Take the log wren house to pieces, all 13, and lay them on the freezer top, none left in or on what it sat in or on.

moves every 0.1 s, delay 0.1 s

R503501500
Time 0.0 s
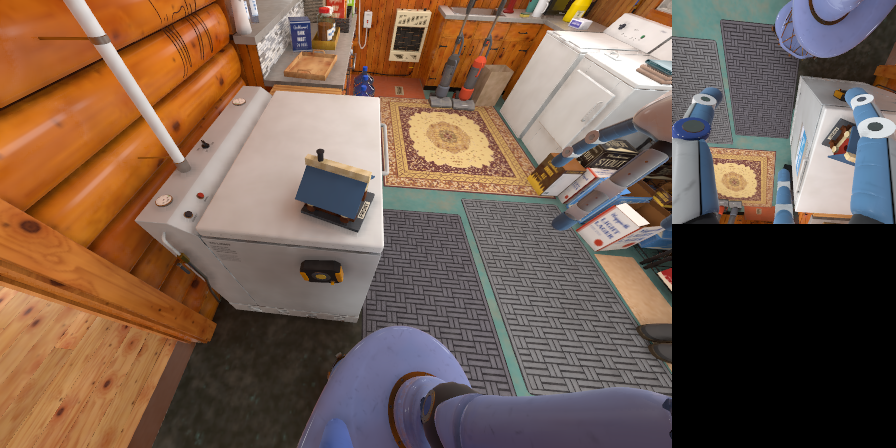C553 R589554303501600500414501550142t500418647i571541647m429541647e555529242

B501499502
B505496506
B510492511
B514488517
B519484523
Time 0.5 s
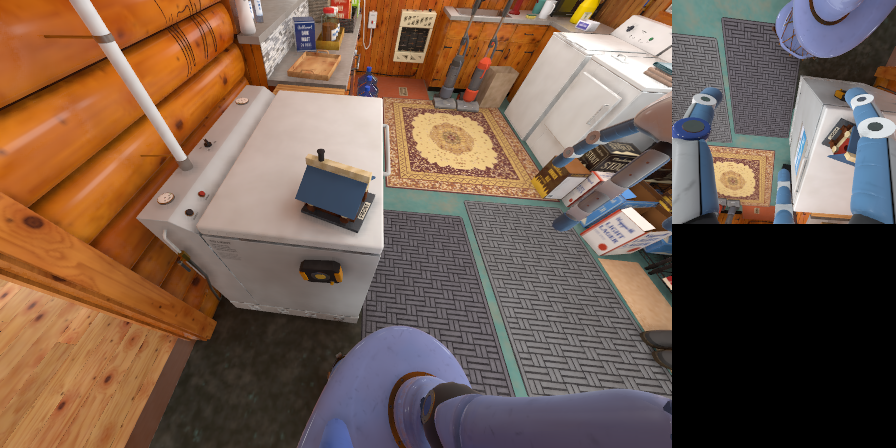C553 R589554303501600500414501550142t500418647i571541647m429541647e555529241

B524480529
B528477534
B532473539
B536471544
B540467547
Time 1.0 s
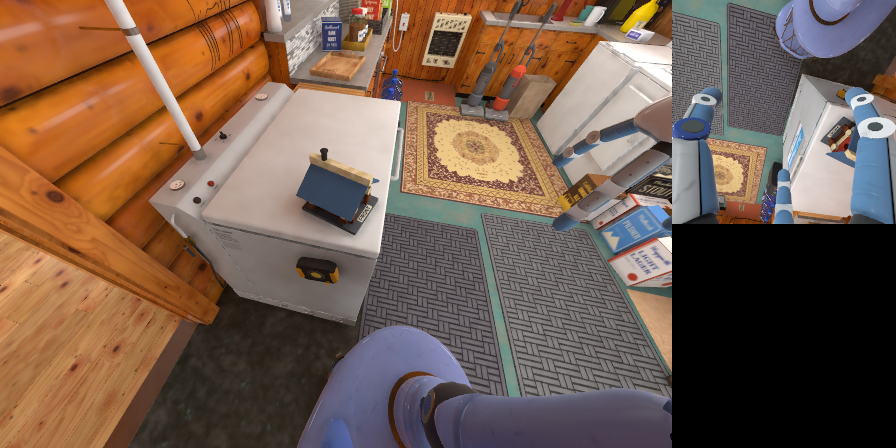C553 R589554303501600500414501550142t500418647i571541647m429541647e553529242

B544462548
B547462554
B549463557
B550462560
B551461562
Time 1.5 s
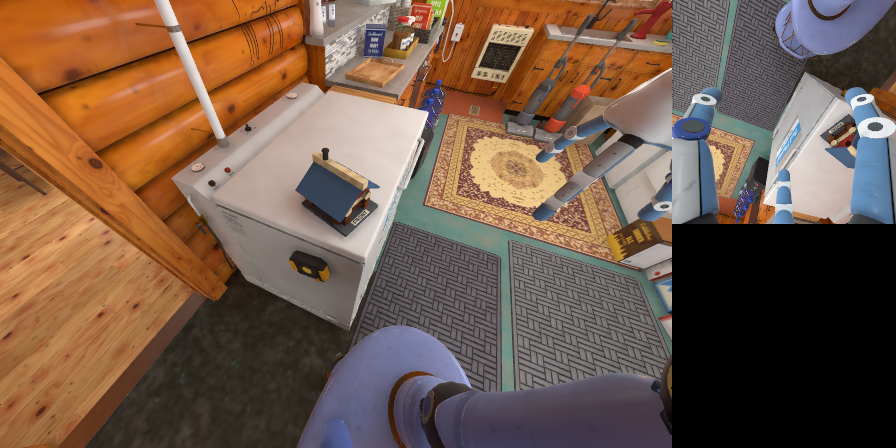C553 R585555309501600500414501550142t500418647i571541647m429541647e550530250

B554460563
B557459561
B552460562
B550460562
B550460560
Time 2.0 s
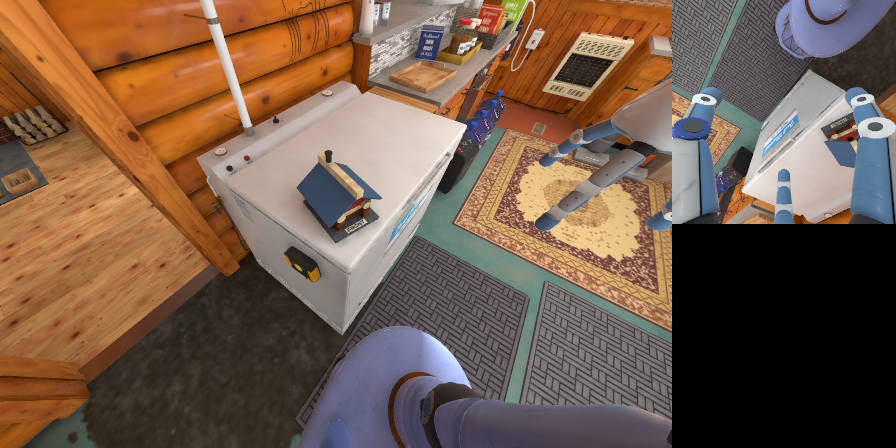C553 R582555303501600500414501550142t500418647i571541647m429541647e544530239

B549461559
B546463556
B544465553
B541468550
B538470546
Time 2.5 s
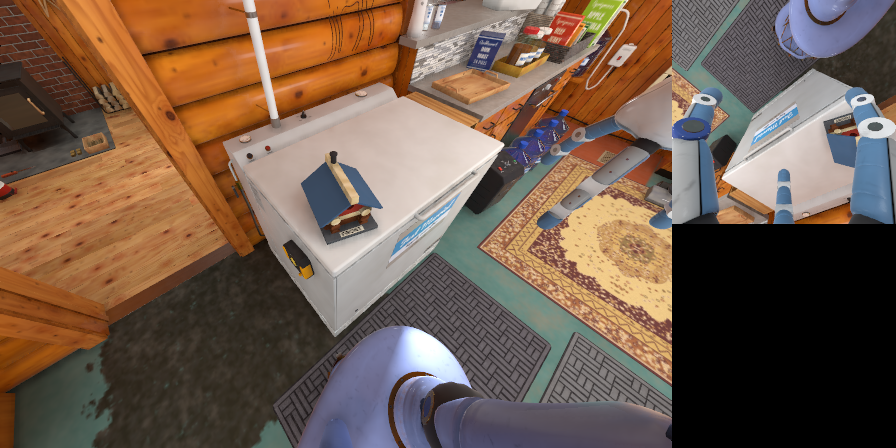C553 R582554303501600500414501550142t500418647i571541647m429541647e544530239

B535472541
B531475536
B526478532
B521482527
B517485521
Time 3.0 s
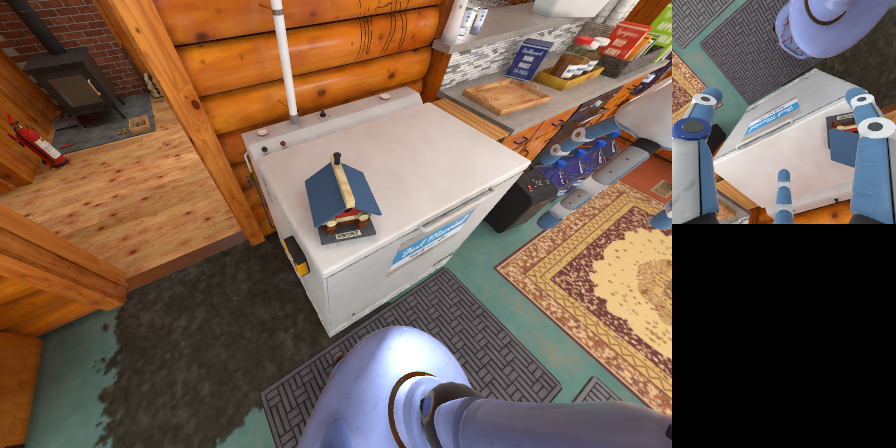C554 R582554303501600500414501550142t500418647i571541647m429541647e545530239

B513489515
B508494509
B503498504
B501497506
B502492514
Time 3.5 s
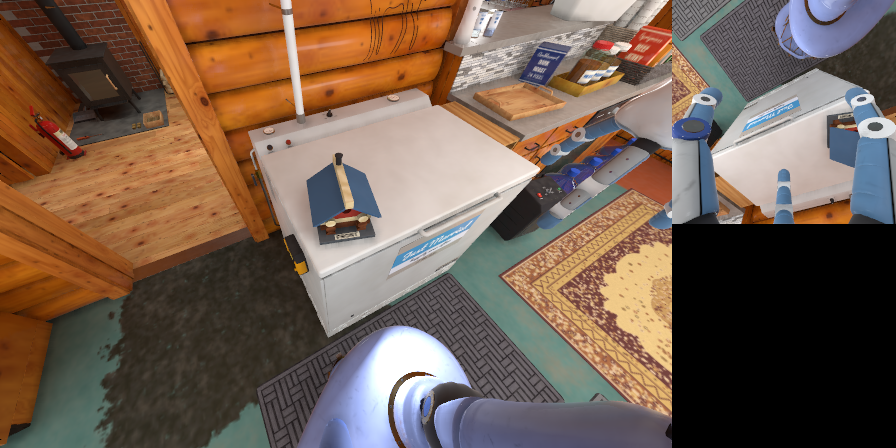C553 R582554303501600500414501550142t500418647i571541647m429541647e547530240

B505487524
B508483533
B509479542
B511474551
B513470558
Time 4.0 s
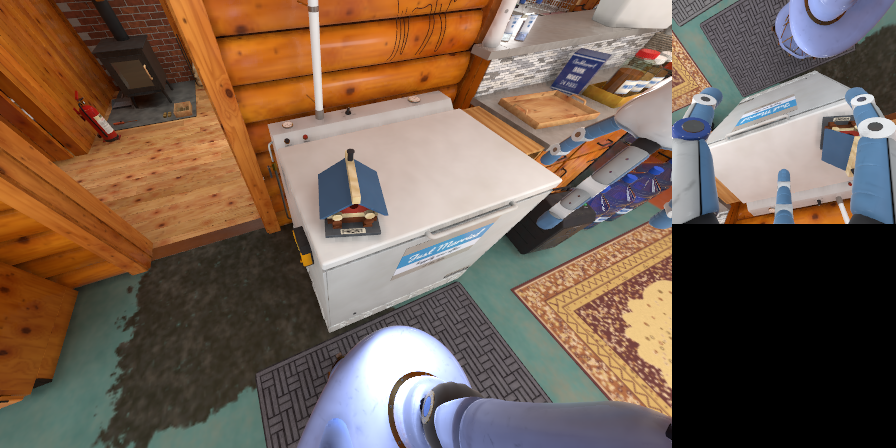C554 R582554303501600500414501550142t500418647i571541647m429541647e546530240

R501505500 B515467565
B517465570
B518462574
B519460578
B519460580
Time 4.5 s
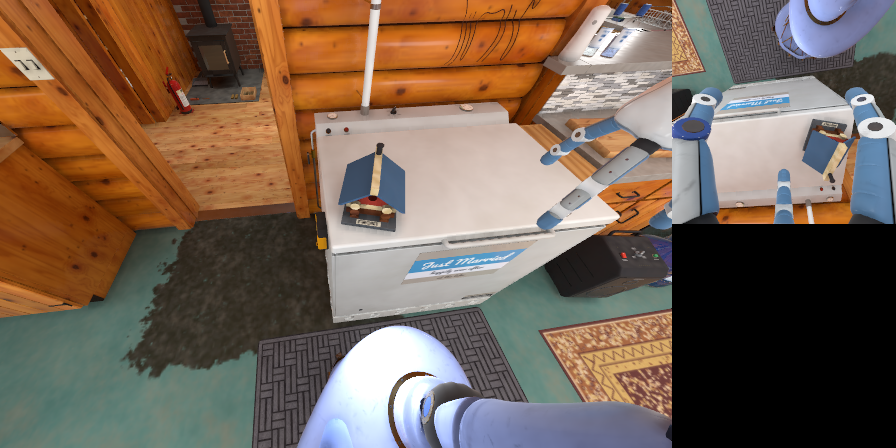C553 R582554303501600500414501550142t500418647i571541647m429541647e545530240

B519460580
B519460580
B519460578
B518462575
B517464571
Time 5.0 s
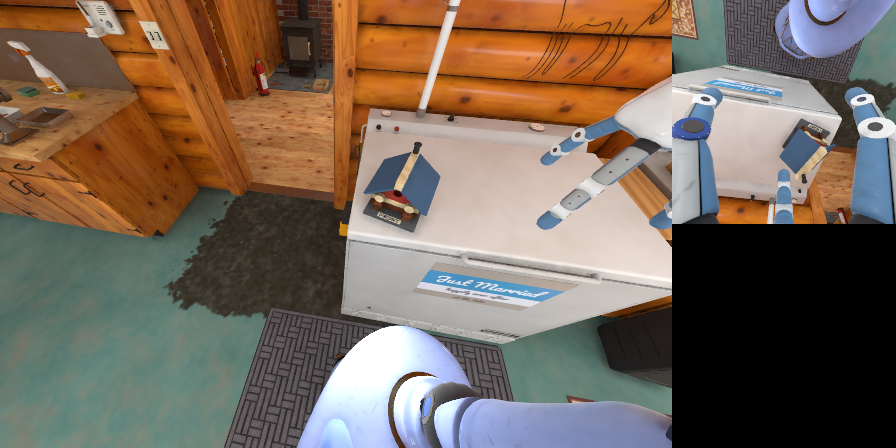C553 R582554303501600500414501550142t500418647i571541647m429541647e545530240

B516466565
B514470559
B512474552
B510477544
B507482535
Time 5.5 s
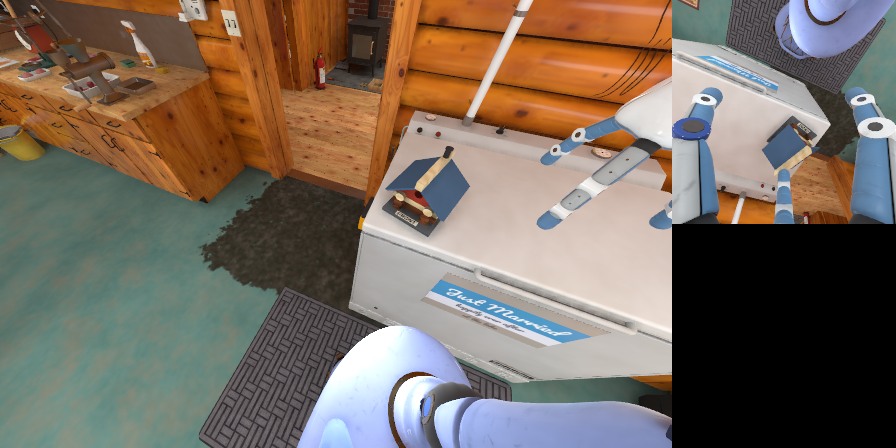C553 R582554303501600500414501550142t500418647i571541647m429541647e546530240

B505487526
B504492516
hold
hold
hold
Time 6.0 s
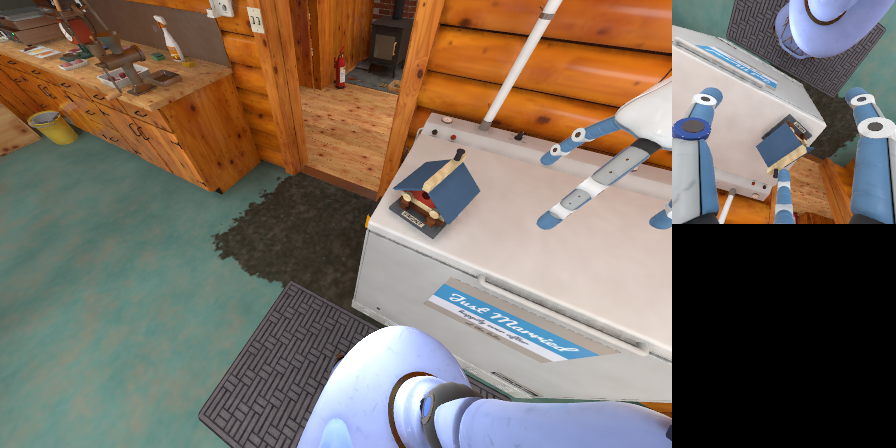C553 R582554303501600500414501550142t500418647i571541647m429541647e546530240

hold
hold
R500501500 B502500500
B509501501
B518502501
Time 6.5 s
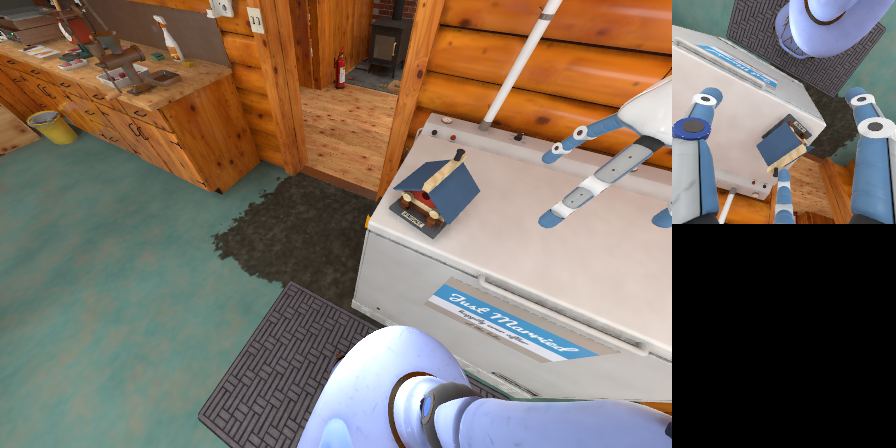C553 R582553303501600500414501550142t500418647i571541647m429541647e547530240

B526503501
B533504502
B538504502
B540504502
B542504502
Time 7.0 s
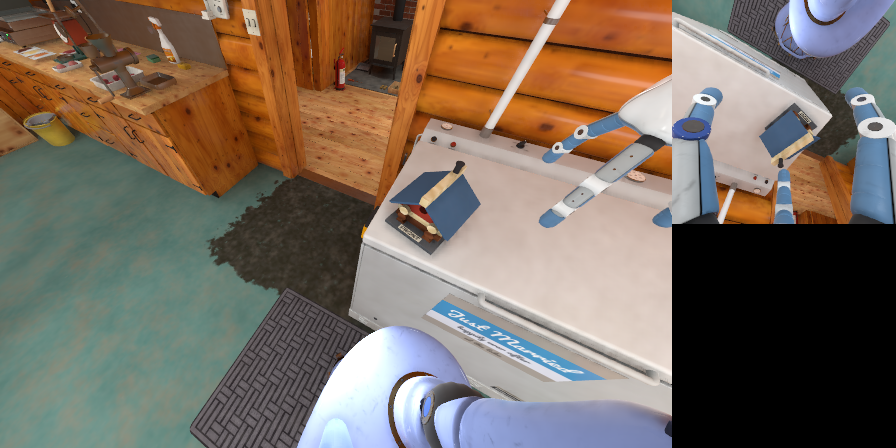C553 R582553303501600500414501550142t500418647i571541647m429541647e546530238

B540504502
R500505500 B536504502
B529504502
B521502501
B512501500
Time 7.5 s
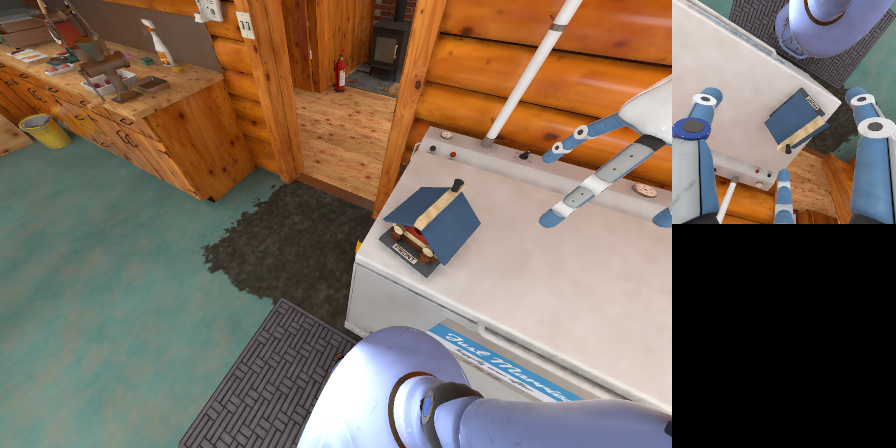C554 R582554303501600500414501550142t500418647i571541647m429541647e546530239

hold
hold
hold
hold
hold
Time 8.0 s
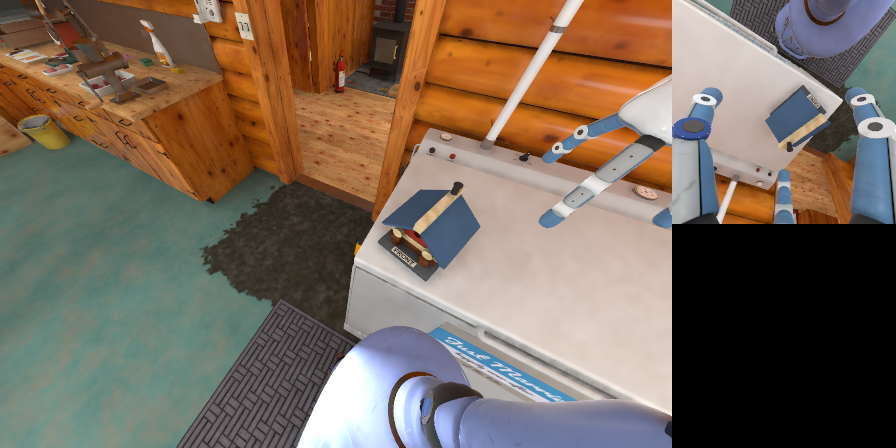C553 R582553303501600500414501550142t500418647i571541647m429541647e547530240

hold
R500501500
R500497500e501495502
R500491500e500488500
R500487500e500481500
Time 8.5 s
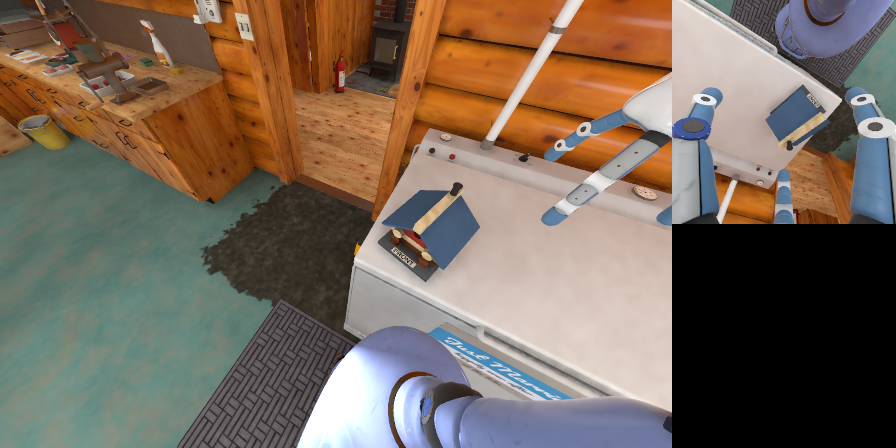C553 R582552303501600500414501550142t500418647i571541647m429541647e547531240

R500487500e500480499
R500491500e500485499
Re500493500
hold
hold
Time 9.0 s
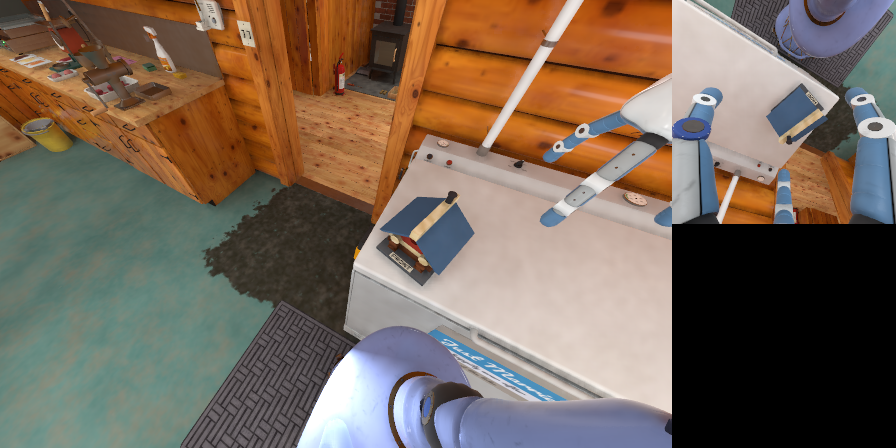C553 R582553303501600500414501550142t500418647i571541647m429541647e547530240

hold
R500506502
R499515512500502500500t500506500i495497500m505497500
R498525524500504500500t500512500i490494500m510494500
R497533533500505500500t500511500i490494500m510494500
R496537537500506500500t500509499i491495499m509495499
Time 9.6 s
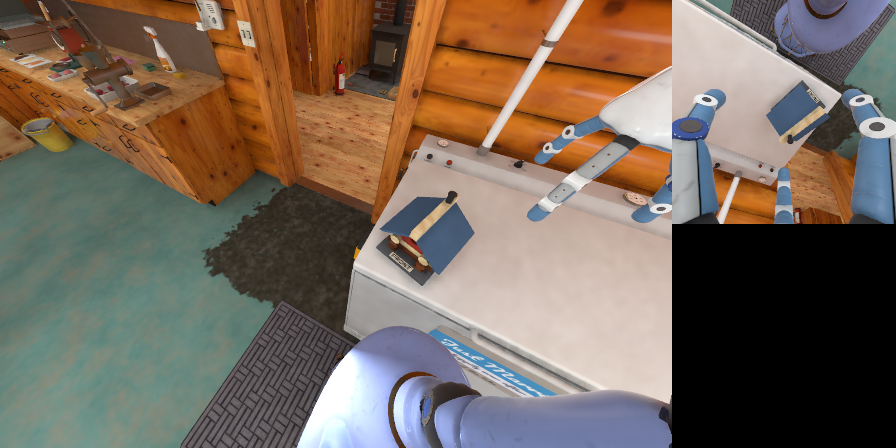C553 R582557308501600499415501553136t500424647i566538647m434538647e548530243

R497538539501506500500t500506500i491495500m509495500
R497538540501506500500t500505500i490495500m510495500
R496538539501506500500t500506500i490494500m510494500
R496538539501506500500t500507500i490494500m510494500
R496538539501506500500t500508500i490494500m510494500
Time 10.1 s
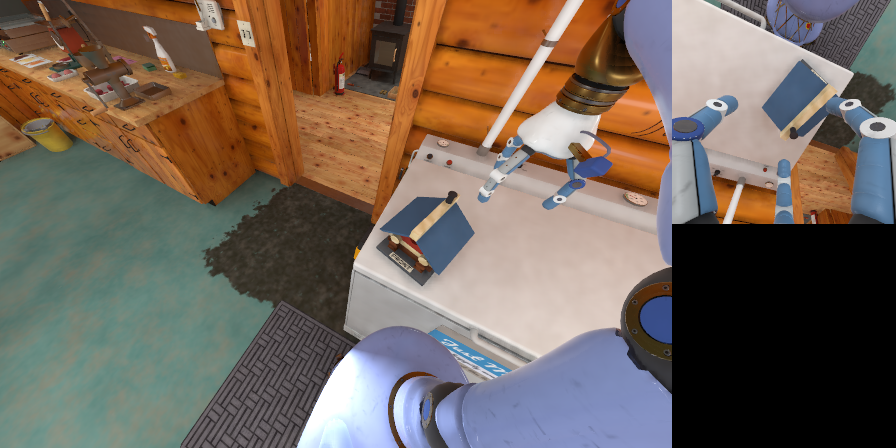C553 R580575329501600499422501562105t500436647i551529647m449529647e552532255

R496538539501506500500t500508500i490494500m510494500
R497538538501506500500t500508500i490494500m510494500
R497537537501506500500t500508500i490494500m510494500
R498532532501506500500t500509500i489494500m511494500
R498527526501504500500t500510500i495497500m505497500
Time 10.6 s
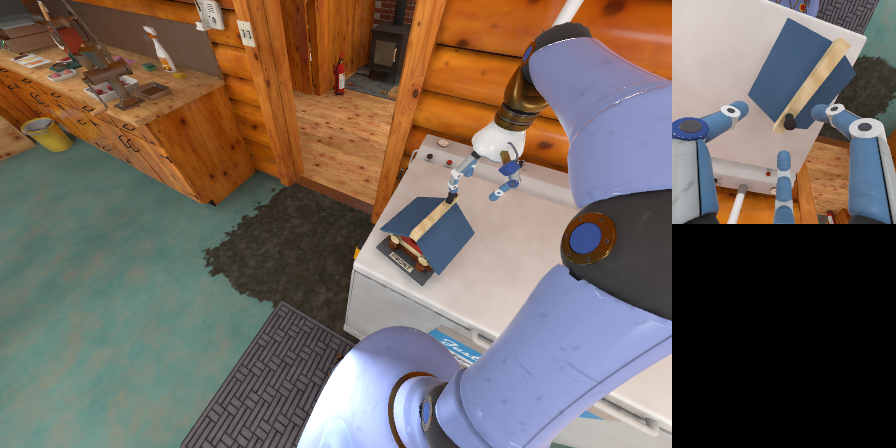C553 R578593350500600498429501571074t500448647i536521647m464521647e557538272

R499520514501502500500t500512500i495497500m505497500
R500514504t500512500i497498500m503498500
Rt500502499i496498499m504498499
Rt500510497i484491495m516491495
R500505500t500504500i499500500m501500500
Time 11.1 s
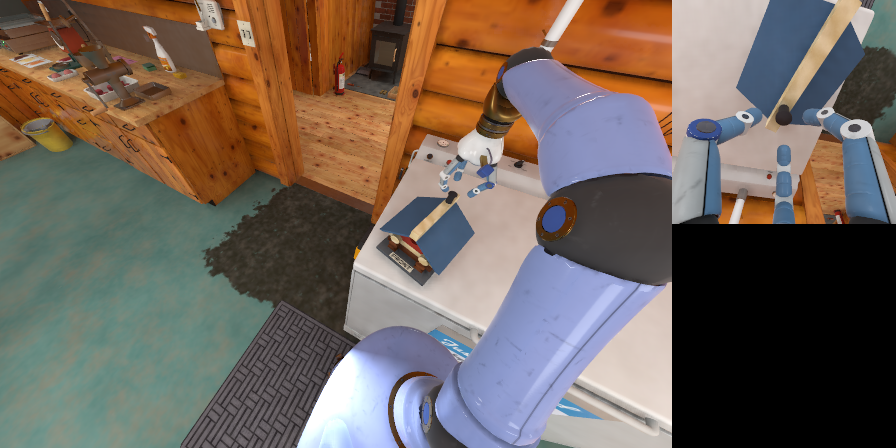C553 R577601357500600499432501573052t500464647i528516647m472516647e558541278

Rt500508499i493496498m507496498
Rt500500501i507504502m493504502
Rt500499501
R500506500
R500507500
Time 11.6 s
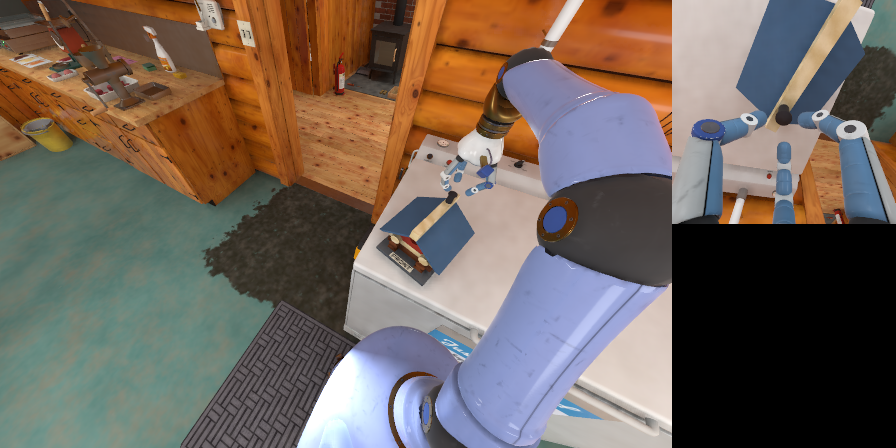C553 R577601357500600499432501573043t500469646i525514646m475514646e558541278

R500508500
hold
hold
R501513500
R501521499t500503500i498499500m502499500
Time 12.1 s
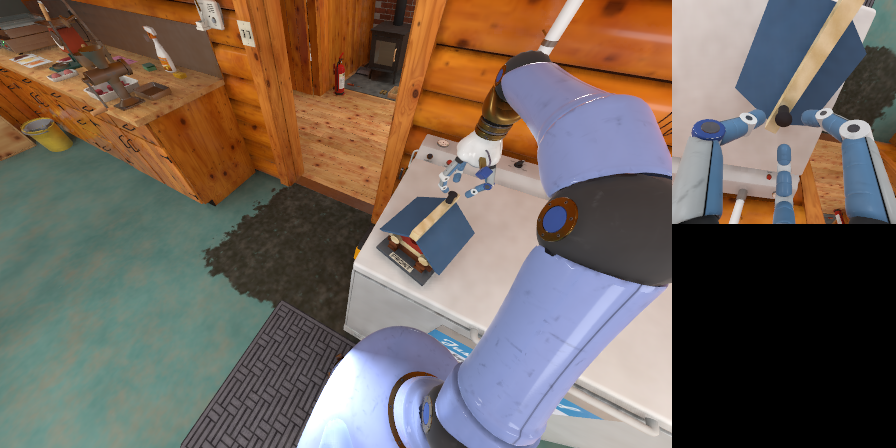C553 R577602357500600499432501573048t500468647i527516646m473516646e558541278

R501524499t500502499
R500522500t500506498i493496498m507496498
R500518500t500504500i497498500m503498500
R500513500i497498501m503498501
R500509499t500502501i498499501m502499501
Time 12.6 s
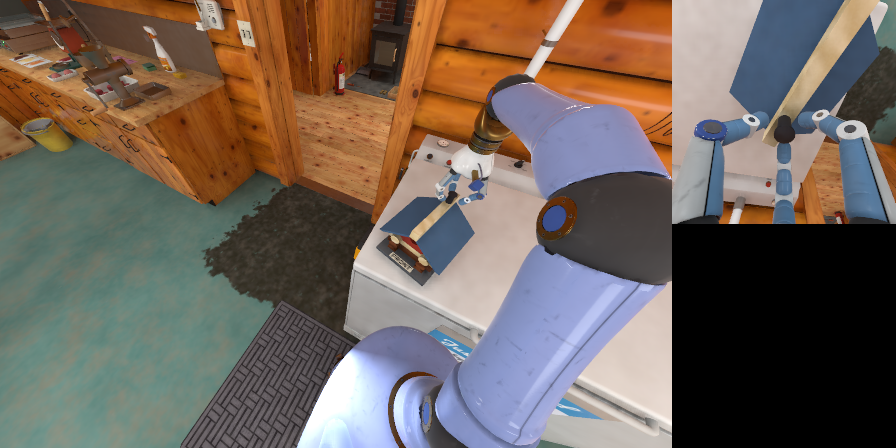C553 R578611357500600499432501573037t500473645i523513646m477513646e558541278

R500506499t500504500i496498500m504498500
Rt500504500i495497500m505497500
Rt500504500
Rt500504500i496498500m504498500
R500504500t500504500i495497500m505497500
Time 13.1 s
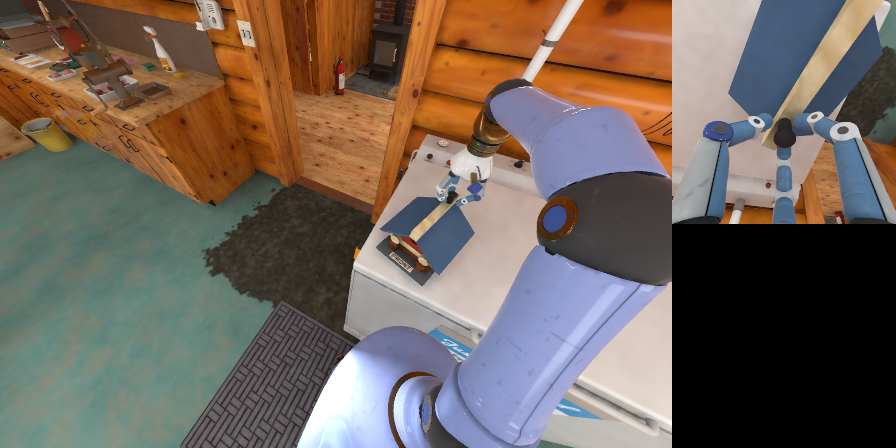C553 R578612356500600499432501573028t500477646i518511647m482511647e558541278

R500500500t500504500
R500494500t500504500i496497500m504497500
R500485501t500504500i495497500m505497500
R499480501t500504500i497499500m503498500
R499488500t500502499i496498498m504498498
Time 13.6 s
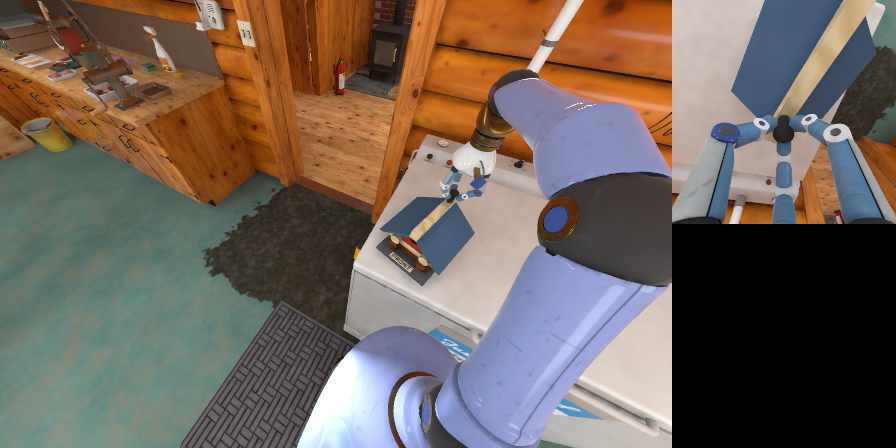C553 R578606357500600499432501573016t500483647i514508647m486508647e558541278

Rt500505497i491495494m509495494
Rt500508495i487492491m513493491
Rt500509496i488493493
R501506497m512494494
R505510486m511494494
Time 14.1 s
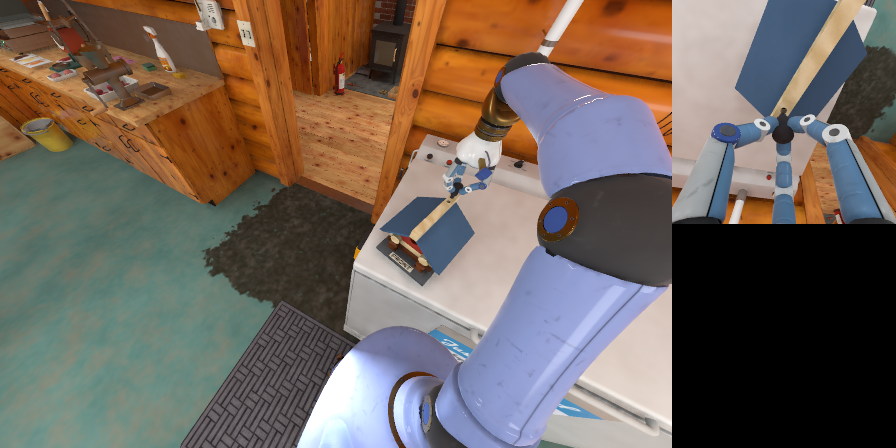C553 R577602357500600499432501573013t500484646i512506646m488507646e558541278

R510514472
R515516460
R517518455
R517518454
R517518454
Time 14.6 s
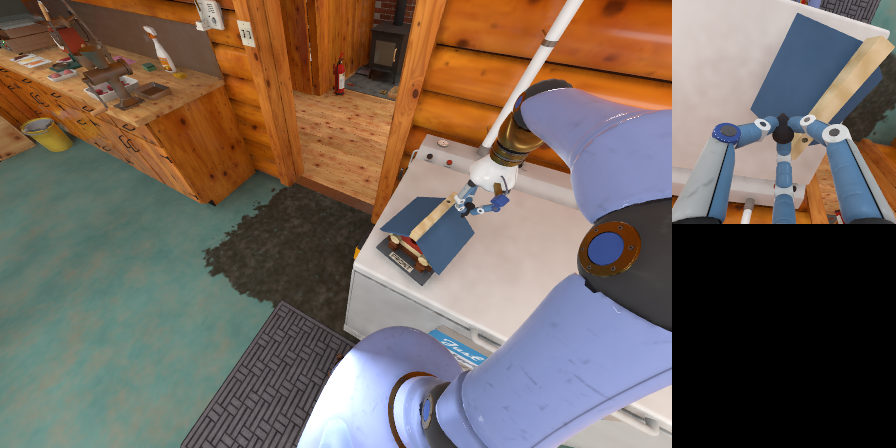C553 R583608341500600500432500573013t500484646i512507646m488507646e556535265

R516518454
R515520455
R515527458
R514535462
R511541470
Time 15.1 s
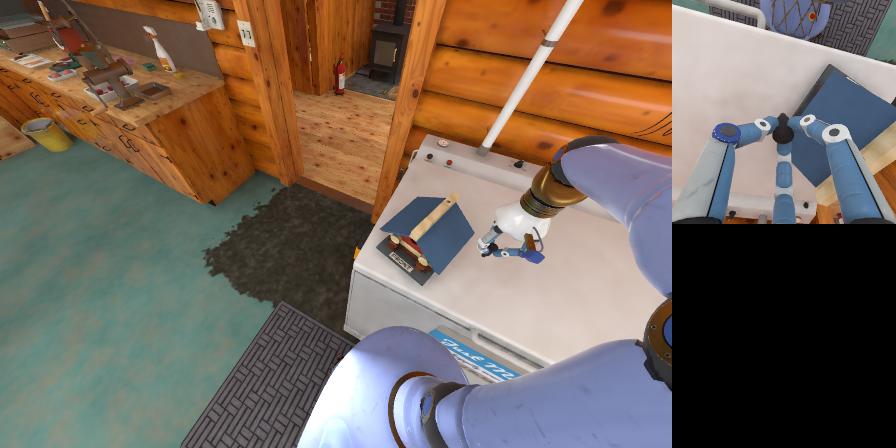C553 R592617316500600500432500573013t500484646i512507646m488507646e552531250

R507545479
R503549489
R501551495
R500546499
R500539500
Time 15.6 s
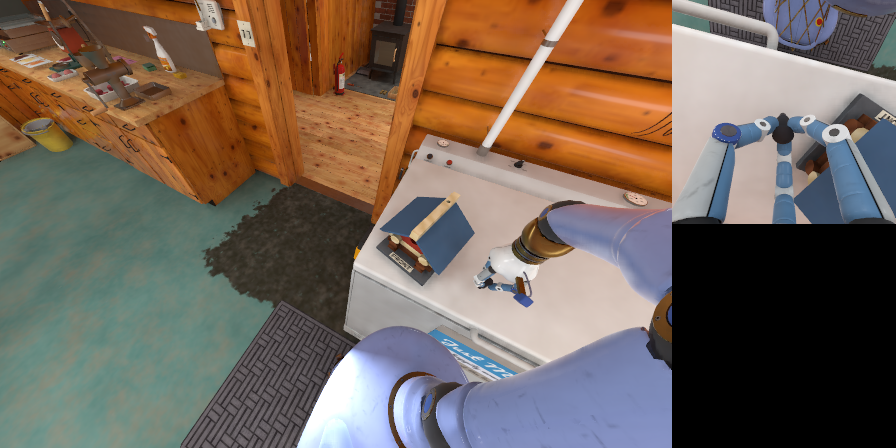C553 R595640306500600499432500573013t500484646i512507646m488507646e556532253

R501529500
R501520499t500506497i491496496m508494496
Rt500502499i497499499m503498499
Rt500499500i502500501m499499500
Ri504501501m498500500
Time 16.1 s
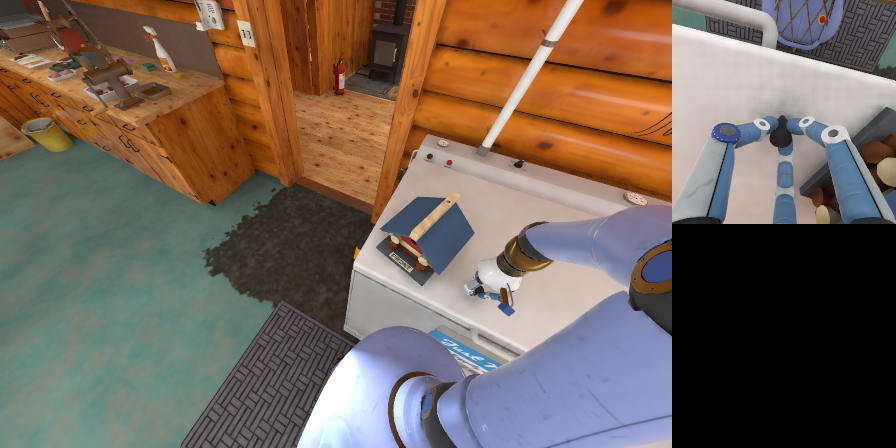C553 R596651306500600499432501573013t500483646i510507645m489509646e560534259

Rt500499500m498500500
Rt500498500i504502500m497500500
Rt500494500i507504500m494502500
Rt500488500i511506500m489505500
Rt500490500i511506500m489506500
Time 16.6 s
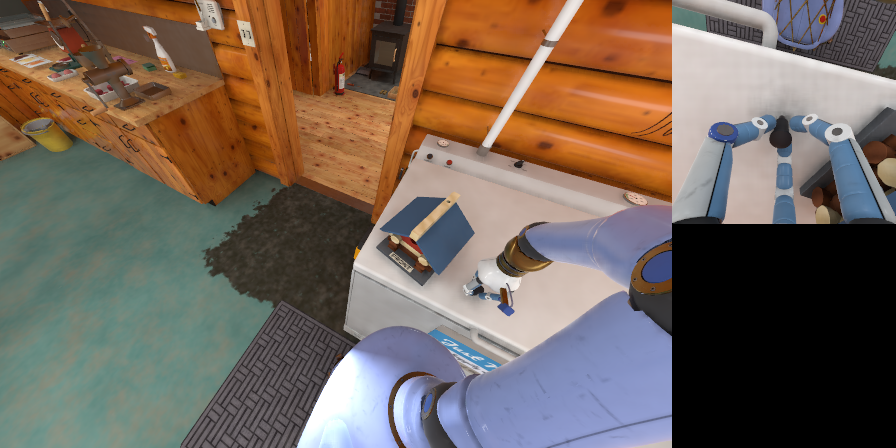C553 R596652306500600499432501573021t500480646i515509646m485509646e560534259

Rt500494500
hold
hold
R500502501
R499489501
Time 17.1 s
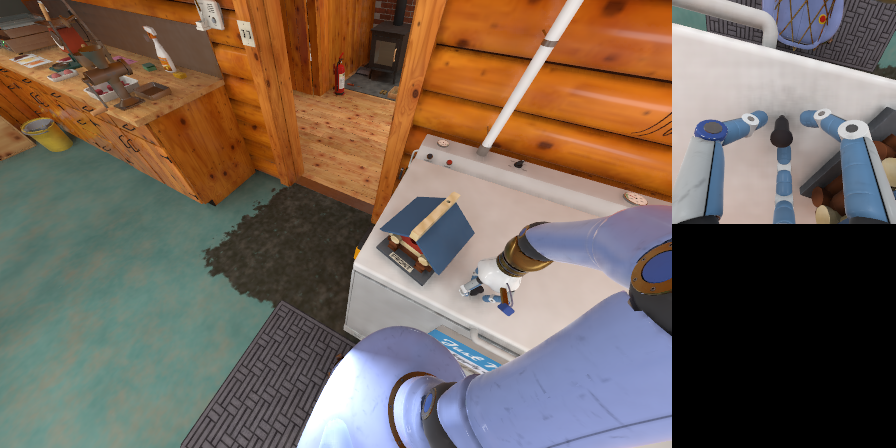C553 R596651306500600499432501573044t500470647i526515646m474515646e560534259

R498475503t500497500i503502500m497501500
R493467509t500492500i507504500m493504500
R487464517
R482467525
R478472530
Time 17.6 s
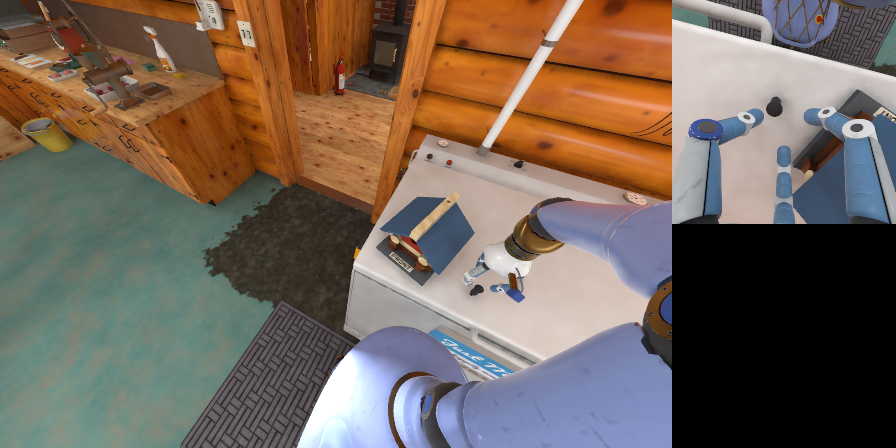C553 R593636310501600499432501573056t500464647i531518646m469518646e554532252

R476475533
R476476534
R476477535
R476478536
R476478536
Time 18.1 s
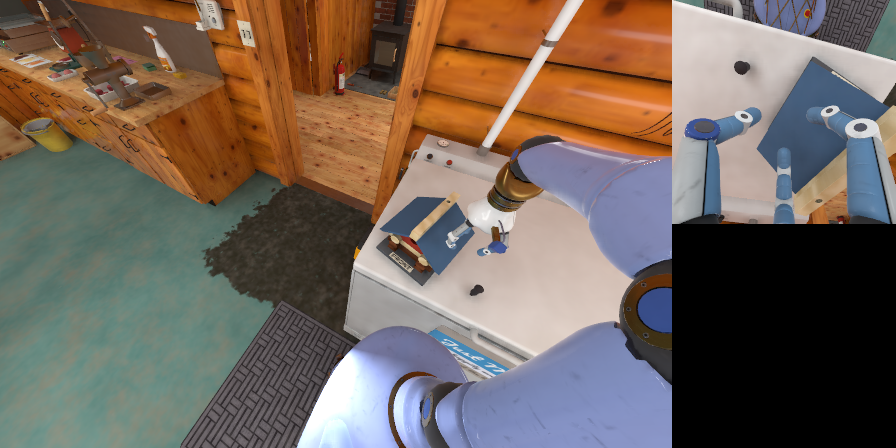C553 R580619328501600499432501573060t500462647i533519646m467519646e553532255

R477479535
R479484532
R481492527
R487506519
R493517511
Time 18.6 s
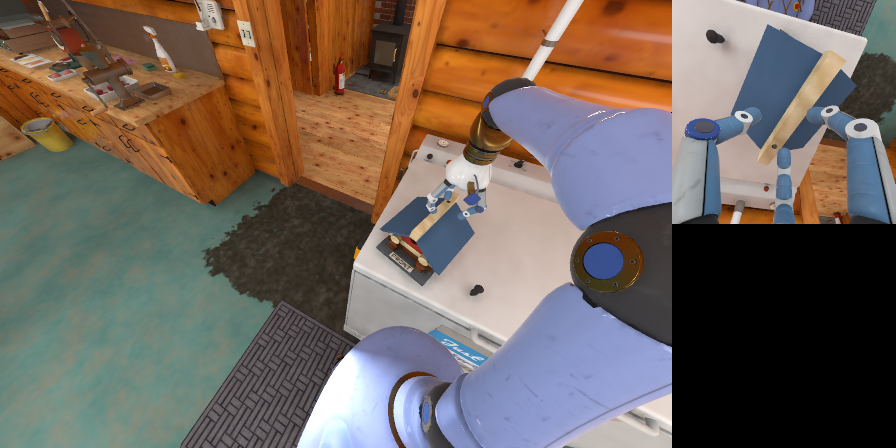C553 R568606345501600499432501573060t500462647i533519646m467519646e554535266

R497518505
R499514501
hold
hold
hold
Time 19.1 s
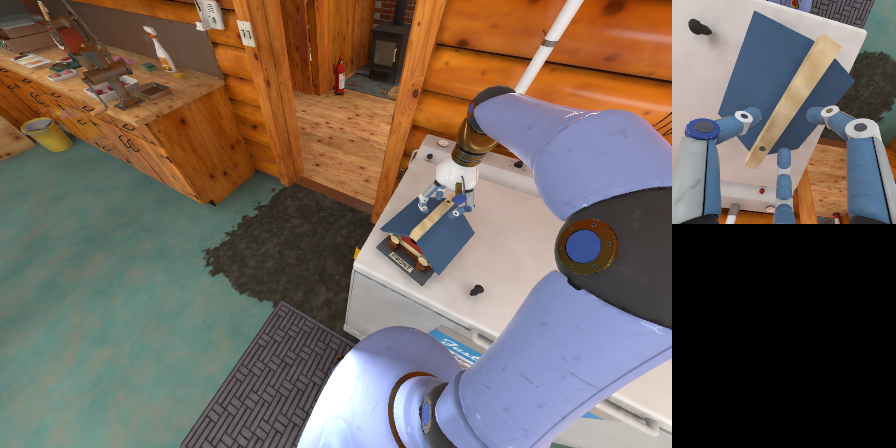C553 R566611348500600499432501573060t500462647i533519646m467519646e554536269

R500515499t500501500i499500500m501500500
R500523499t500504499i495498499m505497499
R501522499t500502500i498499500m502499500
R501517500t500507500i495497500m506497500
R500512500t500511501i491495501m509495501
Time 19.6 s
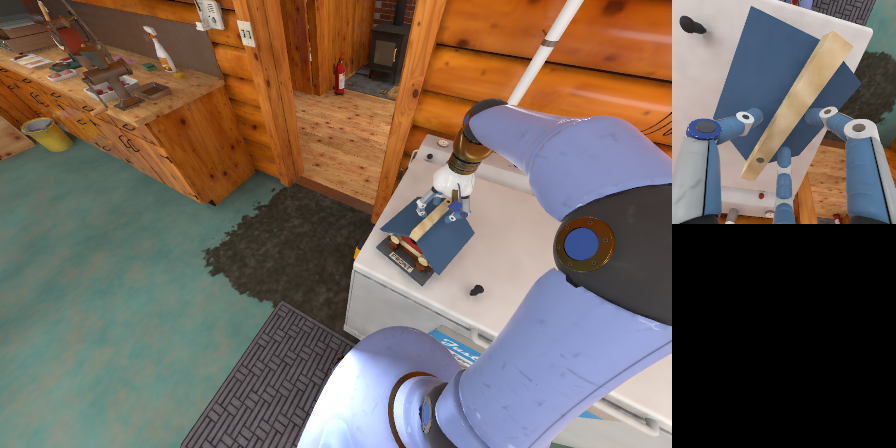C553 R567617348500600499432501573054t500465646i530518646m470518646e554536270

R500507500t500511500m510494500
Rt500512500i490494500m510494500
Rt500506500i500500499
Rt500505500i502501500m500499500
R500504499t500503498i495496498m504496498
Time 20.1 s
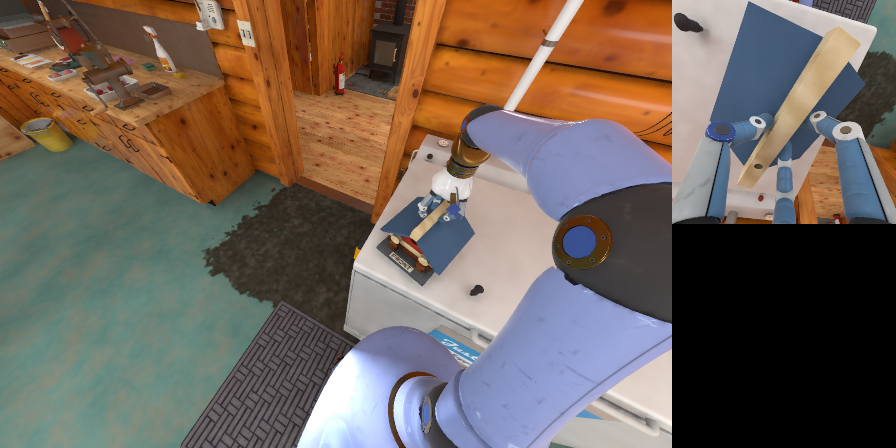C553 R567619348500600499432501573031t500478647i521513647m480513647e554537270

R500499500t500506497i489492496m508493496
R499494500t500509495i485490493m513490493
R500488500t500511495i490492495m510492494
R500486500t500513495i495493498m506493497
R500492500t500512495i499494499m502493498
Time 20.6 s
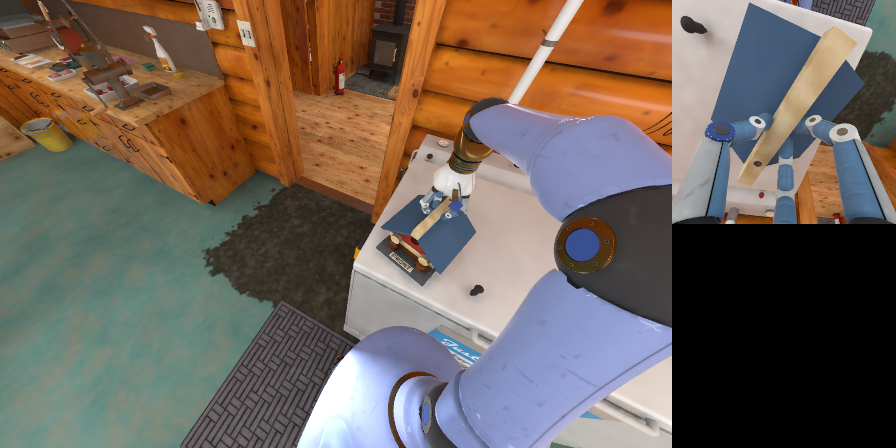C553 R567614348500600499432501573022t500477647i513511643m487511644e554536269

R500500500i499493499
Ri494493496m506493496
hold
R501502500
R502488499
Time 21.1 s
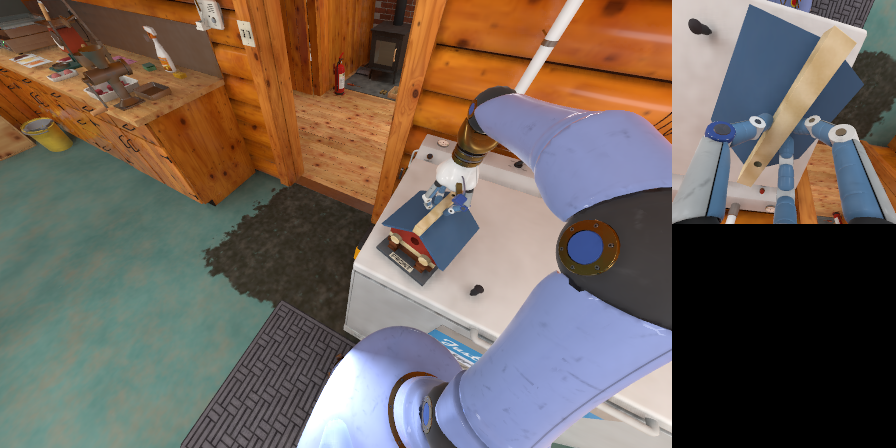C553 R567611348500600499432501573021t500478647i513511644m488511644e554536269

R505474497
R513471493i496493498m504493498
R523477488
R534488482
R541499477
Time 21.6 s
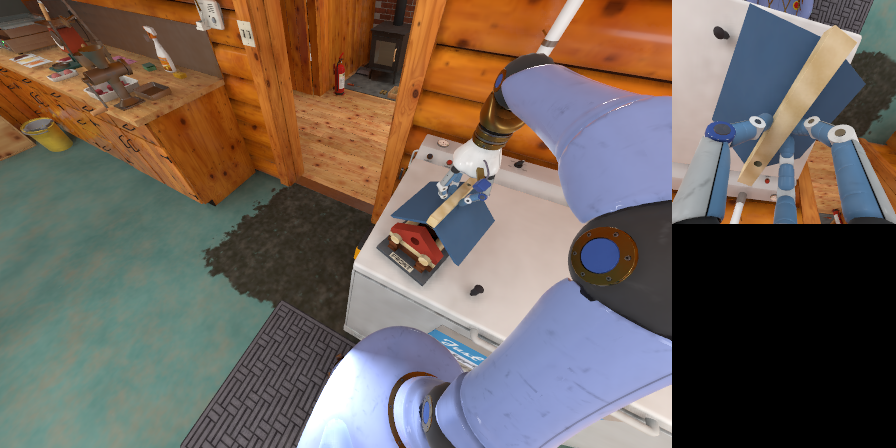C553 R572598345500600500432500573020t500478647i512511644m489511644e555535266

R546509476
R548515477
R549519477i497493497m503492496
R549520476
R548519475
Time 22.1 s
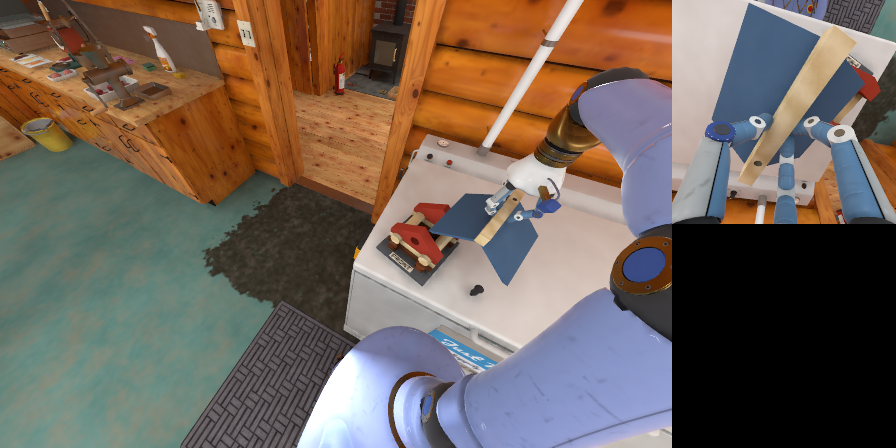C553 R597601332500600499432500573020t500478647i512511644m489511644e559534261

R548518476
R548519476i496494497m504494497
R547519475
R546518476
R545519477
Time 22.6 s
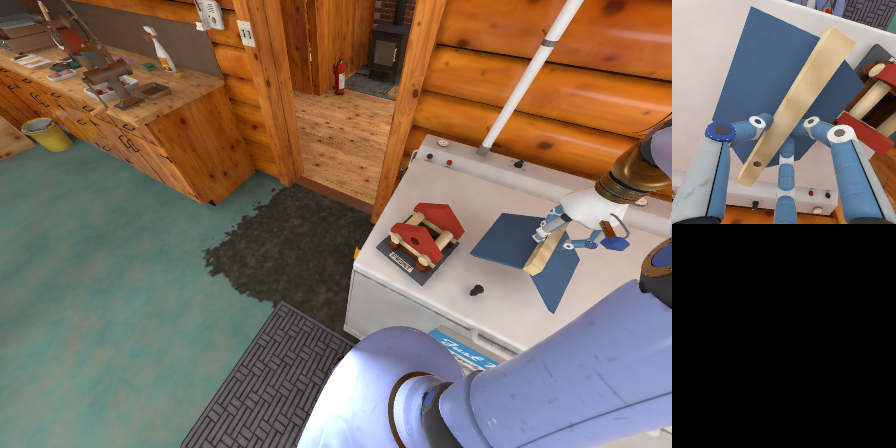C553 R624609319499600499432500573020t500478647i511511644m489511643e567536262

R546520477
R547519476
R547519476
R547519477
R547519478
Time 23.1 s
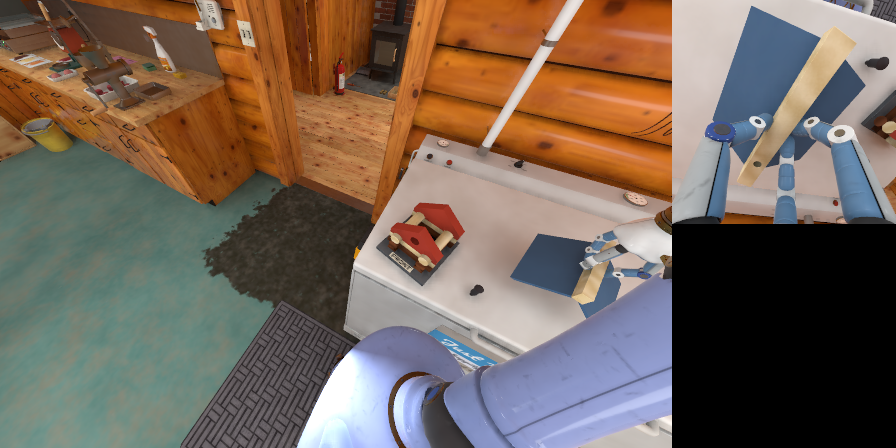C553 R649617306499600499432500573019t500478647i511511644m489511643e581542265

R546521479e530521505
R541527480
R533533482
R520535488
R509533495
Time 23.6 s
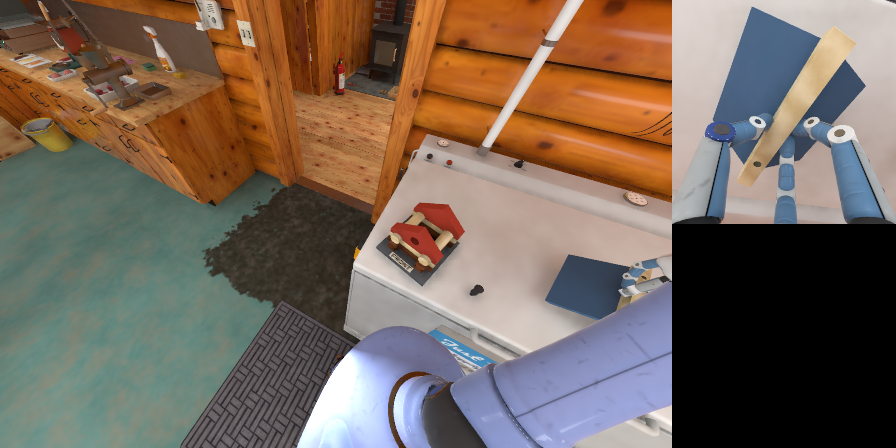C553 R672629295499600499432500573019t500478647i511511644m489511643e598554266

R501527500
R500520501m504494498
R500512500t500506497i501497499m499497499
Rt500496499i510502502m490502502
R500506500t500490500i516506503m483506503
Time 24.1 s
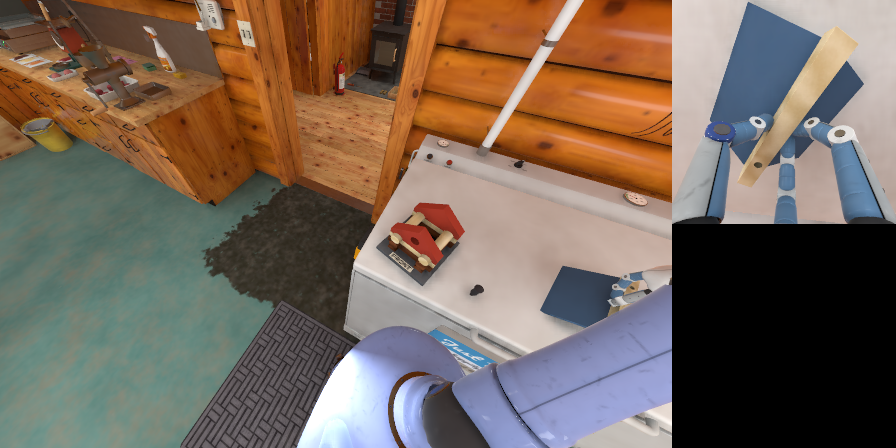C553 R675639294500600499432501573020t500478646i511511643m489512643e601557267

Rt500489500i517506503m483506503
Rt500492501i514504502m486504502
Ri506501501m494501501
R499502500m499500500
R496488501500502500500i499500500
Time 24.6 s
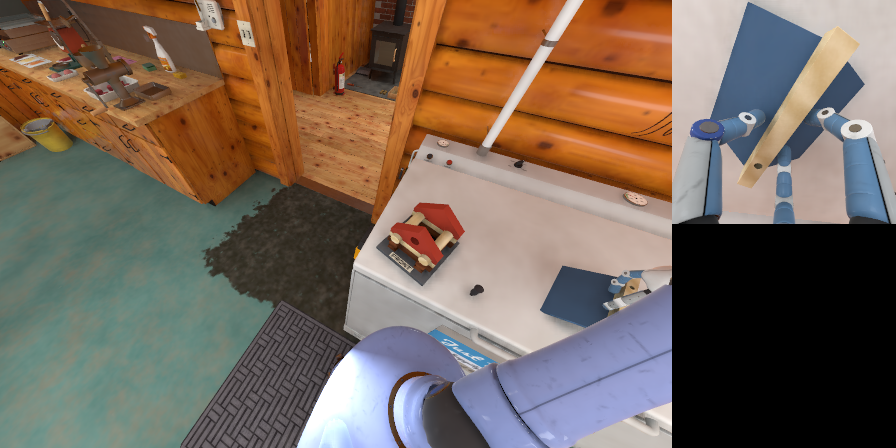C553 R675639294500600499432501573052t500467647i530517647m470517647e601557267

R491475503500504500500t500497500i502501500m498501500
R477475508500509500500t500492500i507504500m493504500
R464483515500514500500t500492500
R455491518500517500500
R451498519500518501500
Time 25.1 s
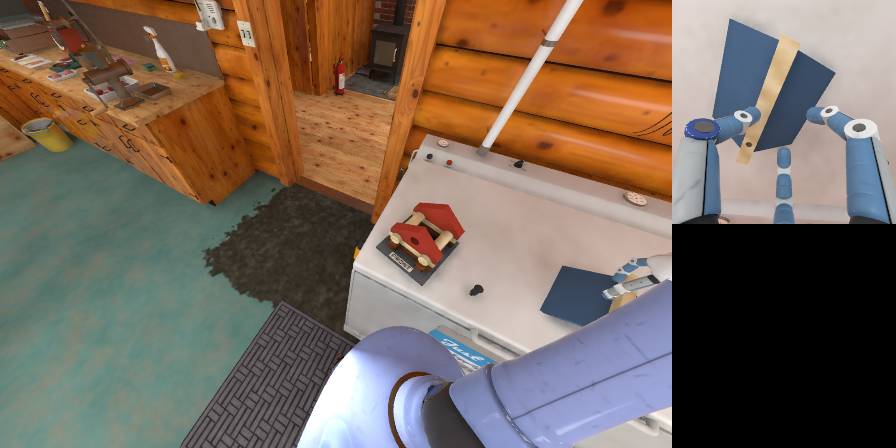C553 R665627297501600499443501582063t500460647i534520647m466520647e592549266

R449500519500519501500
R448499518500519501500
R448499518500519501500
R450499519500519501500
R451500520500519501500
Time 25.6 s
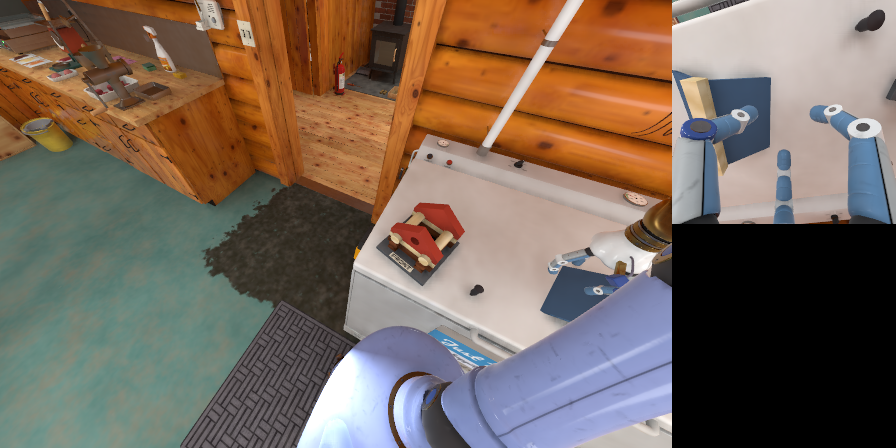C553 R638624307501600500475501597067t500458647i536521647m464521647e573538264

R451500521500519501500
R451500520500519501500
R451500519500519501500
R450500519500519501500
R449500520500519501500
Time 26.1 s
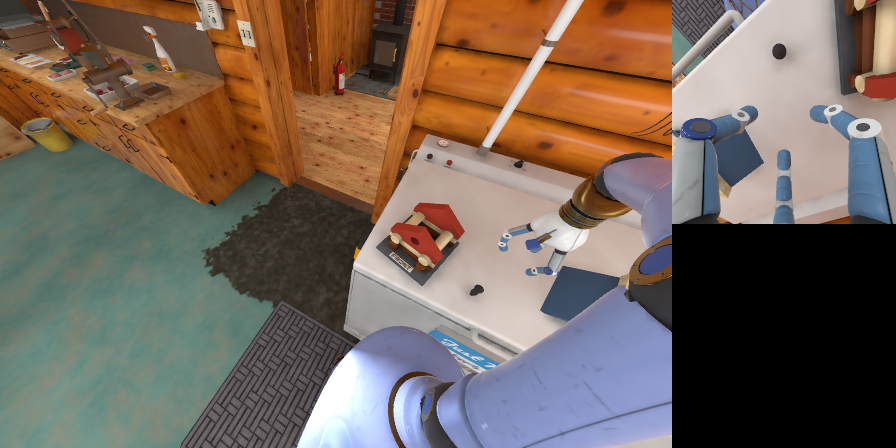C553 R611621318501600500511500599067t500458647i536521647m464521647e560534260

R450500520500519501500
R452500519500519501500
R452501518500520501500
R452501519500520501500
R452500519501519501500
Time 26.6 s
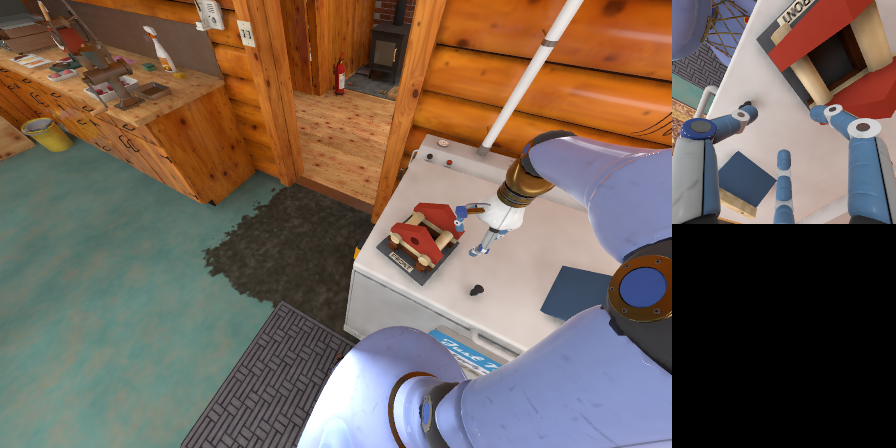C553 R584619328500600499546500589068t500458647i536521647m464521647e553532258

R452500518501518501500
R455501516500517501500
R462502513500514501500
R478507507500508501500
R493510502
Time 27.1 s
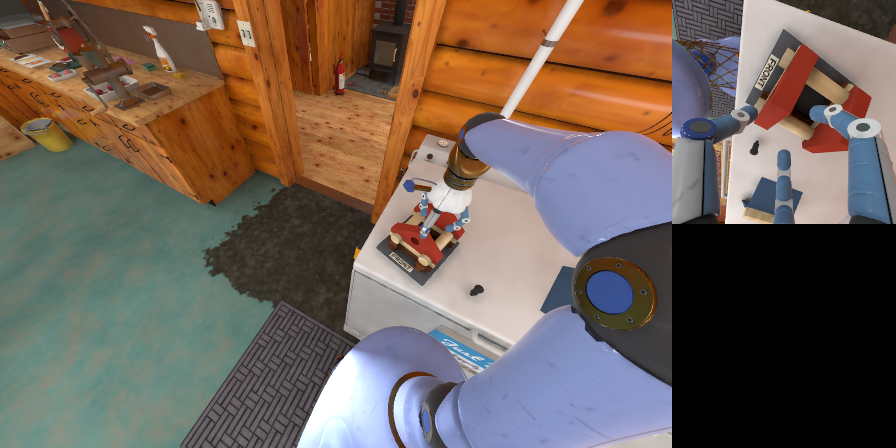C553 R559617337500600499572501570068t500458647i536521647m464521647e549533260

R500509500
R501506500501500500500
hold
hold
R501514502
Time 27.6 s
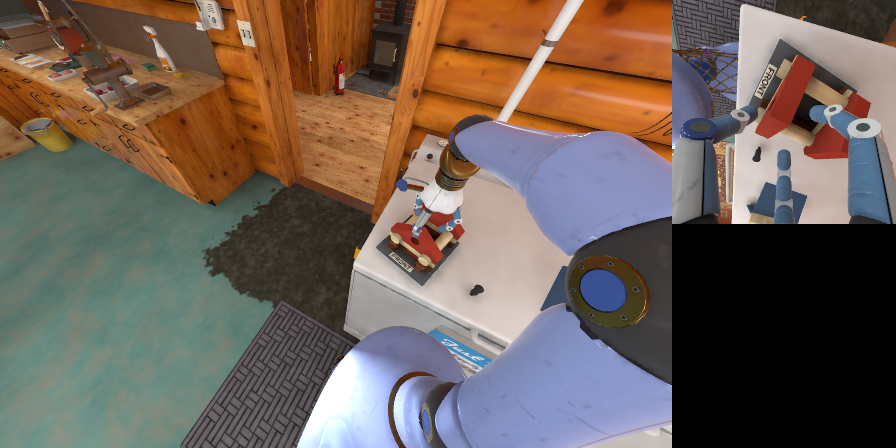C553 R558618338500600500573500568068t500458647i536521647m464521647e549533261

R501523503t500503500i497498500m502499500
R500525503i496498499m503498499
R499522501t500506498i492495498m508495498
R499518499t500504500i496498500m503498500
R500514499t500508500i494496501m506496501
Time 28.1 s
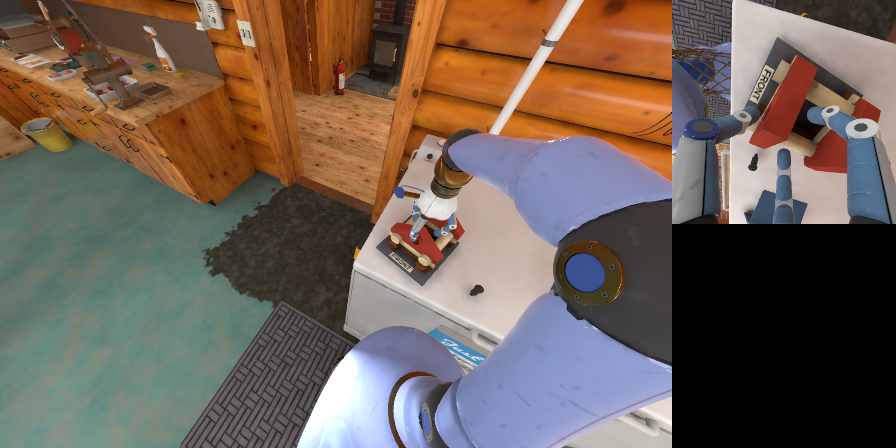C553 R558626339500600500573501568060t500461646i532519646m467519646e549534264

Rt500510501i491495501m508495501
Rt500511500i490495500m510495500
Rt500502499i497498499m503499499
Rt500505498i495496497m505497498
Rt500508496i491493495m508494496
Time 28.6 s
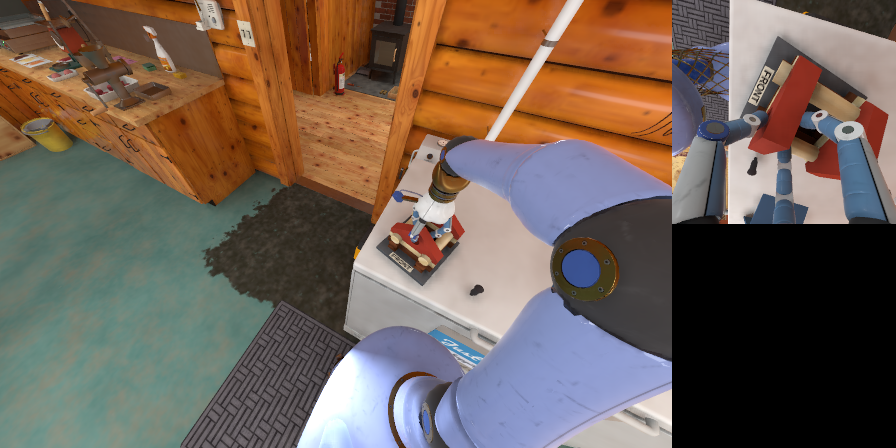C553 R558628339500600500573500568040t500471647i523514647m476515646e549534265

R500504500t500510497m509493496
R500499500t500511497i492493497m507493497
R500493500t500512496i495493498m504493498
R501487500i497493498m502493498
R501483500t500511496i498492498
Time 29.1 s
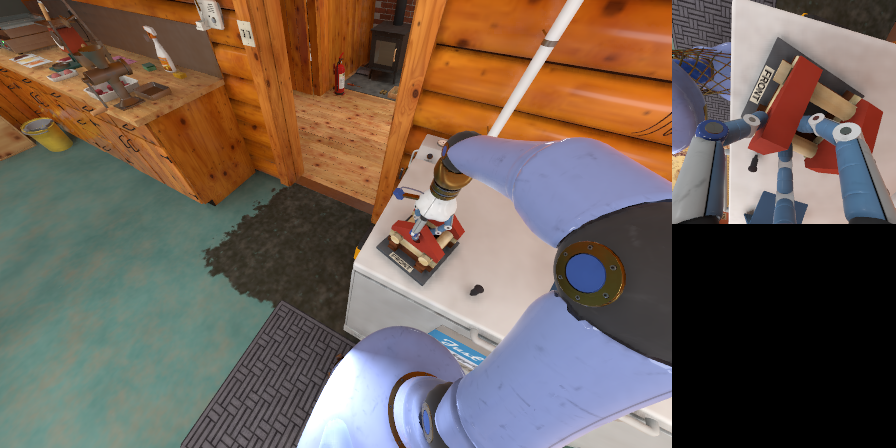C553 R558625339500600500573500568032t500471646i517513645m482513644e549534264

R500490499
hold
Ri499492498m501493498
hold
R503505499
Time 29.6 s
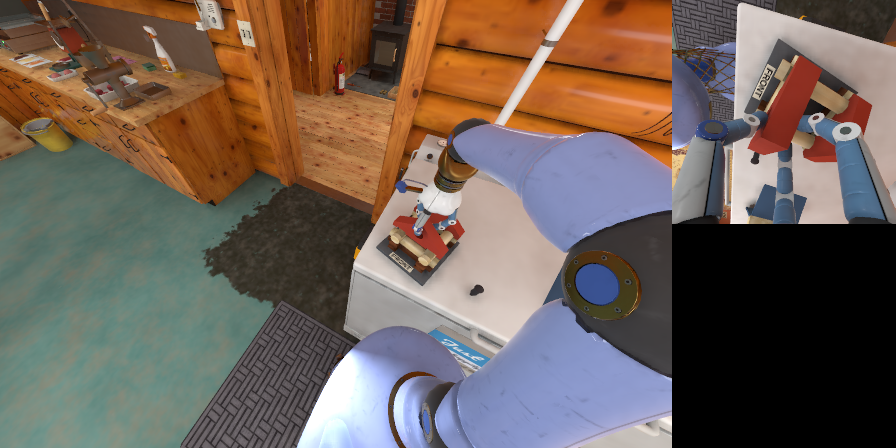C553 R558620339500600500573500568033t500471646i518512645m482512644e549533262

R517505492500495500500i493495497m506495498
R533504484500490500500
R544503478500486500500
R548504474499484500500i496493497
R548504474499484500500
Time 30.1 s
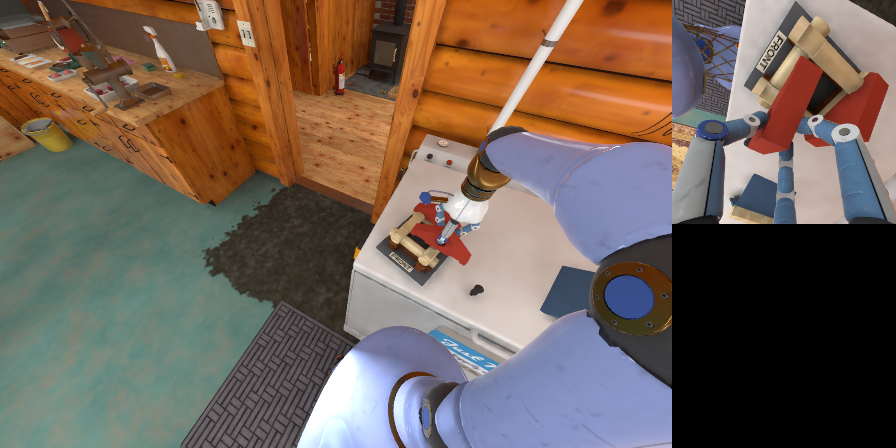C553 R573620331499600500561500579030t500471646i515513644m484513644e551532258

R549503474500484500500i498493498m503494498
R549503474500484499500
R551504473499484499500i500493499m500493498
R551504473499484499500
R551504474500484499500
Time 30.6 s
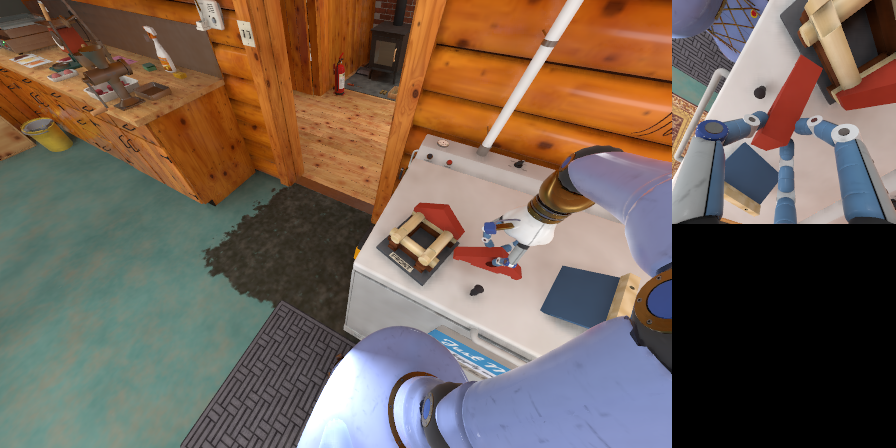C553 R600619317499600500534501594029t500471646i514512644m486513644e555532254

R550504474500484499500
R550504474500484499500i500492499m499492499
R550503475499484499500
R550503475499484499500
R550504474500484499500i497495498m502495499
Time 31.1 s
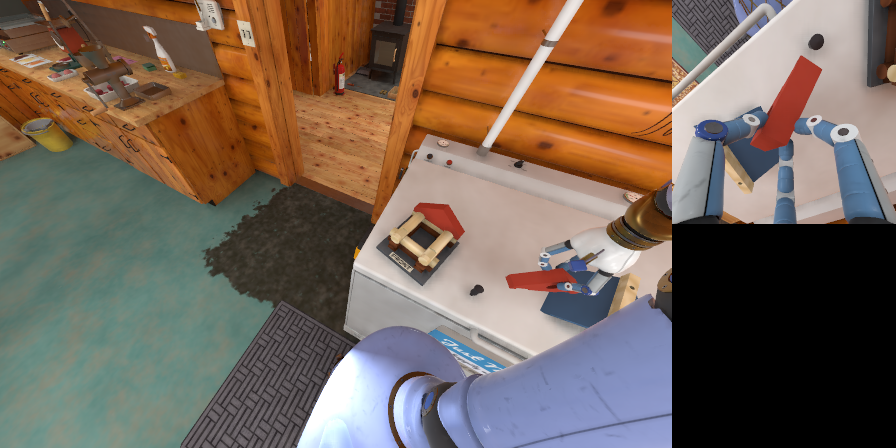C553 R627619303499600499505501600029t500471646i514512644m485512644e563534257

R551505473500484500500e525510511
R551504473500484499500
R549504474500484499500
R548504473500484499500
R549504474500484499500
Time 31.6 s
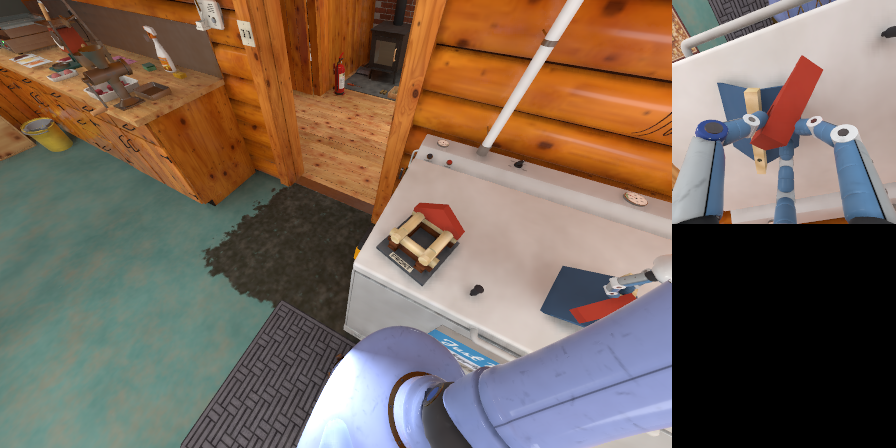C553 R655618288499600500474500597029t500471646i513513644m485512644e578540262

R549505476500484499500i499493498m503495498
R549506477500484499500
R549507476500484499500
R548510476500484499500i498494498m502495498
R544518477500486499500
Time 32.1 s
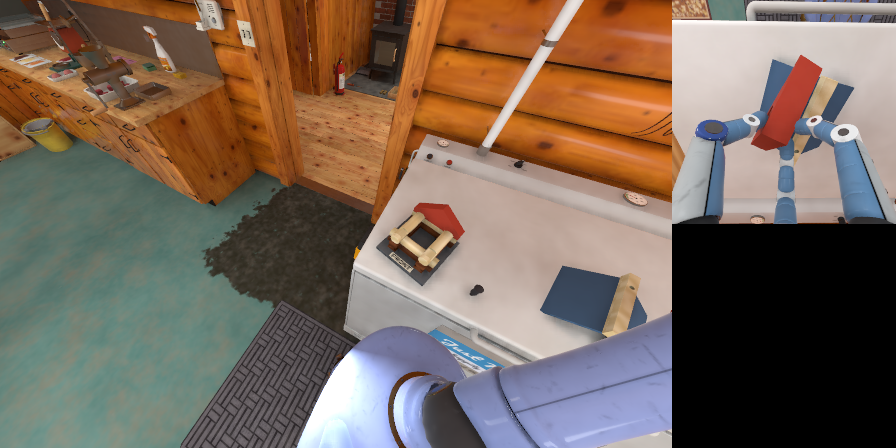C553 R682619274499600499446500584028t500471646i514512644m486513644e600553260

R538528481500488499500
R528541486500491499500
R518551491500494499500
R509549497
R503542501
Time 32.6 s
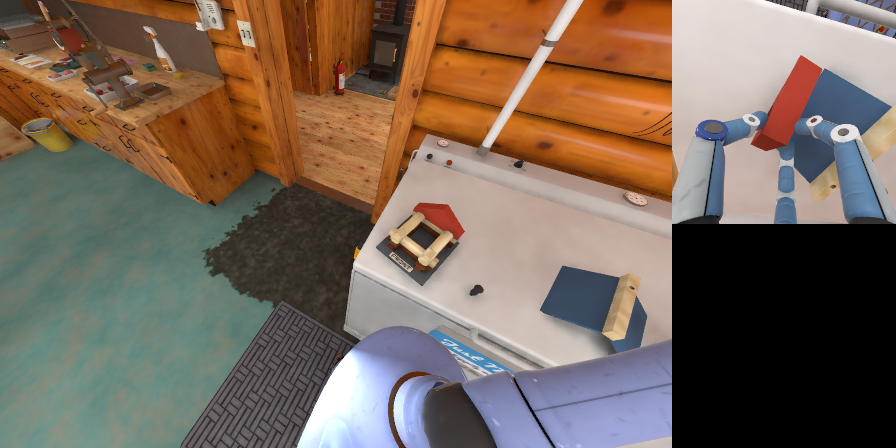C553 R697637266499600499432500574028t500471646i514512644m486513644e617572256

R500530503
R499521502t500508498i498496499m501496499
R499512501t500503500i499499500m500499500
Rt500499500i501500500m499500500
R500507500t500498500i502500501m498500501
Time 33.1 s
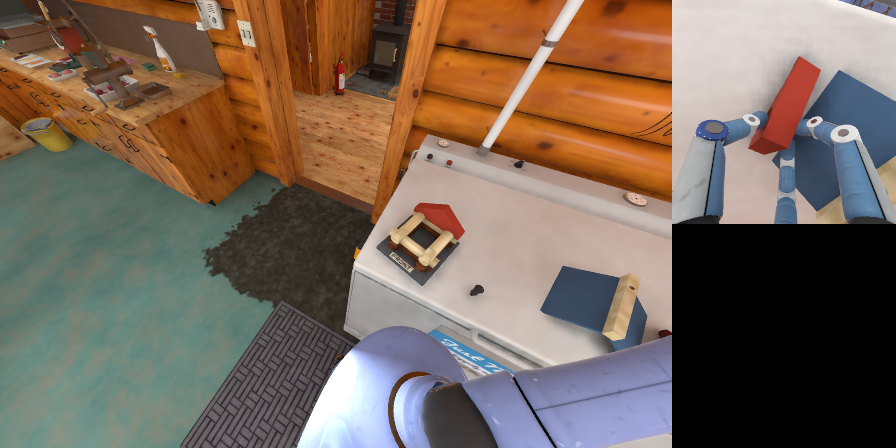C553 R698646266500600499432501574029t500471647i513513644m487513643e618574257

Rt500498499i503500500m497500500
Rt500498499i503501500m497501500
Rt500494500i509503501m491503501
Rt500493500i513504502m488504502
Rt500496500i512504502m488503502
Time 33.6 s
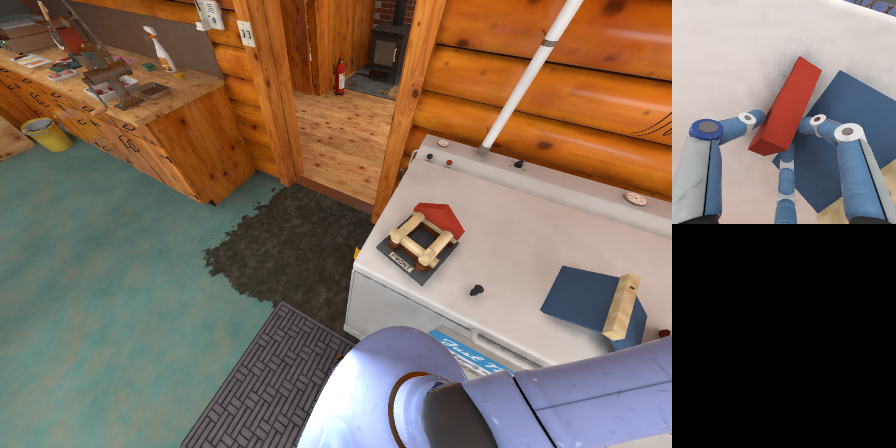C553 R698647266500600499432500574040t500466646i519515644m481515644e618574257

Rt500500501i509502502m491502502
R500503500t500500501i506502501m494502501
R499490500t500495500i508503501m492504501
R498474501
R490467507500503500500
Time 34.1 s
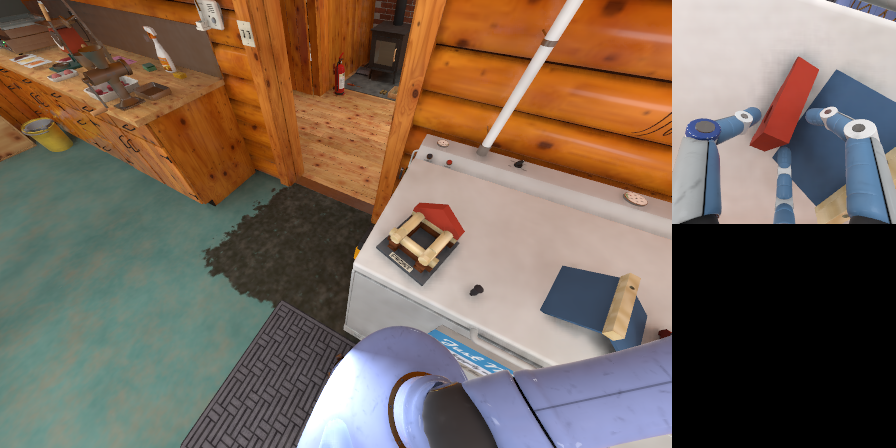C553 R697642266500600499432500574061t500461647i533519647m467520646e617573257

R481469516500508500500
R470478525500512500500e472469515
R462489531500514500500m499500500e466467519
R457496533500516500500
R455500534500517501500
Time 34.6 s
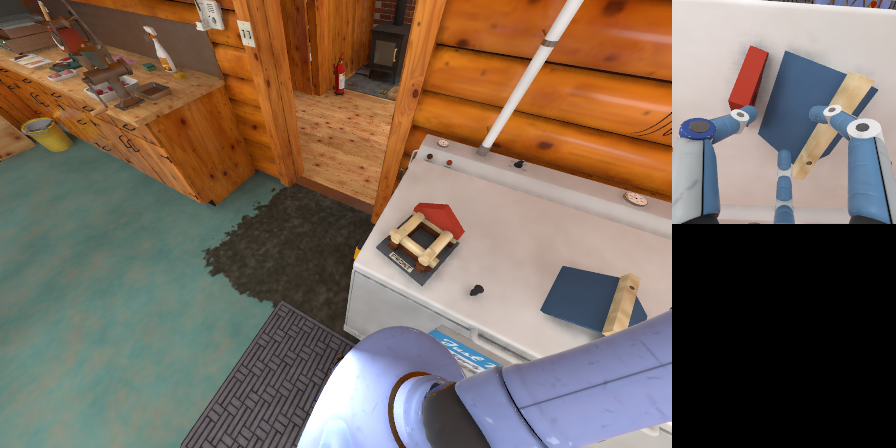C553 R683628278501600499448501585067t500458646i535521647m464521647e605559262

R455500535500517501500
R456499536500517501500
R456499536500516501500
R456499535500516501500
R457499534500517501500
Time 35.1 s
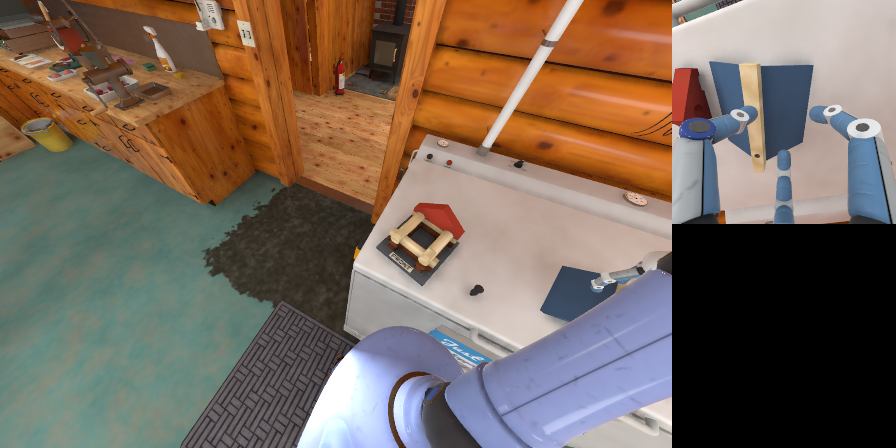C553 R658625297501600499478501597067t500458646i535521647m464521647e586546268

R459499533500517501500
R459499533500516501500
R458500533500516501500
R457501533500517501500
R457501534501517501500
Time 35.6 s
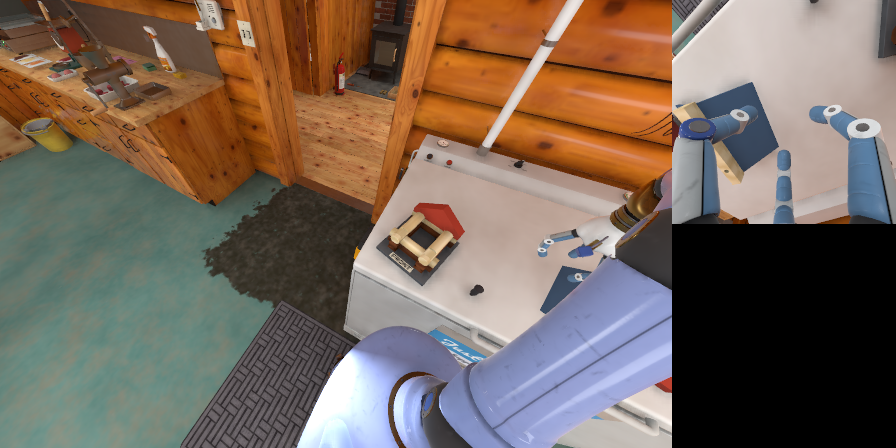C553 R635622315500600499509501600067t500458646i535521647m464521647e572540270

R456501535501517500500
R455500535500517500500
R455500535500517501500e482501510
R457499535500516501500
R456500535500516501500
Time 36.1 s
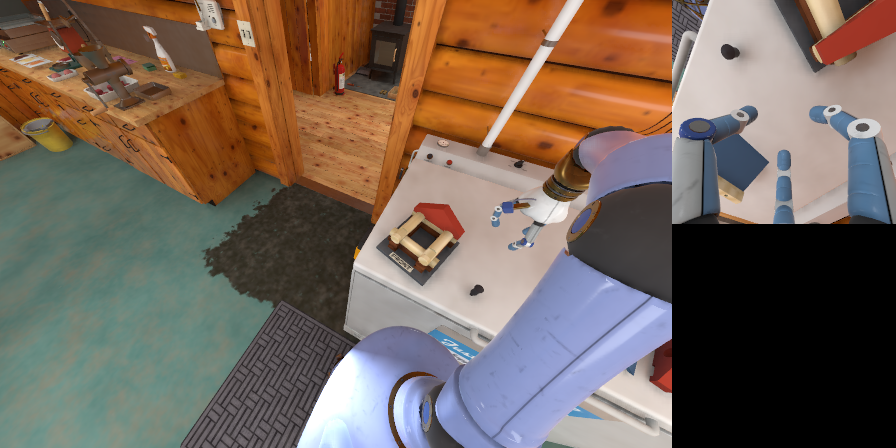C553 R611620335500600499541500591067t500458646i535521647m464521647e561539273

R456501533500517501500
R456500533501517500500
R456499533501516500500
R460500531500514501500
R467501526500513501500
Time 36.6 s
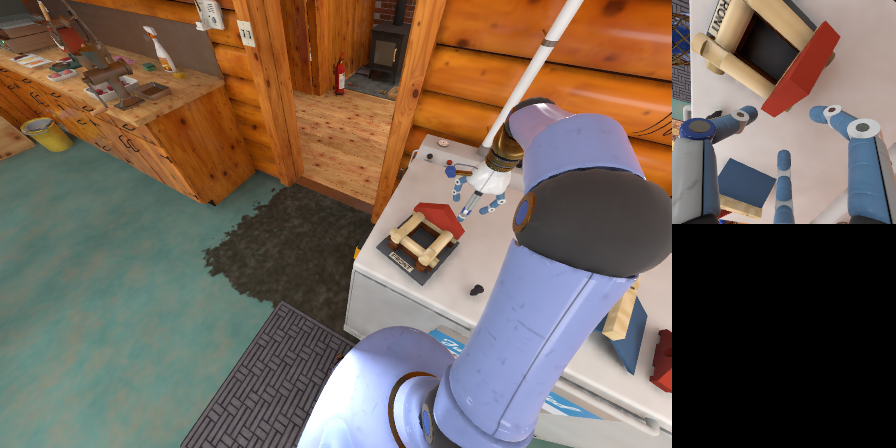C553 R587617353500600499567500575067t500458646i535521647m464521647e553541280

R480505516501508500500
R493509506
R500510501
hold
hold
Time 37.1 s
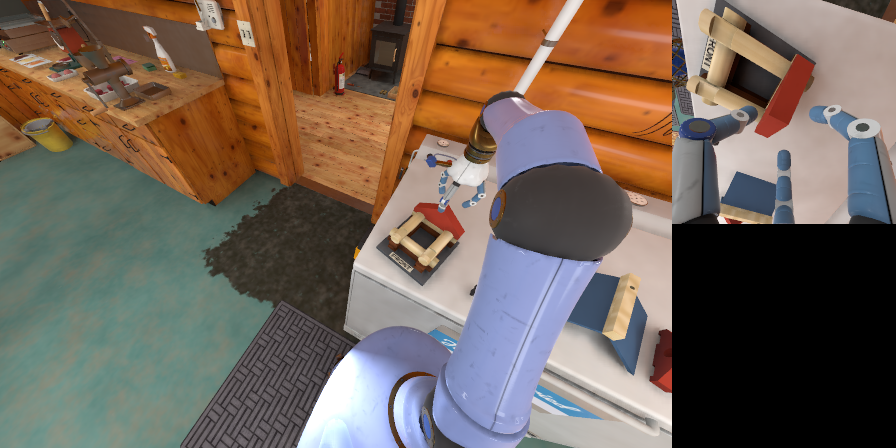C553 R580618359500600500573500568067t500458646i535521647m464521647e550543284

R500504499
R500505499
R500512500
R501520500t500501500i498499500m501499500
R501524500m502499500
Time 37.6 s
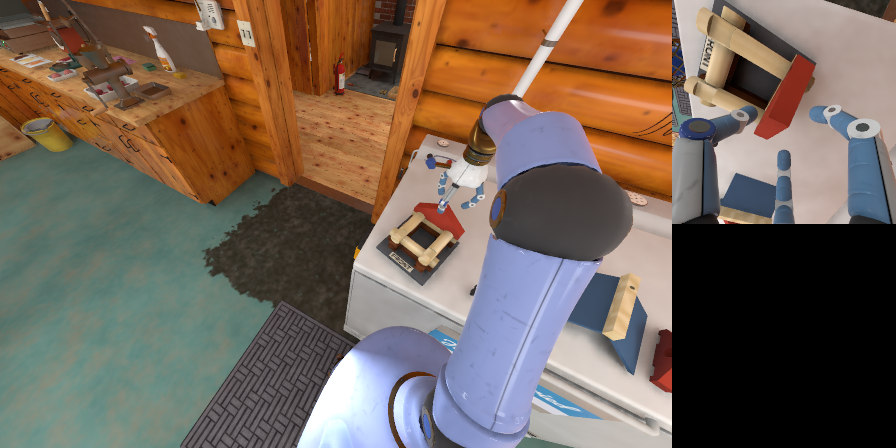C553 R580620359500600500573500568067t500458646i535521647m464521647e550543284

R501522500500501500500t500505500i493496499m506496499
R500519499t500503500i497498500m503498500
R500516499500500500500t500508500i493496500m506496500
R499511499t500512500i491494500m509495500
Rt500512500i490494500m510494500
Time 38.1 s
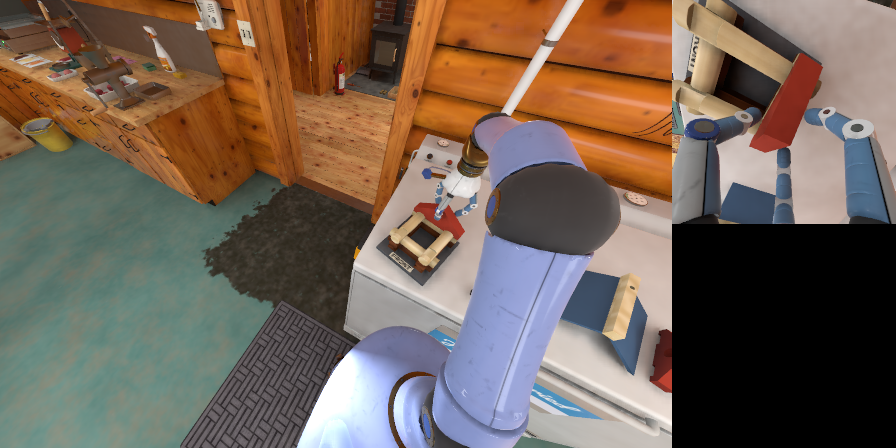C553 R580628359500600500574500568054t500464646i529517647m469517646e551544286

R500505500t500510500i495497500m509495500
Rt500499500i501500500m504498500
Rt500502499i499498499
Rt500505498i493495497m504496498
R500500500t500511497i488493496m508494496
R501495500t500513496i486491495m511492495
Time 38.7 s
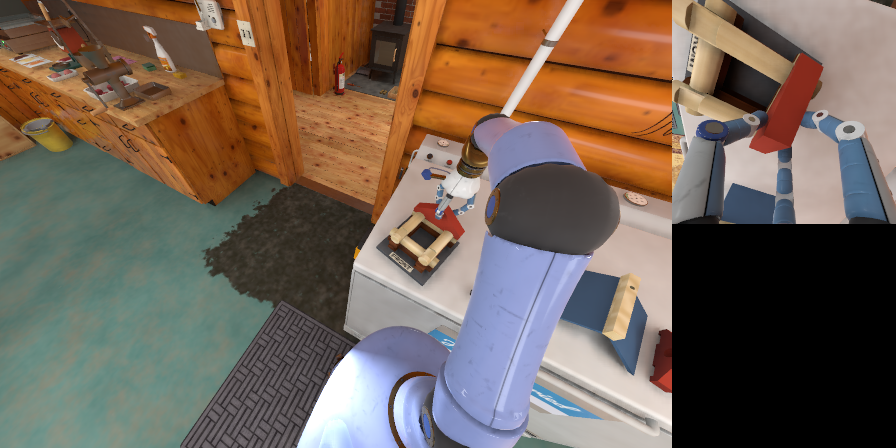C553 R580628359500600500574500568039t500471647i523514647m477514647e551545286

R501488500i491492496
R500484500i496491497m506492497
R500489499i494492496m506493497
R500498499
hold
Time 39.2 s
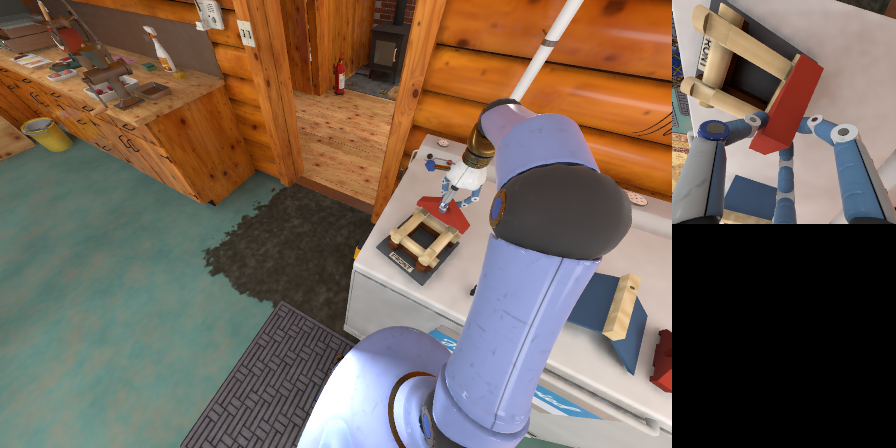C553 R580620358500600500574500568030t500472647i515513645m484513645e551543284

hold
R513505490
R527505480
R536505472
R538505469
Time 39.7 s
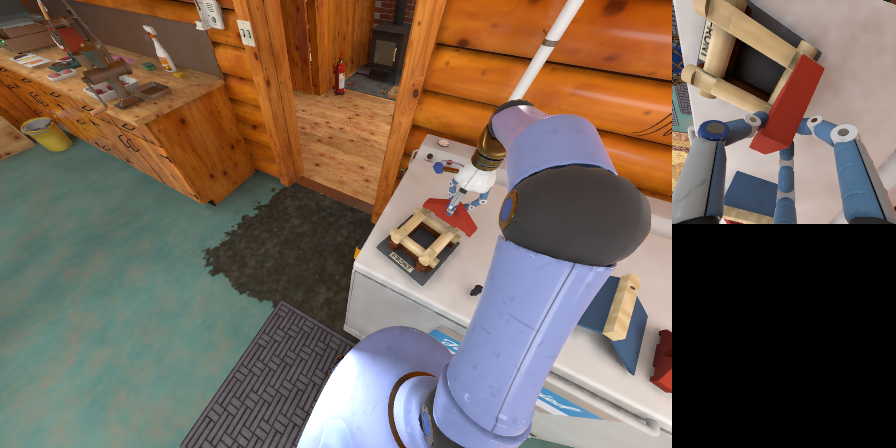C553 R586620354500600500574500568029t500472647i514513644m485513644e552542282

R539505468
R540503469
R540504469
R540505469e510499495
R540508469
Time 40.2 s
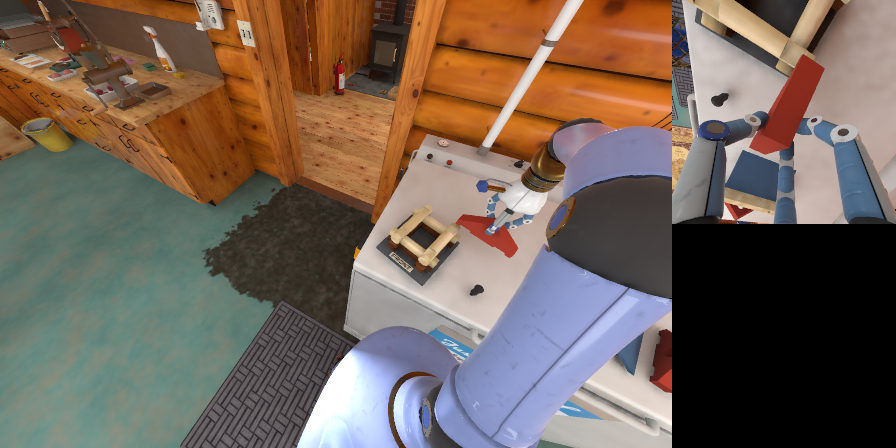C553 R607620337499600500574500568029t500472647i514513644m485513644e559539275

R539513469
R534521473
R528528478
R519538485
R511545490
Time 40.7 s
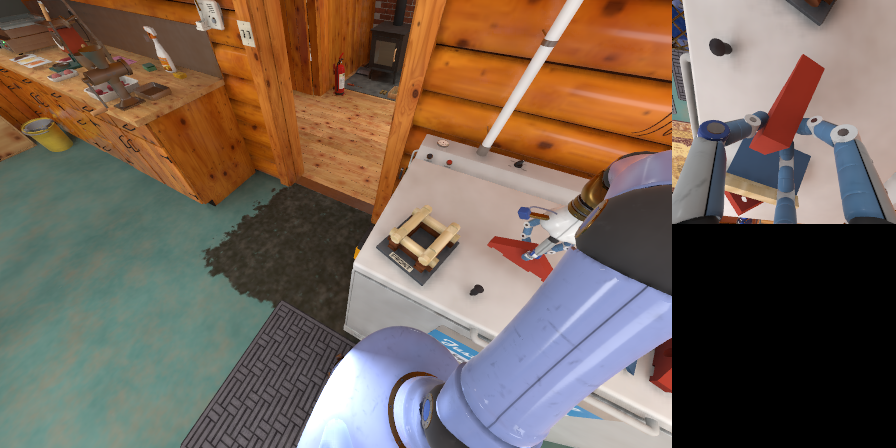C553 R626627322499600500574501568029t500472647i514513644m485513644e566540274

R505542495
R502534499
R500526500
R500519500t500509497i497494498m503495498
Rt500503499i499498499m501498499
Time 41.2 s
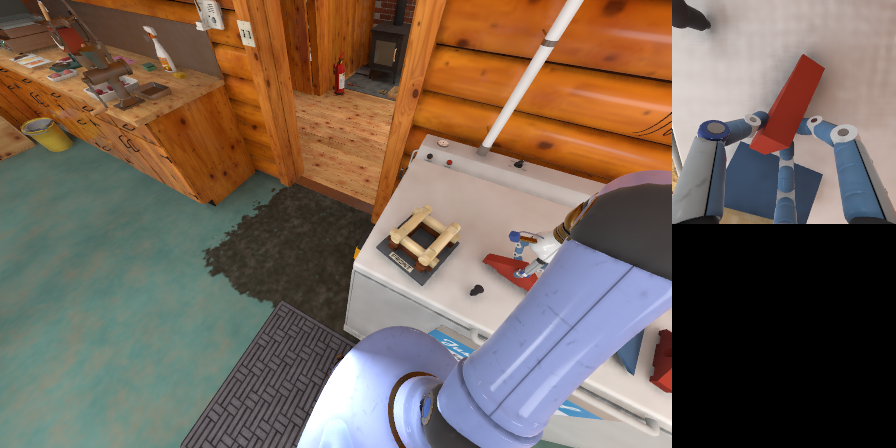C553 R630645320499600500574501568029t500472647i514513644m485513644e571545279

Rt500499500i501500500m499500500
Rt500499500i501501500m498500500
Rt500498500i502501500m498501500
Rt500498500i503501500m497501500
Rt500495500i508503501m492503501
Rt500493500i513504502m488504502
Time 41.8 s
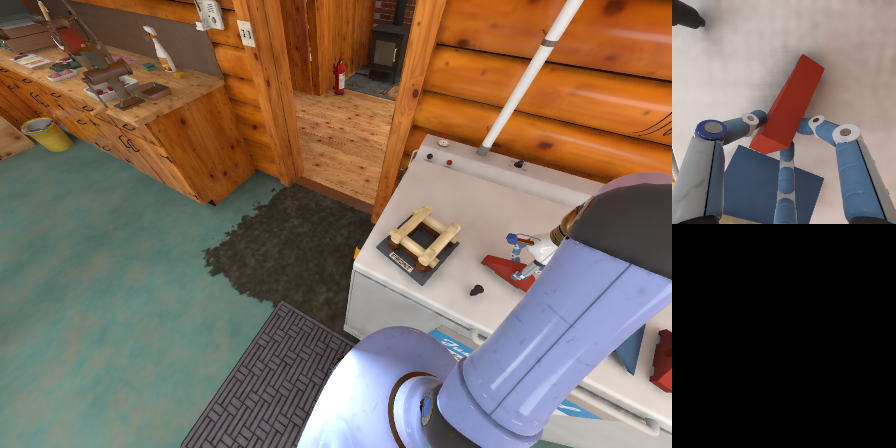C553 R630646320500600500574500568034t500469647i516515644m483514644e571545280

Rt500496500i512503502m489503502
Rt500499499i509502501m492502501
R501502500
R501487500t500495499i507503500m493503500
R500472500500499500500t500495500
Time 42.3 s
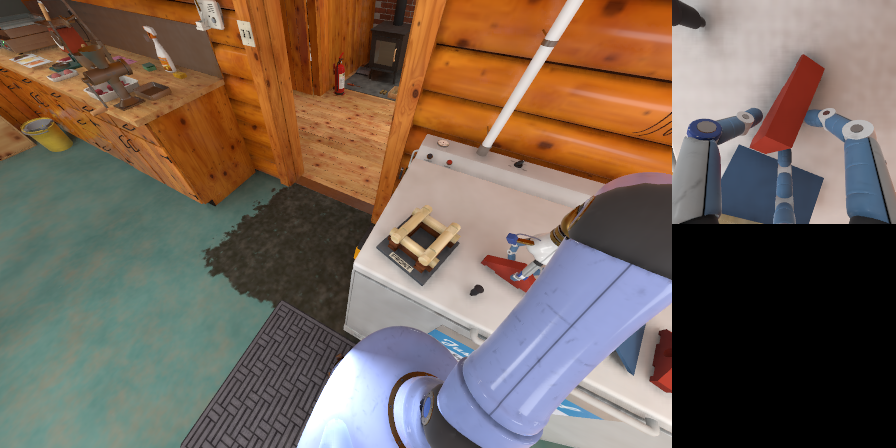C553 R630646320500600500574500568054t500464647i530518646m470518646e571545280

R493464504500495499500
R485464509500491499500
R477475513499487499500
R473486515499484498500
R471495515500482497500
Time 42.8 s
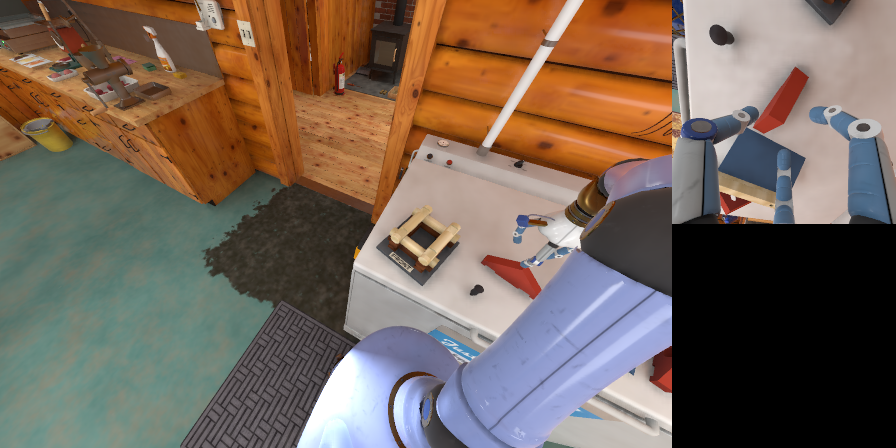C553 R624627323502600500564499576066t500459646i535521646m465521646e565539273

R470500514500482498500
R470503514500482498500
R471506515500482498500
R471507515499482498500
R472507515500483497500
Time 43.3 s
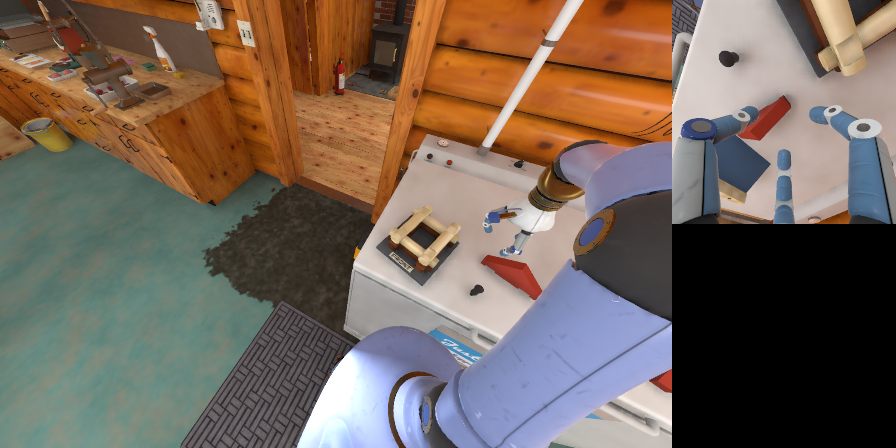C553 R608624331506600501535497594066t500459646i535521646m465521646e558536269

R471507515500483497500
R471508514500482498500
R472509514500482498500
R472509513500483498500
R471509514500482498500
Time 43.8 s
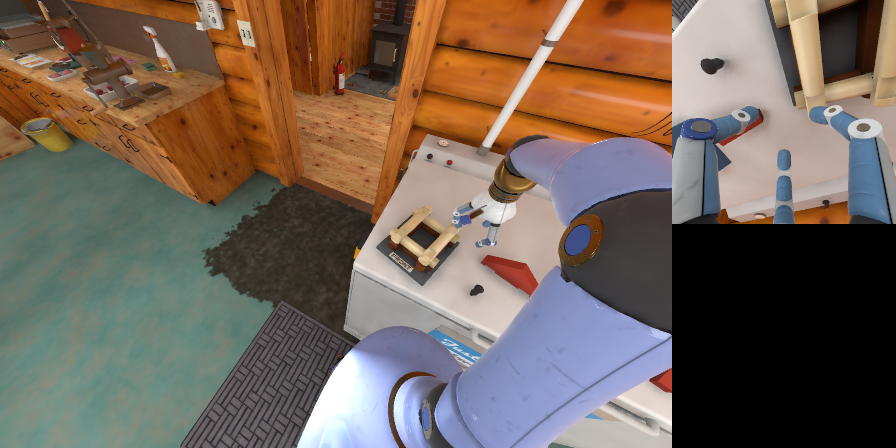C553 R593626339511599504502496600066t500459646i535521646m465521646e554536268

R472508514500482498500
R472508514500482497500
R472507514500483497500
R471507514500483498500
R472508514500482498500
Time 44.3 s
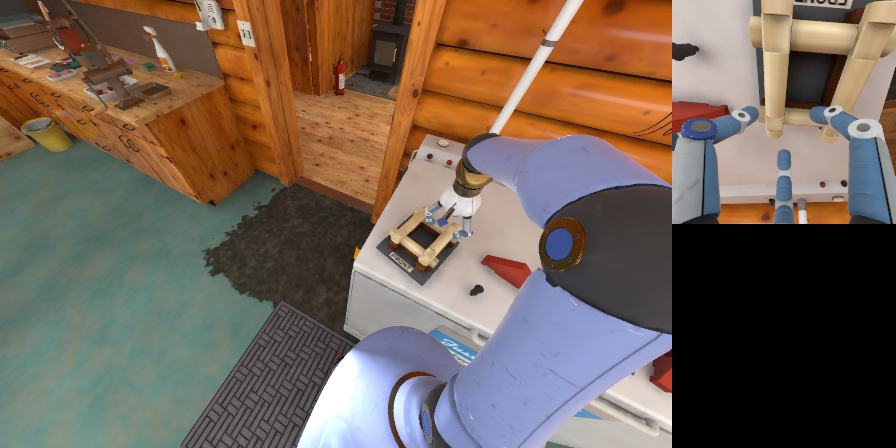C553 R577628347514599507468497595066t500459646i535521646m465521646e550536269

R472509515500482498500
R470509515500482498500e490503508
R471509515500483498500
R475510513501485498500
R486511508501491499500
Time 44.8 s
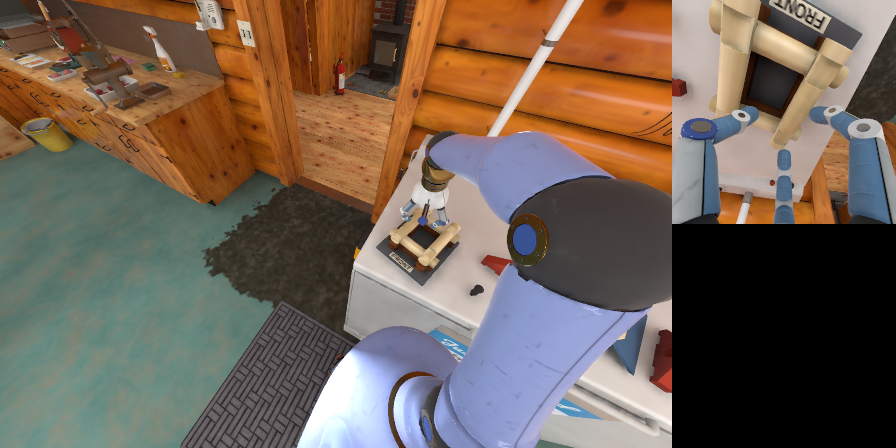C553 R561630355515598512439500579066t500459646i535521646m465521646e546537273

R496511502
hold
R500506500500500500500
hold
hold
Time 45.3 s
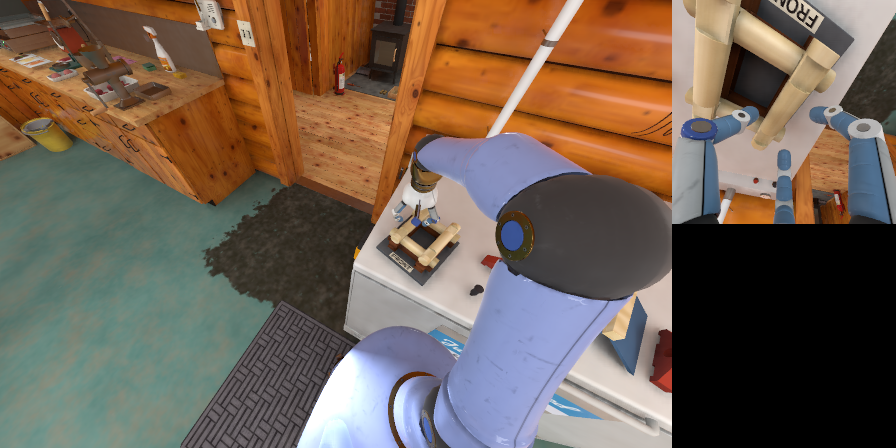C553 R557632357515598514432500574066t500459646i535521646m465521646e545538275

R500514500t500501500i499499500m501499500
R499524500t500505499i495496499m505497499
R500523500t500502500i499499500m501499500
R500517500t500506500i495497500m505497500
R500511499t500510501i492495501m508495501
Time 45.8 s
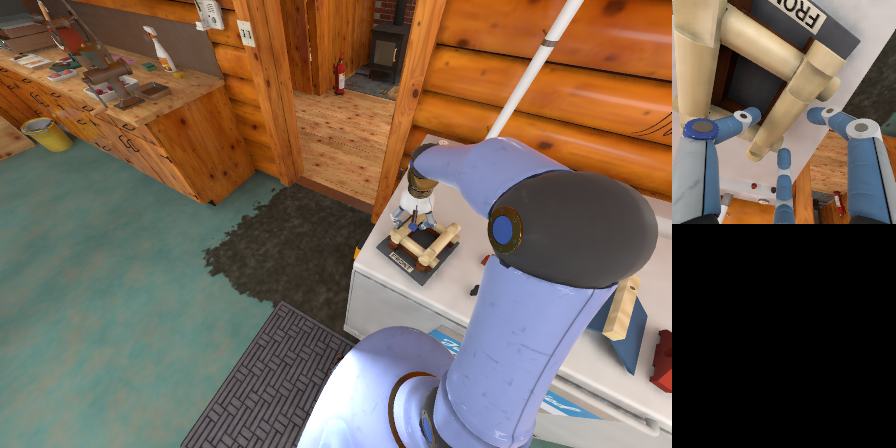C554 R557638357515598513432501574059t500462646i532519646m467519646e545539277

R500507499t500511500i490494500m509494500
Rt500511500i490494500m510494500
Rt500502499i497499499m503498499
Rt500505498i495496498m505497498
R500504500t500509496i492493496m508494496
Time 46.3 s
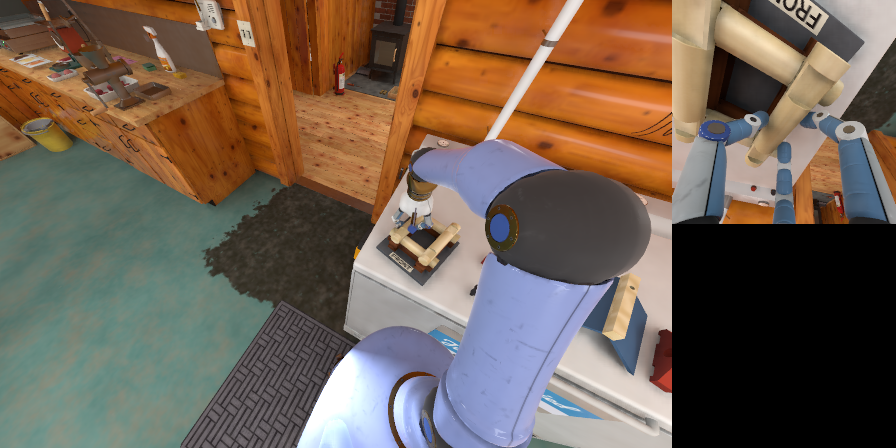C553 R557640357515598514432500574040t500472647i523515647m476514647e545540278

R500499500t500510496i492493496m508494496
R501493500t500512496i492492496m507493497
R501485500i494492497m504494498
R500480501
R499487501t500511497i496491498m502493499
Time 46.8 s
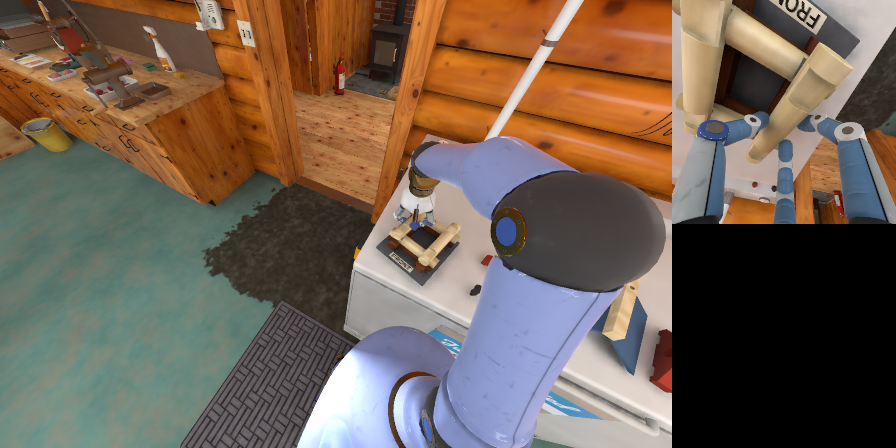C553 R558635357515598514432500574033t500473646i519514645m482513644e545538276

R500499500
hold
Rt500511496i497490497m501493498
R502505502
R510505513
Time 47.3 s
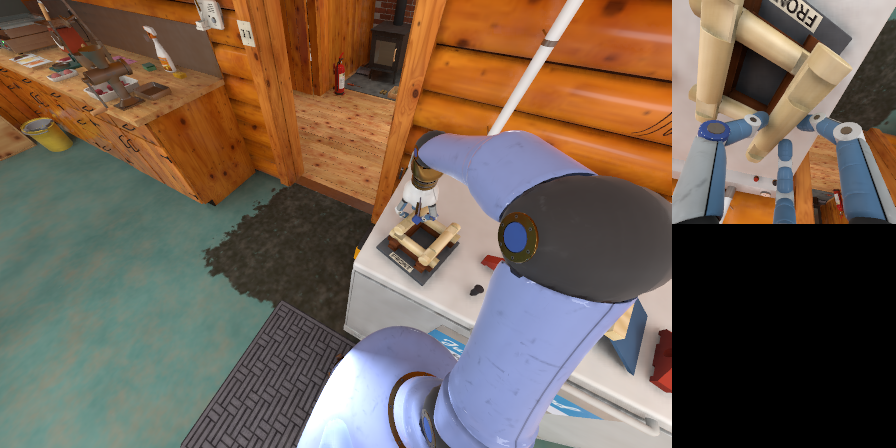C553 R557630358515598514432500574033t500472647i519513645m482512645e545538274

R520506526i498490497m500493499
R527506536
R529507541t500512495m499493499
R530507543
R530508543m498492499
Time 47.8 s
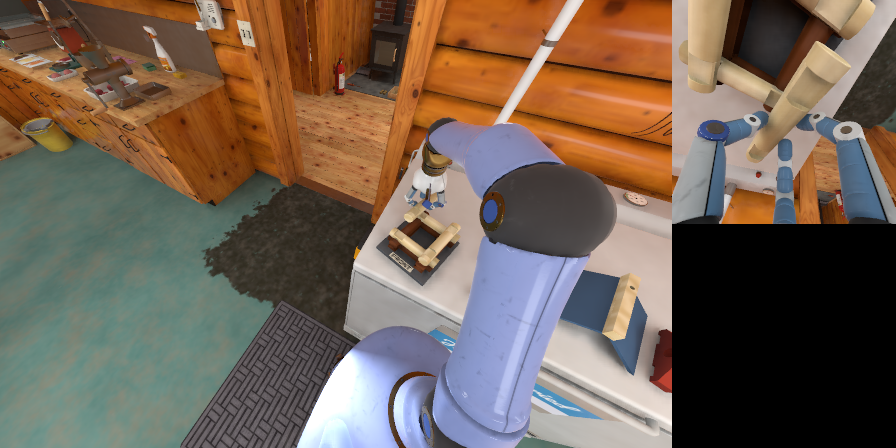C553 R568631372515598513432501574033t500472647i520512645m482512645e549545287

R529510542
R528513542
R525519538
R522527532
R516536524
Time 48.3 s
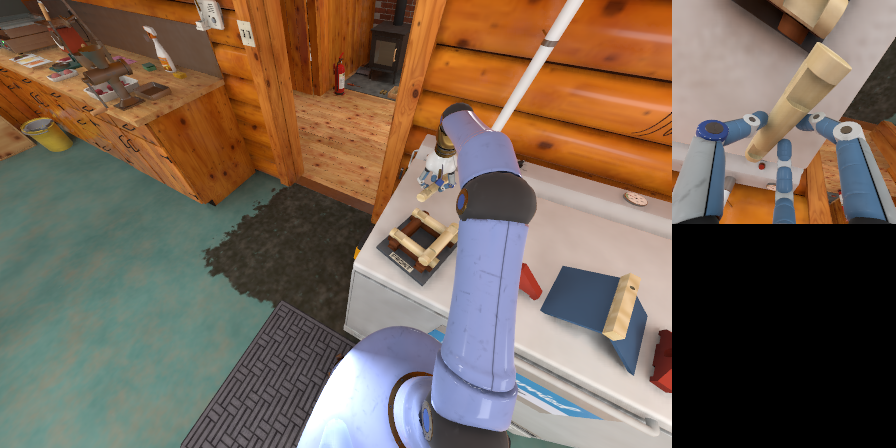C554 R583635394515598512433501574033t500471647i519512645m482511645e558566307

R510541515
R505535508
R501527502
R500521500
R500518500t500510497i498495499m500497500
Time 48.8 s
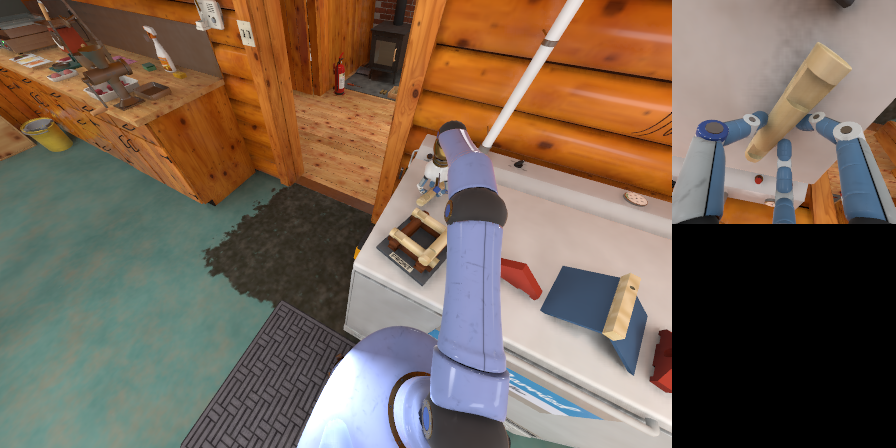C553 R588651402515598513433501574033t500471647i519512645m482511645e561580315

Rt500503499i500498500m500498500
Rt500499500i500500499m499500500
Rt500498500i501500500m499500500
Rt500498500i502500500m498501500
Rt500498500i503501500m497502500
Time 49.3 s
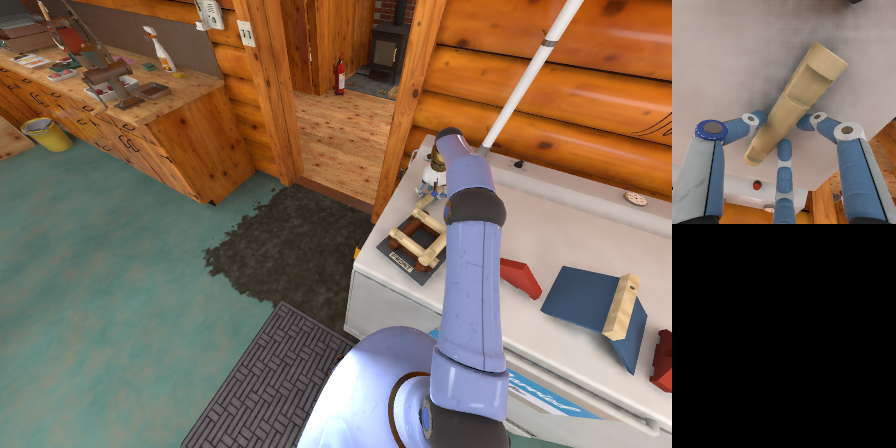C553 R588654402515598514432500574035t500469647i520513645m481512645e561581315

Rt500495499i507503500m492504500
Rt500495500i508504501m491505501
Rt500497500i507503501m492504501
R500501499i505502501m494503501
R499486498t500495500i508504501m492504501
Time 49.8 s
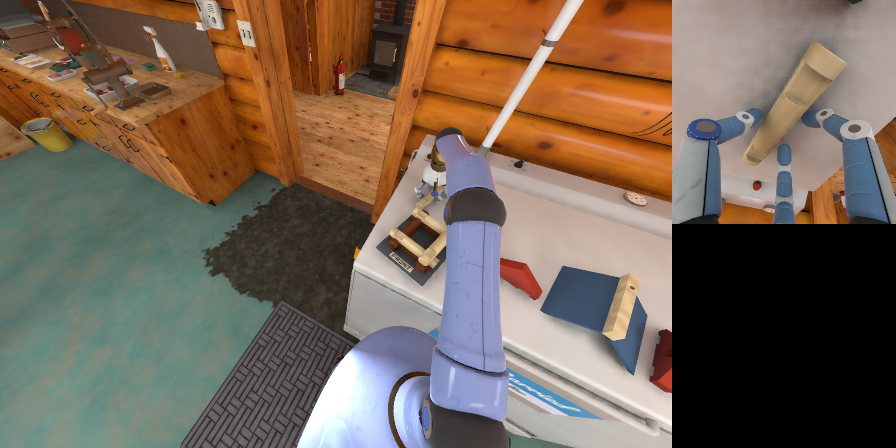C553 R588654402515598514432500574051t500464647i528517646m473516646e561581315

R499470495
R497463487499500501500i505503500
R495465477498500502500
R493474464497500503500
R491484453497500503500
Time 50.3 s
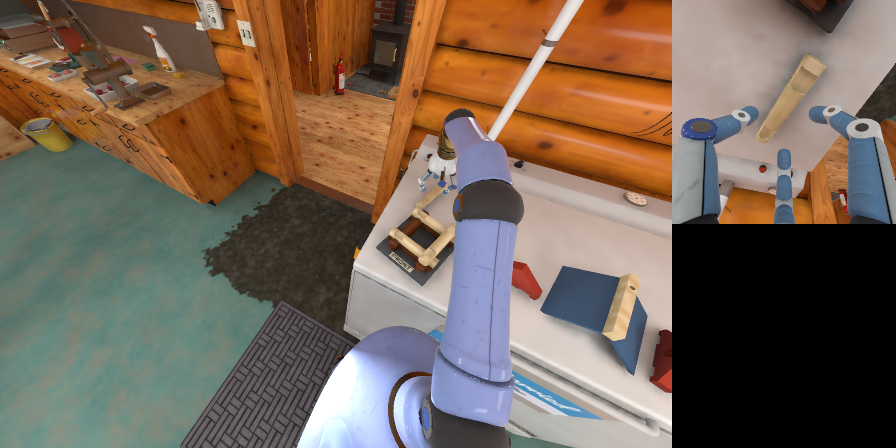C554 R587638396514598513432500574065t500459647i535520647m465520647e560569309

R489493446496500504500
R488499443495500504500e491462461
R488503443495500504500
R488504444495500504500
R489504444495500505500
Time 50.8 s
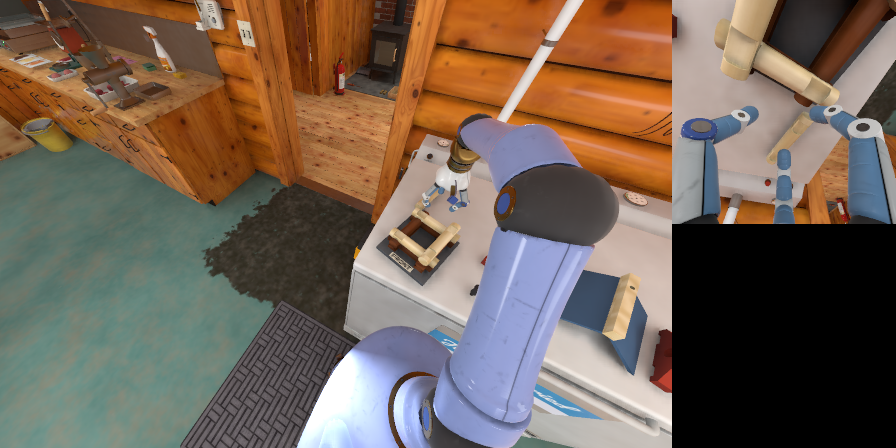C553 R581631368508599508432500574066t500459647i536521647m465520647e557546288

R490504445495500505500
R491504452495500504500
R491505461496500503500
R494509477497500502500
R498511492
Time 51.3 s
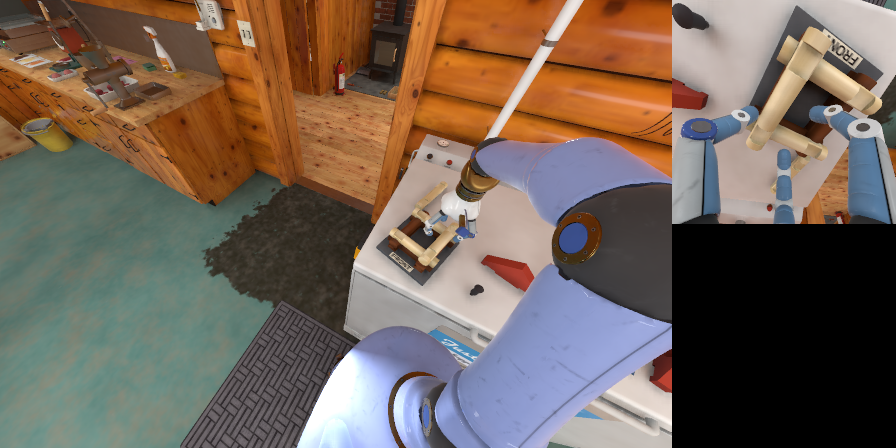C553 R575631341501600501432500574066t500459647i536521647m465520647e554536269

R500510500
hold
hold
hold
R501514500t500503500i498499500m502499500
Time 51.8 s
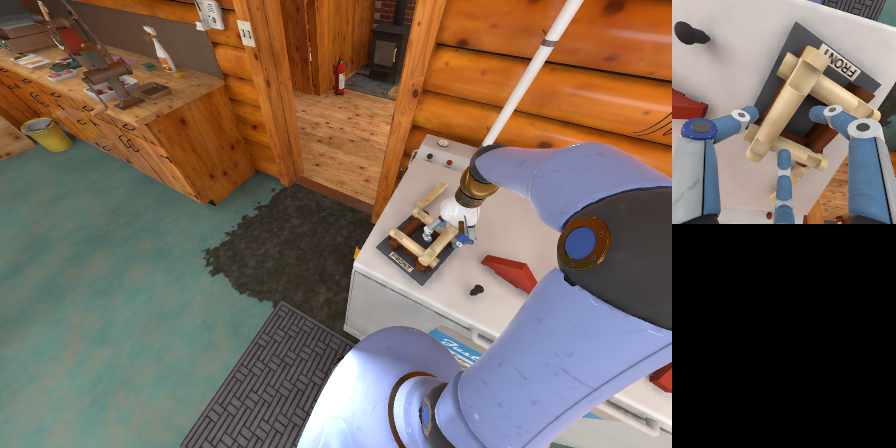C553 R575633339500600500432500574066t500459647i536521647m465520647e554536269

R501523500i496498499m504498499
R500522501t500507498i492495498m508495498
R500517500t500504500i497498500m503498500
R500511500t500508500i494496501m506496501
Rt500510501i492495501m509495501
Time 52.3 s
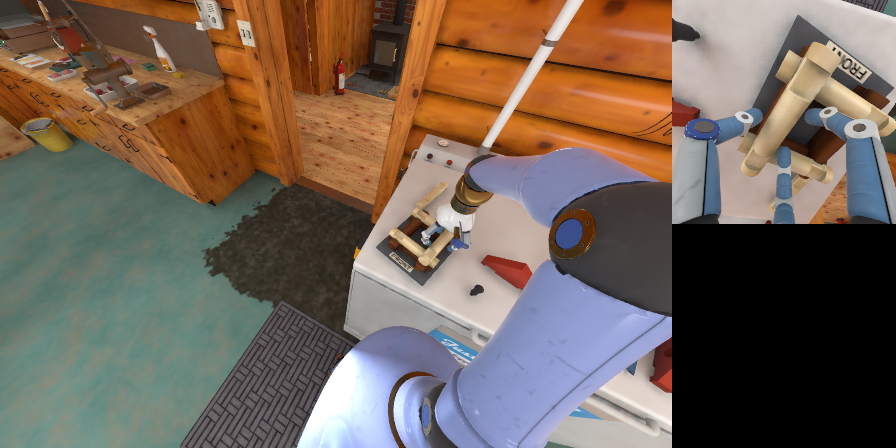C553 R575639339500600500432500574053t500465646i530517645m470517645e555537272

R500505500t500511500i490495500m510494500
Rt500502499i497498499m503498499
Rt500505497i495496497m505496497
R500504500t500508496i492493496m508493495
R500499500t500510497i492493496m509493496
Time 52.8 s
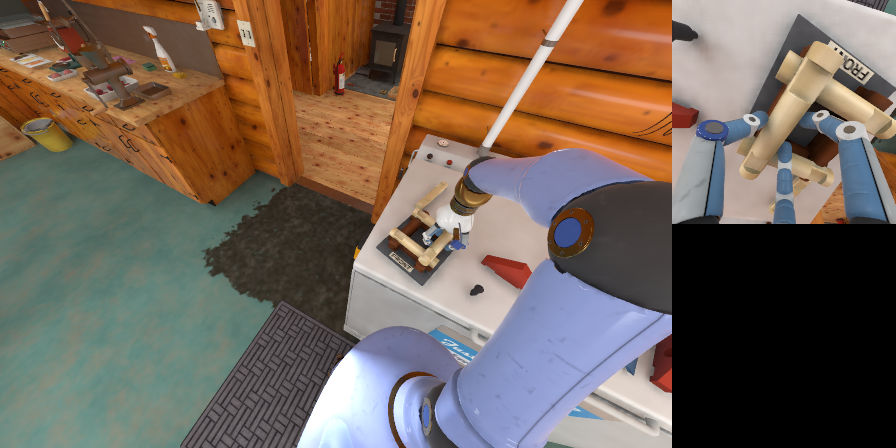C553 R575640339500600500432500574039t500471646i523514646m477514646e555537272

R500492500t500511497i493493497m507493497
R500484499i497493498m503493498
R500480499m501493499
R500488499i499493499m500492499
R500499500
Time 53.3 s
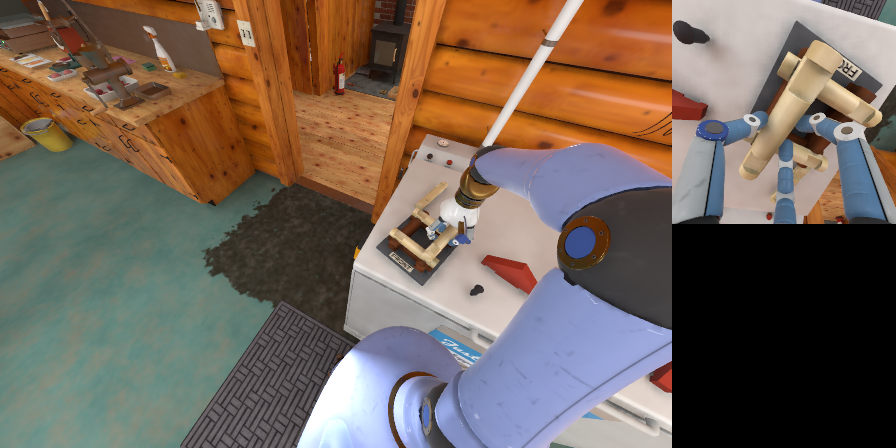C553 R575632339500600500432500574032t500472646i518513644m483513644e554536268

R500504500t500510496i494495497m506495497
hold
R502505500
R517507502
R533508505
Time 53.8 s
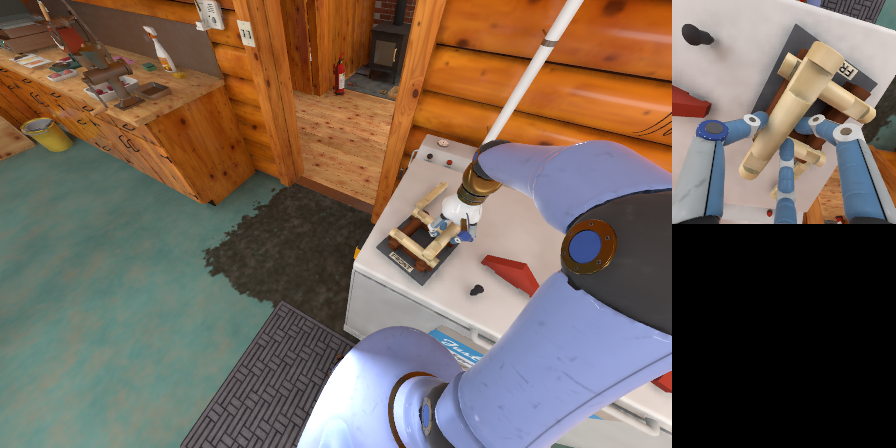C553 R575630339500600500432500574030t500472646i516513644m485513644e554536268

R544509507
R550510509
R552510509
R552509508
R552509508
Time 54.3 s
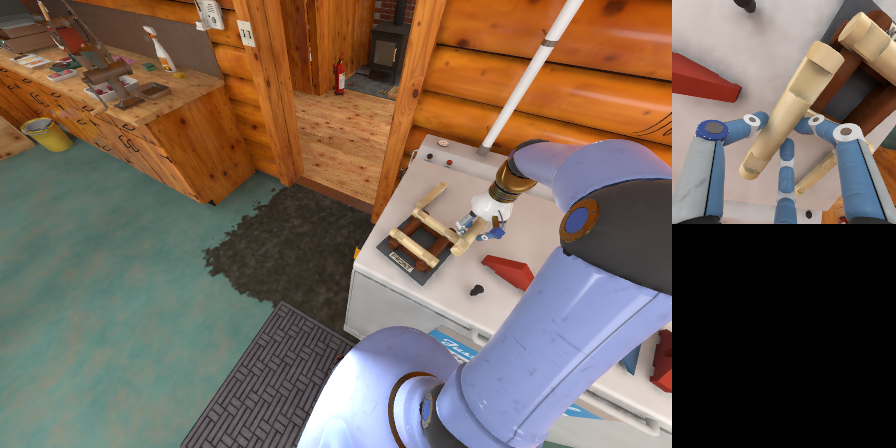C553 R598633343500600499432500573030t500472646i516513643m485513644e563541276

R551509509
R551508509
R551509508
R548513508
R544519507
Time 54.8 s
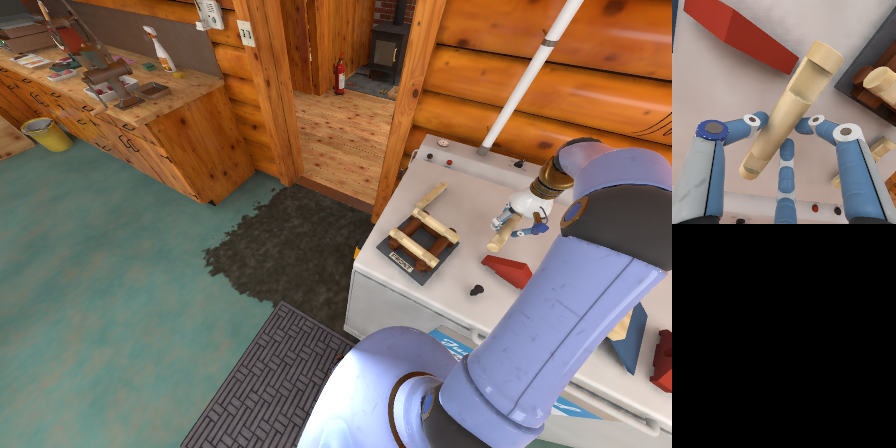C553 R626635348500600499432500573030t500472646i516513643m485513644e578552286

R534529506
R522537505
R510538503
R503533501
R500525500e499505506
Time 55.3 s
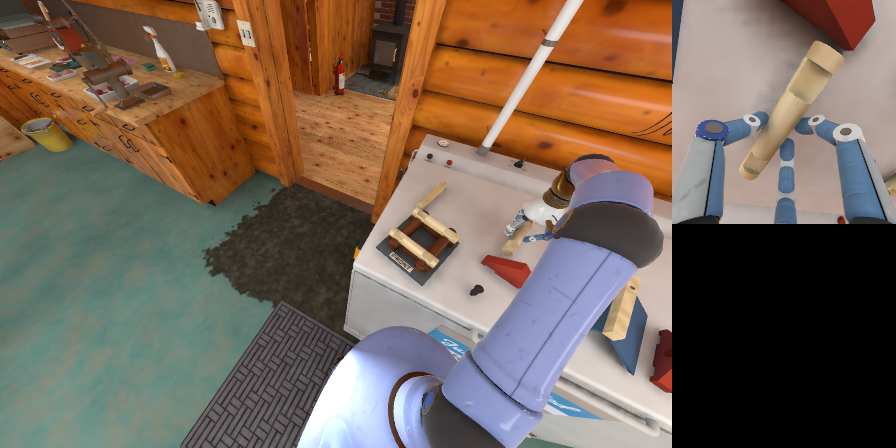C554 R642648350500600499432500573030t500472646i516513643m485513644e590566292

R500518500t500510497i497495498
R500511500t500506498i501497500m499497500
Rt500499500i509501502m491501502
Rt500494500i514504503m486504503
Rt500493501i514504503m485504503
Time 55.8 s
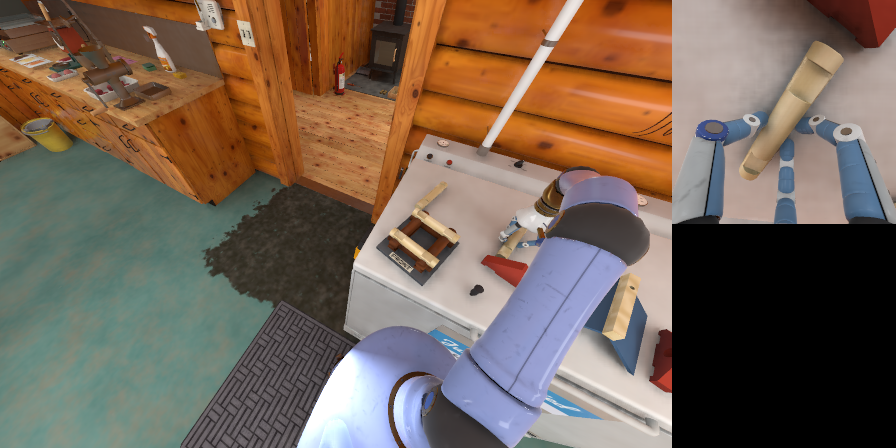C553 R643655350500600500432500574032t500471646i517514644m484514644e590568294

Rt500494500i511504501m489504501
R500504500t500498500i504502500m496502500
R499501500t500499500i502501500m498501500
R497486499500501500500t500495500i504503500m495503500
R493471499500504500500
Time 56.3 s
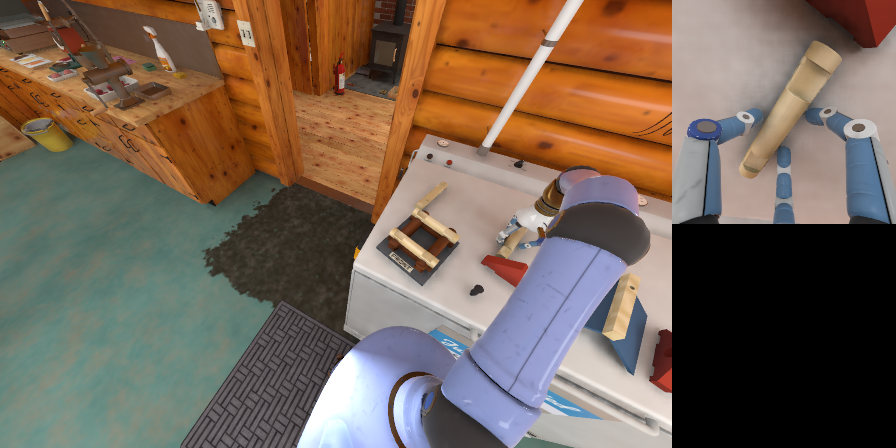C553 R643654350500600500432500574056t500464647i531518646m469518646e589567294

R483467498500509500500m496502500
R474472497500513500500i502501500
R469481496499516501500
R467490495499518501500
R466497495500519500500
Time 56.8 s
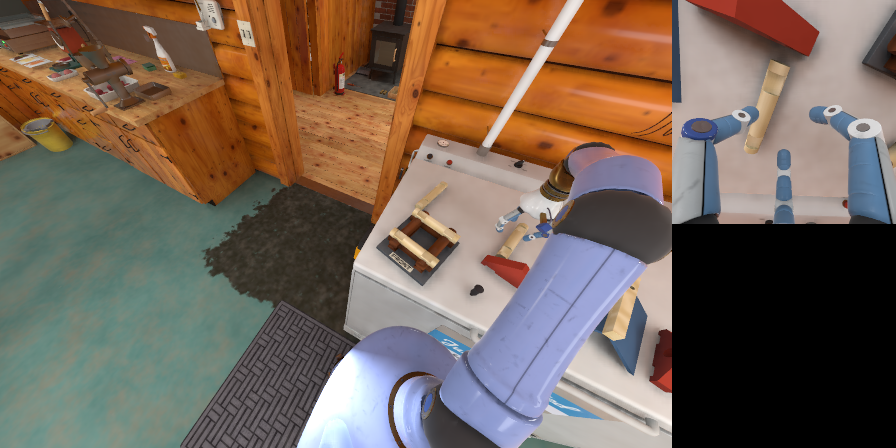C553 R632637349500600500447500585066t500459647i535521646m465520647e580556289

R465500494500519500500
R464503495499519501500
R465505495499519501500
R465505496500519501500
R465504495500519500500
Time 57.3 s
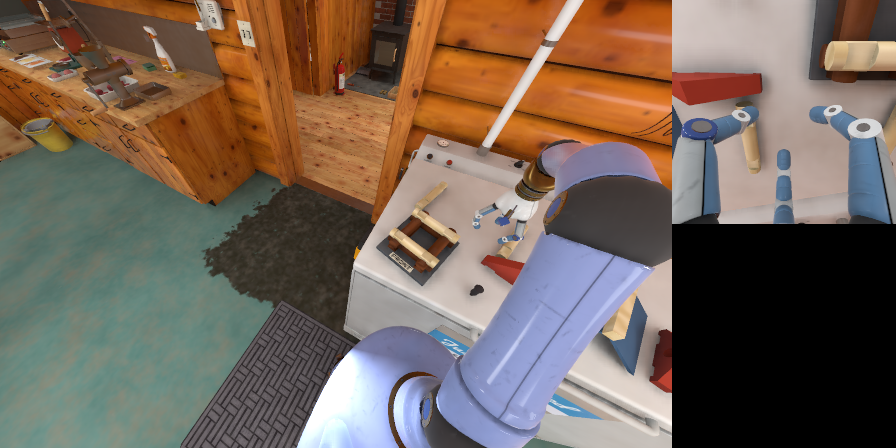C553 R613635346500600500481500598066t500459647i535521646m465520647e567547284

R465505494499519500500
R464505495499519501500
R464505494500519501500
R465505494500518501500
R465504494500518501500
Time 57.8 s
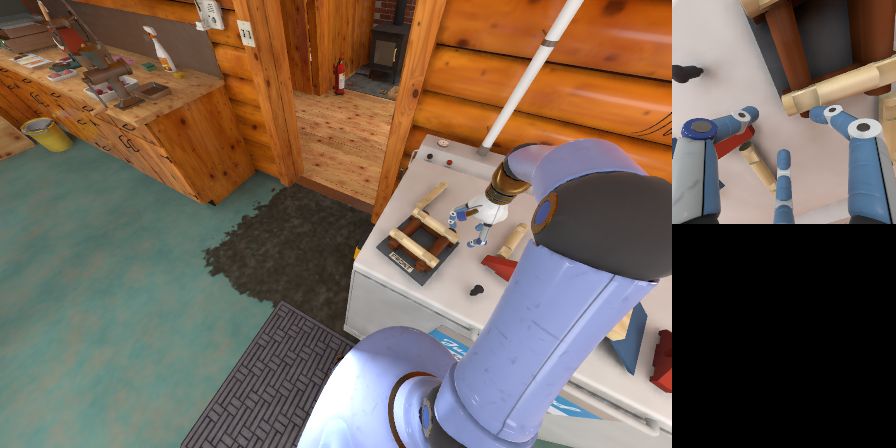C553 R593635343500600500517500598066t500459647i535521646m465520647e557541278

R465504495500519500500
R465504495499519500500
R466503494499519501500
R465503494500519501500
R464503495500518501500
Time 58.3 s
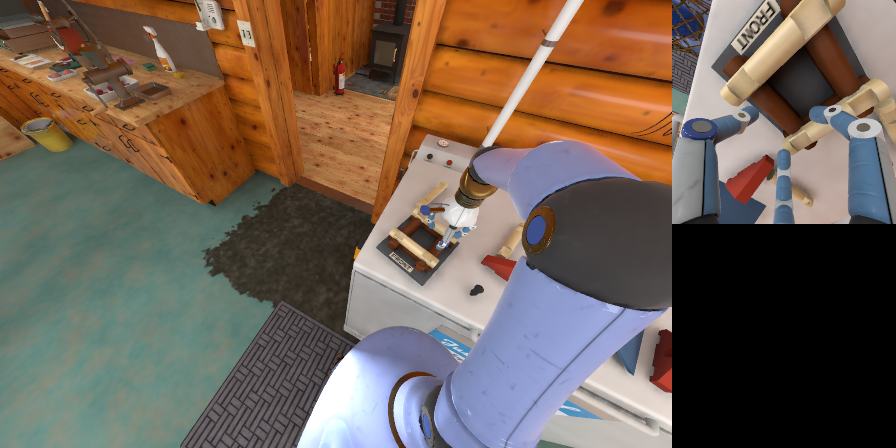C553 R574635340500600500551500586066t500459647i535521646m465520647e549537272

R465504496500518500500
R470506497500516500500
R482509498500510501500
R494511500
hold
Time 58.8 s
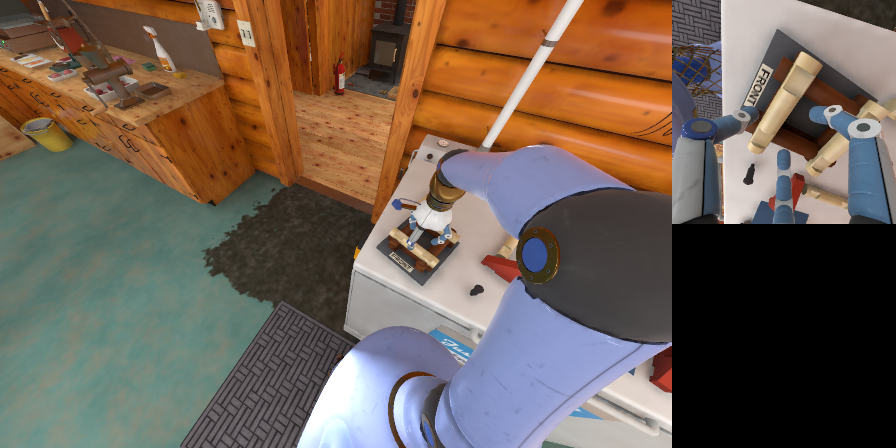C553 R558635338500600500574500568066t500459647i535521646m465520647e545535268

hold
hold
R501515500t500503500i498499500m502499500
R501524501t500502500m503499500
R500523501t500506499i493496499m507496499
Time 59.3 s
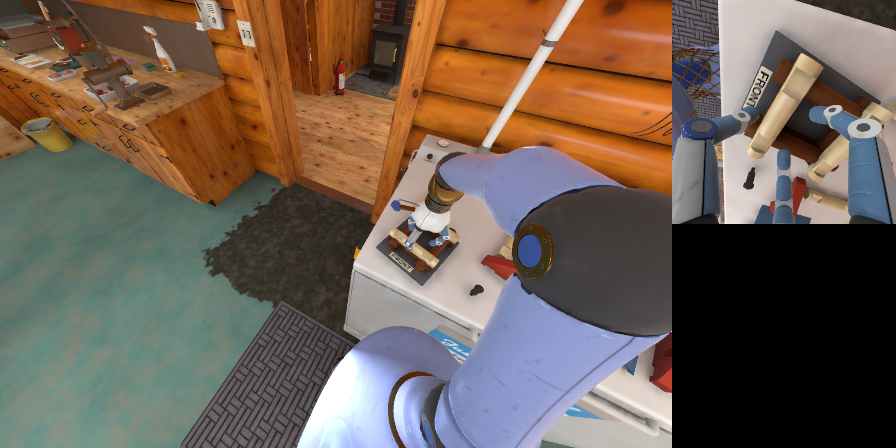C553 R558638339499600500574500568065t500460647i535521646m465520647e545536270

R500517500t500504500i497498500m504498500
R500511499t500509500i493496500m507496500
Rt500511501i491494501m509494501
Rt500511500i491494500m510494500
Rt500501499i499500499m501499499
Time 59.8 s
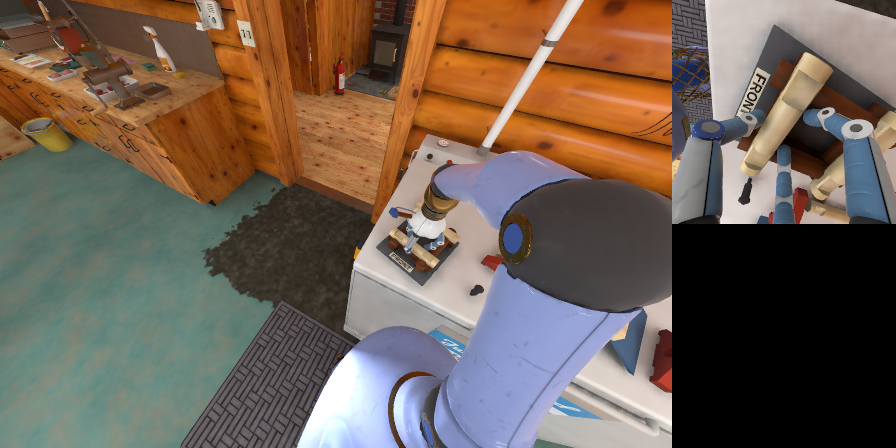C553 R558644339499600500574501568046t500470647i527516646m473516647e544537272

Rt500503497i498498497m503498497
R500504500t500507496i494495496m506495496
R500499500t500508497i492495497m508494496
R500493500t500510497i492495497m509494497
R500485500i494495498m506494498
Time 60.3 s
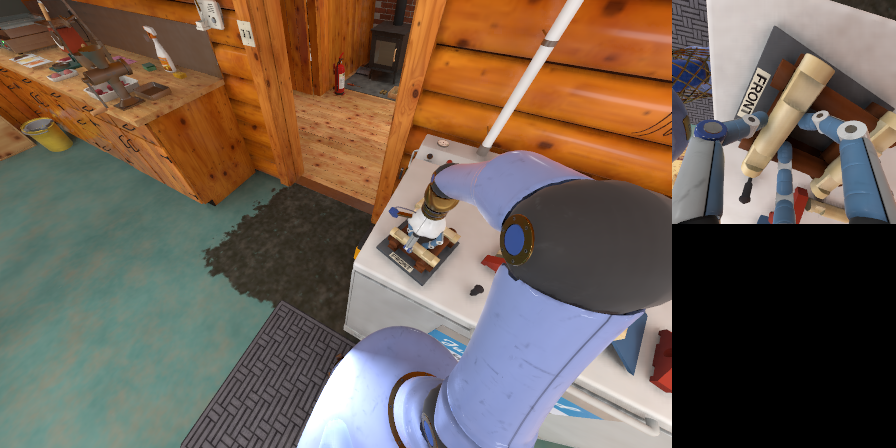C553 R558643339499600500574500568036t500471646i521514644m480513644e544537272

R500480501t500511497i497494499m503494499
R500487501
Ri499493499m501493499
R500504500
hold
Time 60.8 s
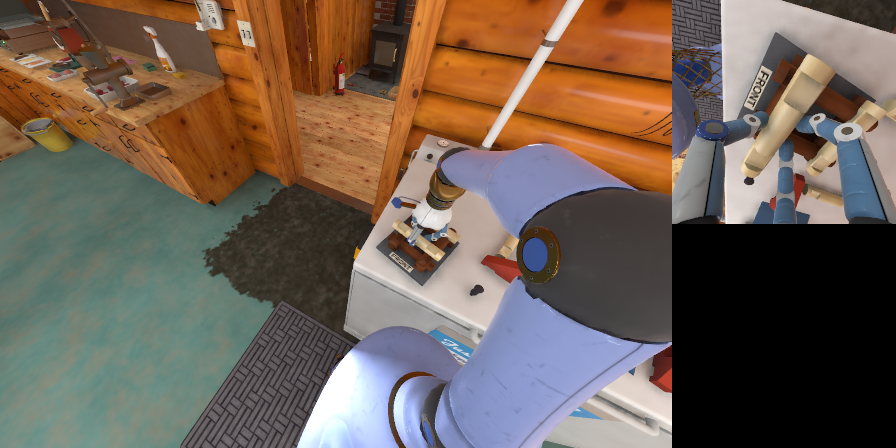C553 R558634339499600500574500568032t500472646i518513644m483513644e545535268

R503504501i499492498m500492498
R513503511
R525501521
R534500527i500493499m499493499e504512527
R539500529
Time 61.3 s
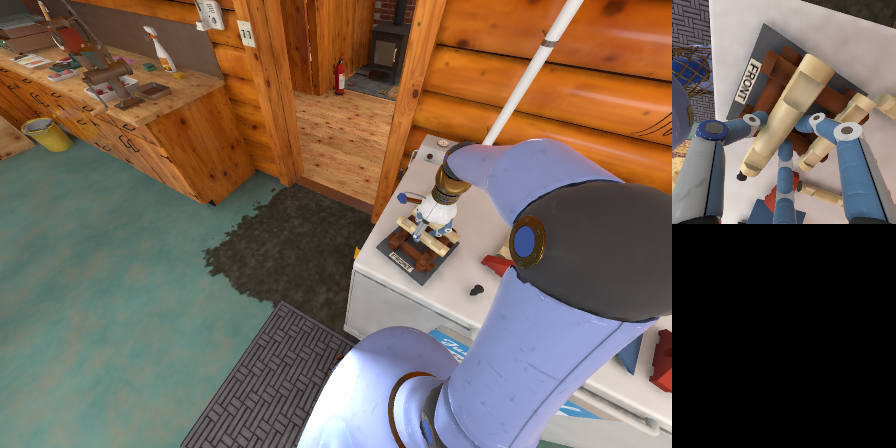C553 R564633344499600500574501568032t500471647i518512644m483512644e546537272

R541500530i501492499
R541501530
R541505530
R539511530i501493499m498493499
R535519526t500511496i495496498m504495498
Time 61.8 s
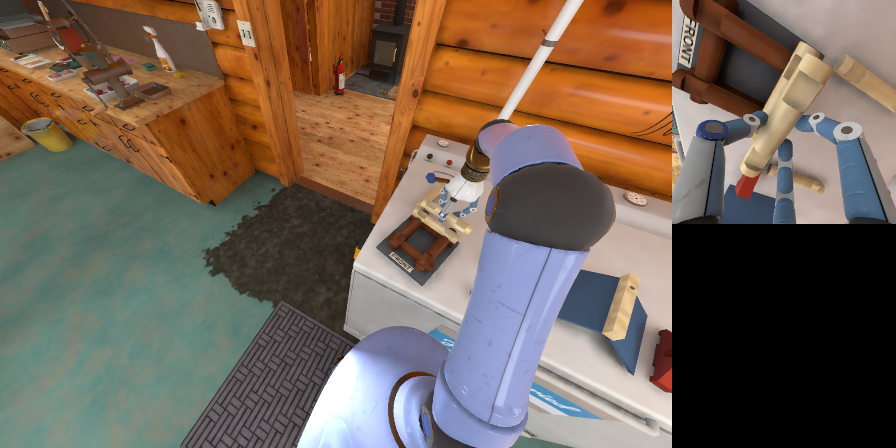C553 R585631360499600499574501568032t500471647i518512644m483512644e553547289

R529527522
R520536516
R512541510
R505539505i498494498
R500534501
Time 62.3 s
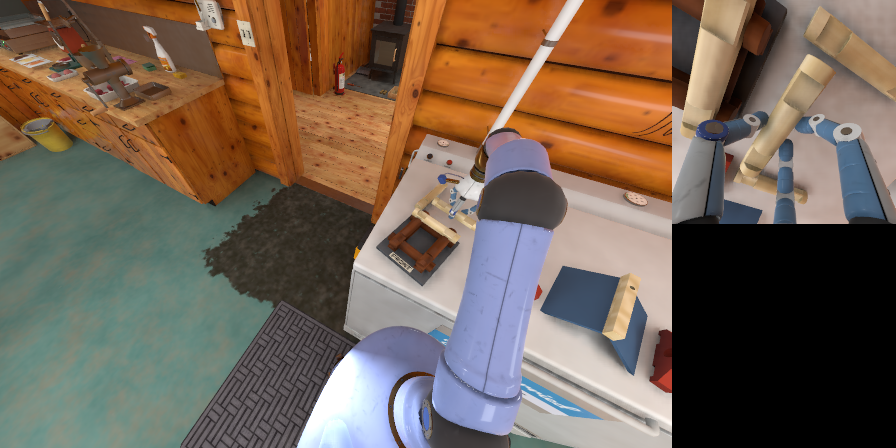C553 R599645370499600499574501568031t500472646i517513644m483513644e562561302

R499527499
R500520499t500508498i498495499m503496499
R500511500t500503499i499498499m501498499
Rt500499500i500501500m499500500
R500504500t500499500i501501500m498500500
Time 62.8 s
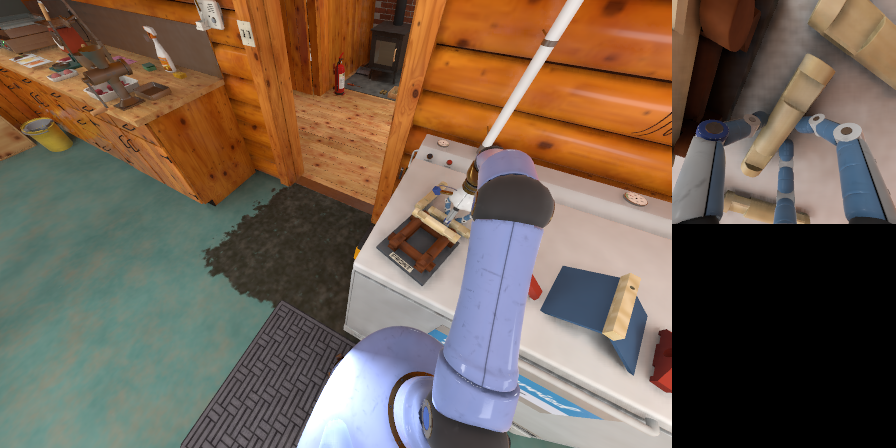C553 R599655371499600500574501568032t500471647i517513644m484513644e562564305

Rt500498500i502501500m498501500
Rt500498500i503501500m497501500
R500505500t500495500i507503501m492504501
Ri509503502m491503502
Rt500498500i509502502m491503502
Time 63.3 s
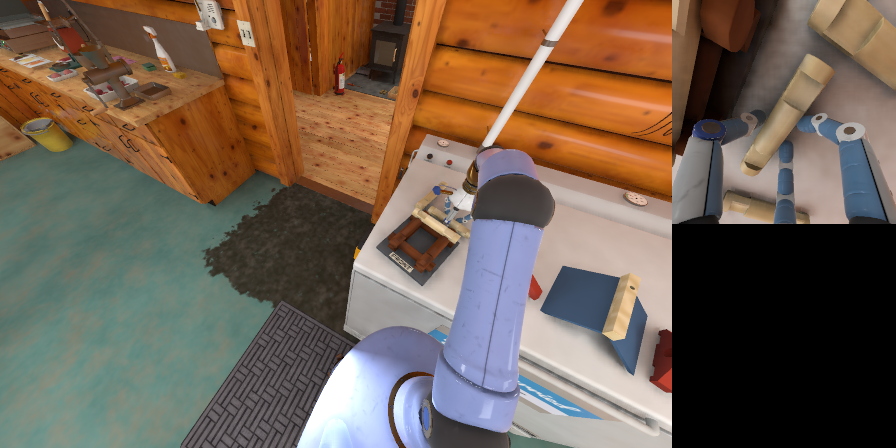C553 R599655371499600500574500568039t500467647i520515644m480515644e562564305

R500502500
R499487499t500495500i509503501m491503501
R497472498t500494500
R490465494
R483466490i503502500
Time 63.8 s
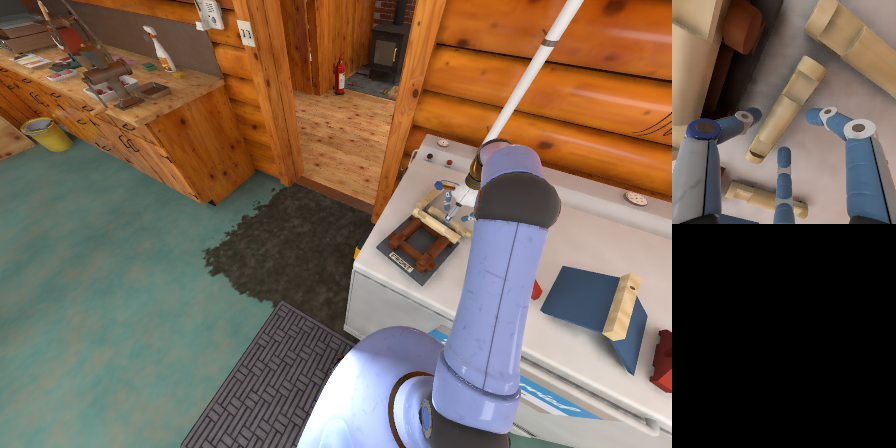C553 R599648370499600500574500568060t500461647i532519646m467519647e562561302

R474477485m499501500
R468489480
R465497479
R469502481499500500500
R482507489
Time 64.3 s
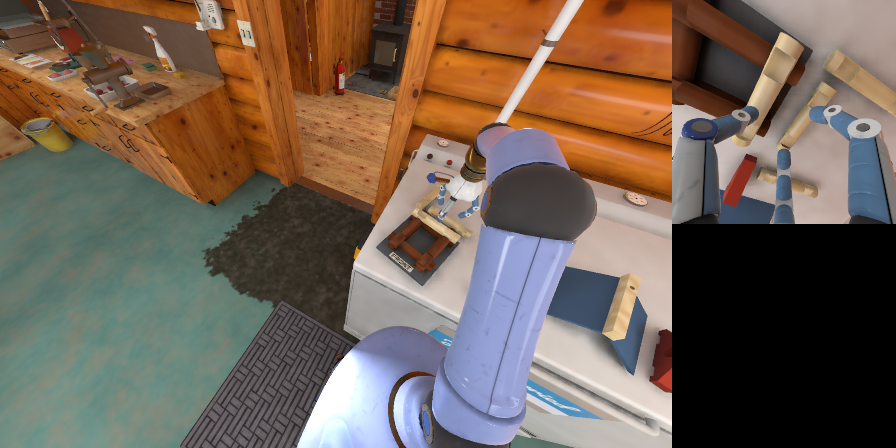C553 R585635362500600501574500568066t500459647i535521646m465520647e553548291

R494510497
hold
R500507500
hold
R500505500
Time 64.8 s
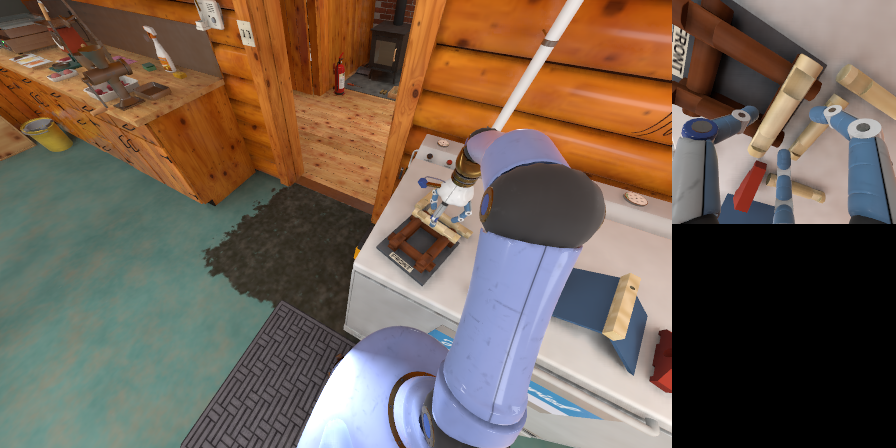C553 R580636359500600500574500568066t500459647i535521646m465520647e551546288

R500506500t500503500i498499500m503498500
R500514500i498498500
R499522501t500506499i493496499m507496499
R499522501t500504500i497498500m503498500
R500517500t500509500i493496500m507496500
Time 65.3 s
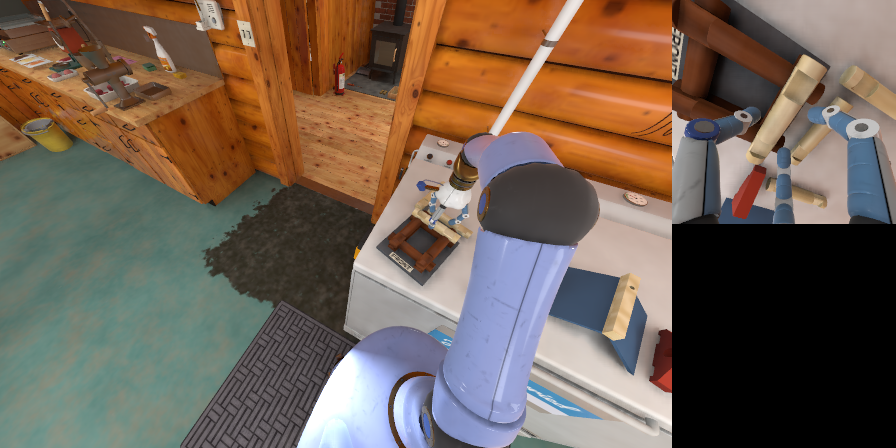C553 R580640359500600500574500568059t500462647i533519646m468518647e551547290

R501511499t500512500i491495500m510494500
Rt500512500i490494500
Rt500502500i495497500m504497500
Rt500503499i499499500m502498499
Rt500507497i496496498m506494497
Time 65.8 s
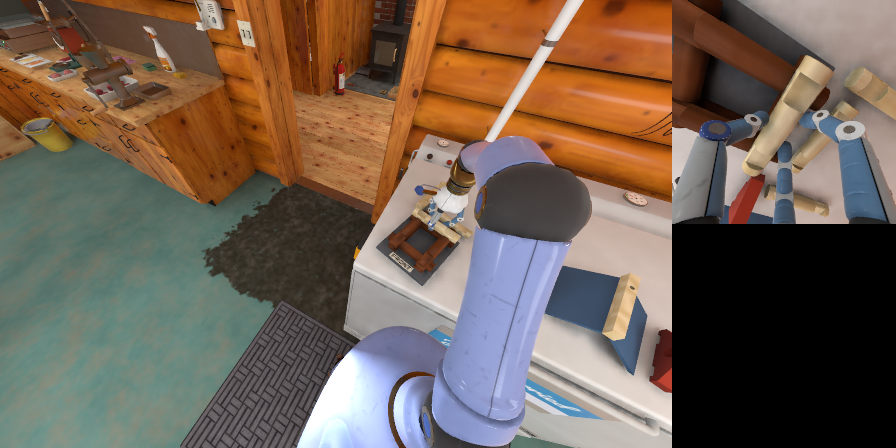C553 R580643359500600500574500568040t500471648i523515647m477515647e551548291

R500504500t500512496i492493496m510492495
R500499500t500512495i491493495m510491495
R500493500t500514495i492492496
R500484500t500513496i496493498m504491498
R500480500i495494498m506493497
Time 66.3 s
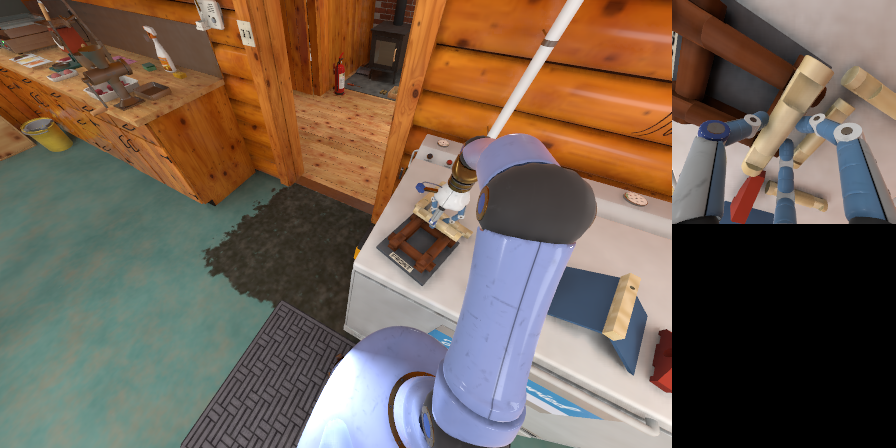C553 R580640359500600500574500568031t500472647i517513644m484513644e551547290

R499488500
R499499500
R500504500
hold
R502505499500499500500i498493498m502492498
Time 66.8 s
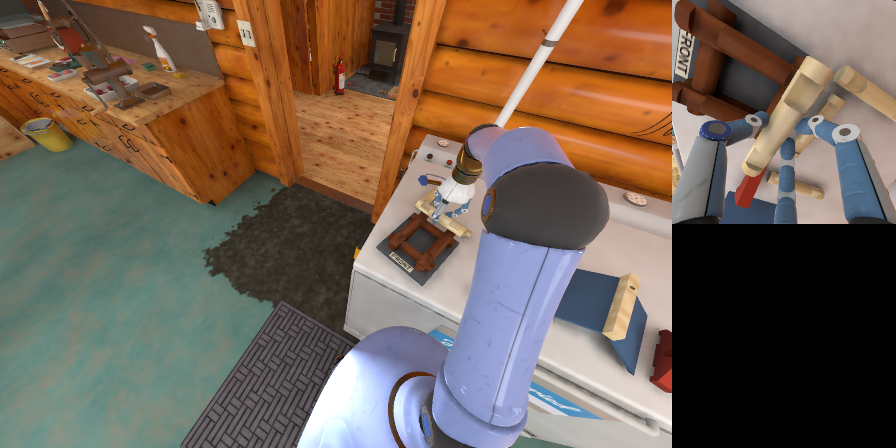C553 R579634359500600500574500568028t500473647i515514644m486513644e551546288

R512504497500492500500
R523503494500485500500
R529503491500482500500
R530504490500482500500
R529503490500482500500i498492498m501491498
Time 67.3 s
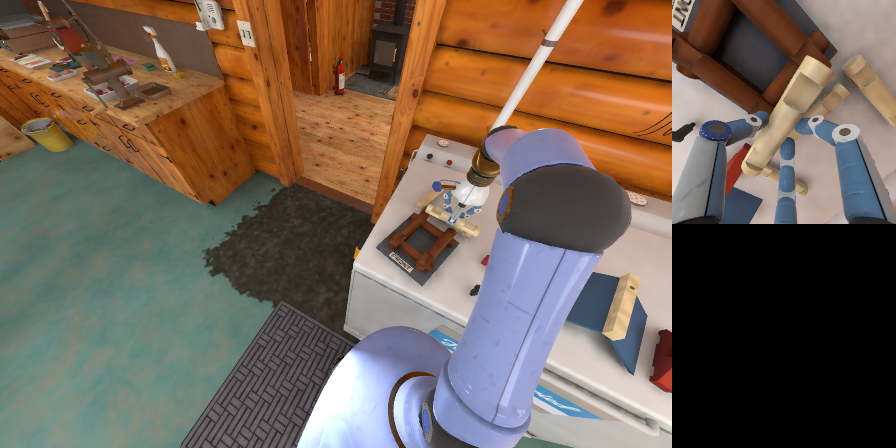C553 R589633356500600500557500582029t500473647i515513644m486513644e555546287

R529502491500482500500
R529502491500481500500
R529502491500481499500e511503500
R529502490500482499500e511503500
R529503489500482500500t500513495i499491498m501491498
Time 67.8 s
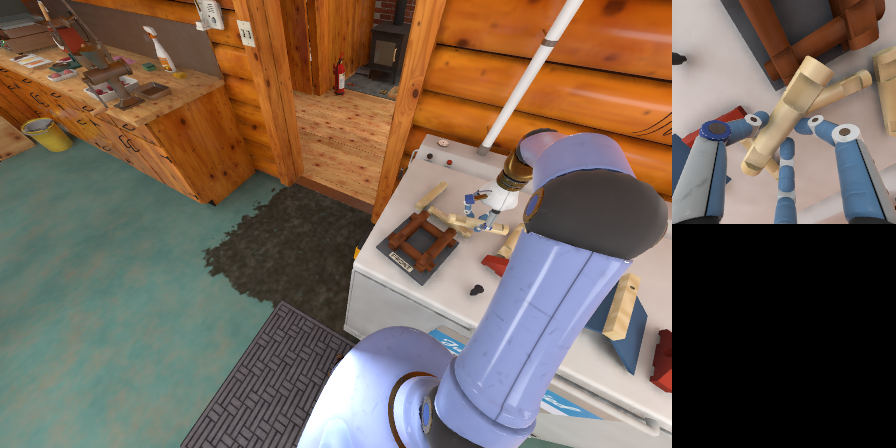C553 R605632351500600500525500597029t500472647i515513644m486513644e563546286

R529503489500482500500
R530502490500482499500
R529502491500481499500
R529502492500481500500
R530502491500482500500i499492498m500491499
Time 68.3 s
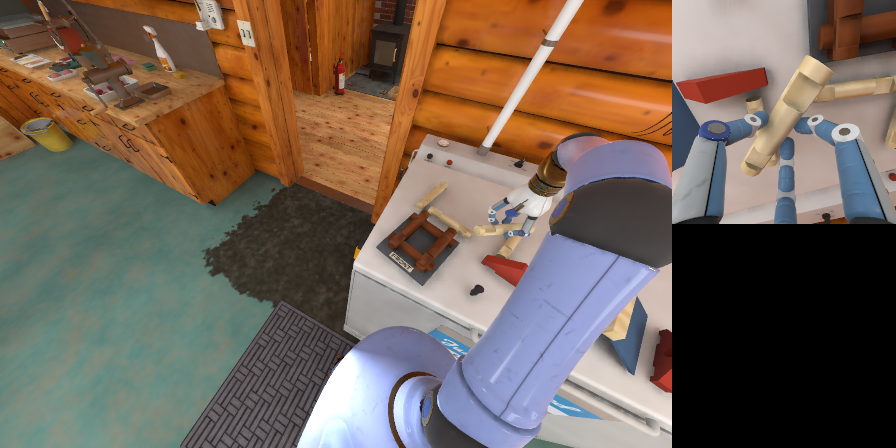C553 R622631346500600500490500599029t500472647i515513644m486513644e571548285

R530502491500482500500
R529502491500482500500
R529502491500482499500
R529504491500482499500
R529506491500481500500i500492499m500491498
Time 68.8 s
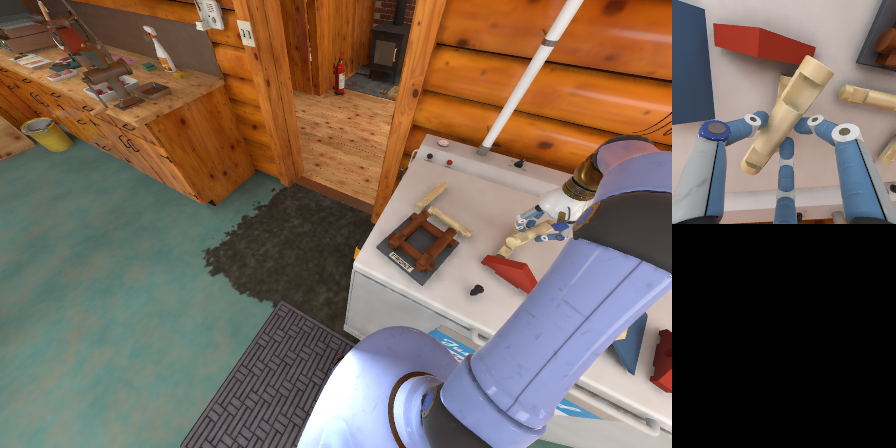C553 R638629341500600500457500590029t500472647i515513644m486512645e581552284

R528514491500482500500
R526523491500484499500
R518536494500489499500
R509546497500494500500
R502545499i501491498m499491498
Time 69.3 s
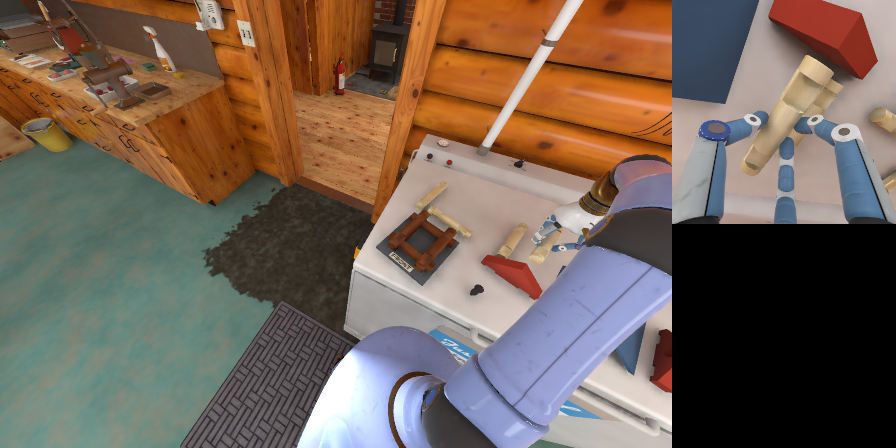C553 R650640337500600499433501575029t500472647i515513644m486512644e591559284

R499538500
R499529500
R500521500t500511496i499496499m499494499
R500512500t500504499i500498500m500498500
R500506500t500499500i501500500m499500500
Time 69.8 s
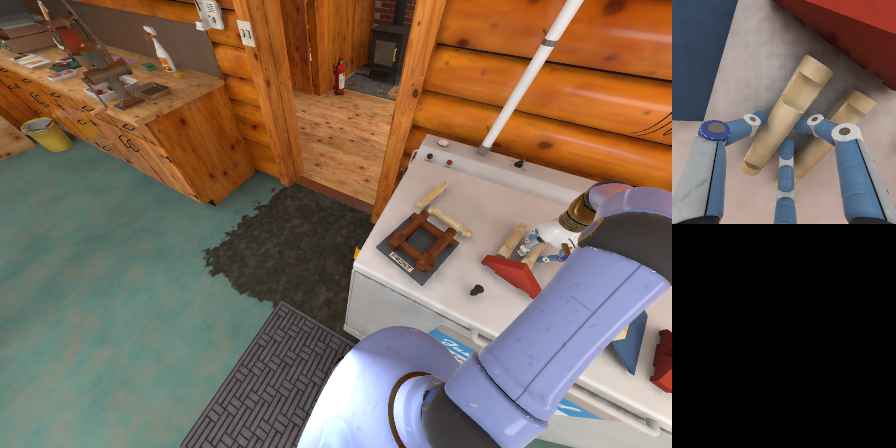C553 R651654337500600499433500574029t500471648i515513644m486512644e594564287

Rt500499500i502500500m499501500
Rt500499500i502501500m498501500
Rt500498499i503501500m497501500
R500504500500499500500t500495499i507503501m492503501
Rt500494499i511504502m488504502
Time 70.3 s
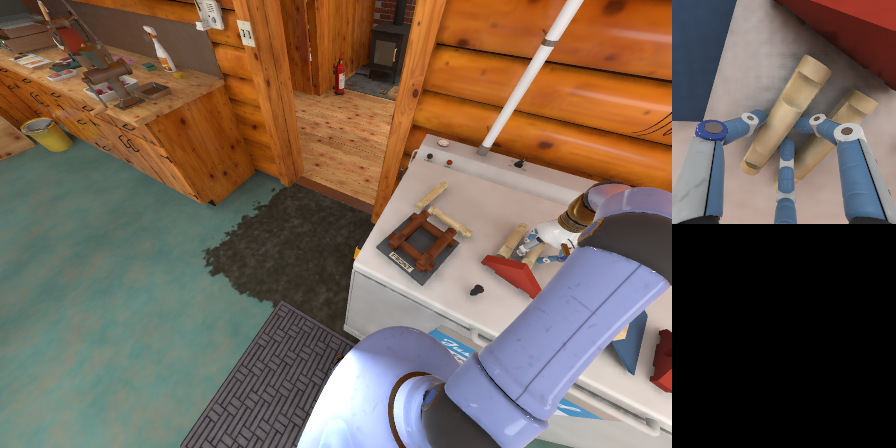C553 R651654337500600499433501574035t500468647i518514644m484514644e594564287

Rt500497500i510503502m489504502
Ri507502501m492502501
R499503500t500501500i504501501
R497490500m497500501
R493476501t500499499i504501500m496501500
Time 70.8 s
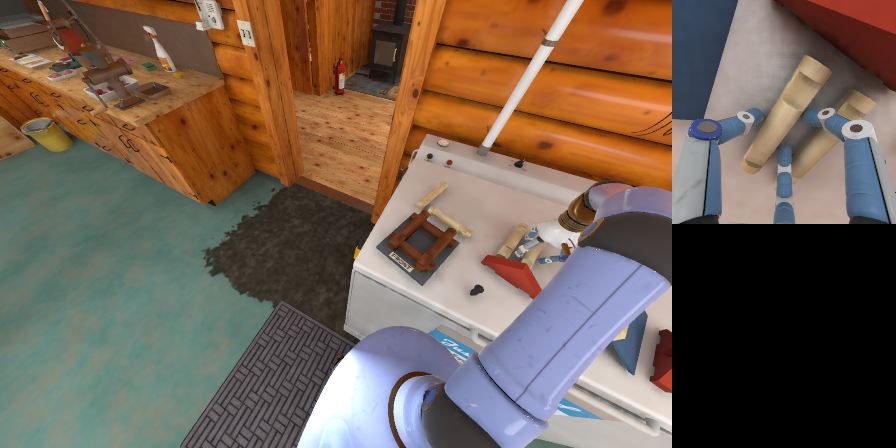C553 R650653337500600499432501573053t500464647i529518646m471517646e594564286

R482473504t500495499i506503500m494503500
R470478508t500495500
R461487510
R455495511
R451500511e471483499
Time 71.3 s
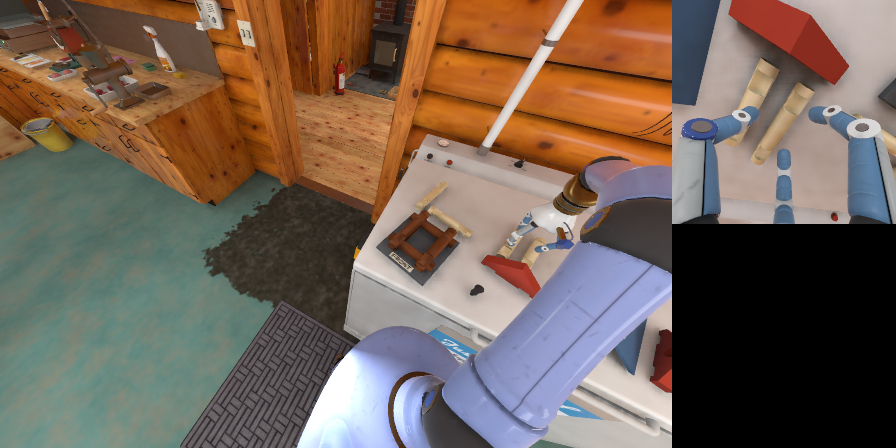C553 R636640341501600500432501573065t500459647i535520646m465520646e585554284

R449503510
R449504511
R449504511
R449505511
R449505510
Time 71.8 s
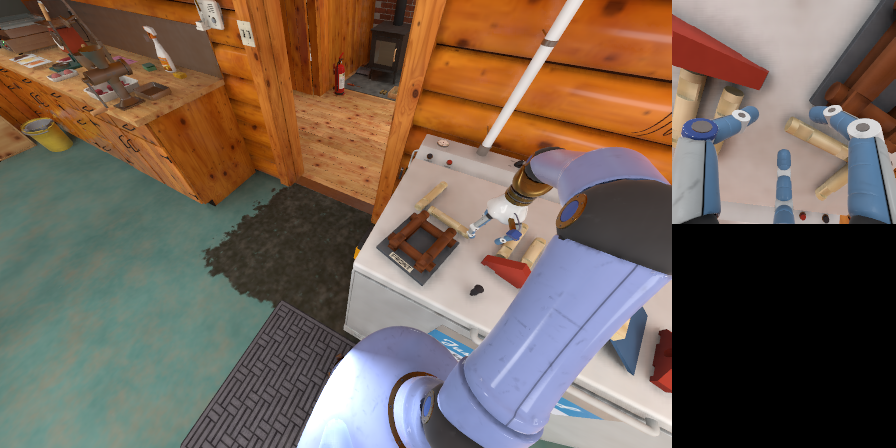C553 R608639347501600500432501573065t500459647i535520646m465520646e570546283

R450504510
R450503510
R450503511
R450504512
R450504512
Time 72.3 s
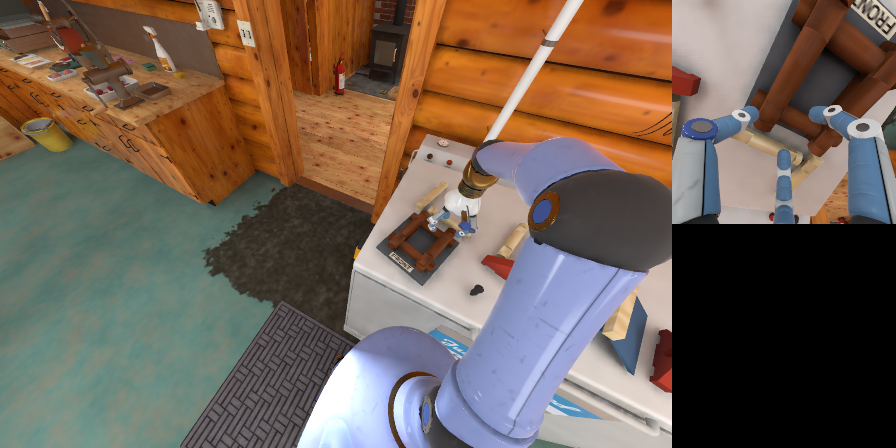C553 R580638352501600499432501573065t500459647i535520646m465520646e559543282

R452504512
R458504510
R467505508
R481508504
R494510501
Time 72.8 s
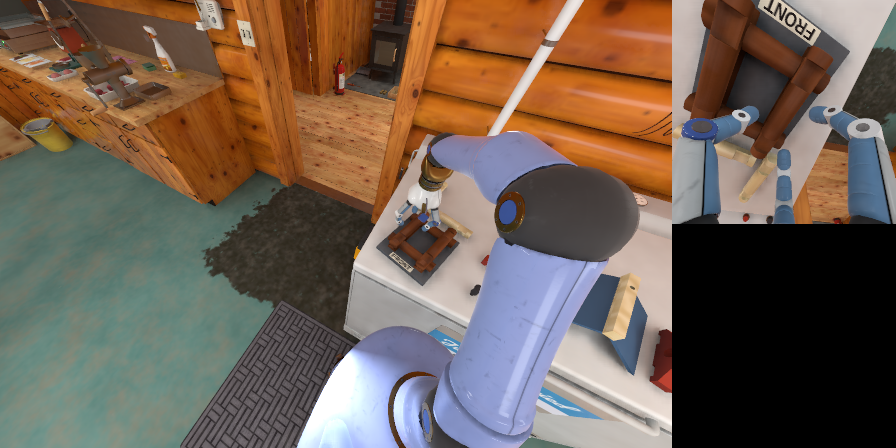C553 R558638358500600499432501573065t500459647i535520646m465520646e552543284

R500509500
hold
hold
hold
R501514500t500502500i498499500m501499500
R502523500t500505499i494496499m506497499
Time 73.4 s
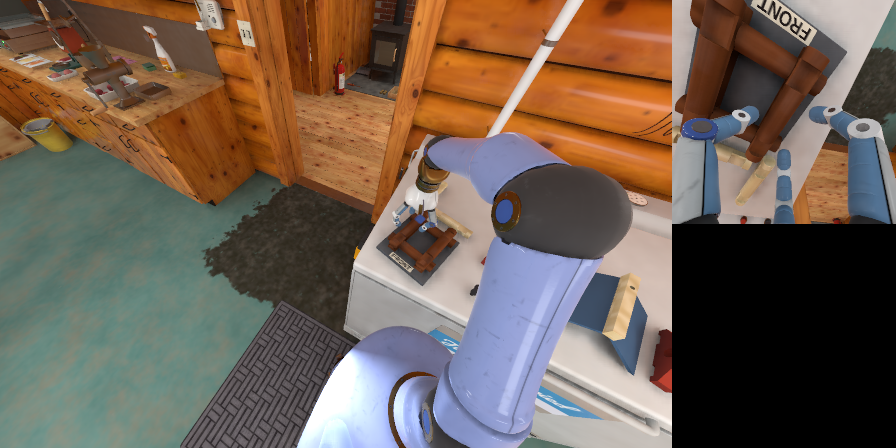C553 R558640358500600499432501573065t500459647i535520646m465520646e551544285

R502522500t500505500i496498500m504498500
R500517500t500509500i493496500m508496500
Rt500511501i491495501m509495501
R500506500t500512500i490494500m509494500
Rt500502500i498499500m501499500
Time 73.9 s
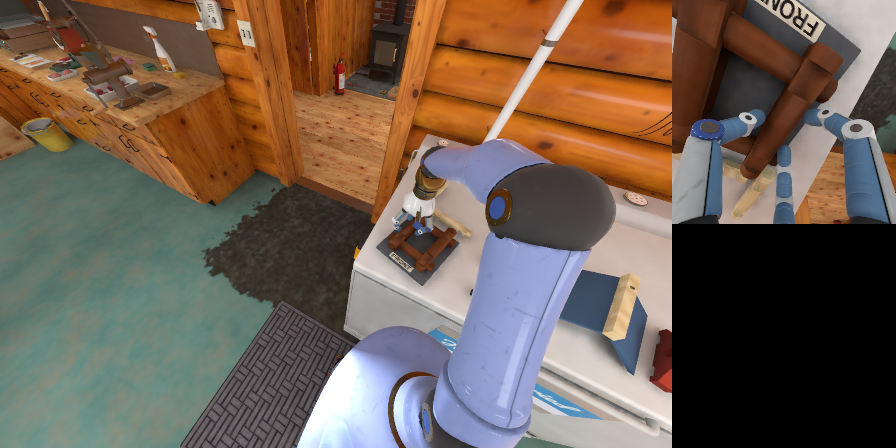C553 R558647358500600499432501573047t500469647i528516647m472516646e552546287

Rt500504498i496497498m504497498
Rt500508496i492494496m509494496
Rt500510496i490493495m511493495
R500500500t500511496i490492496m510492496
R500494500
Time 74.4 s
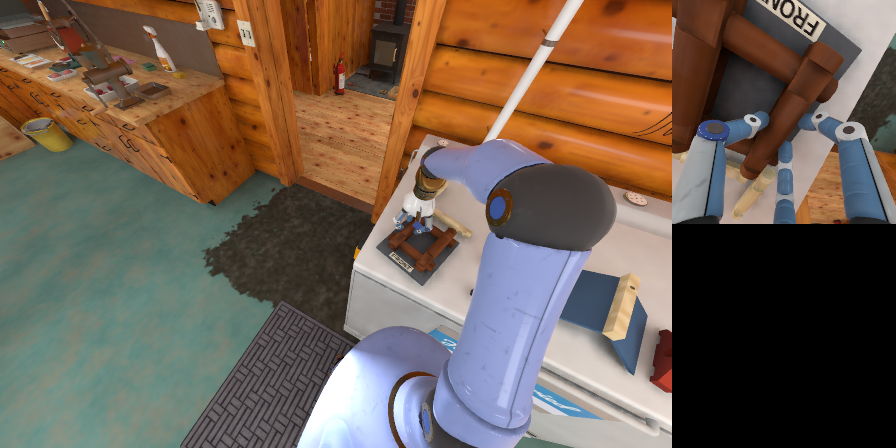C553 R558647358500600499432501573035t500473646i520514645m480514645e552546287

R500485500t500511496m504493498
R499480499m504494498
R499488499
hold
hold
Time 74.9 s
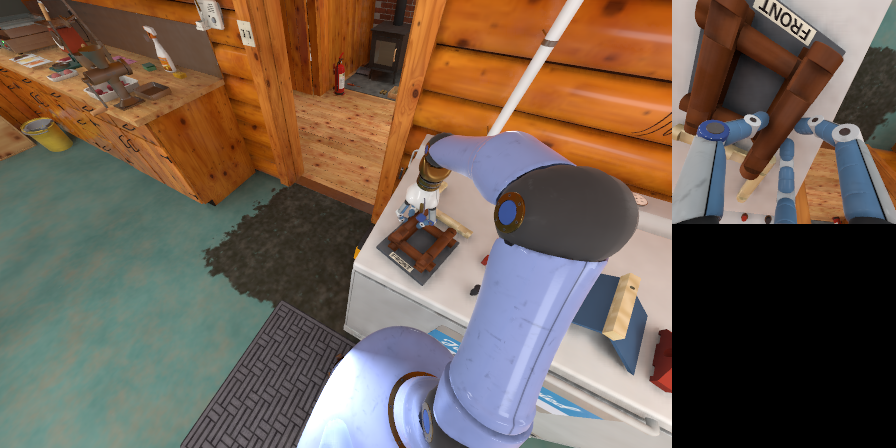C553 R558638358500600500432500573029t500472646i515513644m485513644e551543284

R500505500
R503504498
R514503488
R527501477
R537499469m502493498
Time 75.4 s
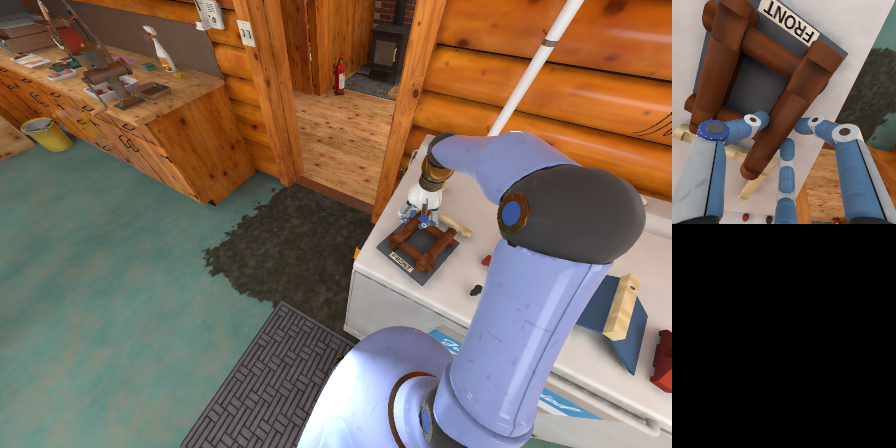C554 R560638356500600499432501573029t500472646i515513644m485514644e552542282

R541500467
R542501467
R541502468
R538509470
R534518472
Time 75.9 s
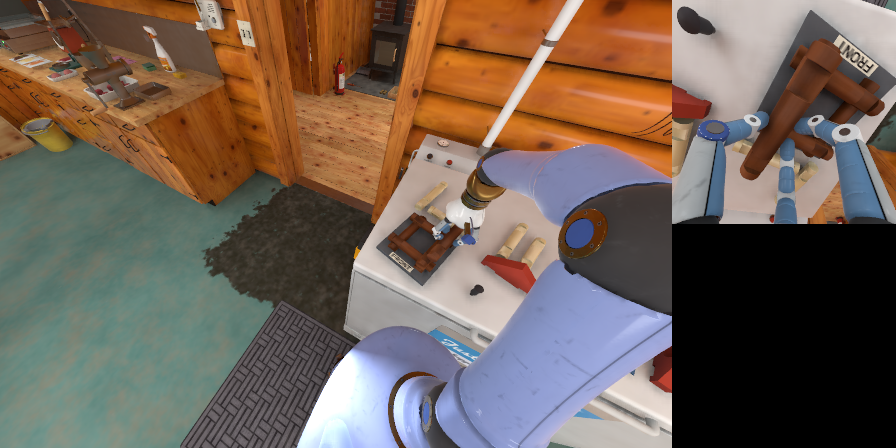C553 R582635339500600500432500573029t500472646i515513644m485513644e557537270

R526529478
R518536484e506504509
R509536491
R502531497
R501525499
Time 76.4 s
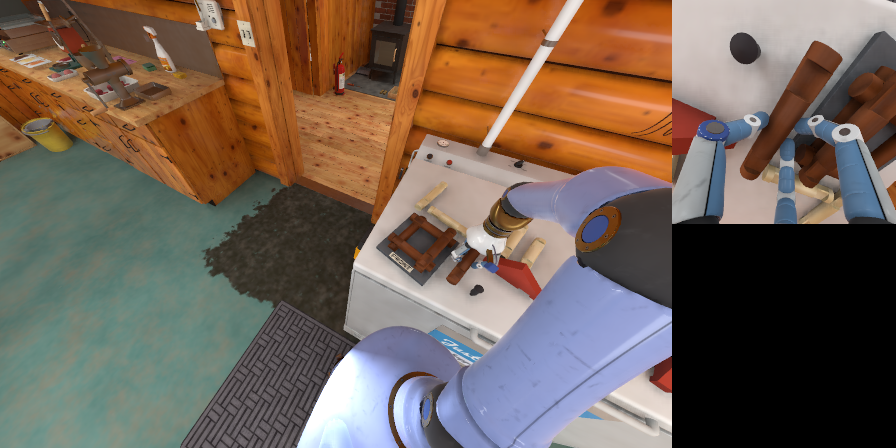C553 R594649328500600499432500573029t500472646i515513644m485513644e562538272

R500519500t500508498i498495499m502495499
Rt500503499i499498499m500498499
Rt500499500i501500500m499500500
R500505499i501501500m499501500
Rt500499499i502501500m498501500
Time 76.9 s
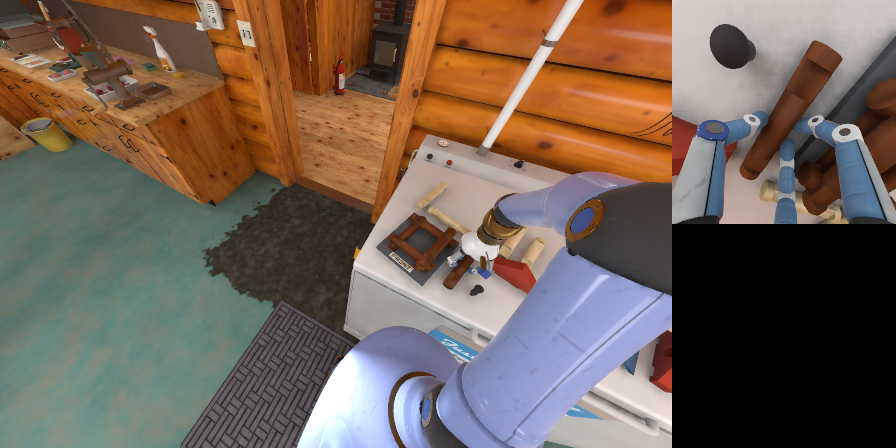C553 R594655328500600499432501573031t500471647i515514644m485514644e563540275

Rt500498499i503501500m497501500
Rt500494500i509503501m492503501
Rt500494500i511503502m489503502
Rt500497500i510502502m490502502
R500502500i507501502m493501502
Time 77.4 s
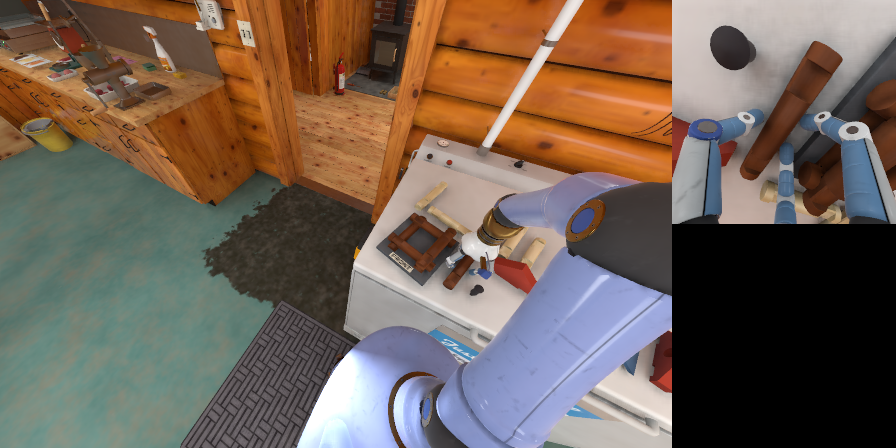C553 R594655328500600499432501573047t500465646i524517645m476517645e563540275

R498489502m496500501
R496476504t500497501i505502501m495502501
R490469507t500494500i507503500m493503500
R482471511
R472482517t500497500m496502500
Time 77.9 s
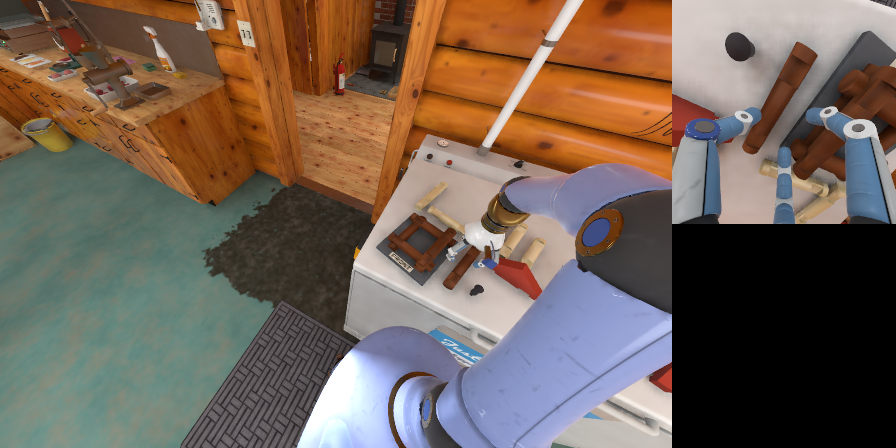C553 R591642330500600500432500573061t500461647i533519647m467519646e560537270

R466495521
R467503522
R472506518
R484509509
R495511502
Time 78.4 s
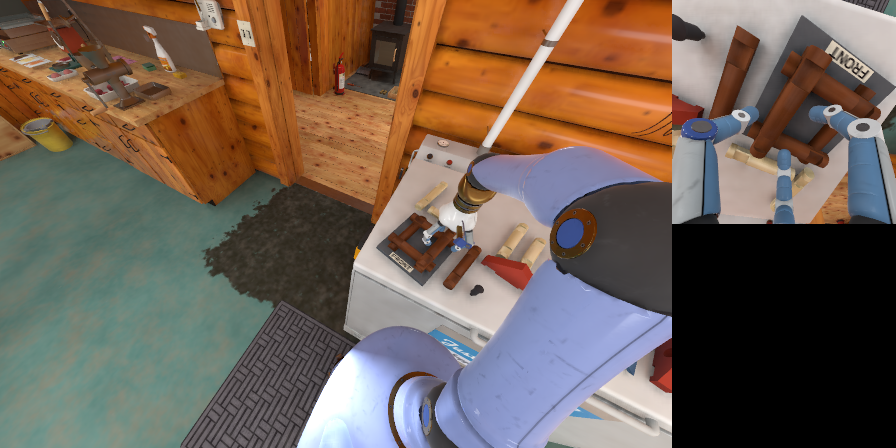C553 R575638340500600499432501573066t500459647i535520647m465521646e555537272

R500509500
hold
hold
R500515500t500503500i498499500m502499500
R501524500i496498500m503498500
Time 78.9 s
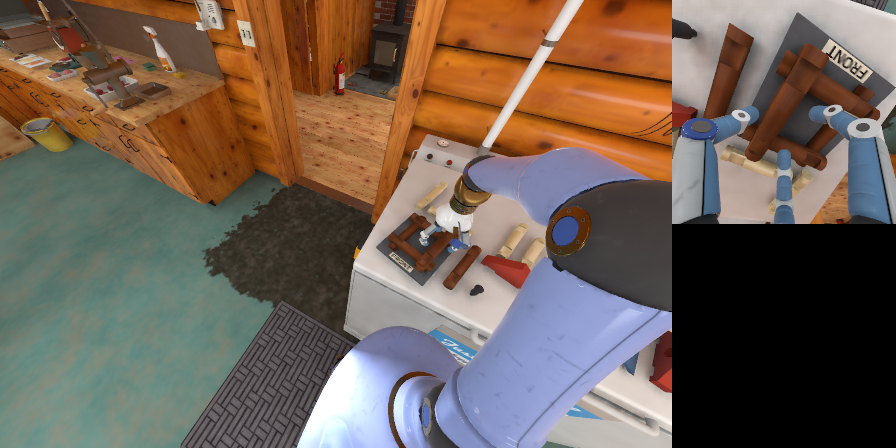C553 R575640340500600499432500573066t500459647i535520647m465520646e555538273

R501523500t500506499i492495499m508495499
R500517500t500504500i497498500m503498500
R500511499t500508500i494497500m506496500
Rt500511501i491495501m509495501
Rt500512500i490494500m510494500
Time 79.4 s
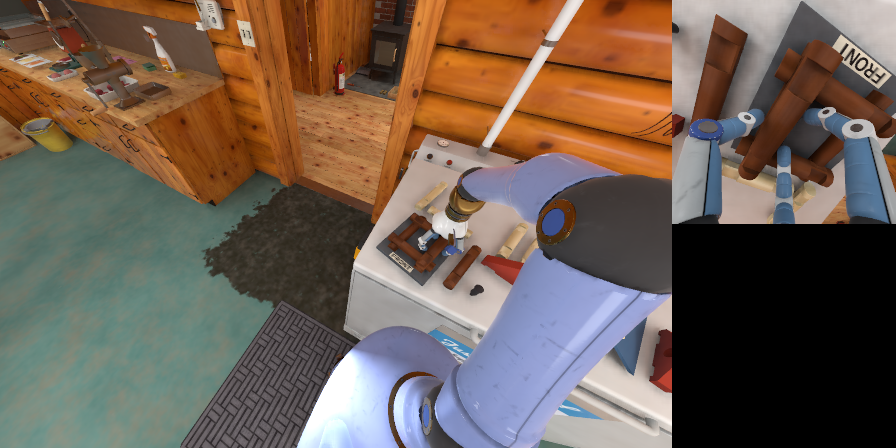C553 R575647340500600499432501573050t500468647i529516646m471516646e556539276

Rt500502499i497498499m502499499
Rt500504497i496497497m504497497
Rt500508495i492494495m507494495
R500500500
R500493500t500511497i493493497m507493497
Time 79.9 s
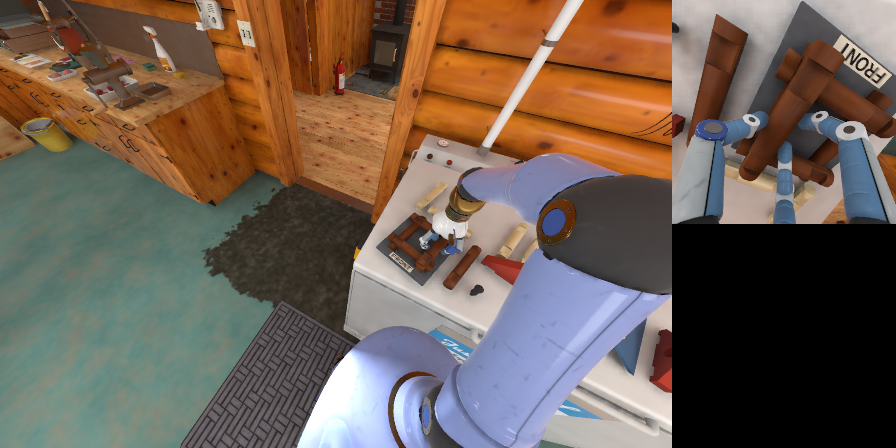C553 R575647340500600499432501573036t500472646i520514645m479514644e556539276

R500484500i497493499m504493499
R500479499i499493499m502493499
R501487499m501493499
Rt500510496i495494497m505495497
hold
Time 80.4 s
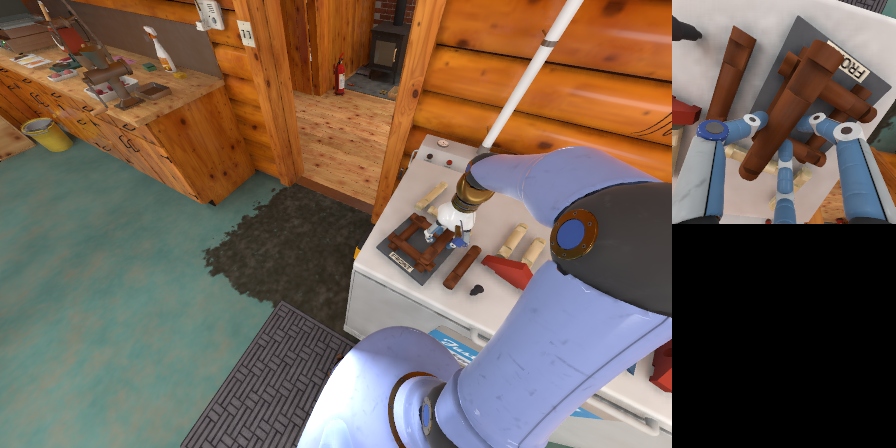C553 R575638340500600500432500573033t500472647i518513645m482513644e555537272

hold
R515505505
R531505511m502494499
R542506516
R545506518
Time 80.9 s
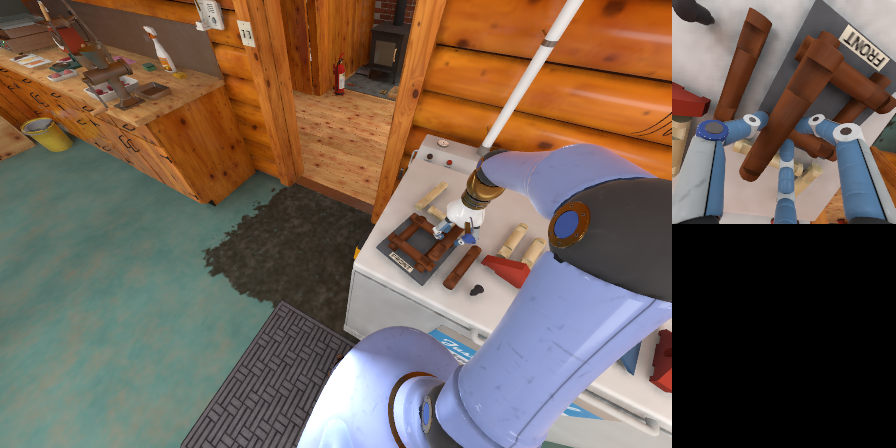C553 R584638343500600499432501573031t500472646i516513644m484513643e558539274

R547506518
R547506518i498494499m501493499
R547506518
R547507519
R547509518
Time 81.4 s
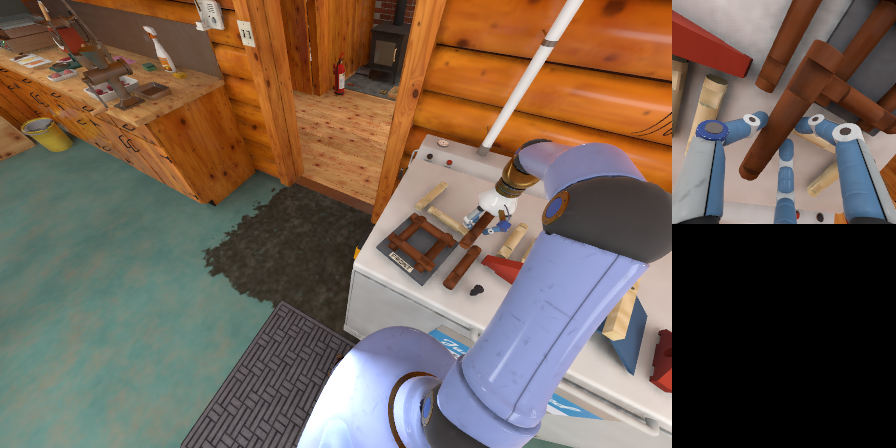C553 R609639353499600499432501573031t500472646i516513644m484513644e570549286

R546512517
R539521515i499493498m502493498
R529529511
R517532507
R507530503i497495498m503495498
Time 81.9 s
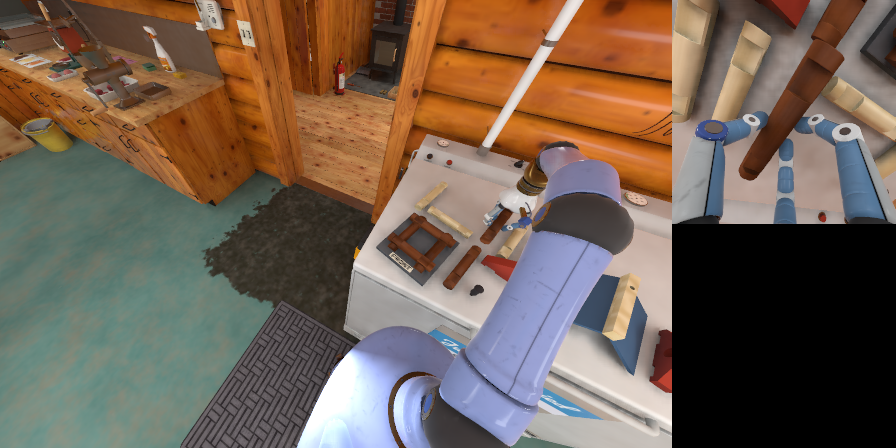C554 R630647361499600499432501573030t500471646i516512644m484513644e583565296

R501525501
R499519501t500508498i498496499m502496499
Rt500503499i499498499m501498499
Rt500499500i501500500m499500500
Rt500499500i502500500
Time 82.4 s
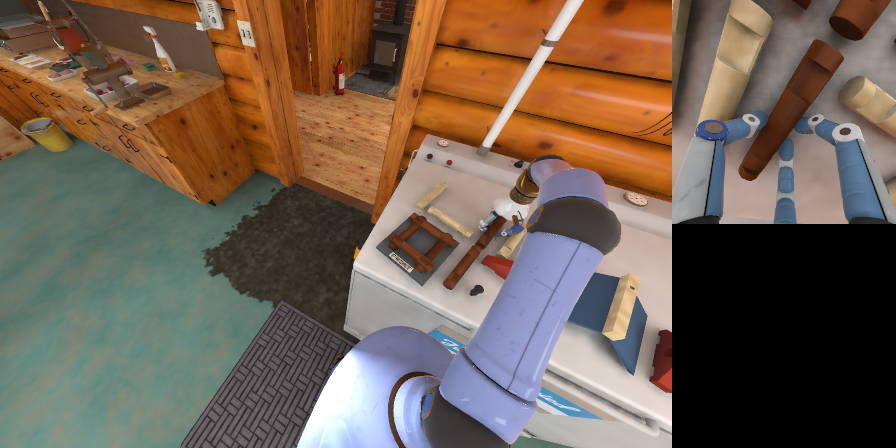C553 R631655361500600499432501573031t500471647i516513644m484513644e586569298

Rt500498500i502501500m498501500
Rt500498500i503501500m497501500
Rt500495500i508503501m492504501
Ri510503502m490503502
Rt500498500i509503502m491503502
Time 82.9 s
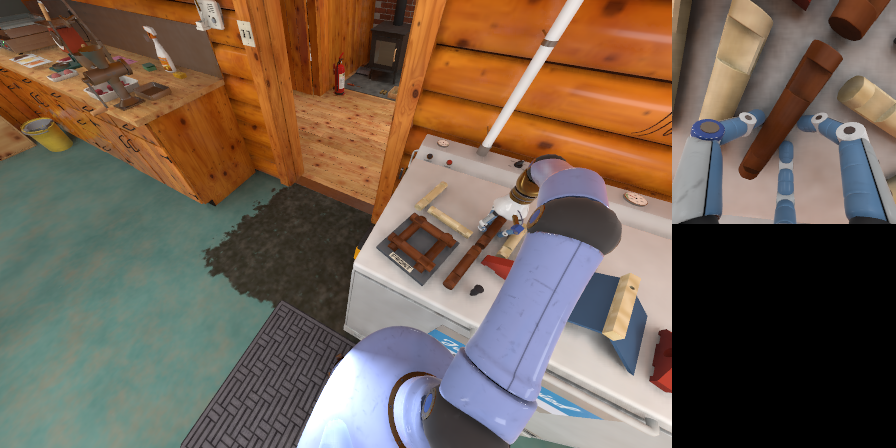C553 R631655361500600499432501573042t500466647i521515644m479515645e585569298

R500502500500501500500i506502502m494501502
R497489499500502500500i504501501m496501501
R492476497500505500500t500498500i504501501m496501501e488484495
R482477493500510500500t500494500i507503500m493503500
R473485491500515500500m494503500
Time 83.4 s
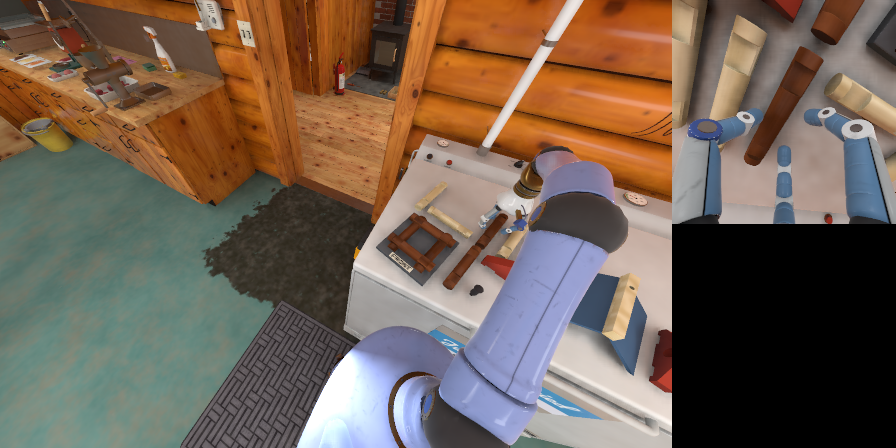C553 R628647360500600500437500577055t500464647i530518647m470518647e583566297

R471494491500518500500
R471500491500519500500
R471503491499518501500
R470503490499518501500
R470504491499518500500
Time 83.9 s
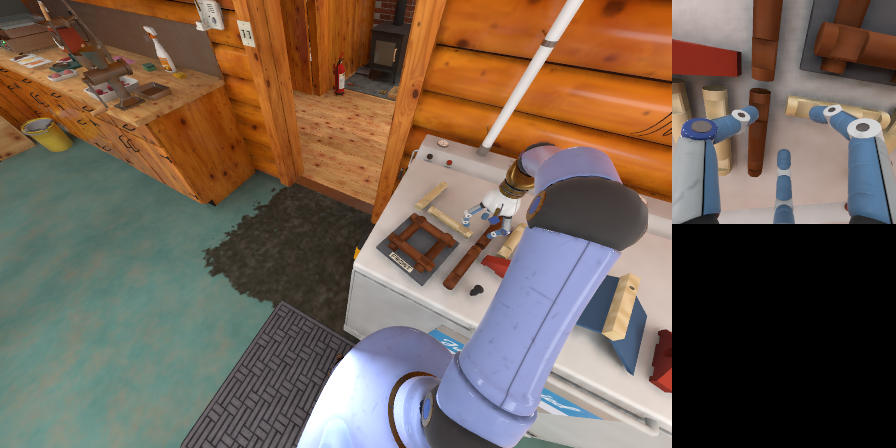C553 R612643355500600500466500594066t500459647i535520647m465520647e572554292

R471505491500519500500
R471506492500518501500
R471506492499518501500
R471505492499518500500
R471504491500518500500
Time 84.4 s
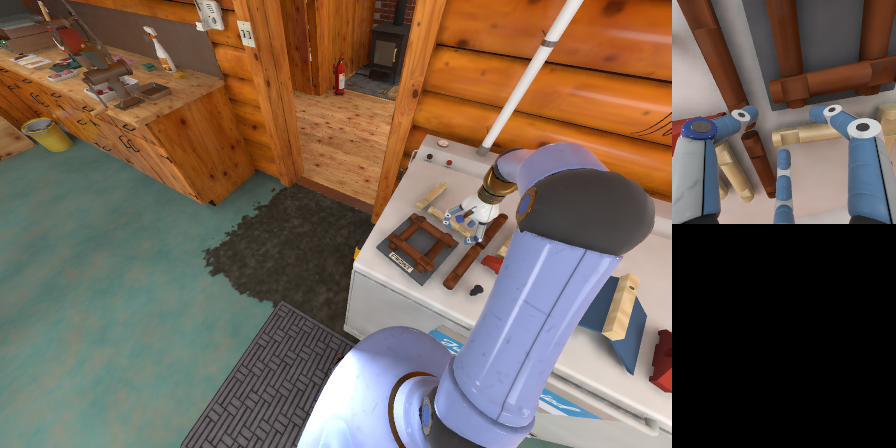C553 R596643351500600500500500600066t500459647i535520647m465520647e561547287

R470504489500518501500
R471504490500518501500
R470504491499518500500
R469504491499518500500
R470504491500519500500
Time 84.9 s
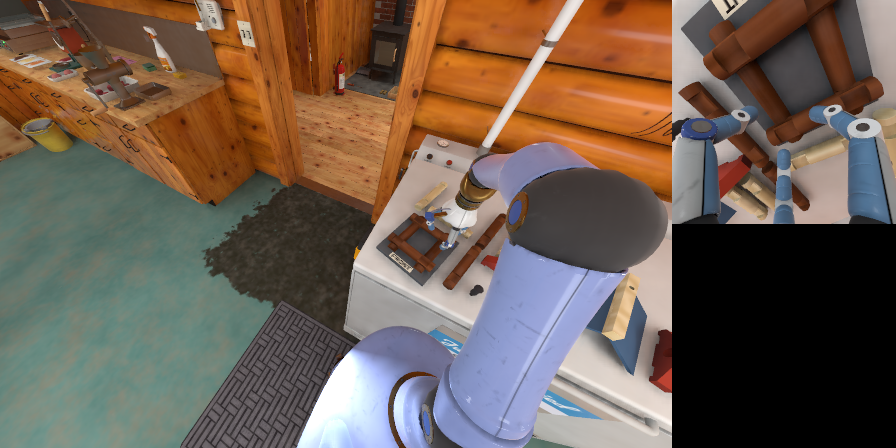C553 R579643345500600500534500594066t500459647i535520647m465520647e552542281

R472504491500519501500
R472504491500518501500
R472503490500518500500
R472503490499518500500
R474504492499516501500
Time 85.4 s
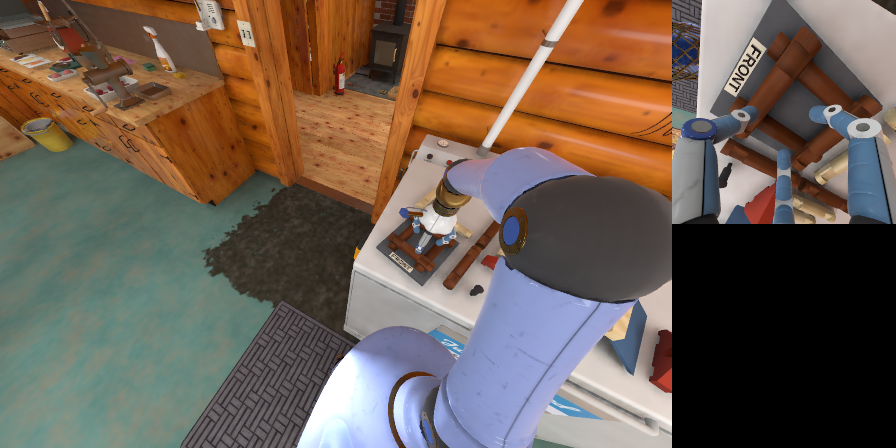C553 R564642340500600500565500576066t500459647i535520647m465520647e546538274

R484507496500510501500
R495510498
hold
hold
R500505500
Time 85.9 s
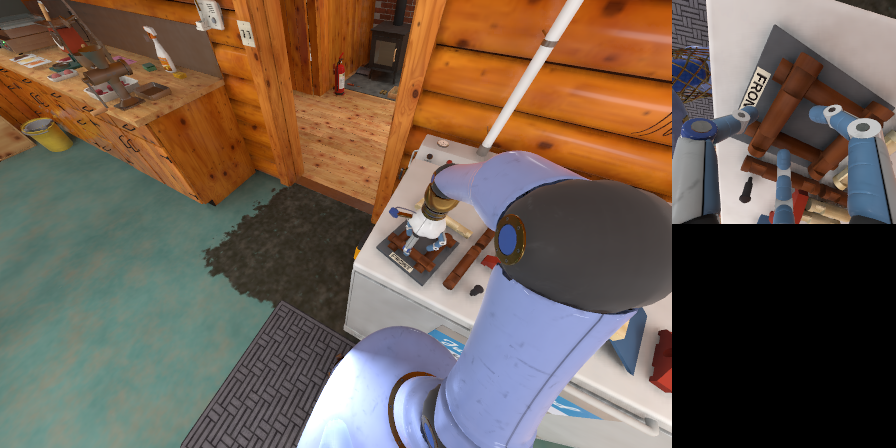C553 R558643339499600500574500568066t500459647i535520647m465520647e543537272

hold
R500507500t500503500i498499500m503499500
R500514500i497498499m503498499
R500522500t500506498i492496498m508495498
R500522500t500504500i496498500m504498500
R499517500t500508500i494496501m507496501
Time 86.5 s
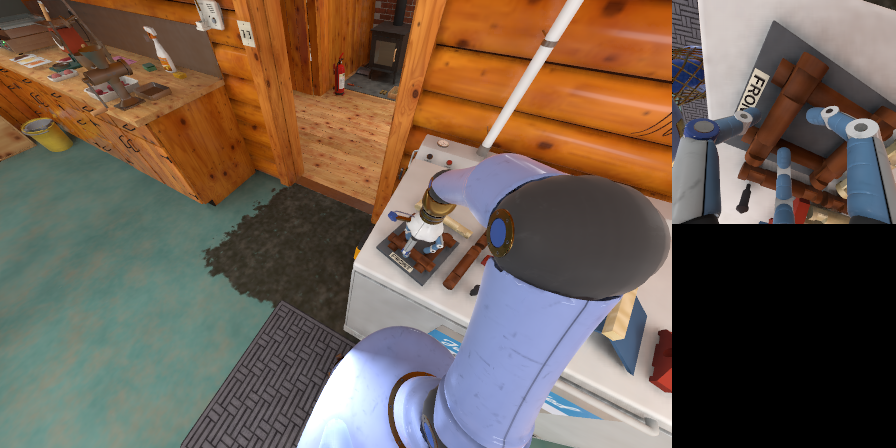C553 R558649338499600500574501568056t500463646i531518645m469518646e543538275

R499511500t500510501i492495501m509495501
R500507500t500511500i491494500m510494500
Rt500502499i497498499m503498499
Rt500505498i495497498m505496497
Rt500509496i492494496m508494495
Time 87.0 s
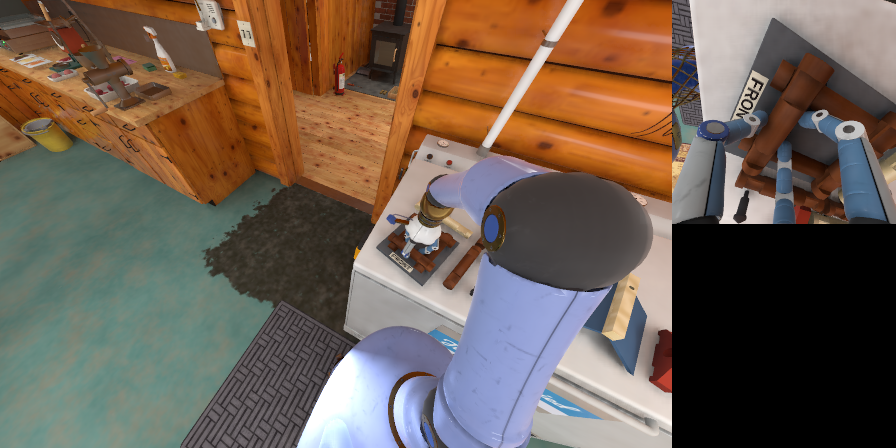C553 R558651339499600500574500568040t500470647i524514646m478514647e543539277

R500504500i491494496m508493496
R500499500t500512496i492494497m508493497
R500493500i496494498m504493498
R500484500t500512496i499494499m502493499
R500478499t500511497i495494497m506494497
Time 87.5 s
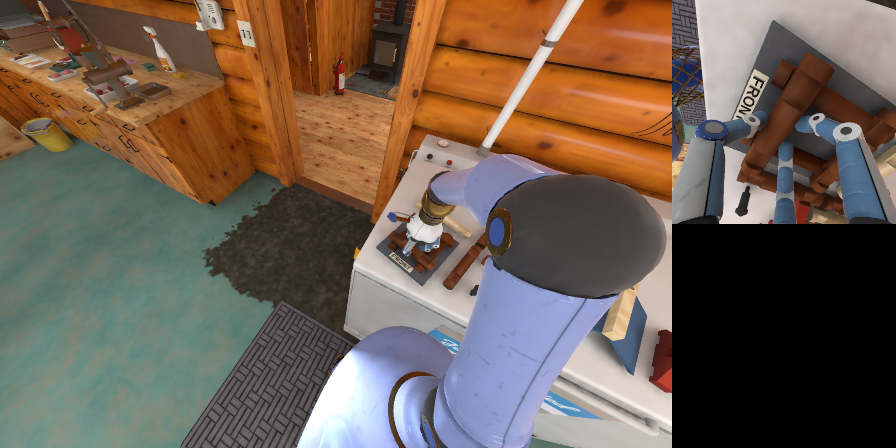C553 R558647338499600500574500568032t500471646i517513644m483513644e543538275

R500486499
hold
hold
hold
R514503510
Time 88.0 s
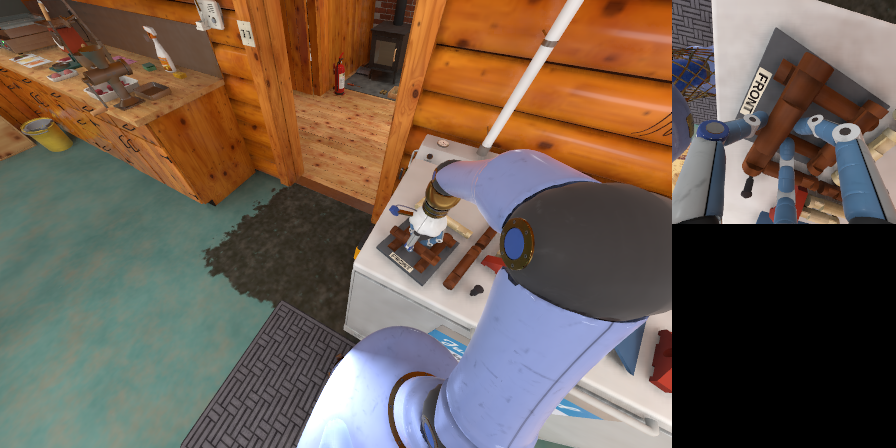C554 R558641338499600500574500568029t500471647i515512643m486513643e544536271

R528502522
R536502528t500511496i499495499m501494499
R539502530e508517529
R541501530
R541502530
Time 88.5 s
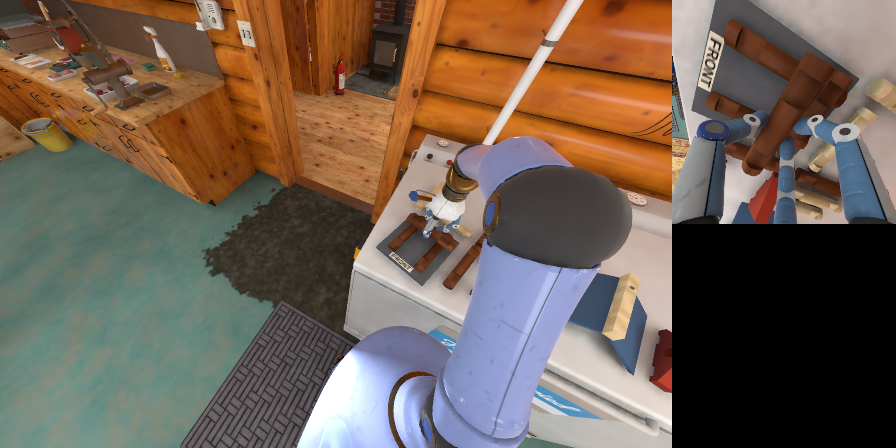C553 R574639351499600499574501568029t500471647i515512643m486513644e547542282

R541502530
R540502532
R541501532
R541502531i499494499m501493498
R539507531
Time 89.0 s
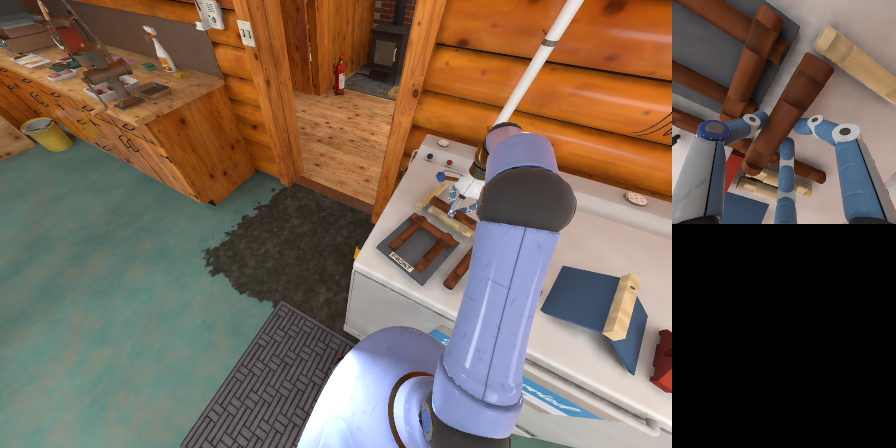C554 R597637368499600499574501568029t500471647i515512643m486513644e558555298

R536514530
R529525523
R521534515
R511534508
R503530504i499493499m500492499
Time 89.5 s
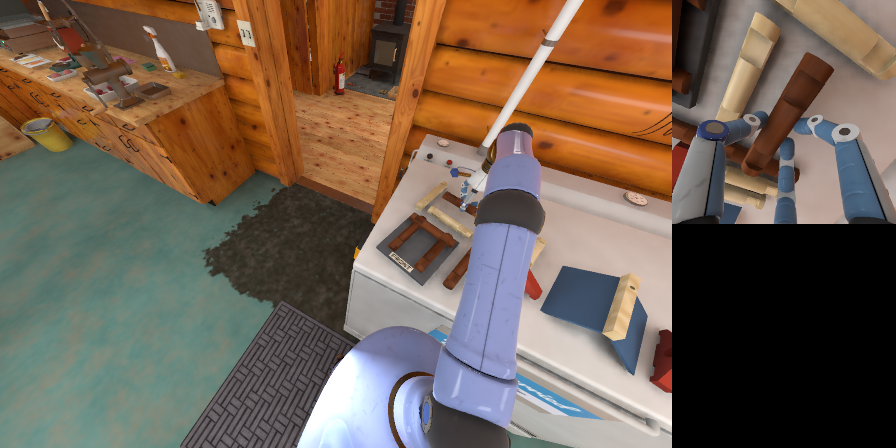C553 R612647380499600499574501568028t500471647i515512643m486512643e572577310

R500525502
R500519501t500508497i499496499m501496499
R500512500t500503499i500498499m501498499
Rt500499500i501500500m500501500
Rt500499500i502501500m499501500
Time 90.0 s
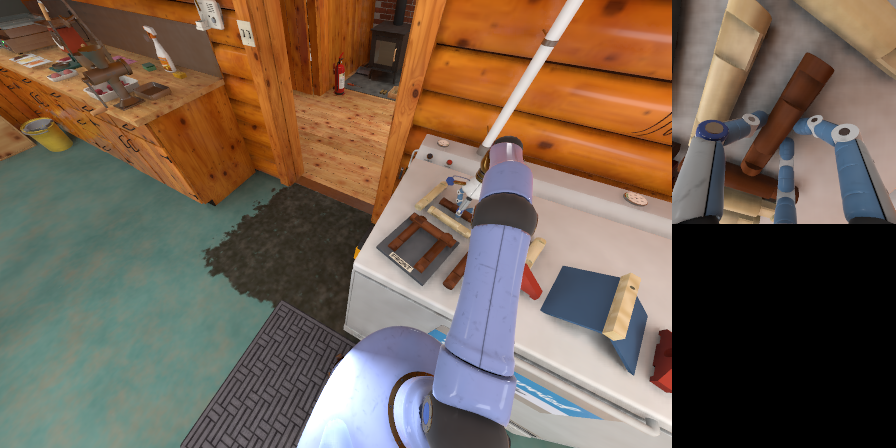C553 R613655381499600500574501568029t500470647i515512643m486513644e573581312

Rt500499500i502501500m498501500
Rt500498500i503501500m497501500
Rt500495500i507503501m492503501
Rt500494500i510504502m488504502
Rt500497499i510503502m489503502
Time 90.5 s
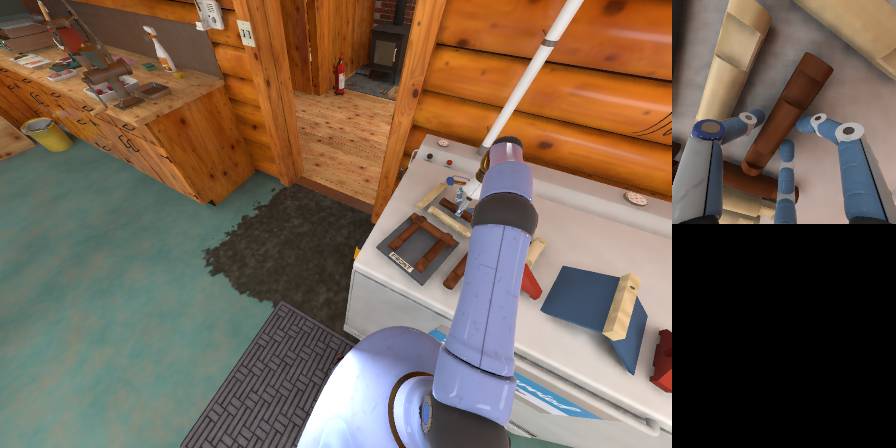C553 R613655381499600500574500568039t500466647i520515644m481515644e573580311

Rt500500499i508502502m492502502
R499496499i505501501m495501501
R497481497t500501500
R490474492t500495500i507503500m493503500
R480476486
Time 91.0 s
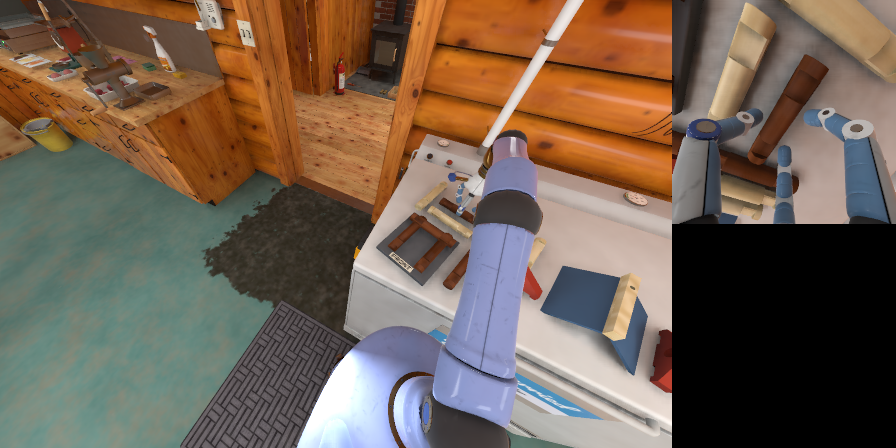C553 R612648380500600500574500568053t500465646i529518646m471518646e572578310

R470485480
R462495475
R458502472
R456504471
R459505473
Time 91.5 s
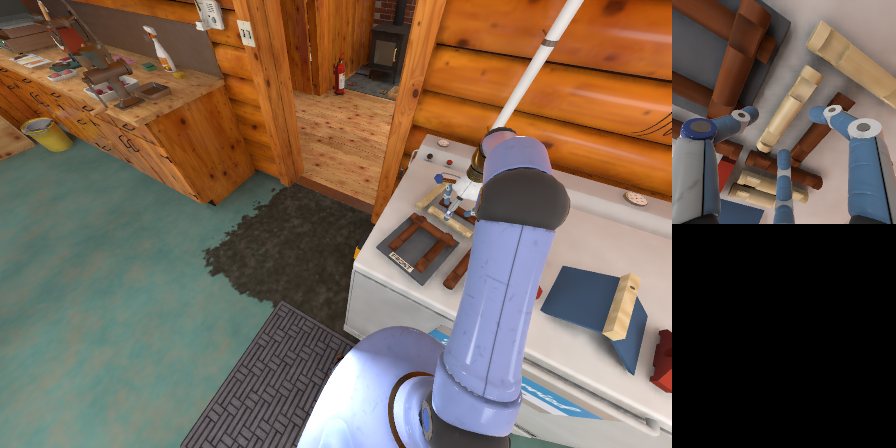C553 R593641368500600501574500568065t500459646i535520646m465521646e559557300

R465506477e478481482
R475508484
R488511493
R499511499
R501508500
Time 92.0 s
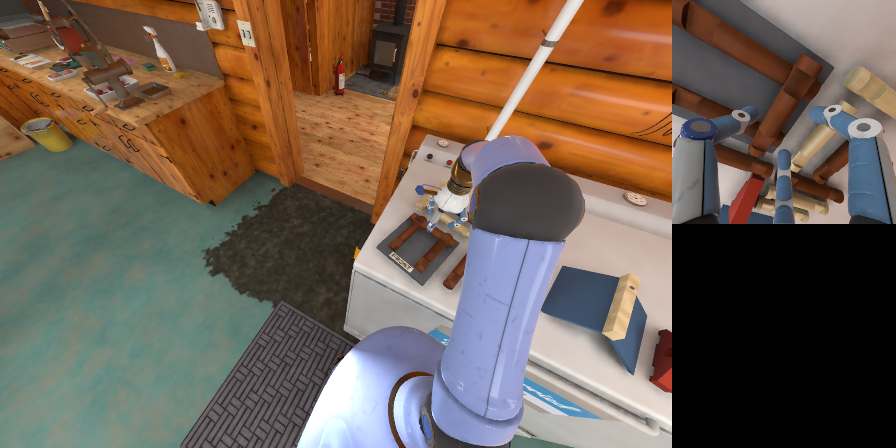C553 R580643359500600500574500568065t500459646i535520646m465521646e549548291

hold
hold
hold
R500514501t500501500
R500523501t500503500i496498500m504497500
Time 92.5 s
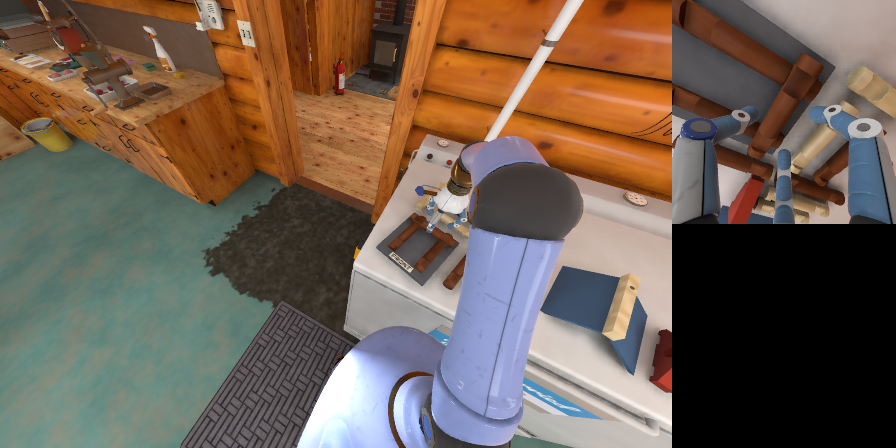C553 R580644359499600500574500568065t500459646i535520646m465521646e550548291

R500523500t500502500i499499500m501499500
R500517500t500506500i494497500m506496500
R500511499t500511500i491495500m509495500
Rt500511500i490494500m510494500
Rt500511500i490494500m510494500
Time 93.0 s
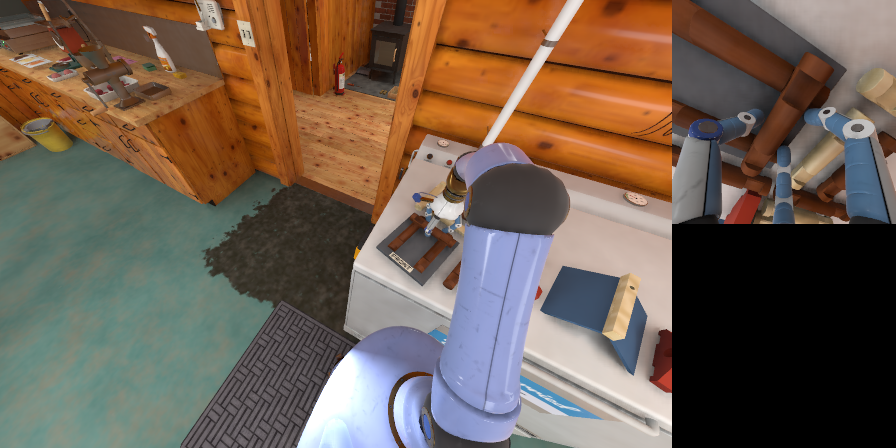C553 R580651359499600500574501568048t500468646i528516646m472516646e550551294

Rt500500499i499500500m501500500
Rt500503498i497498498m503498498
R500504501t500507496i494495496m507495495
R500500500t500509497i492495496m509494496
R501494500t500511497i492495497m508494497
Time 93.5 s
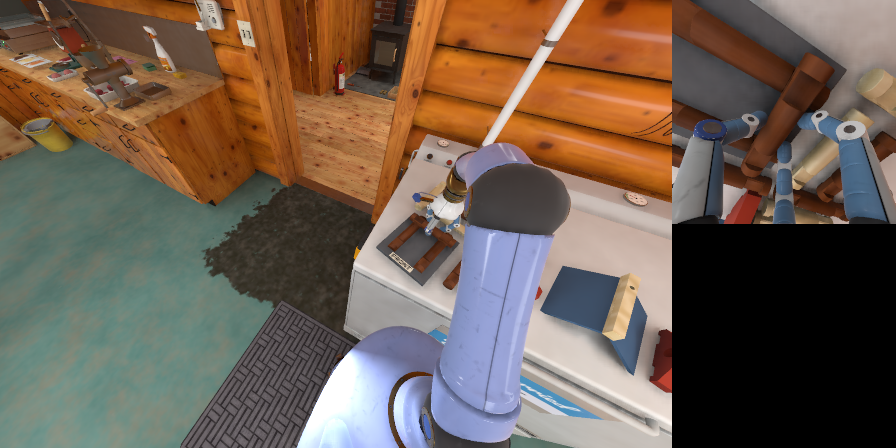C553 R580651359499600500574501568036t500471646i521513645m480513644e550551294

R501484500i495495498m505495498
R500478500t500511497i497494499m502494499
R500486500i499494499
R500498500i499493499m501493499
hold
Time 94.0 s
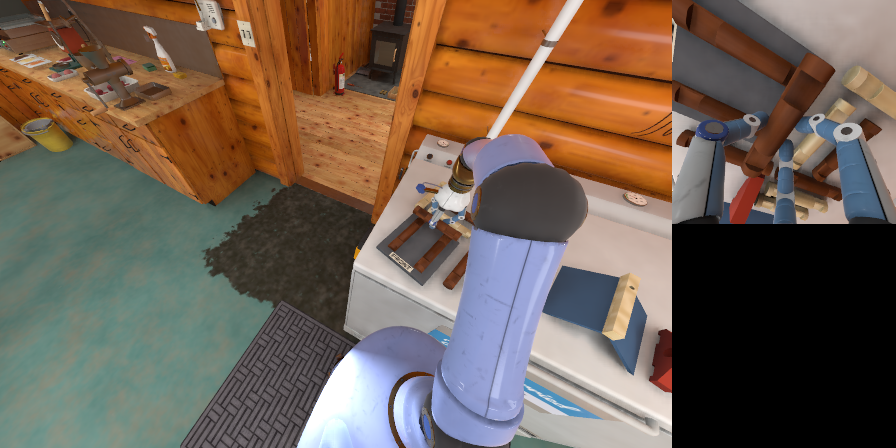C553 R580641359499600500574500568032t500472646i517513644m483513644e550548291

hold
R511506485
R521506471i500493499m500492498
R528505461
R530504458
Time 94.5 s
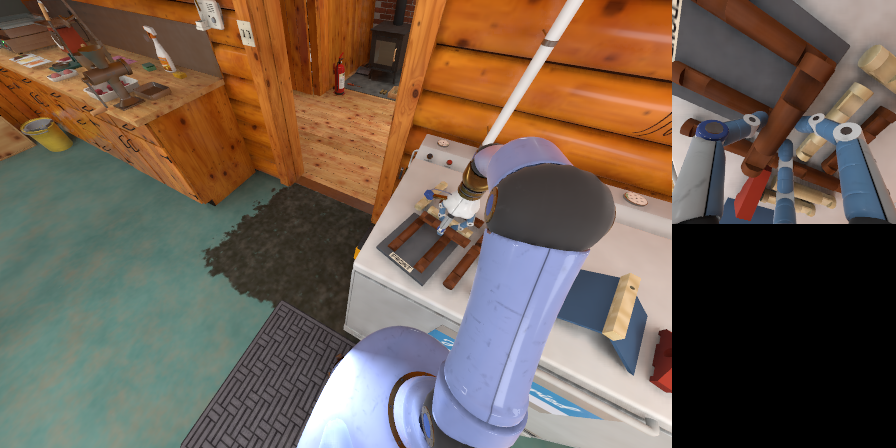C553 R586642351499600500574500568032t500471646i517513644m483513644e551545287

R530504458
R530503458i496495498m505495498
R530504457
R529506457
R529506458
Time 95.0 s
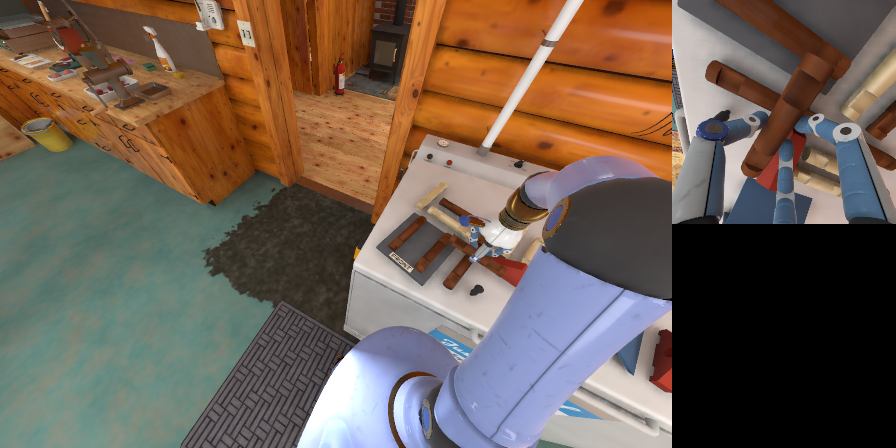C553 R602641328499600501574500568031t500472646i517513644m484513644e557539275

R529507460
R526514464
R522522471
R514528482
R507530492m503493498
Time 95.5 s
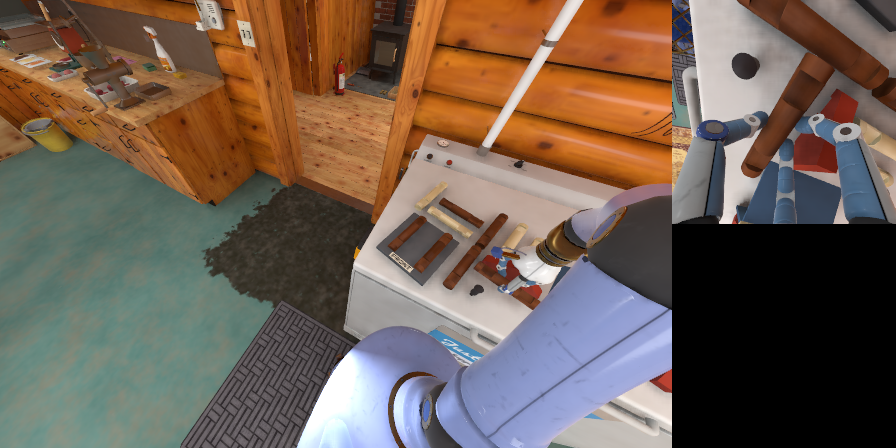C553 R616647309499600500574500568031t500472646i517513644m484513644e562538270

R502526497
R501519499t500508497i498496498m502495498
R501512499t500503499i499499499m501498499
R500507500t500499500i501500500m500501500
Rt500499500i502501500m499501500
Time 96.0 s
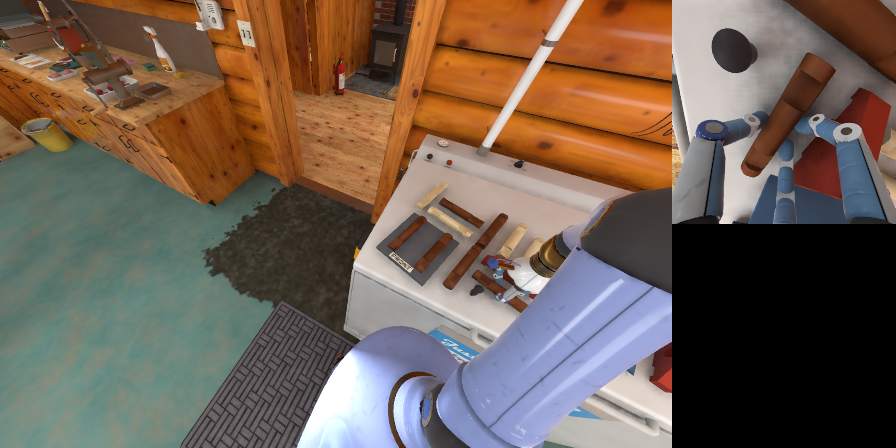C553 R617655307499600500574501568032t500471647i517514644m484514644e566540274

Rt500498500m498501500
Rt500498500i503501500m497501500
Rt500494500i508503501m492503501
Rt500495500i509503502m490503502
Rt500498500i509502502m491502502
R500501500m493501502
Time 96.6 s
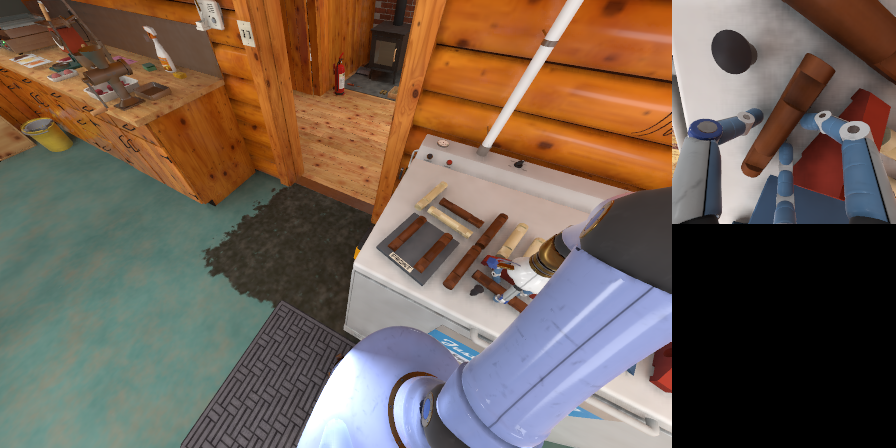C553 R617655308499600500574500568048t500464647i525517645m475517645e566540274

R501487500i504501501
R501471500t500498500i504502501m496502501
R498459498t500492500i508504501m492504500
R495454496t500487500i512507500m488507500
R490452492t500483500i515508500m485508500
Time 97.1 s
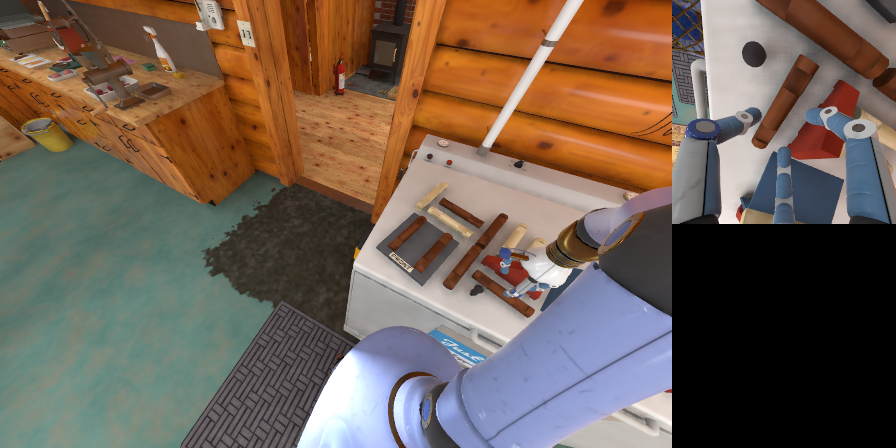C553 R617639307500600500574500568062t500460647i533519647m467519647e562536267

R486452488t500484500i515509500m485508500
R484454484
R484457482i506503500
R486466485
R489476489
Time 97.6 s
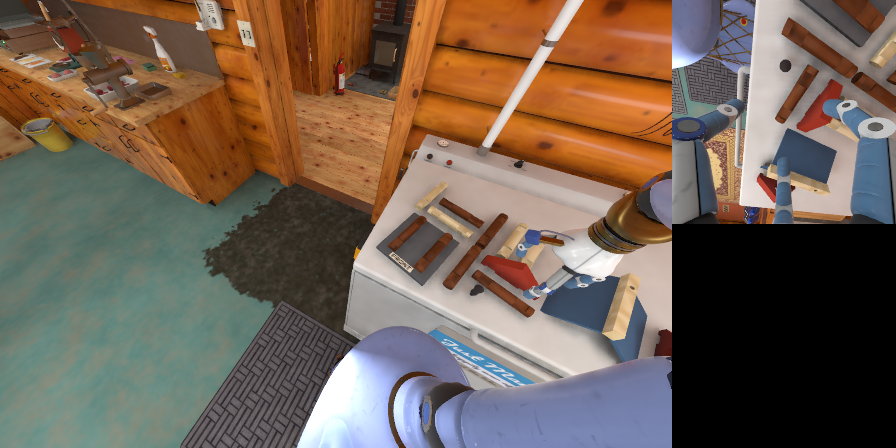C553 R609612300500600501574499568099t500442647i550529647m450528647e553531246

R495489494
hold
R500505500
hold
hold
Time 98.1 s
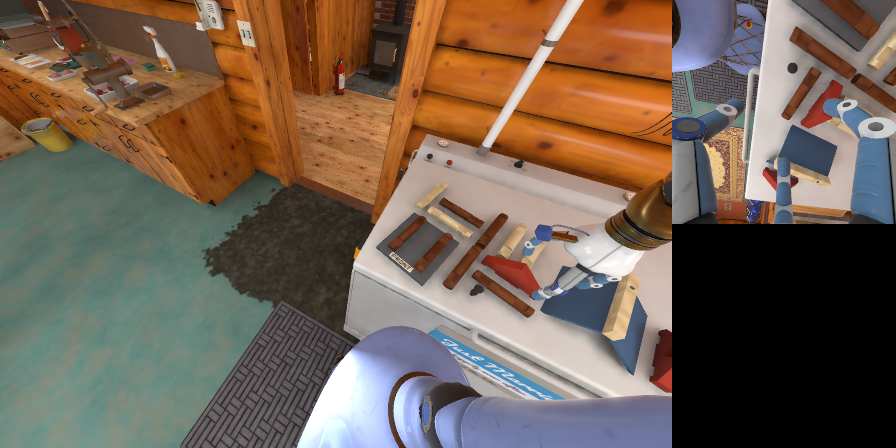C553 R607607297500600500574500568099t500442647i550529647m450528647e551530240

hold
hold
hold
hold
hold
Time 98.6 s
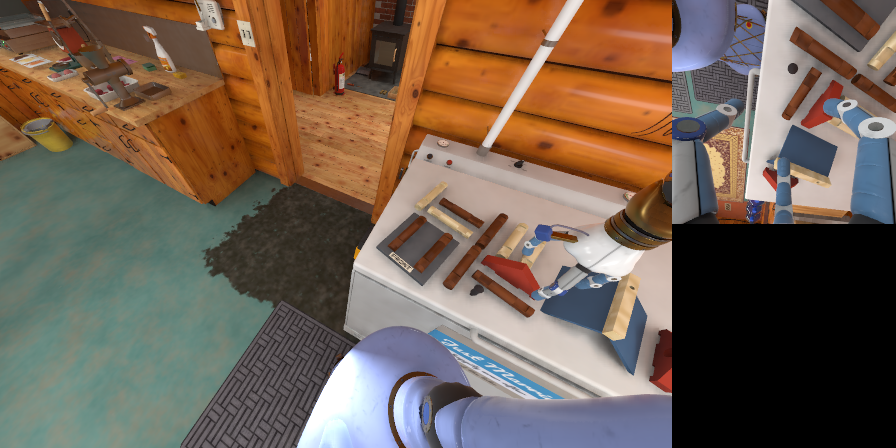C553 R607607297499600500574500568099t500442647i550529647m450528647e551530240

hold
hold
hold
hold
hold
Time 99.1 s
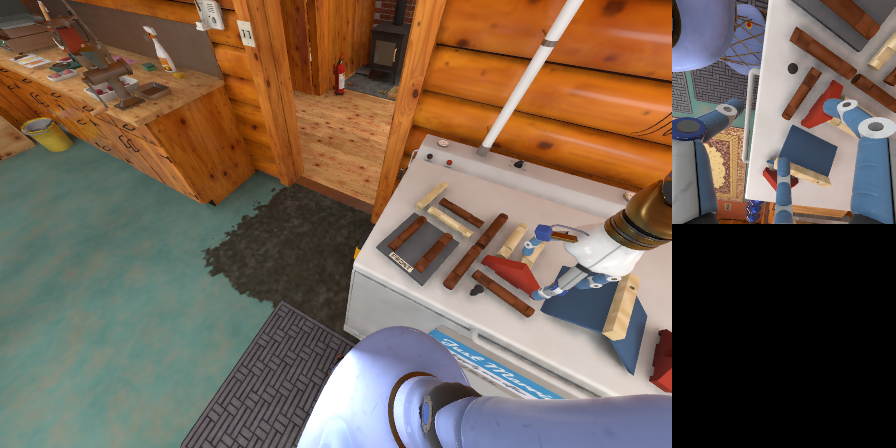C553 R607607297499600500574500568099t500442647i550529647m450528647e551530240

done
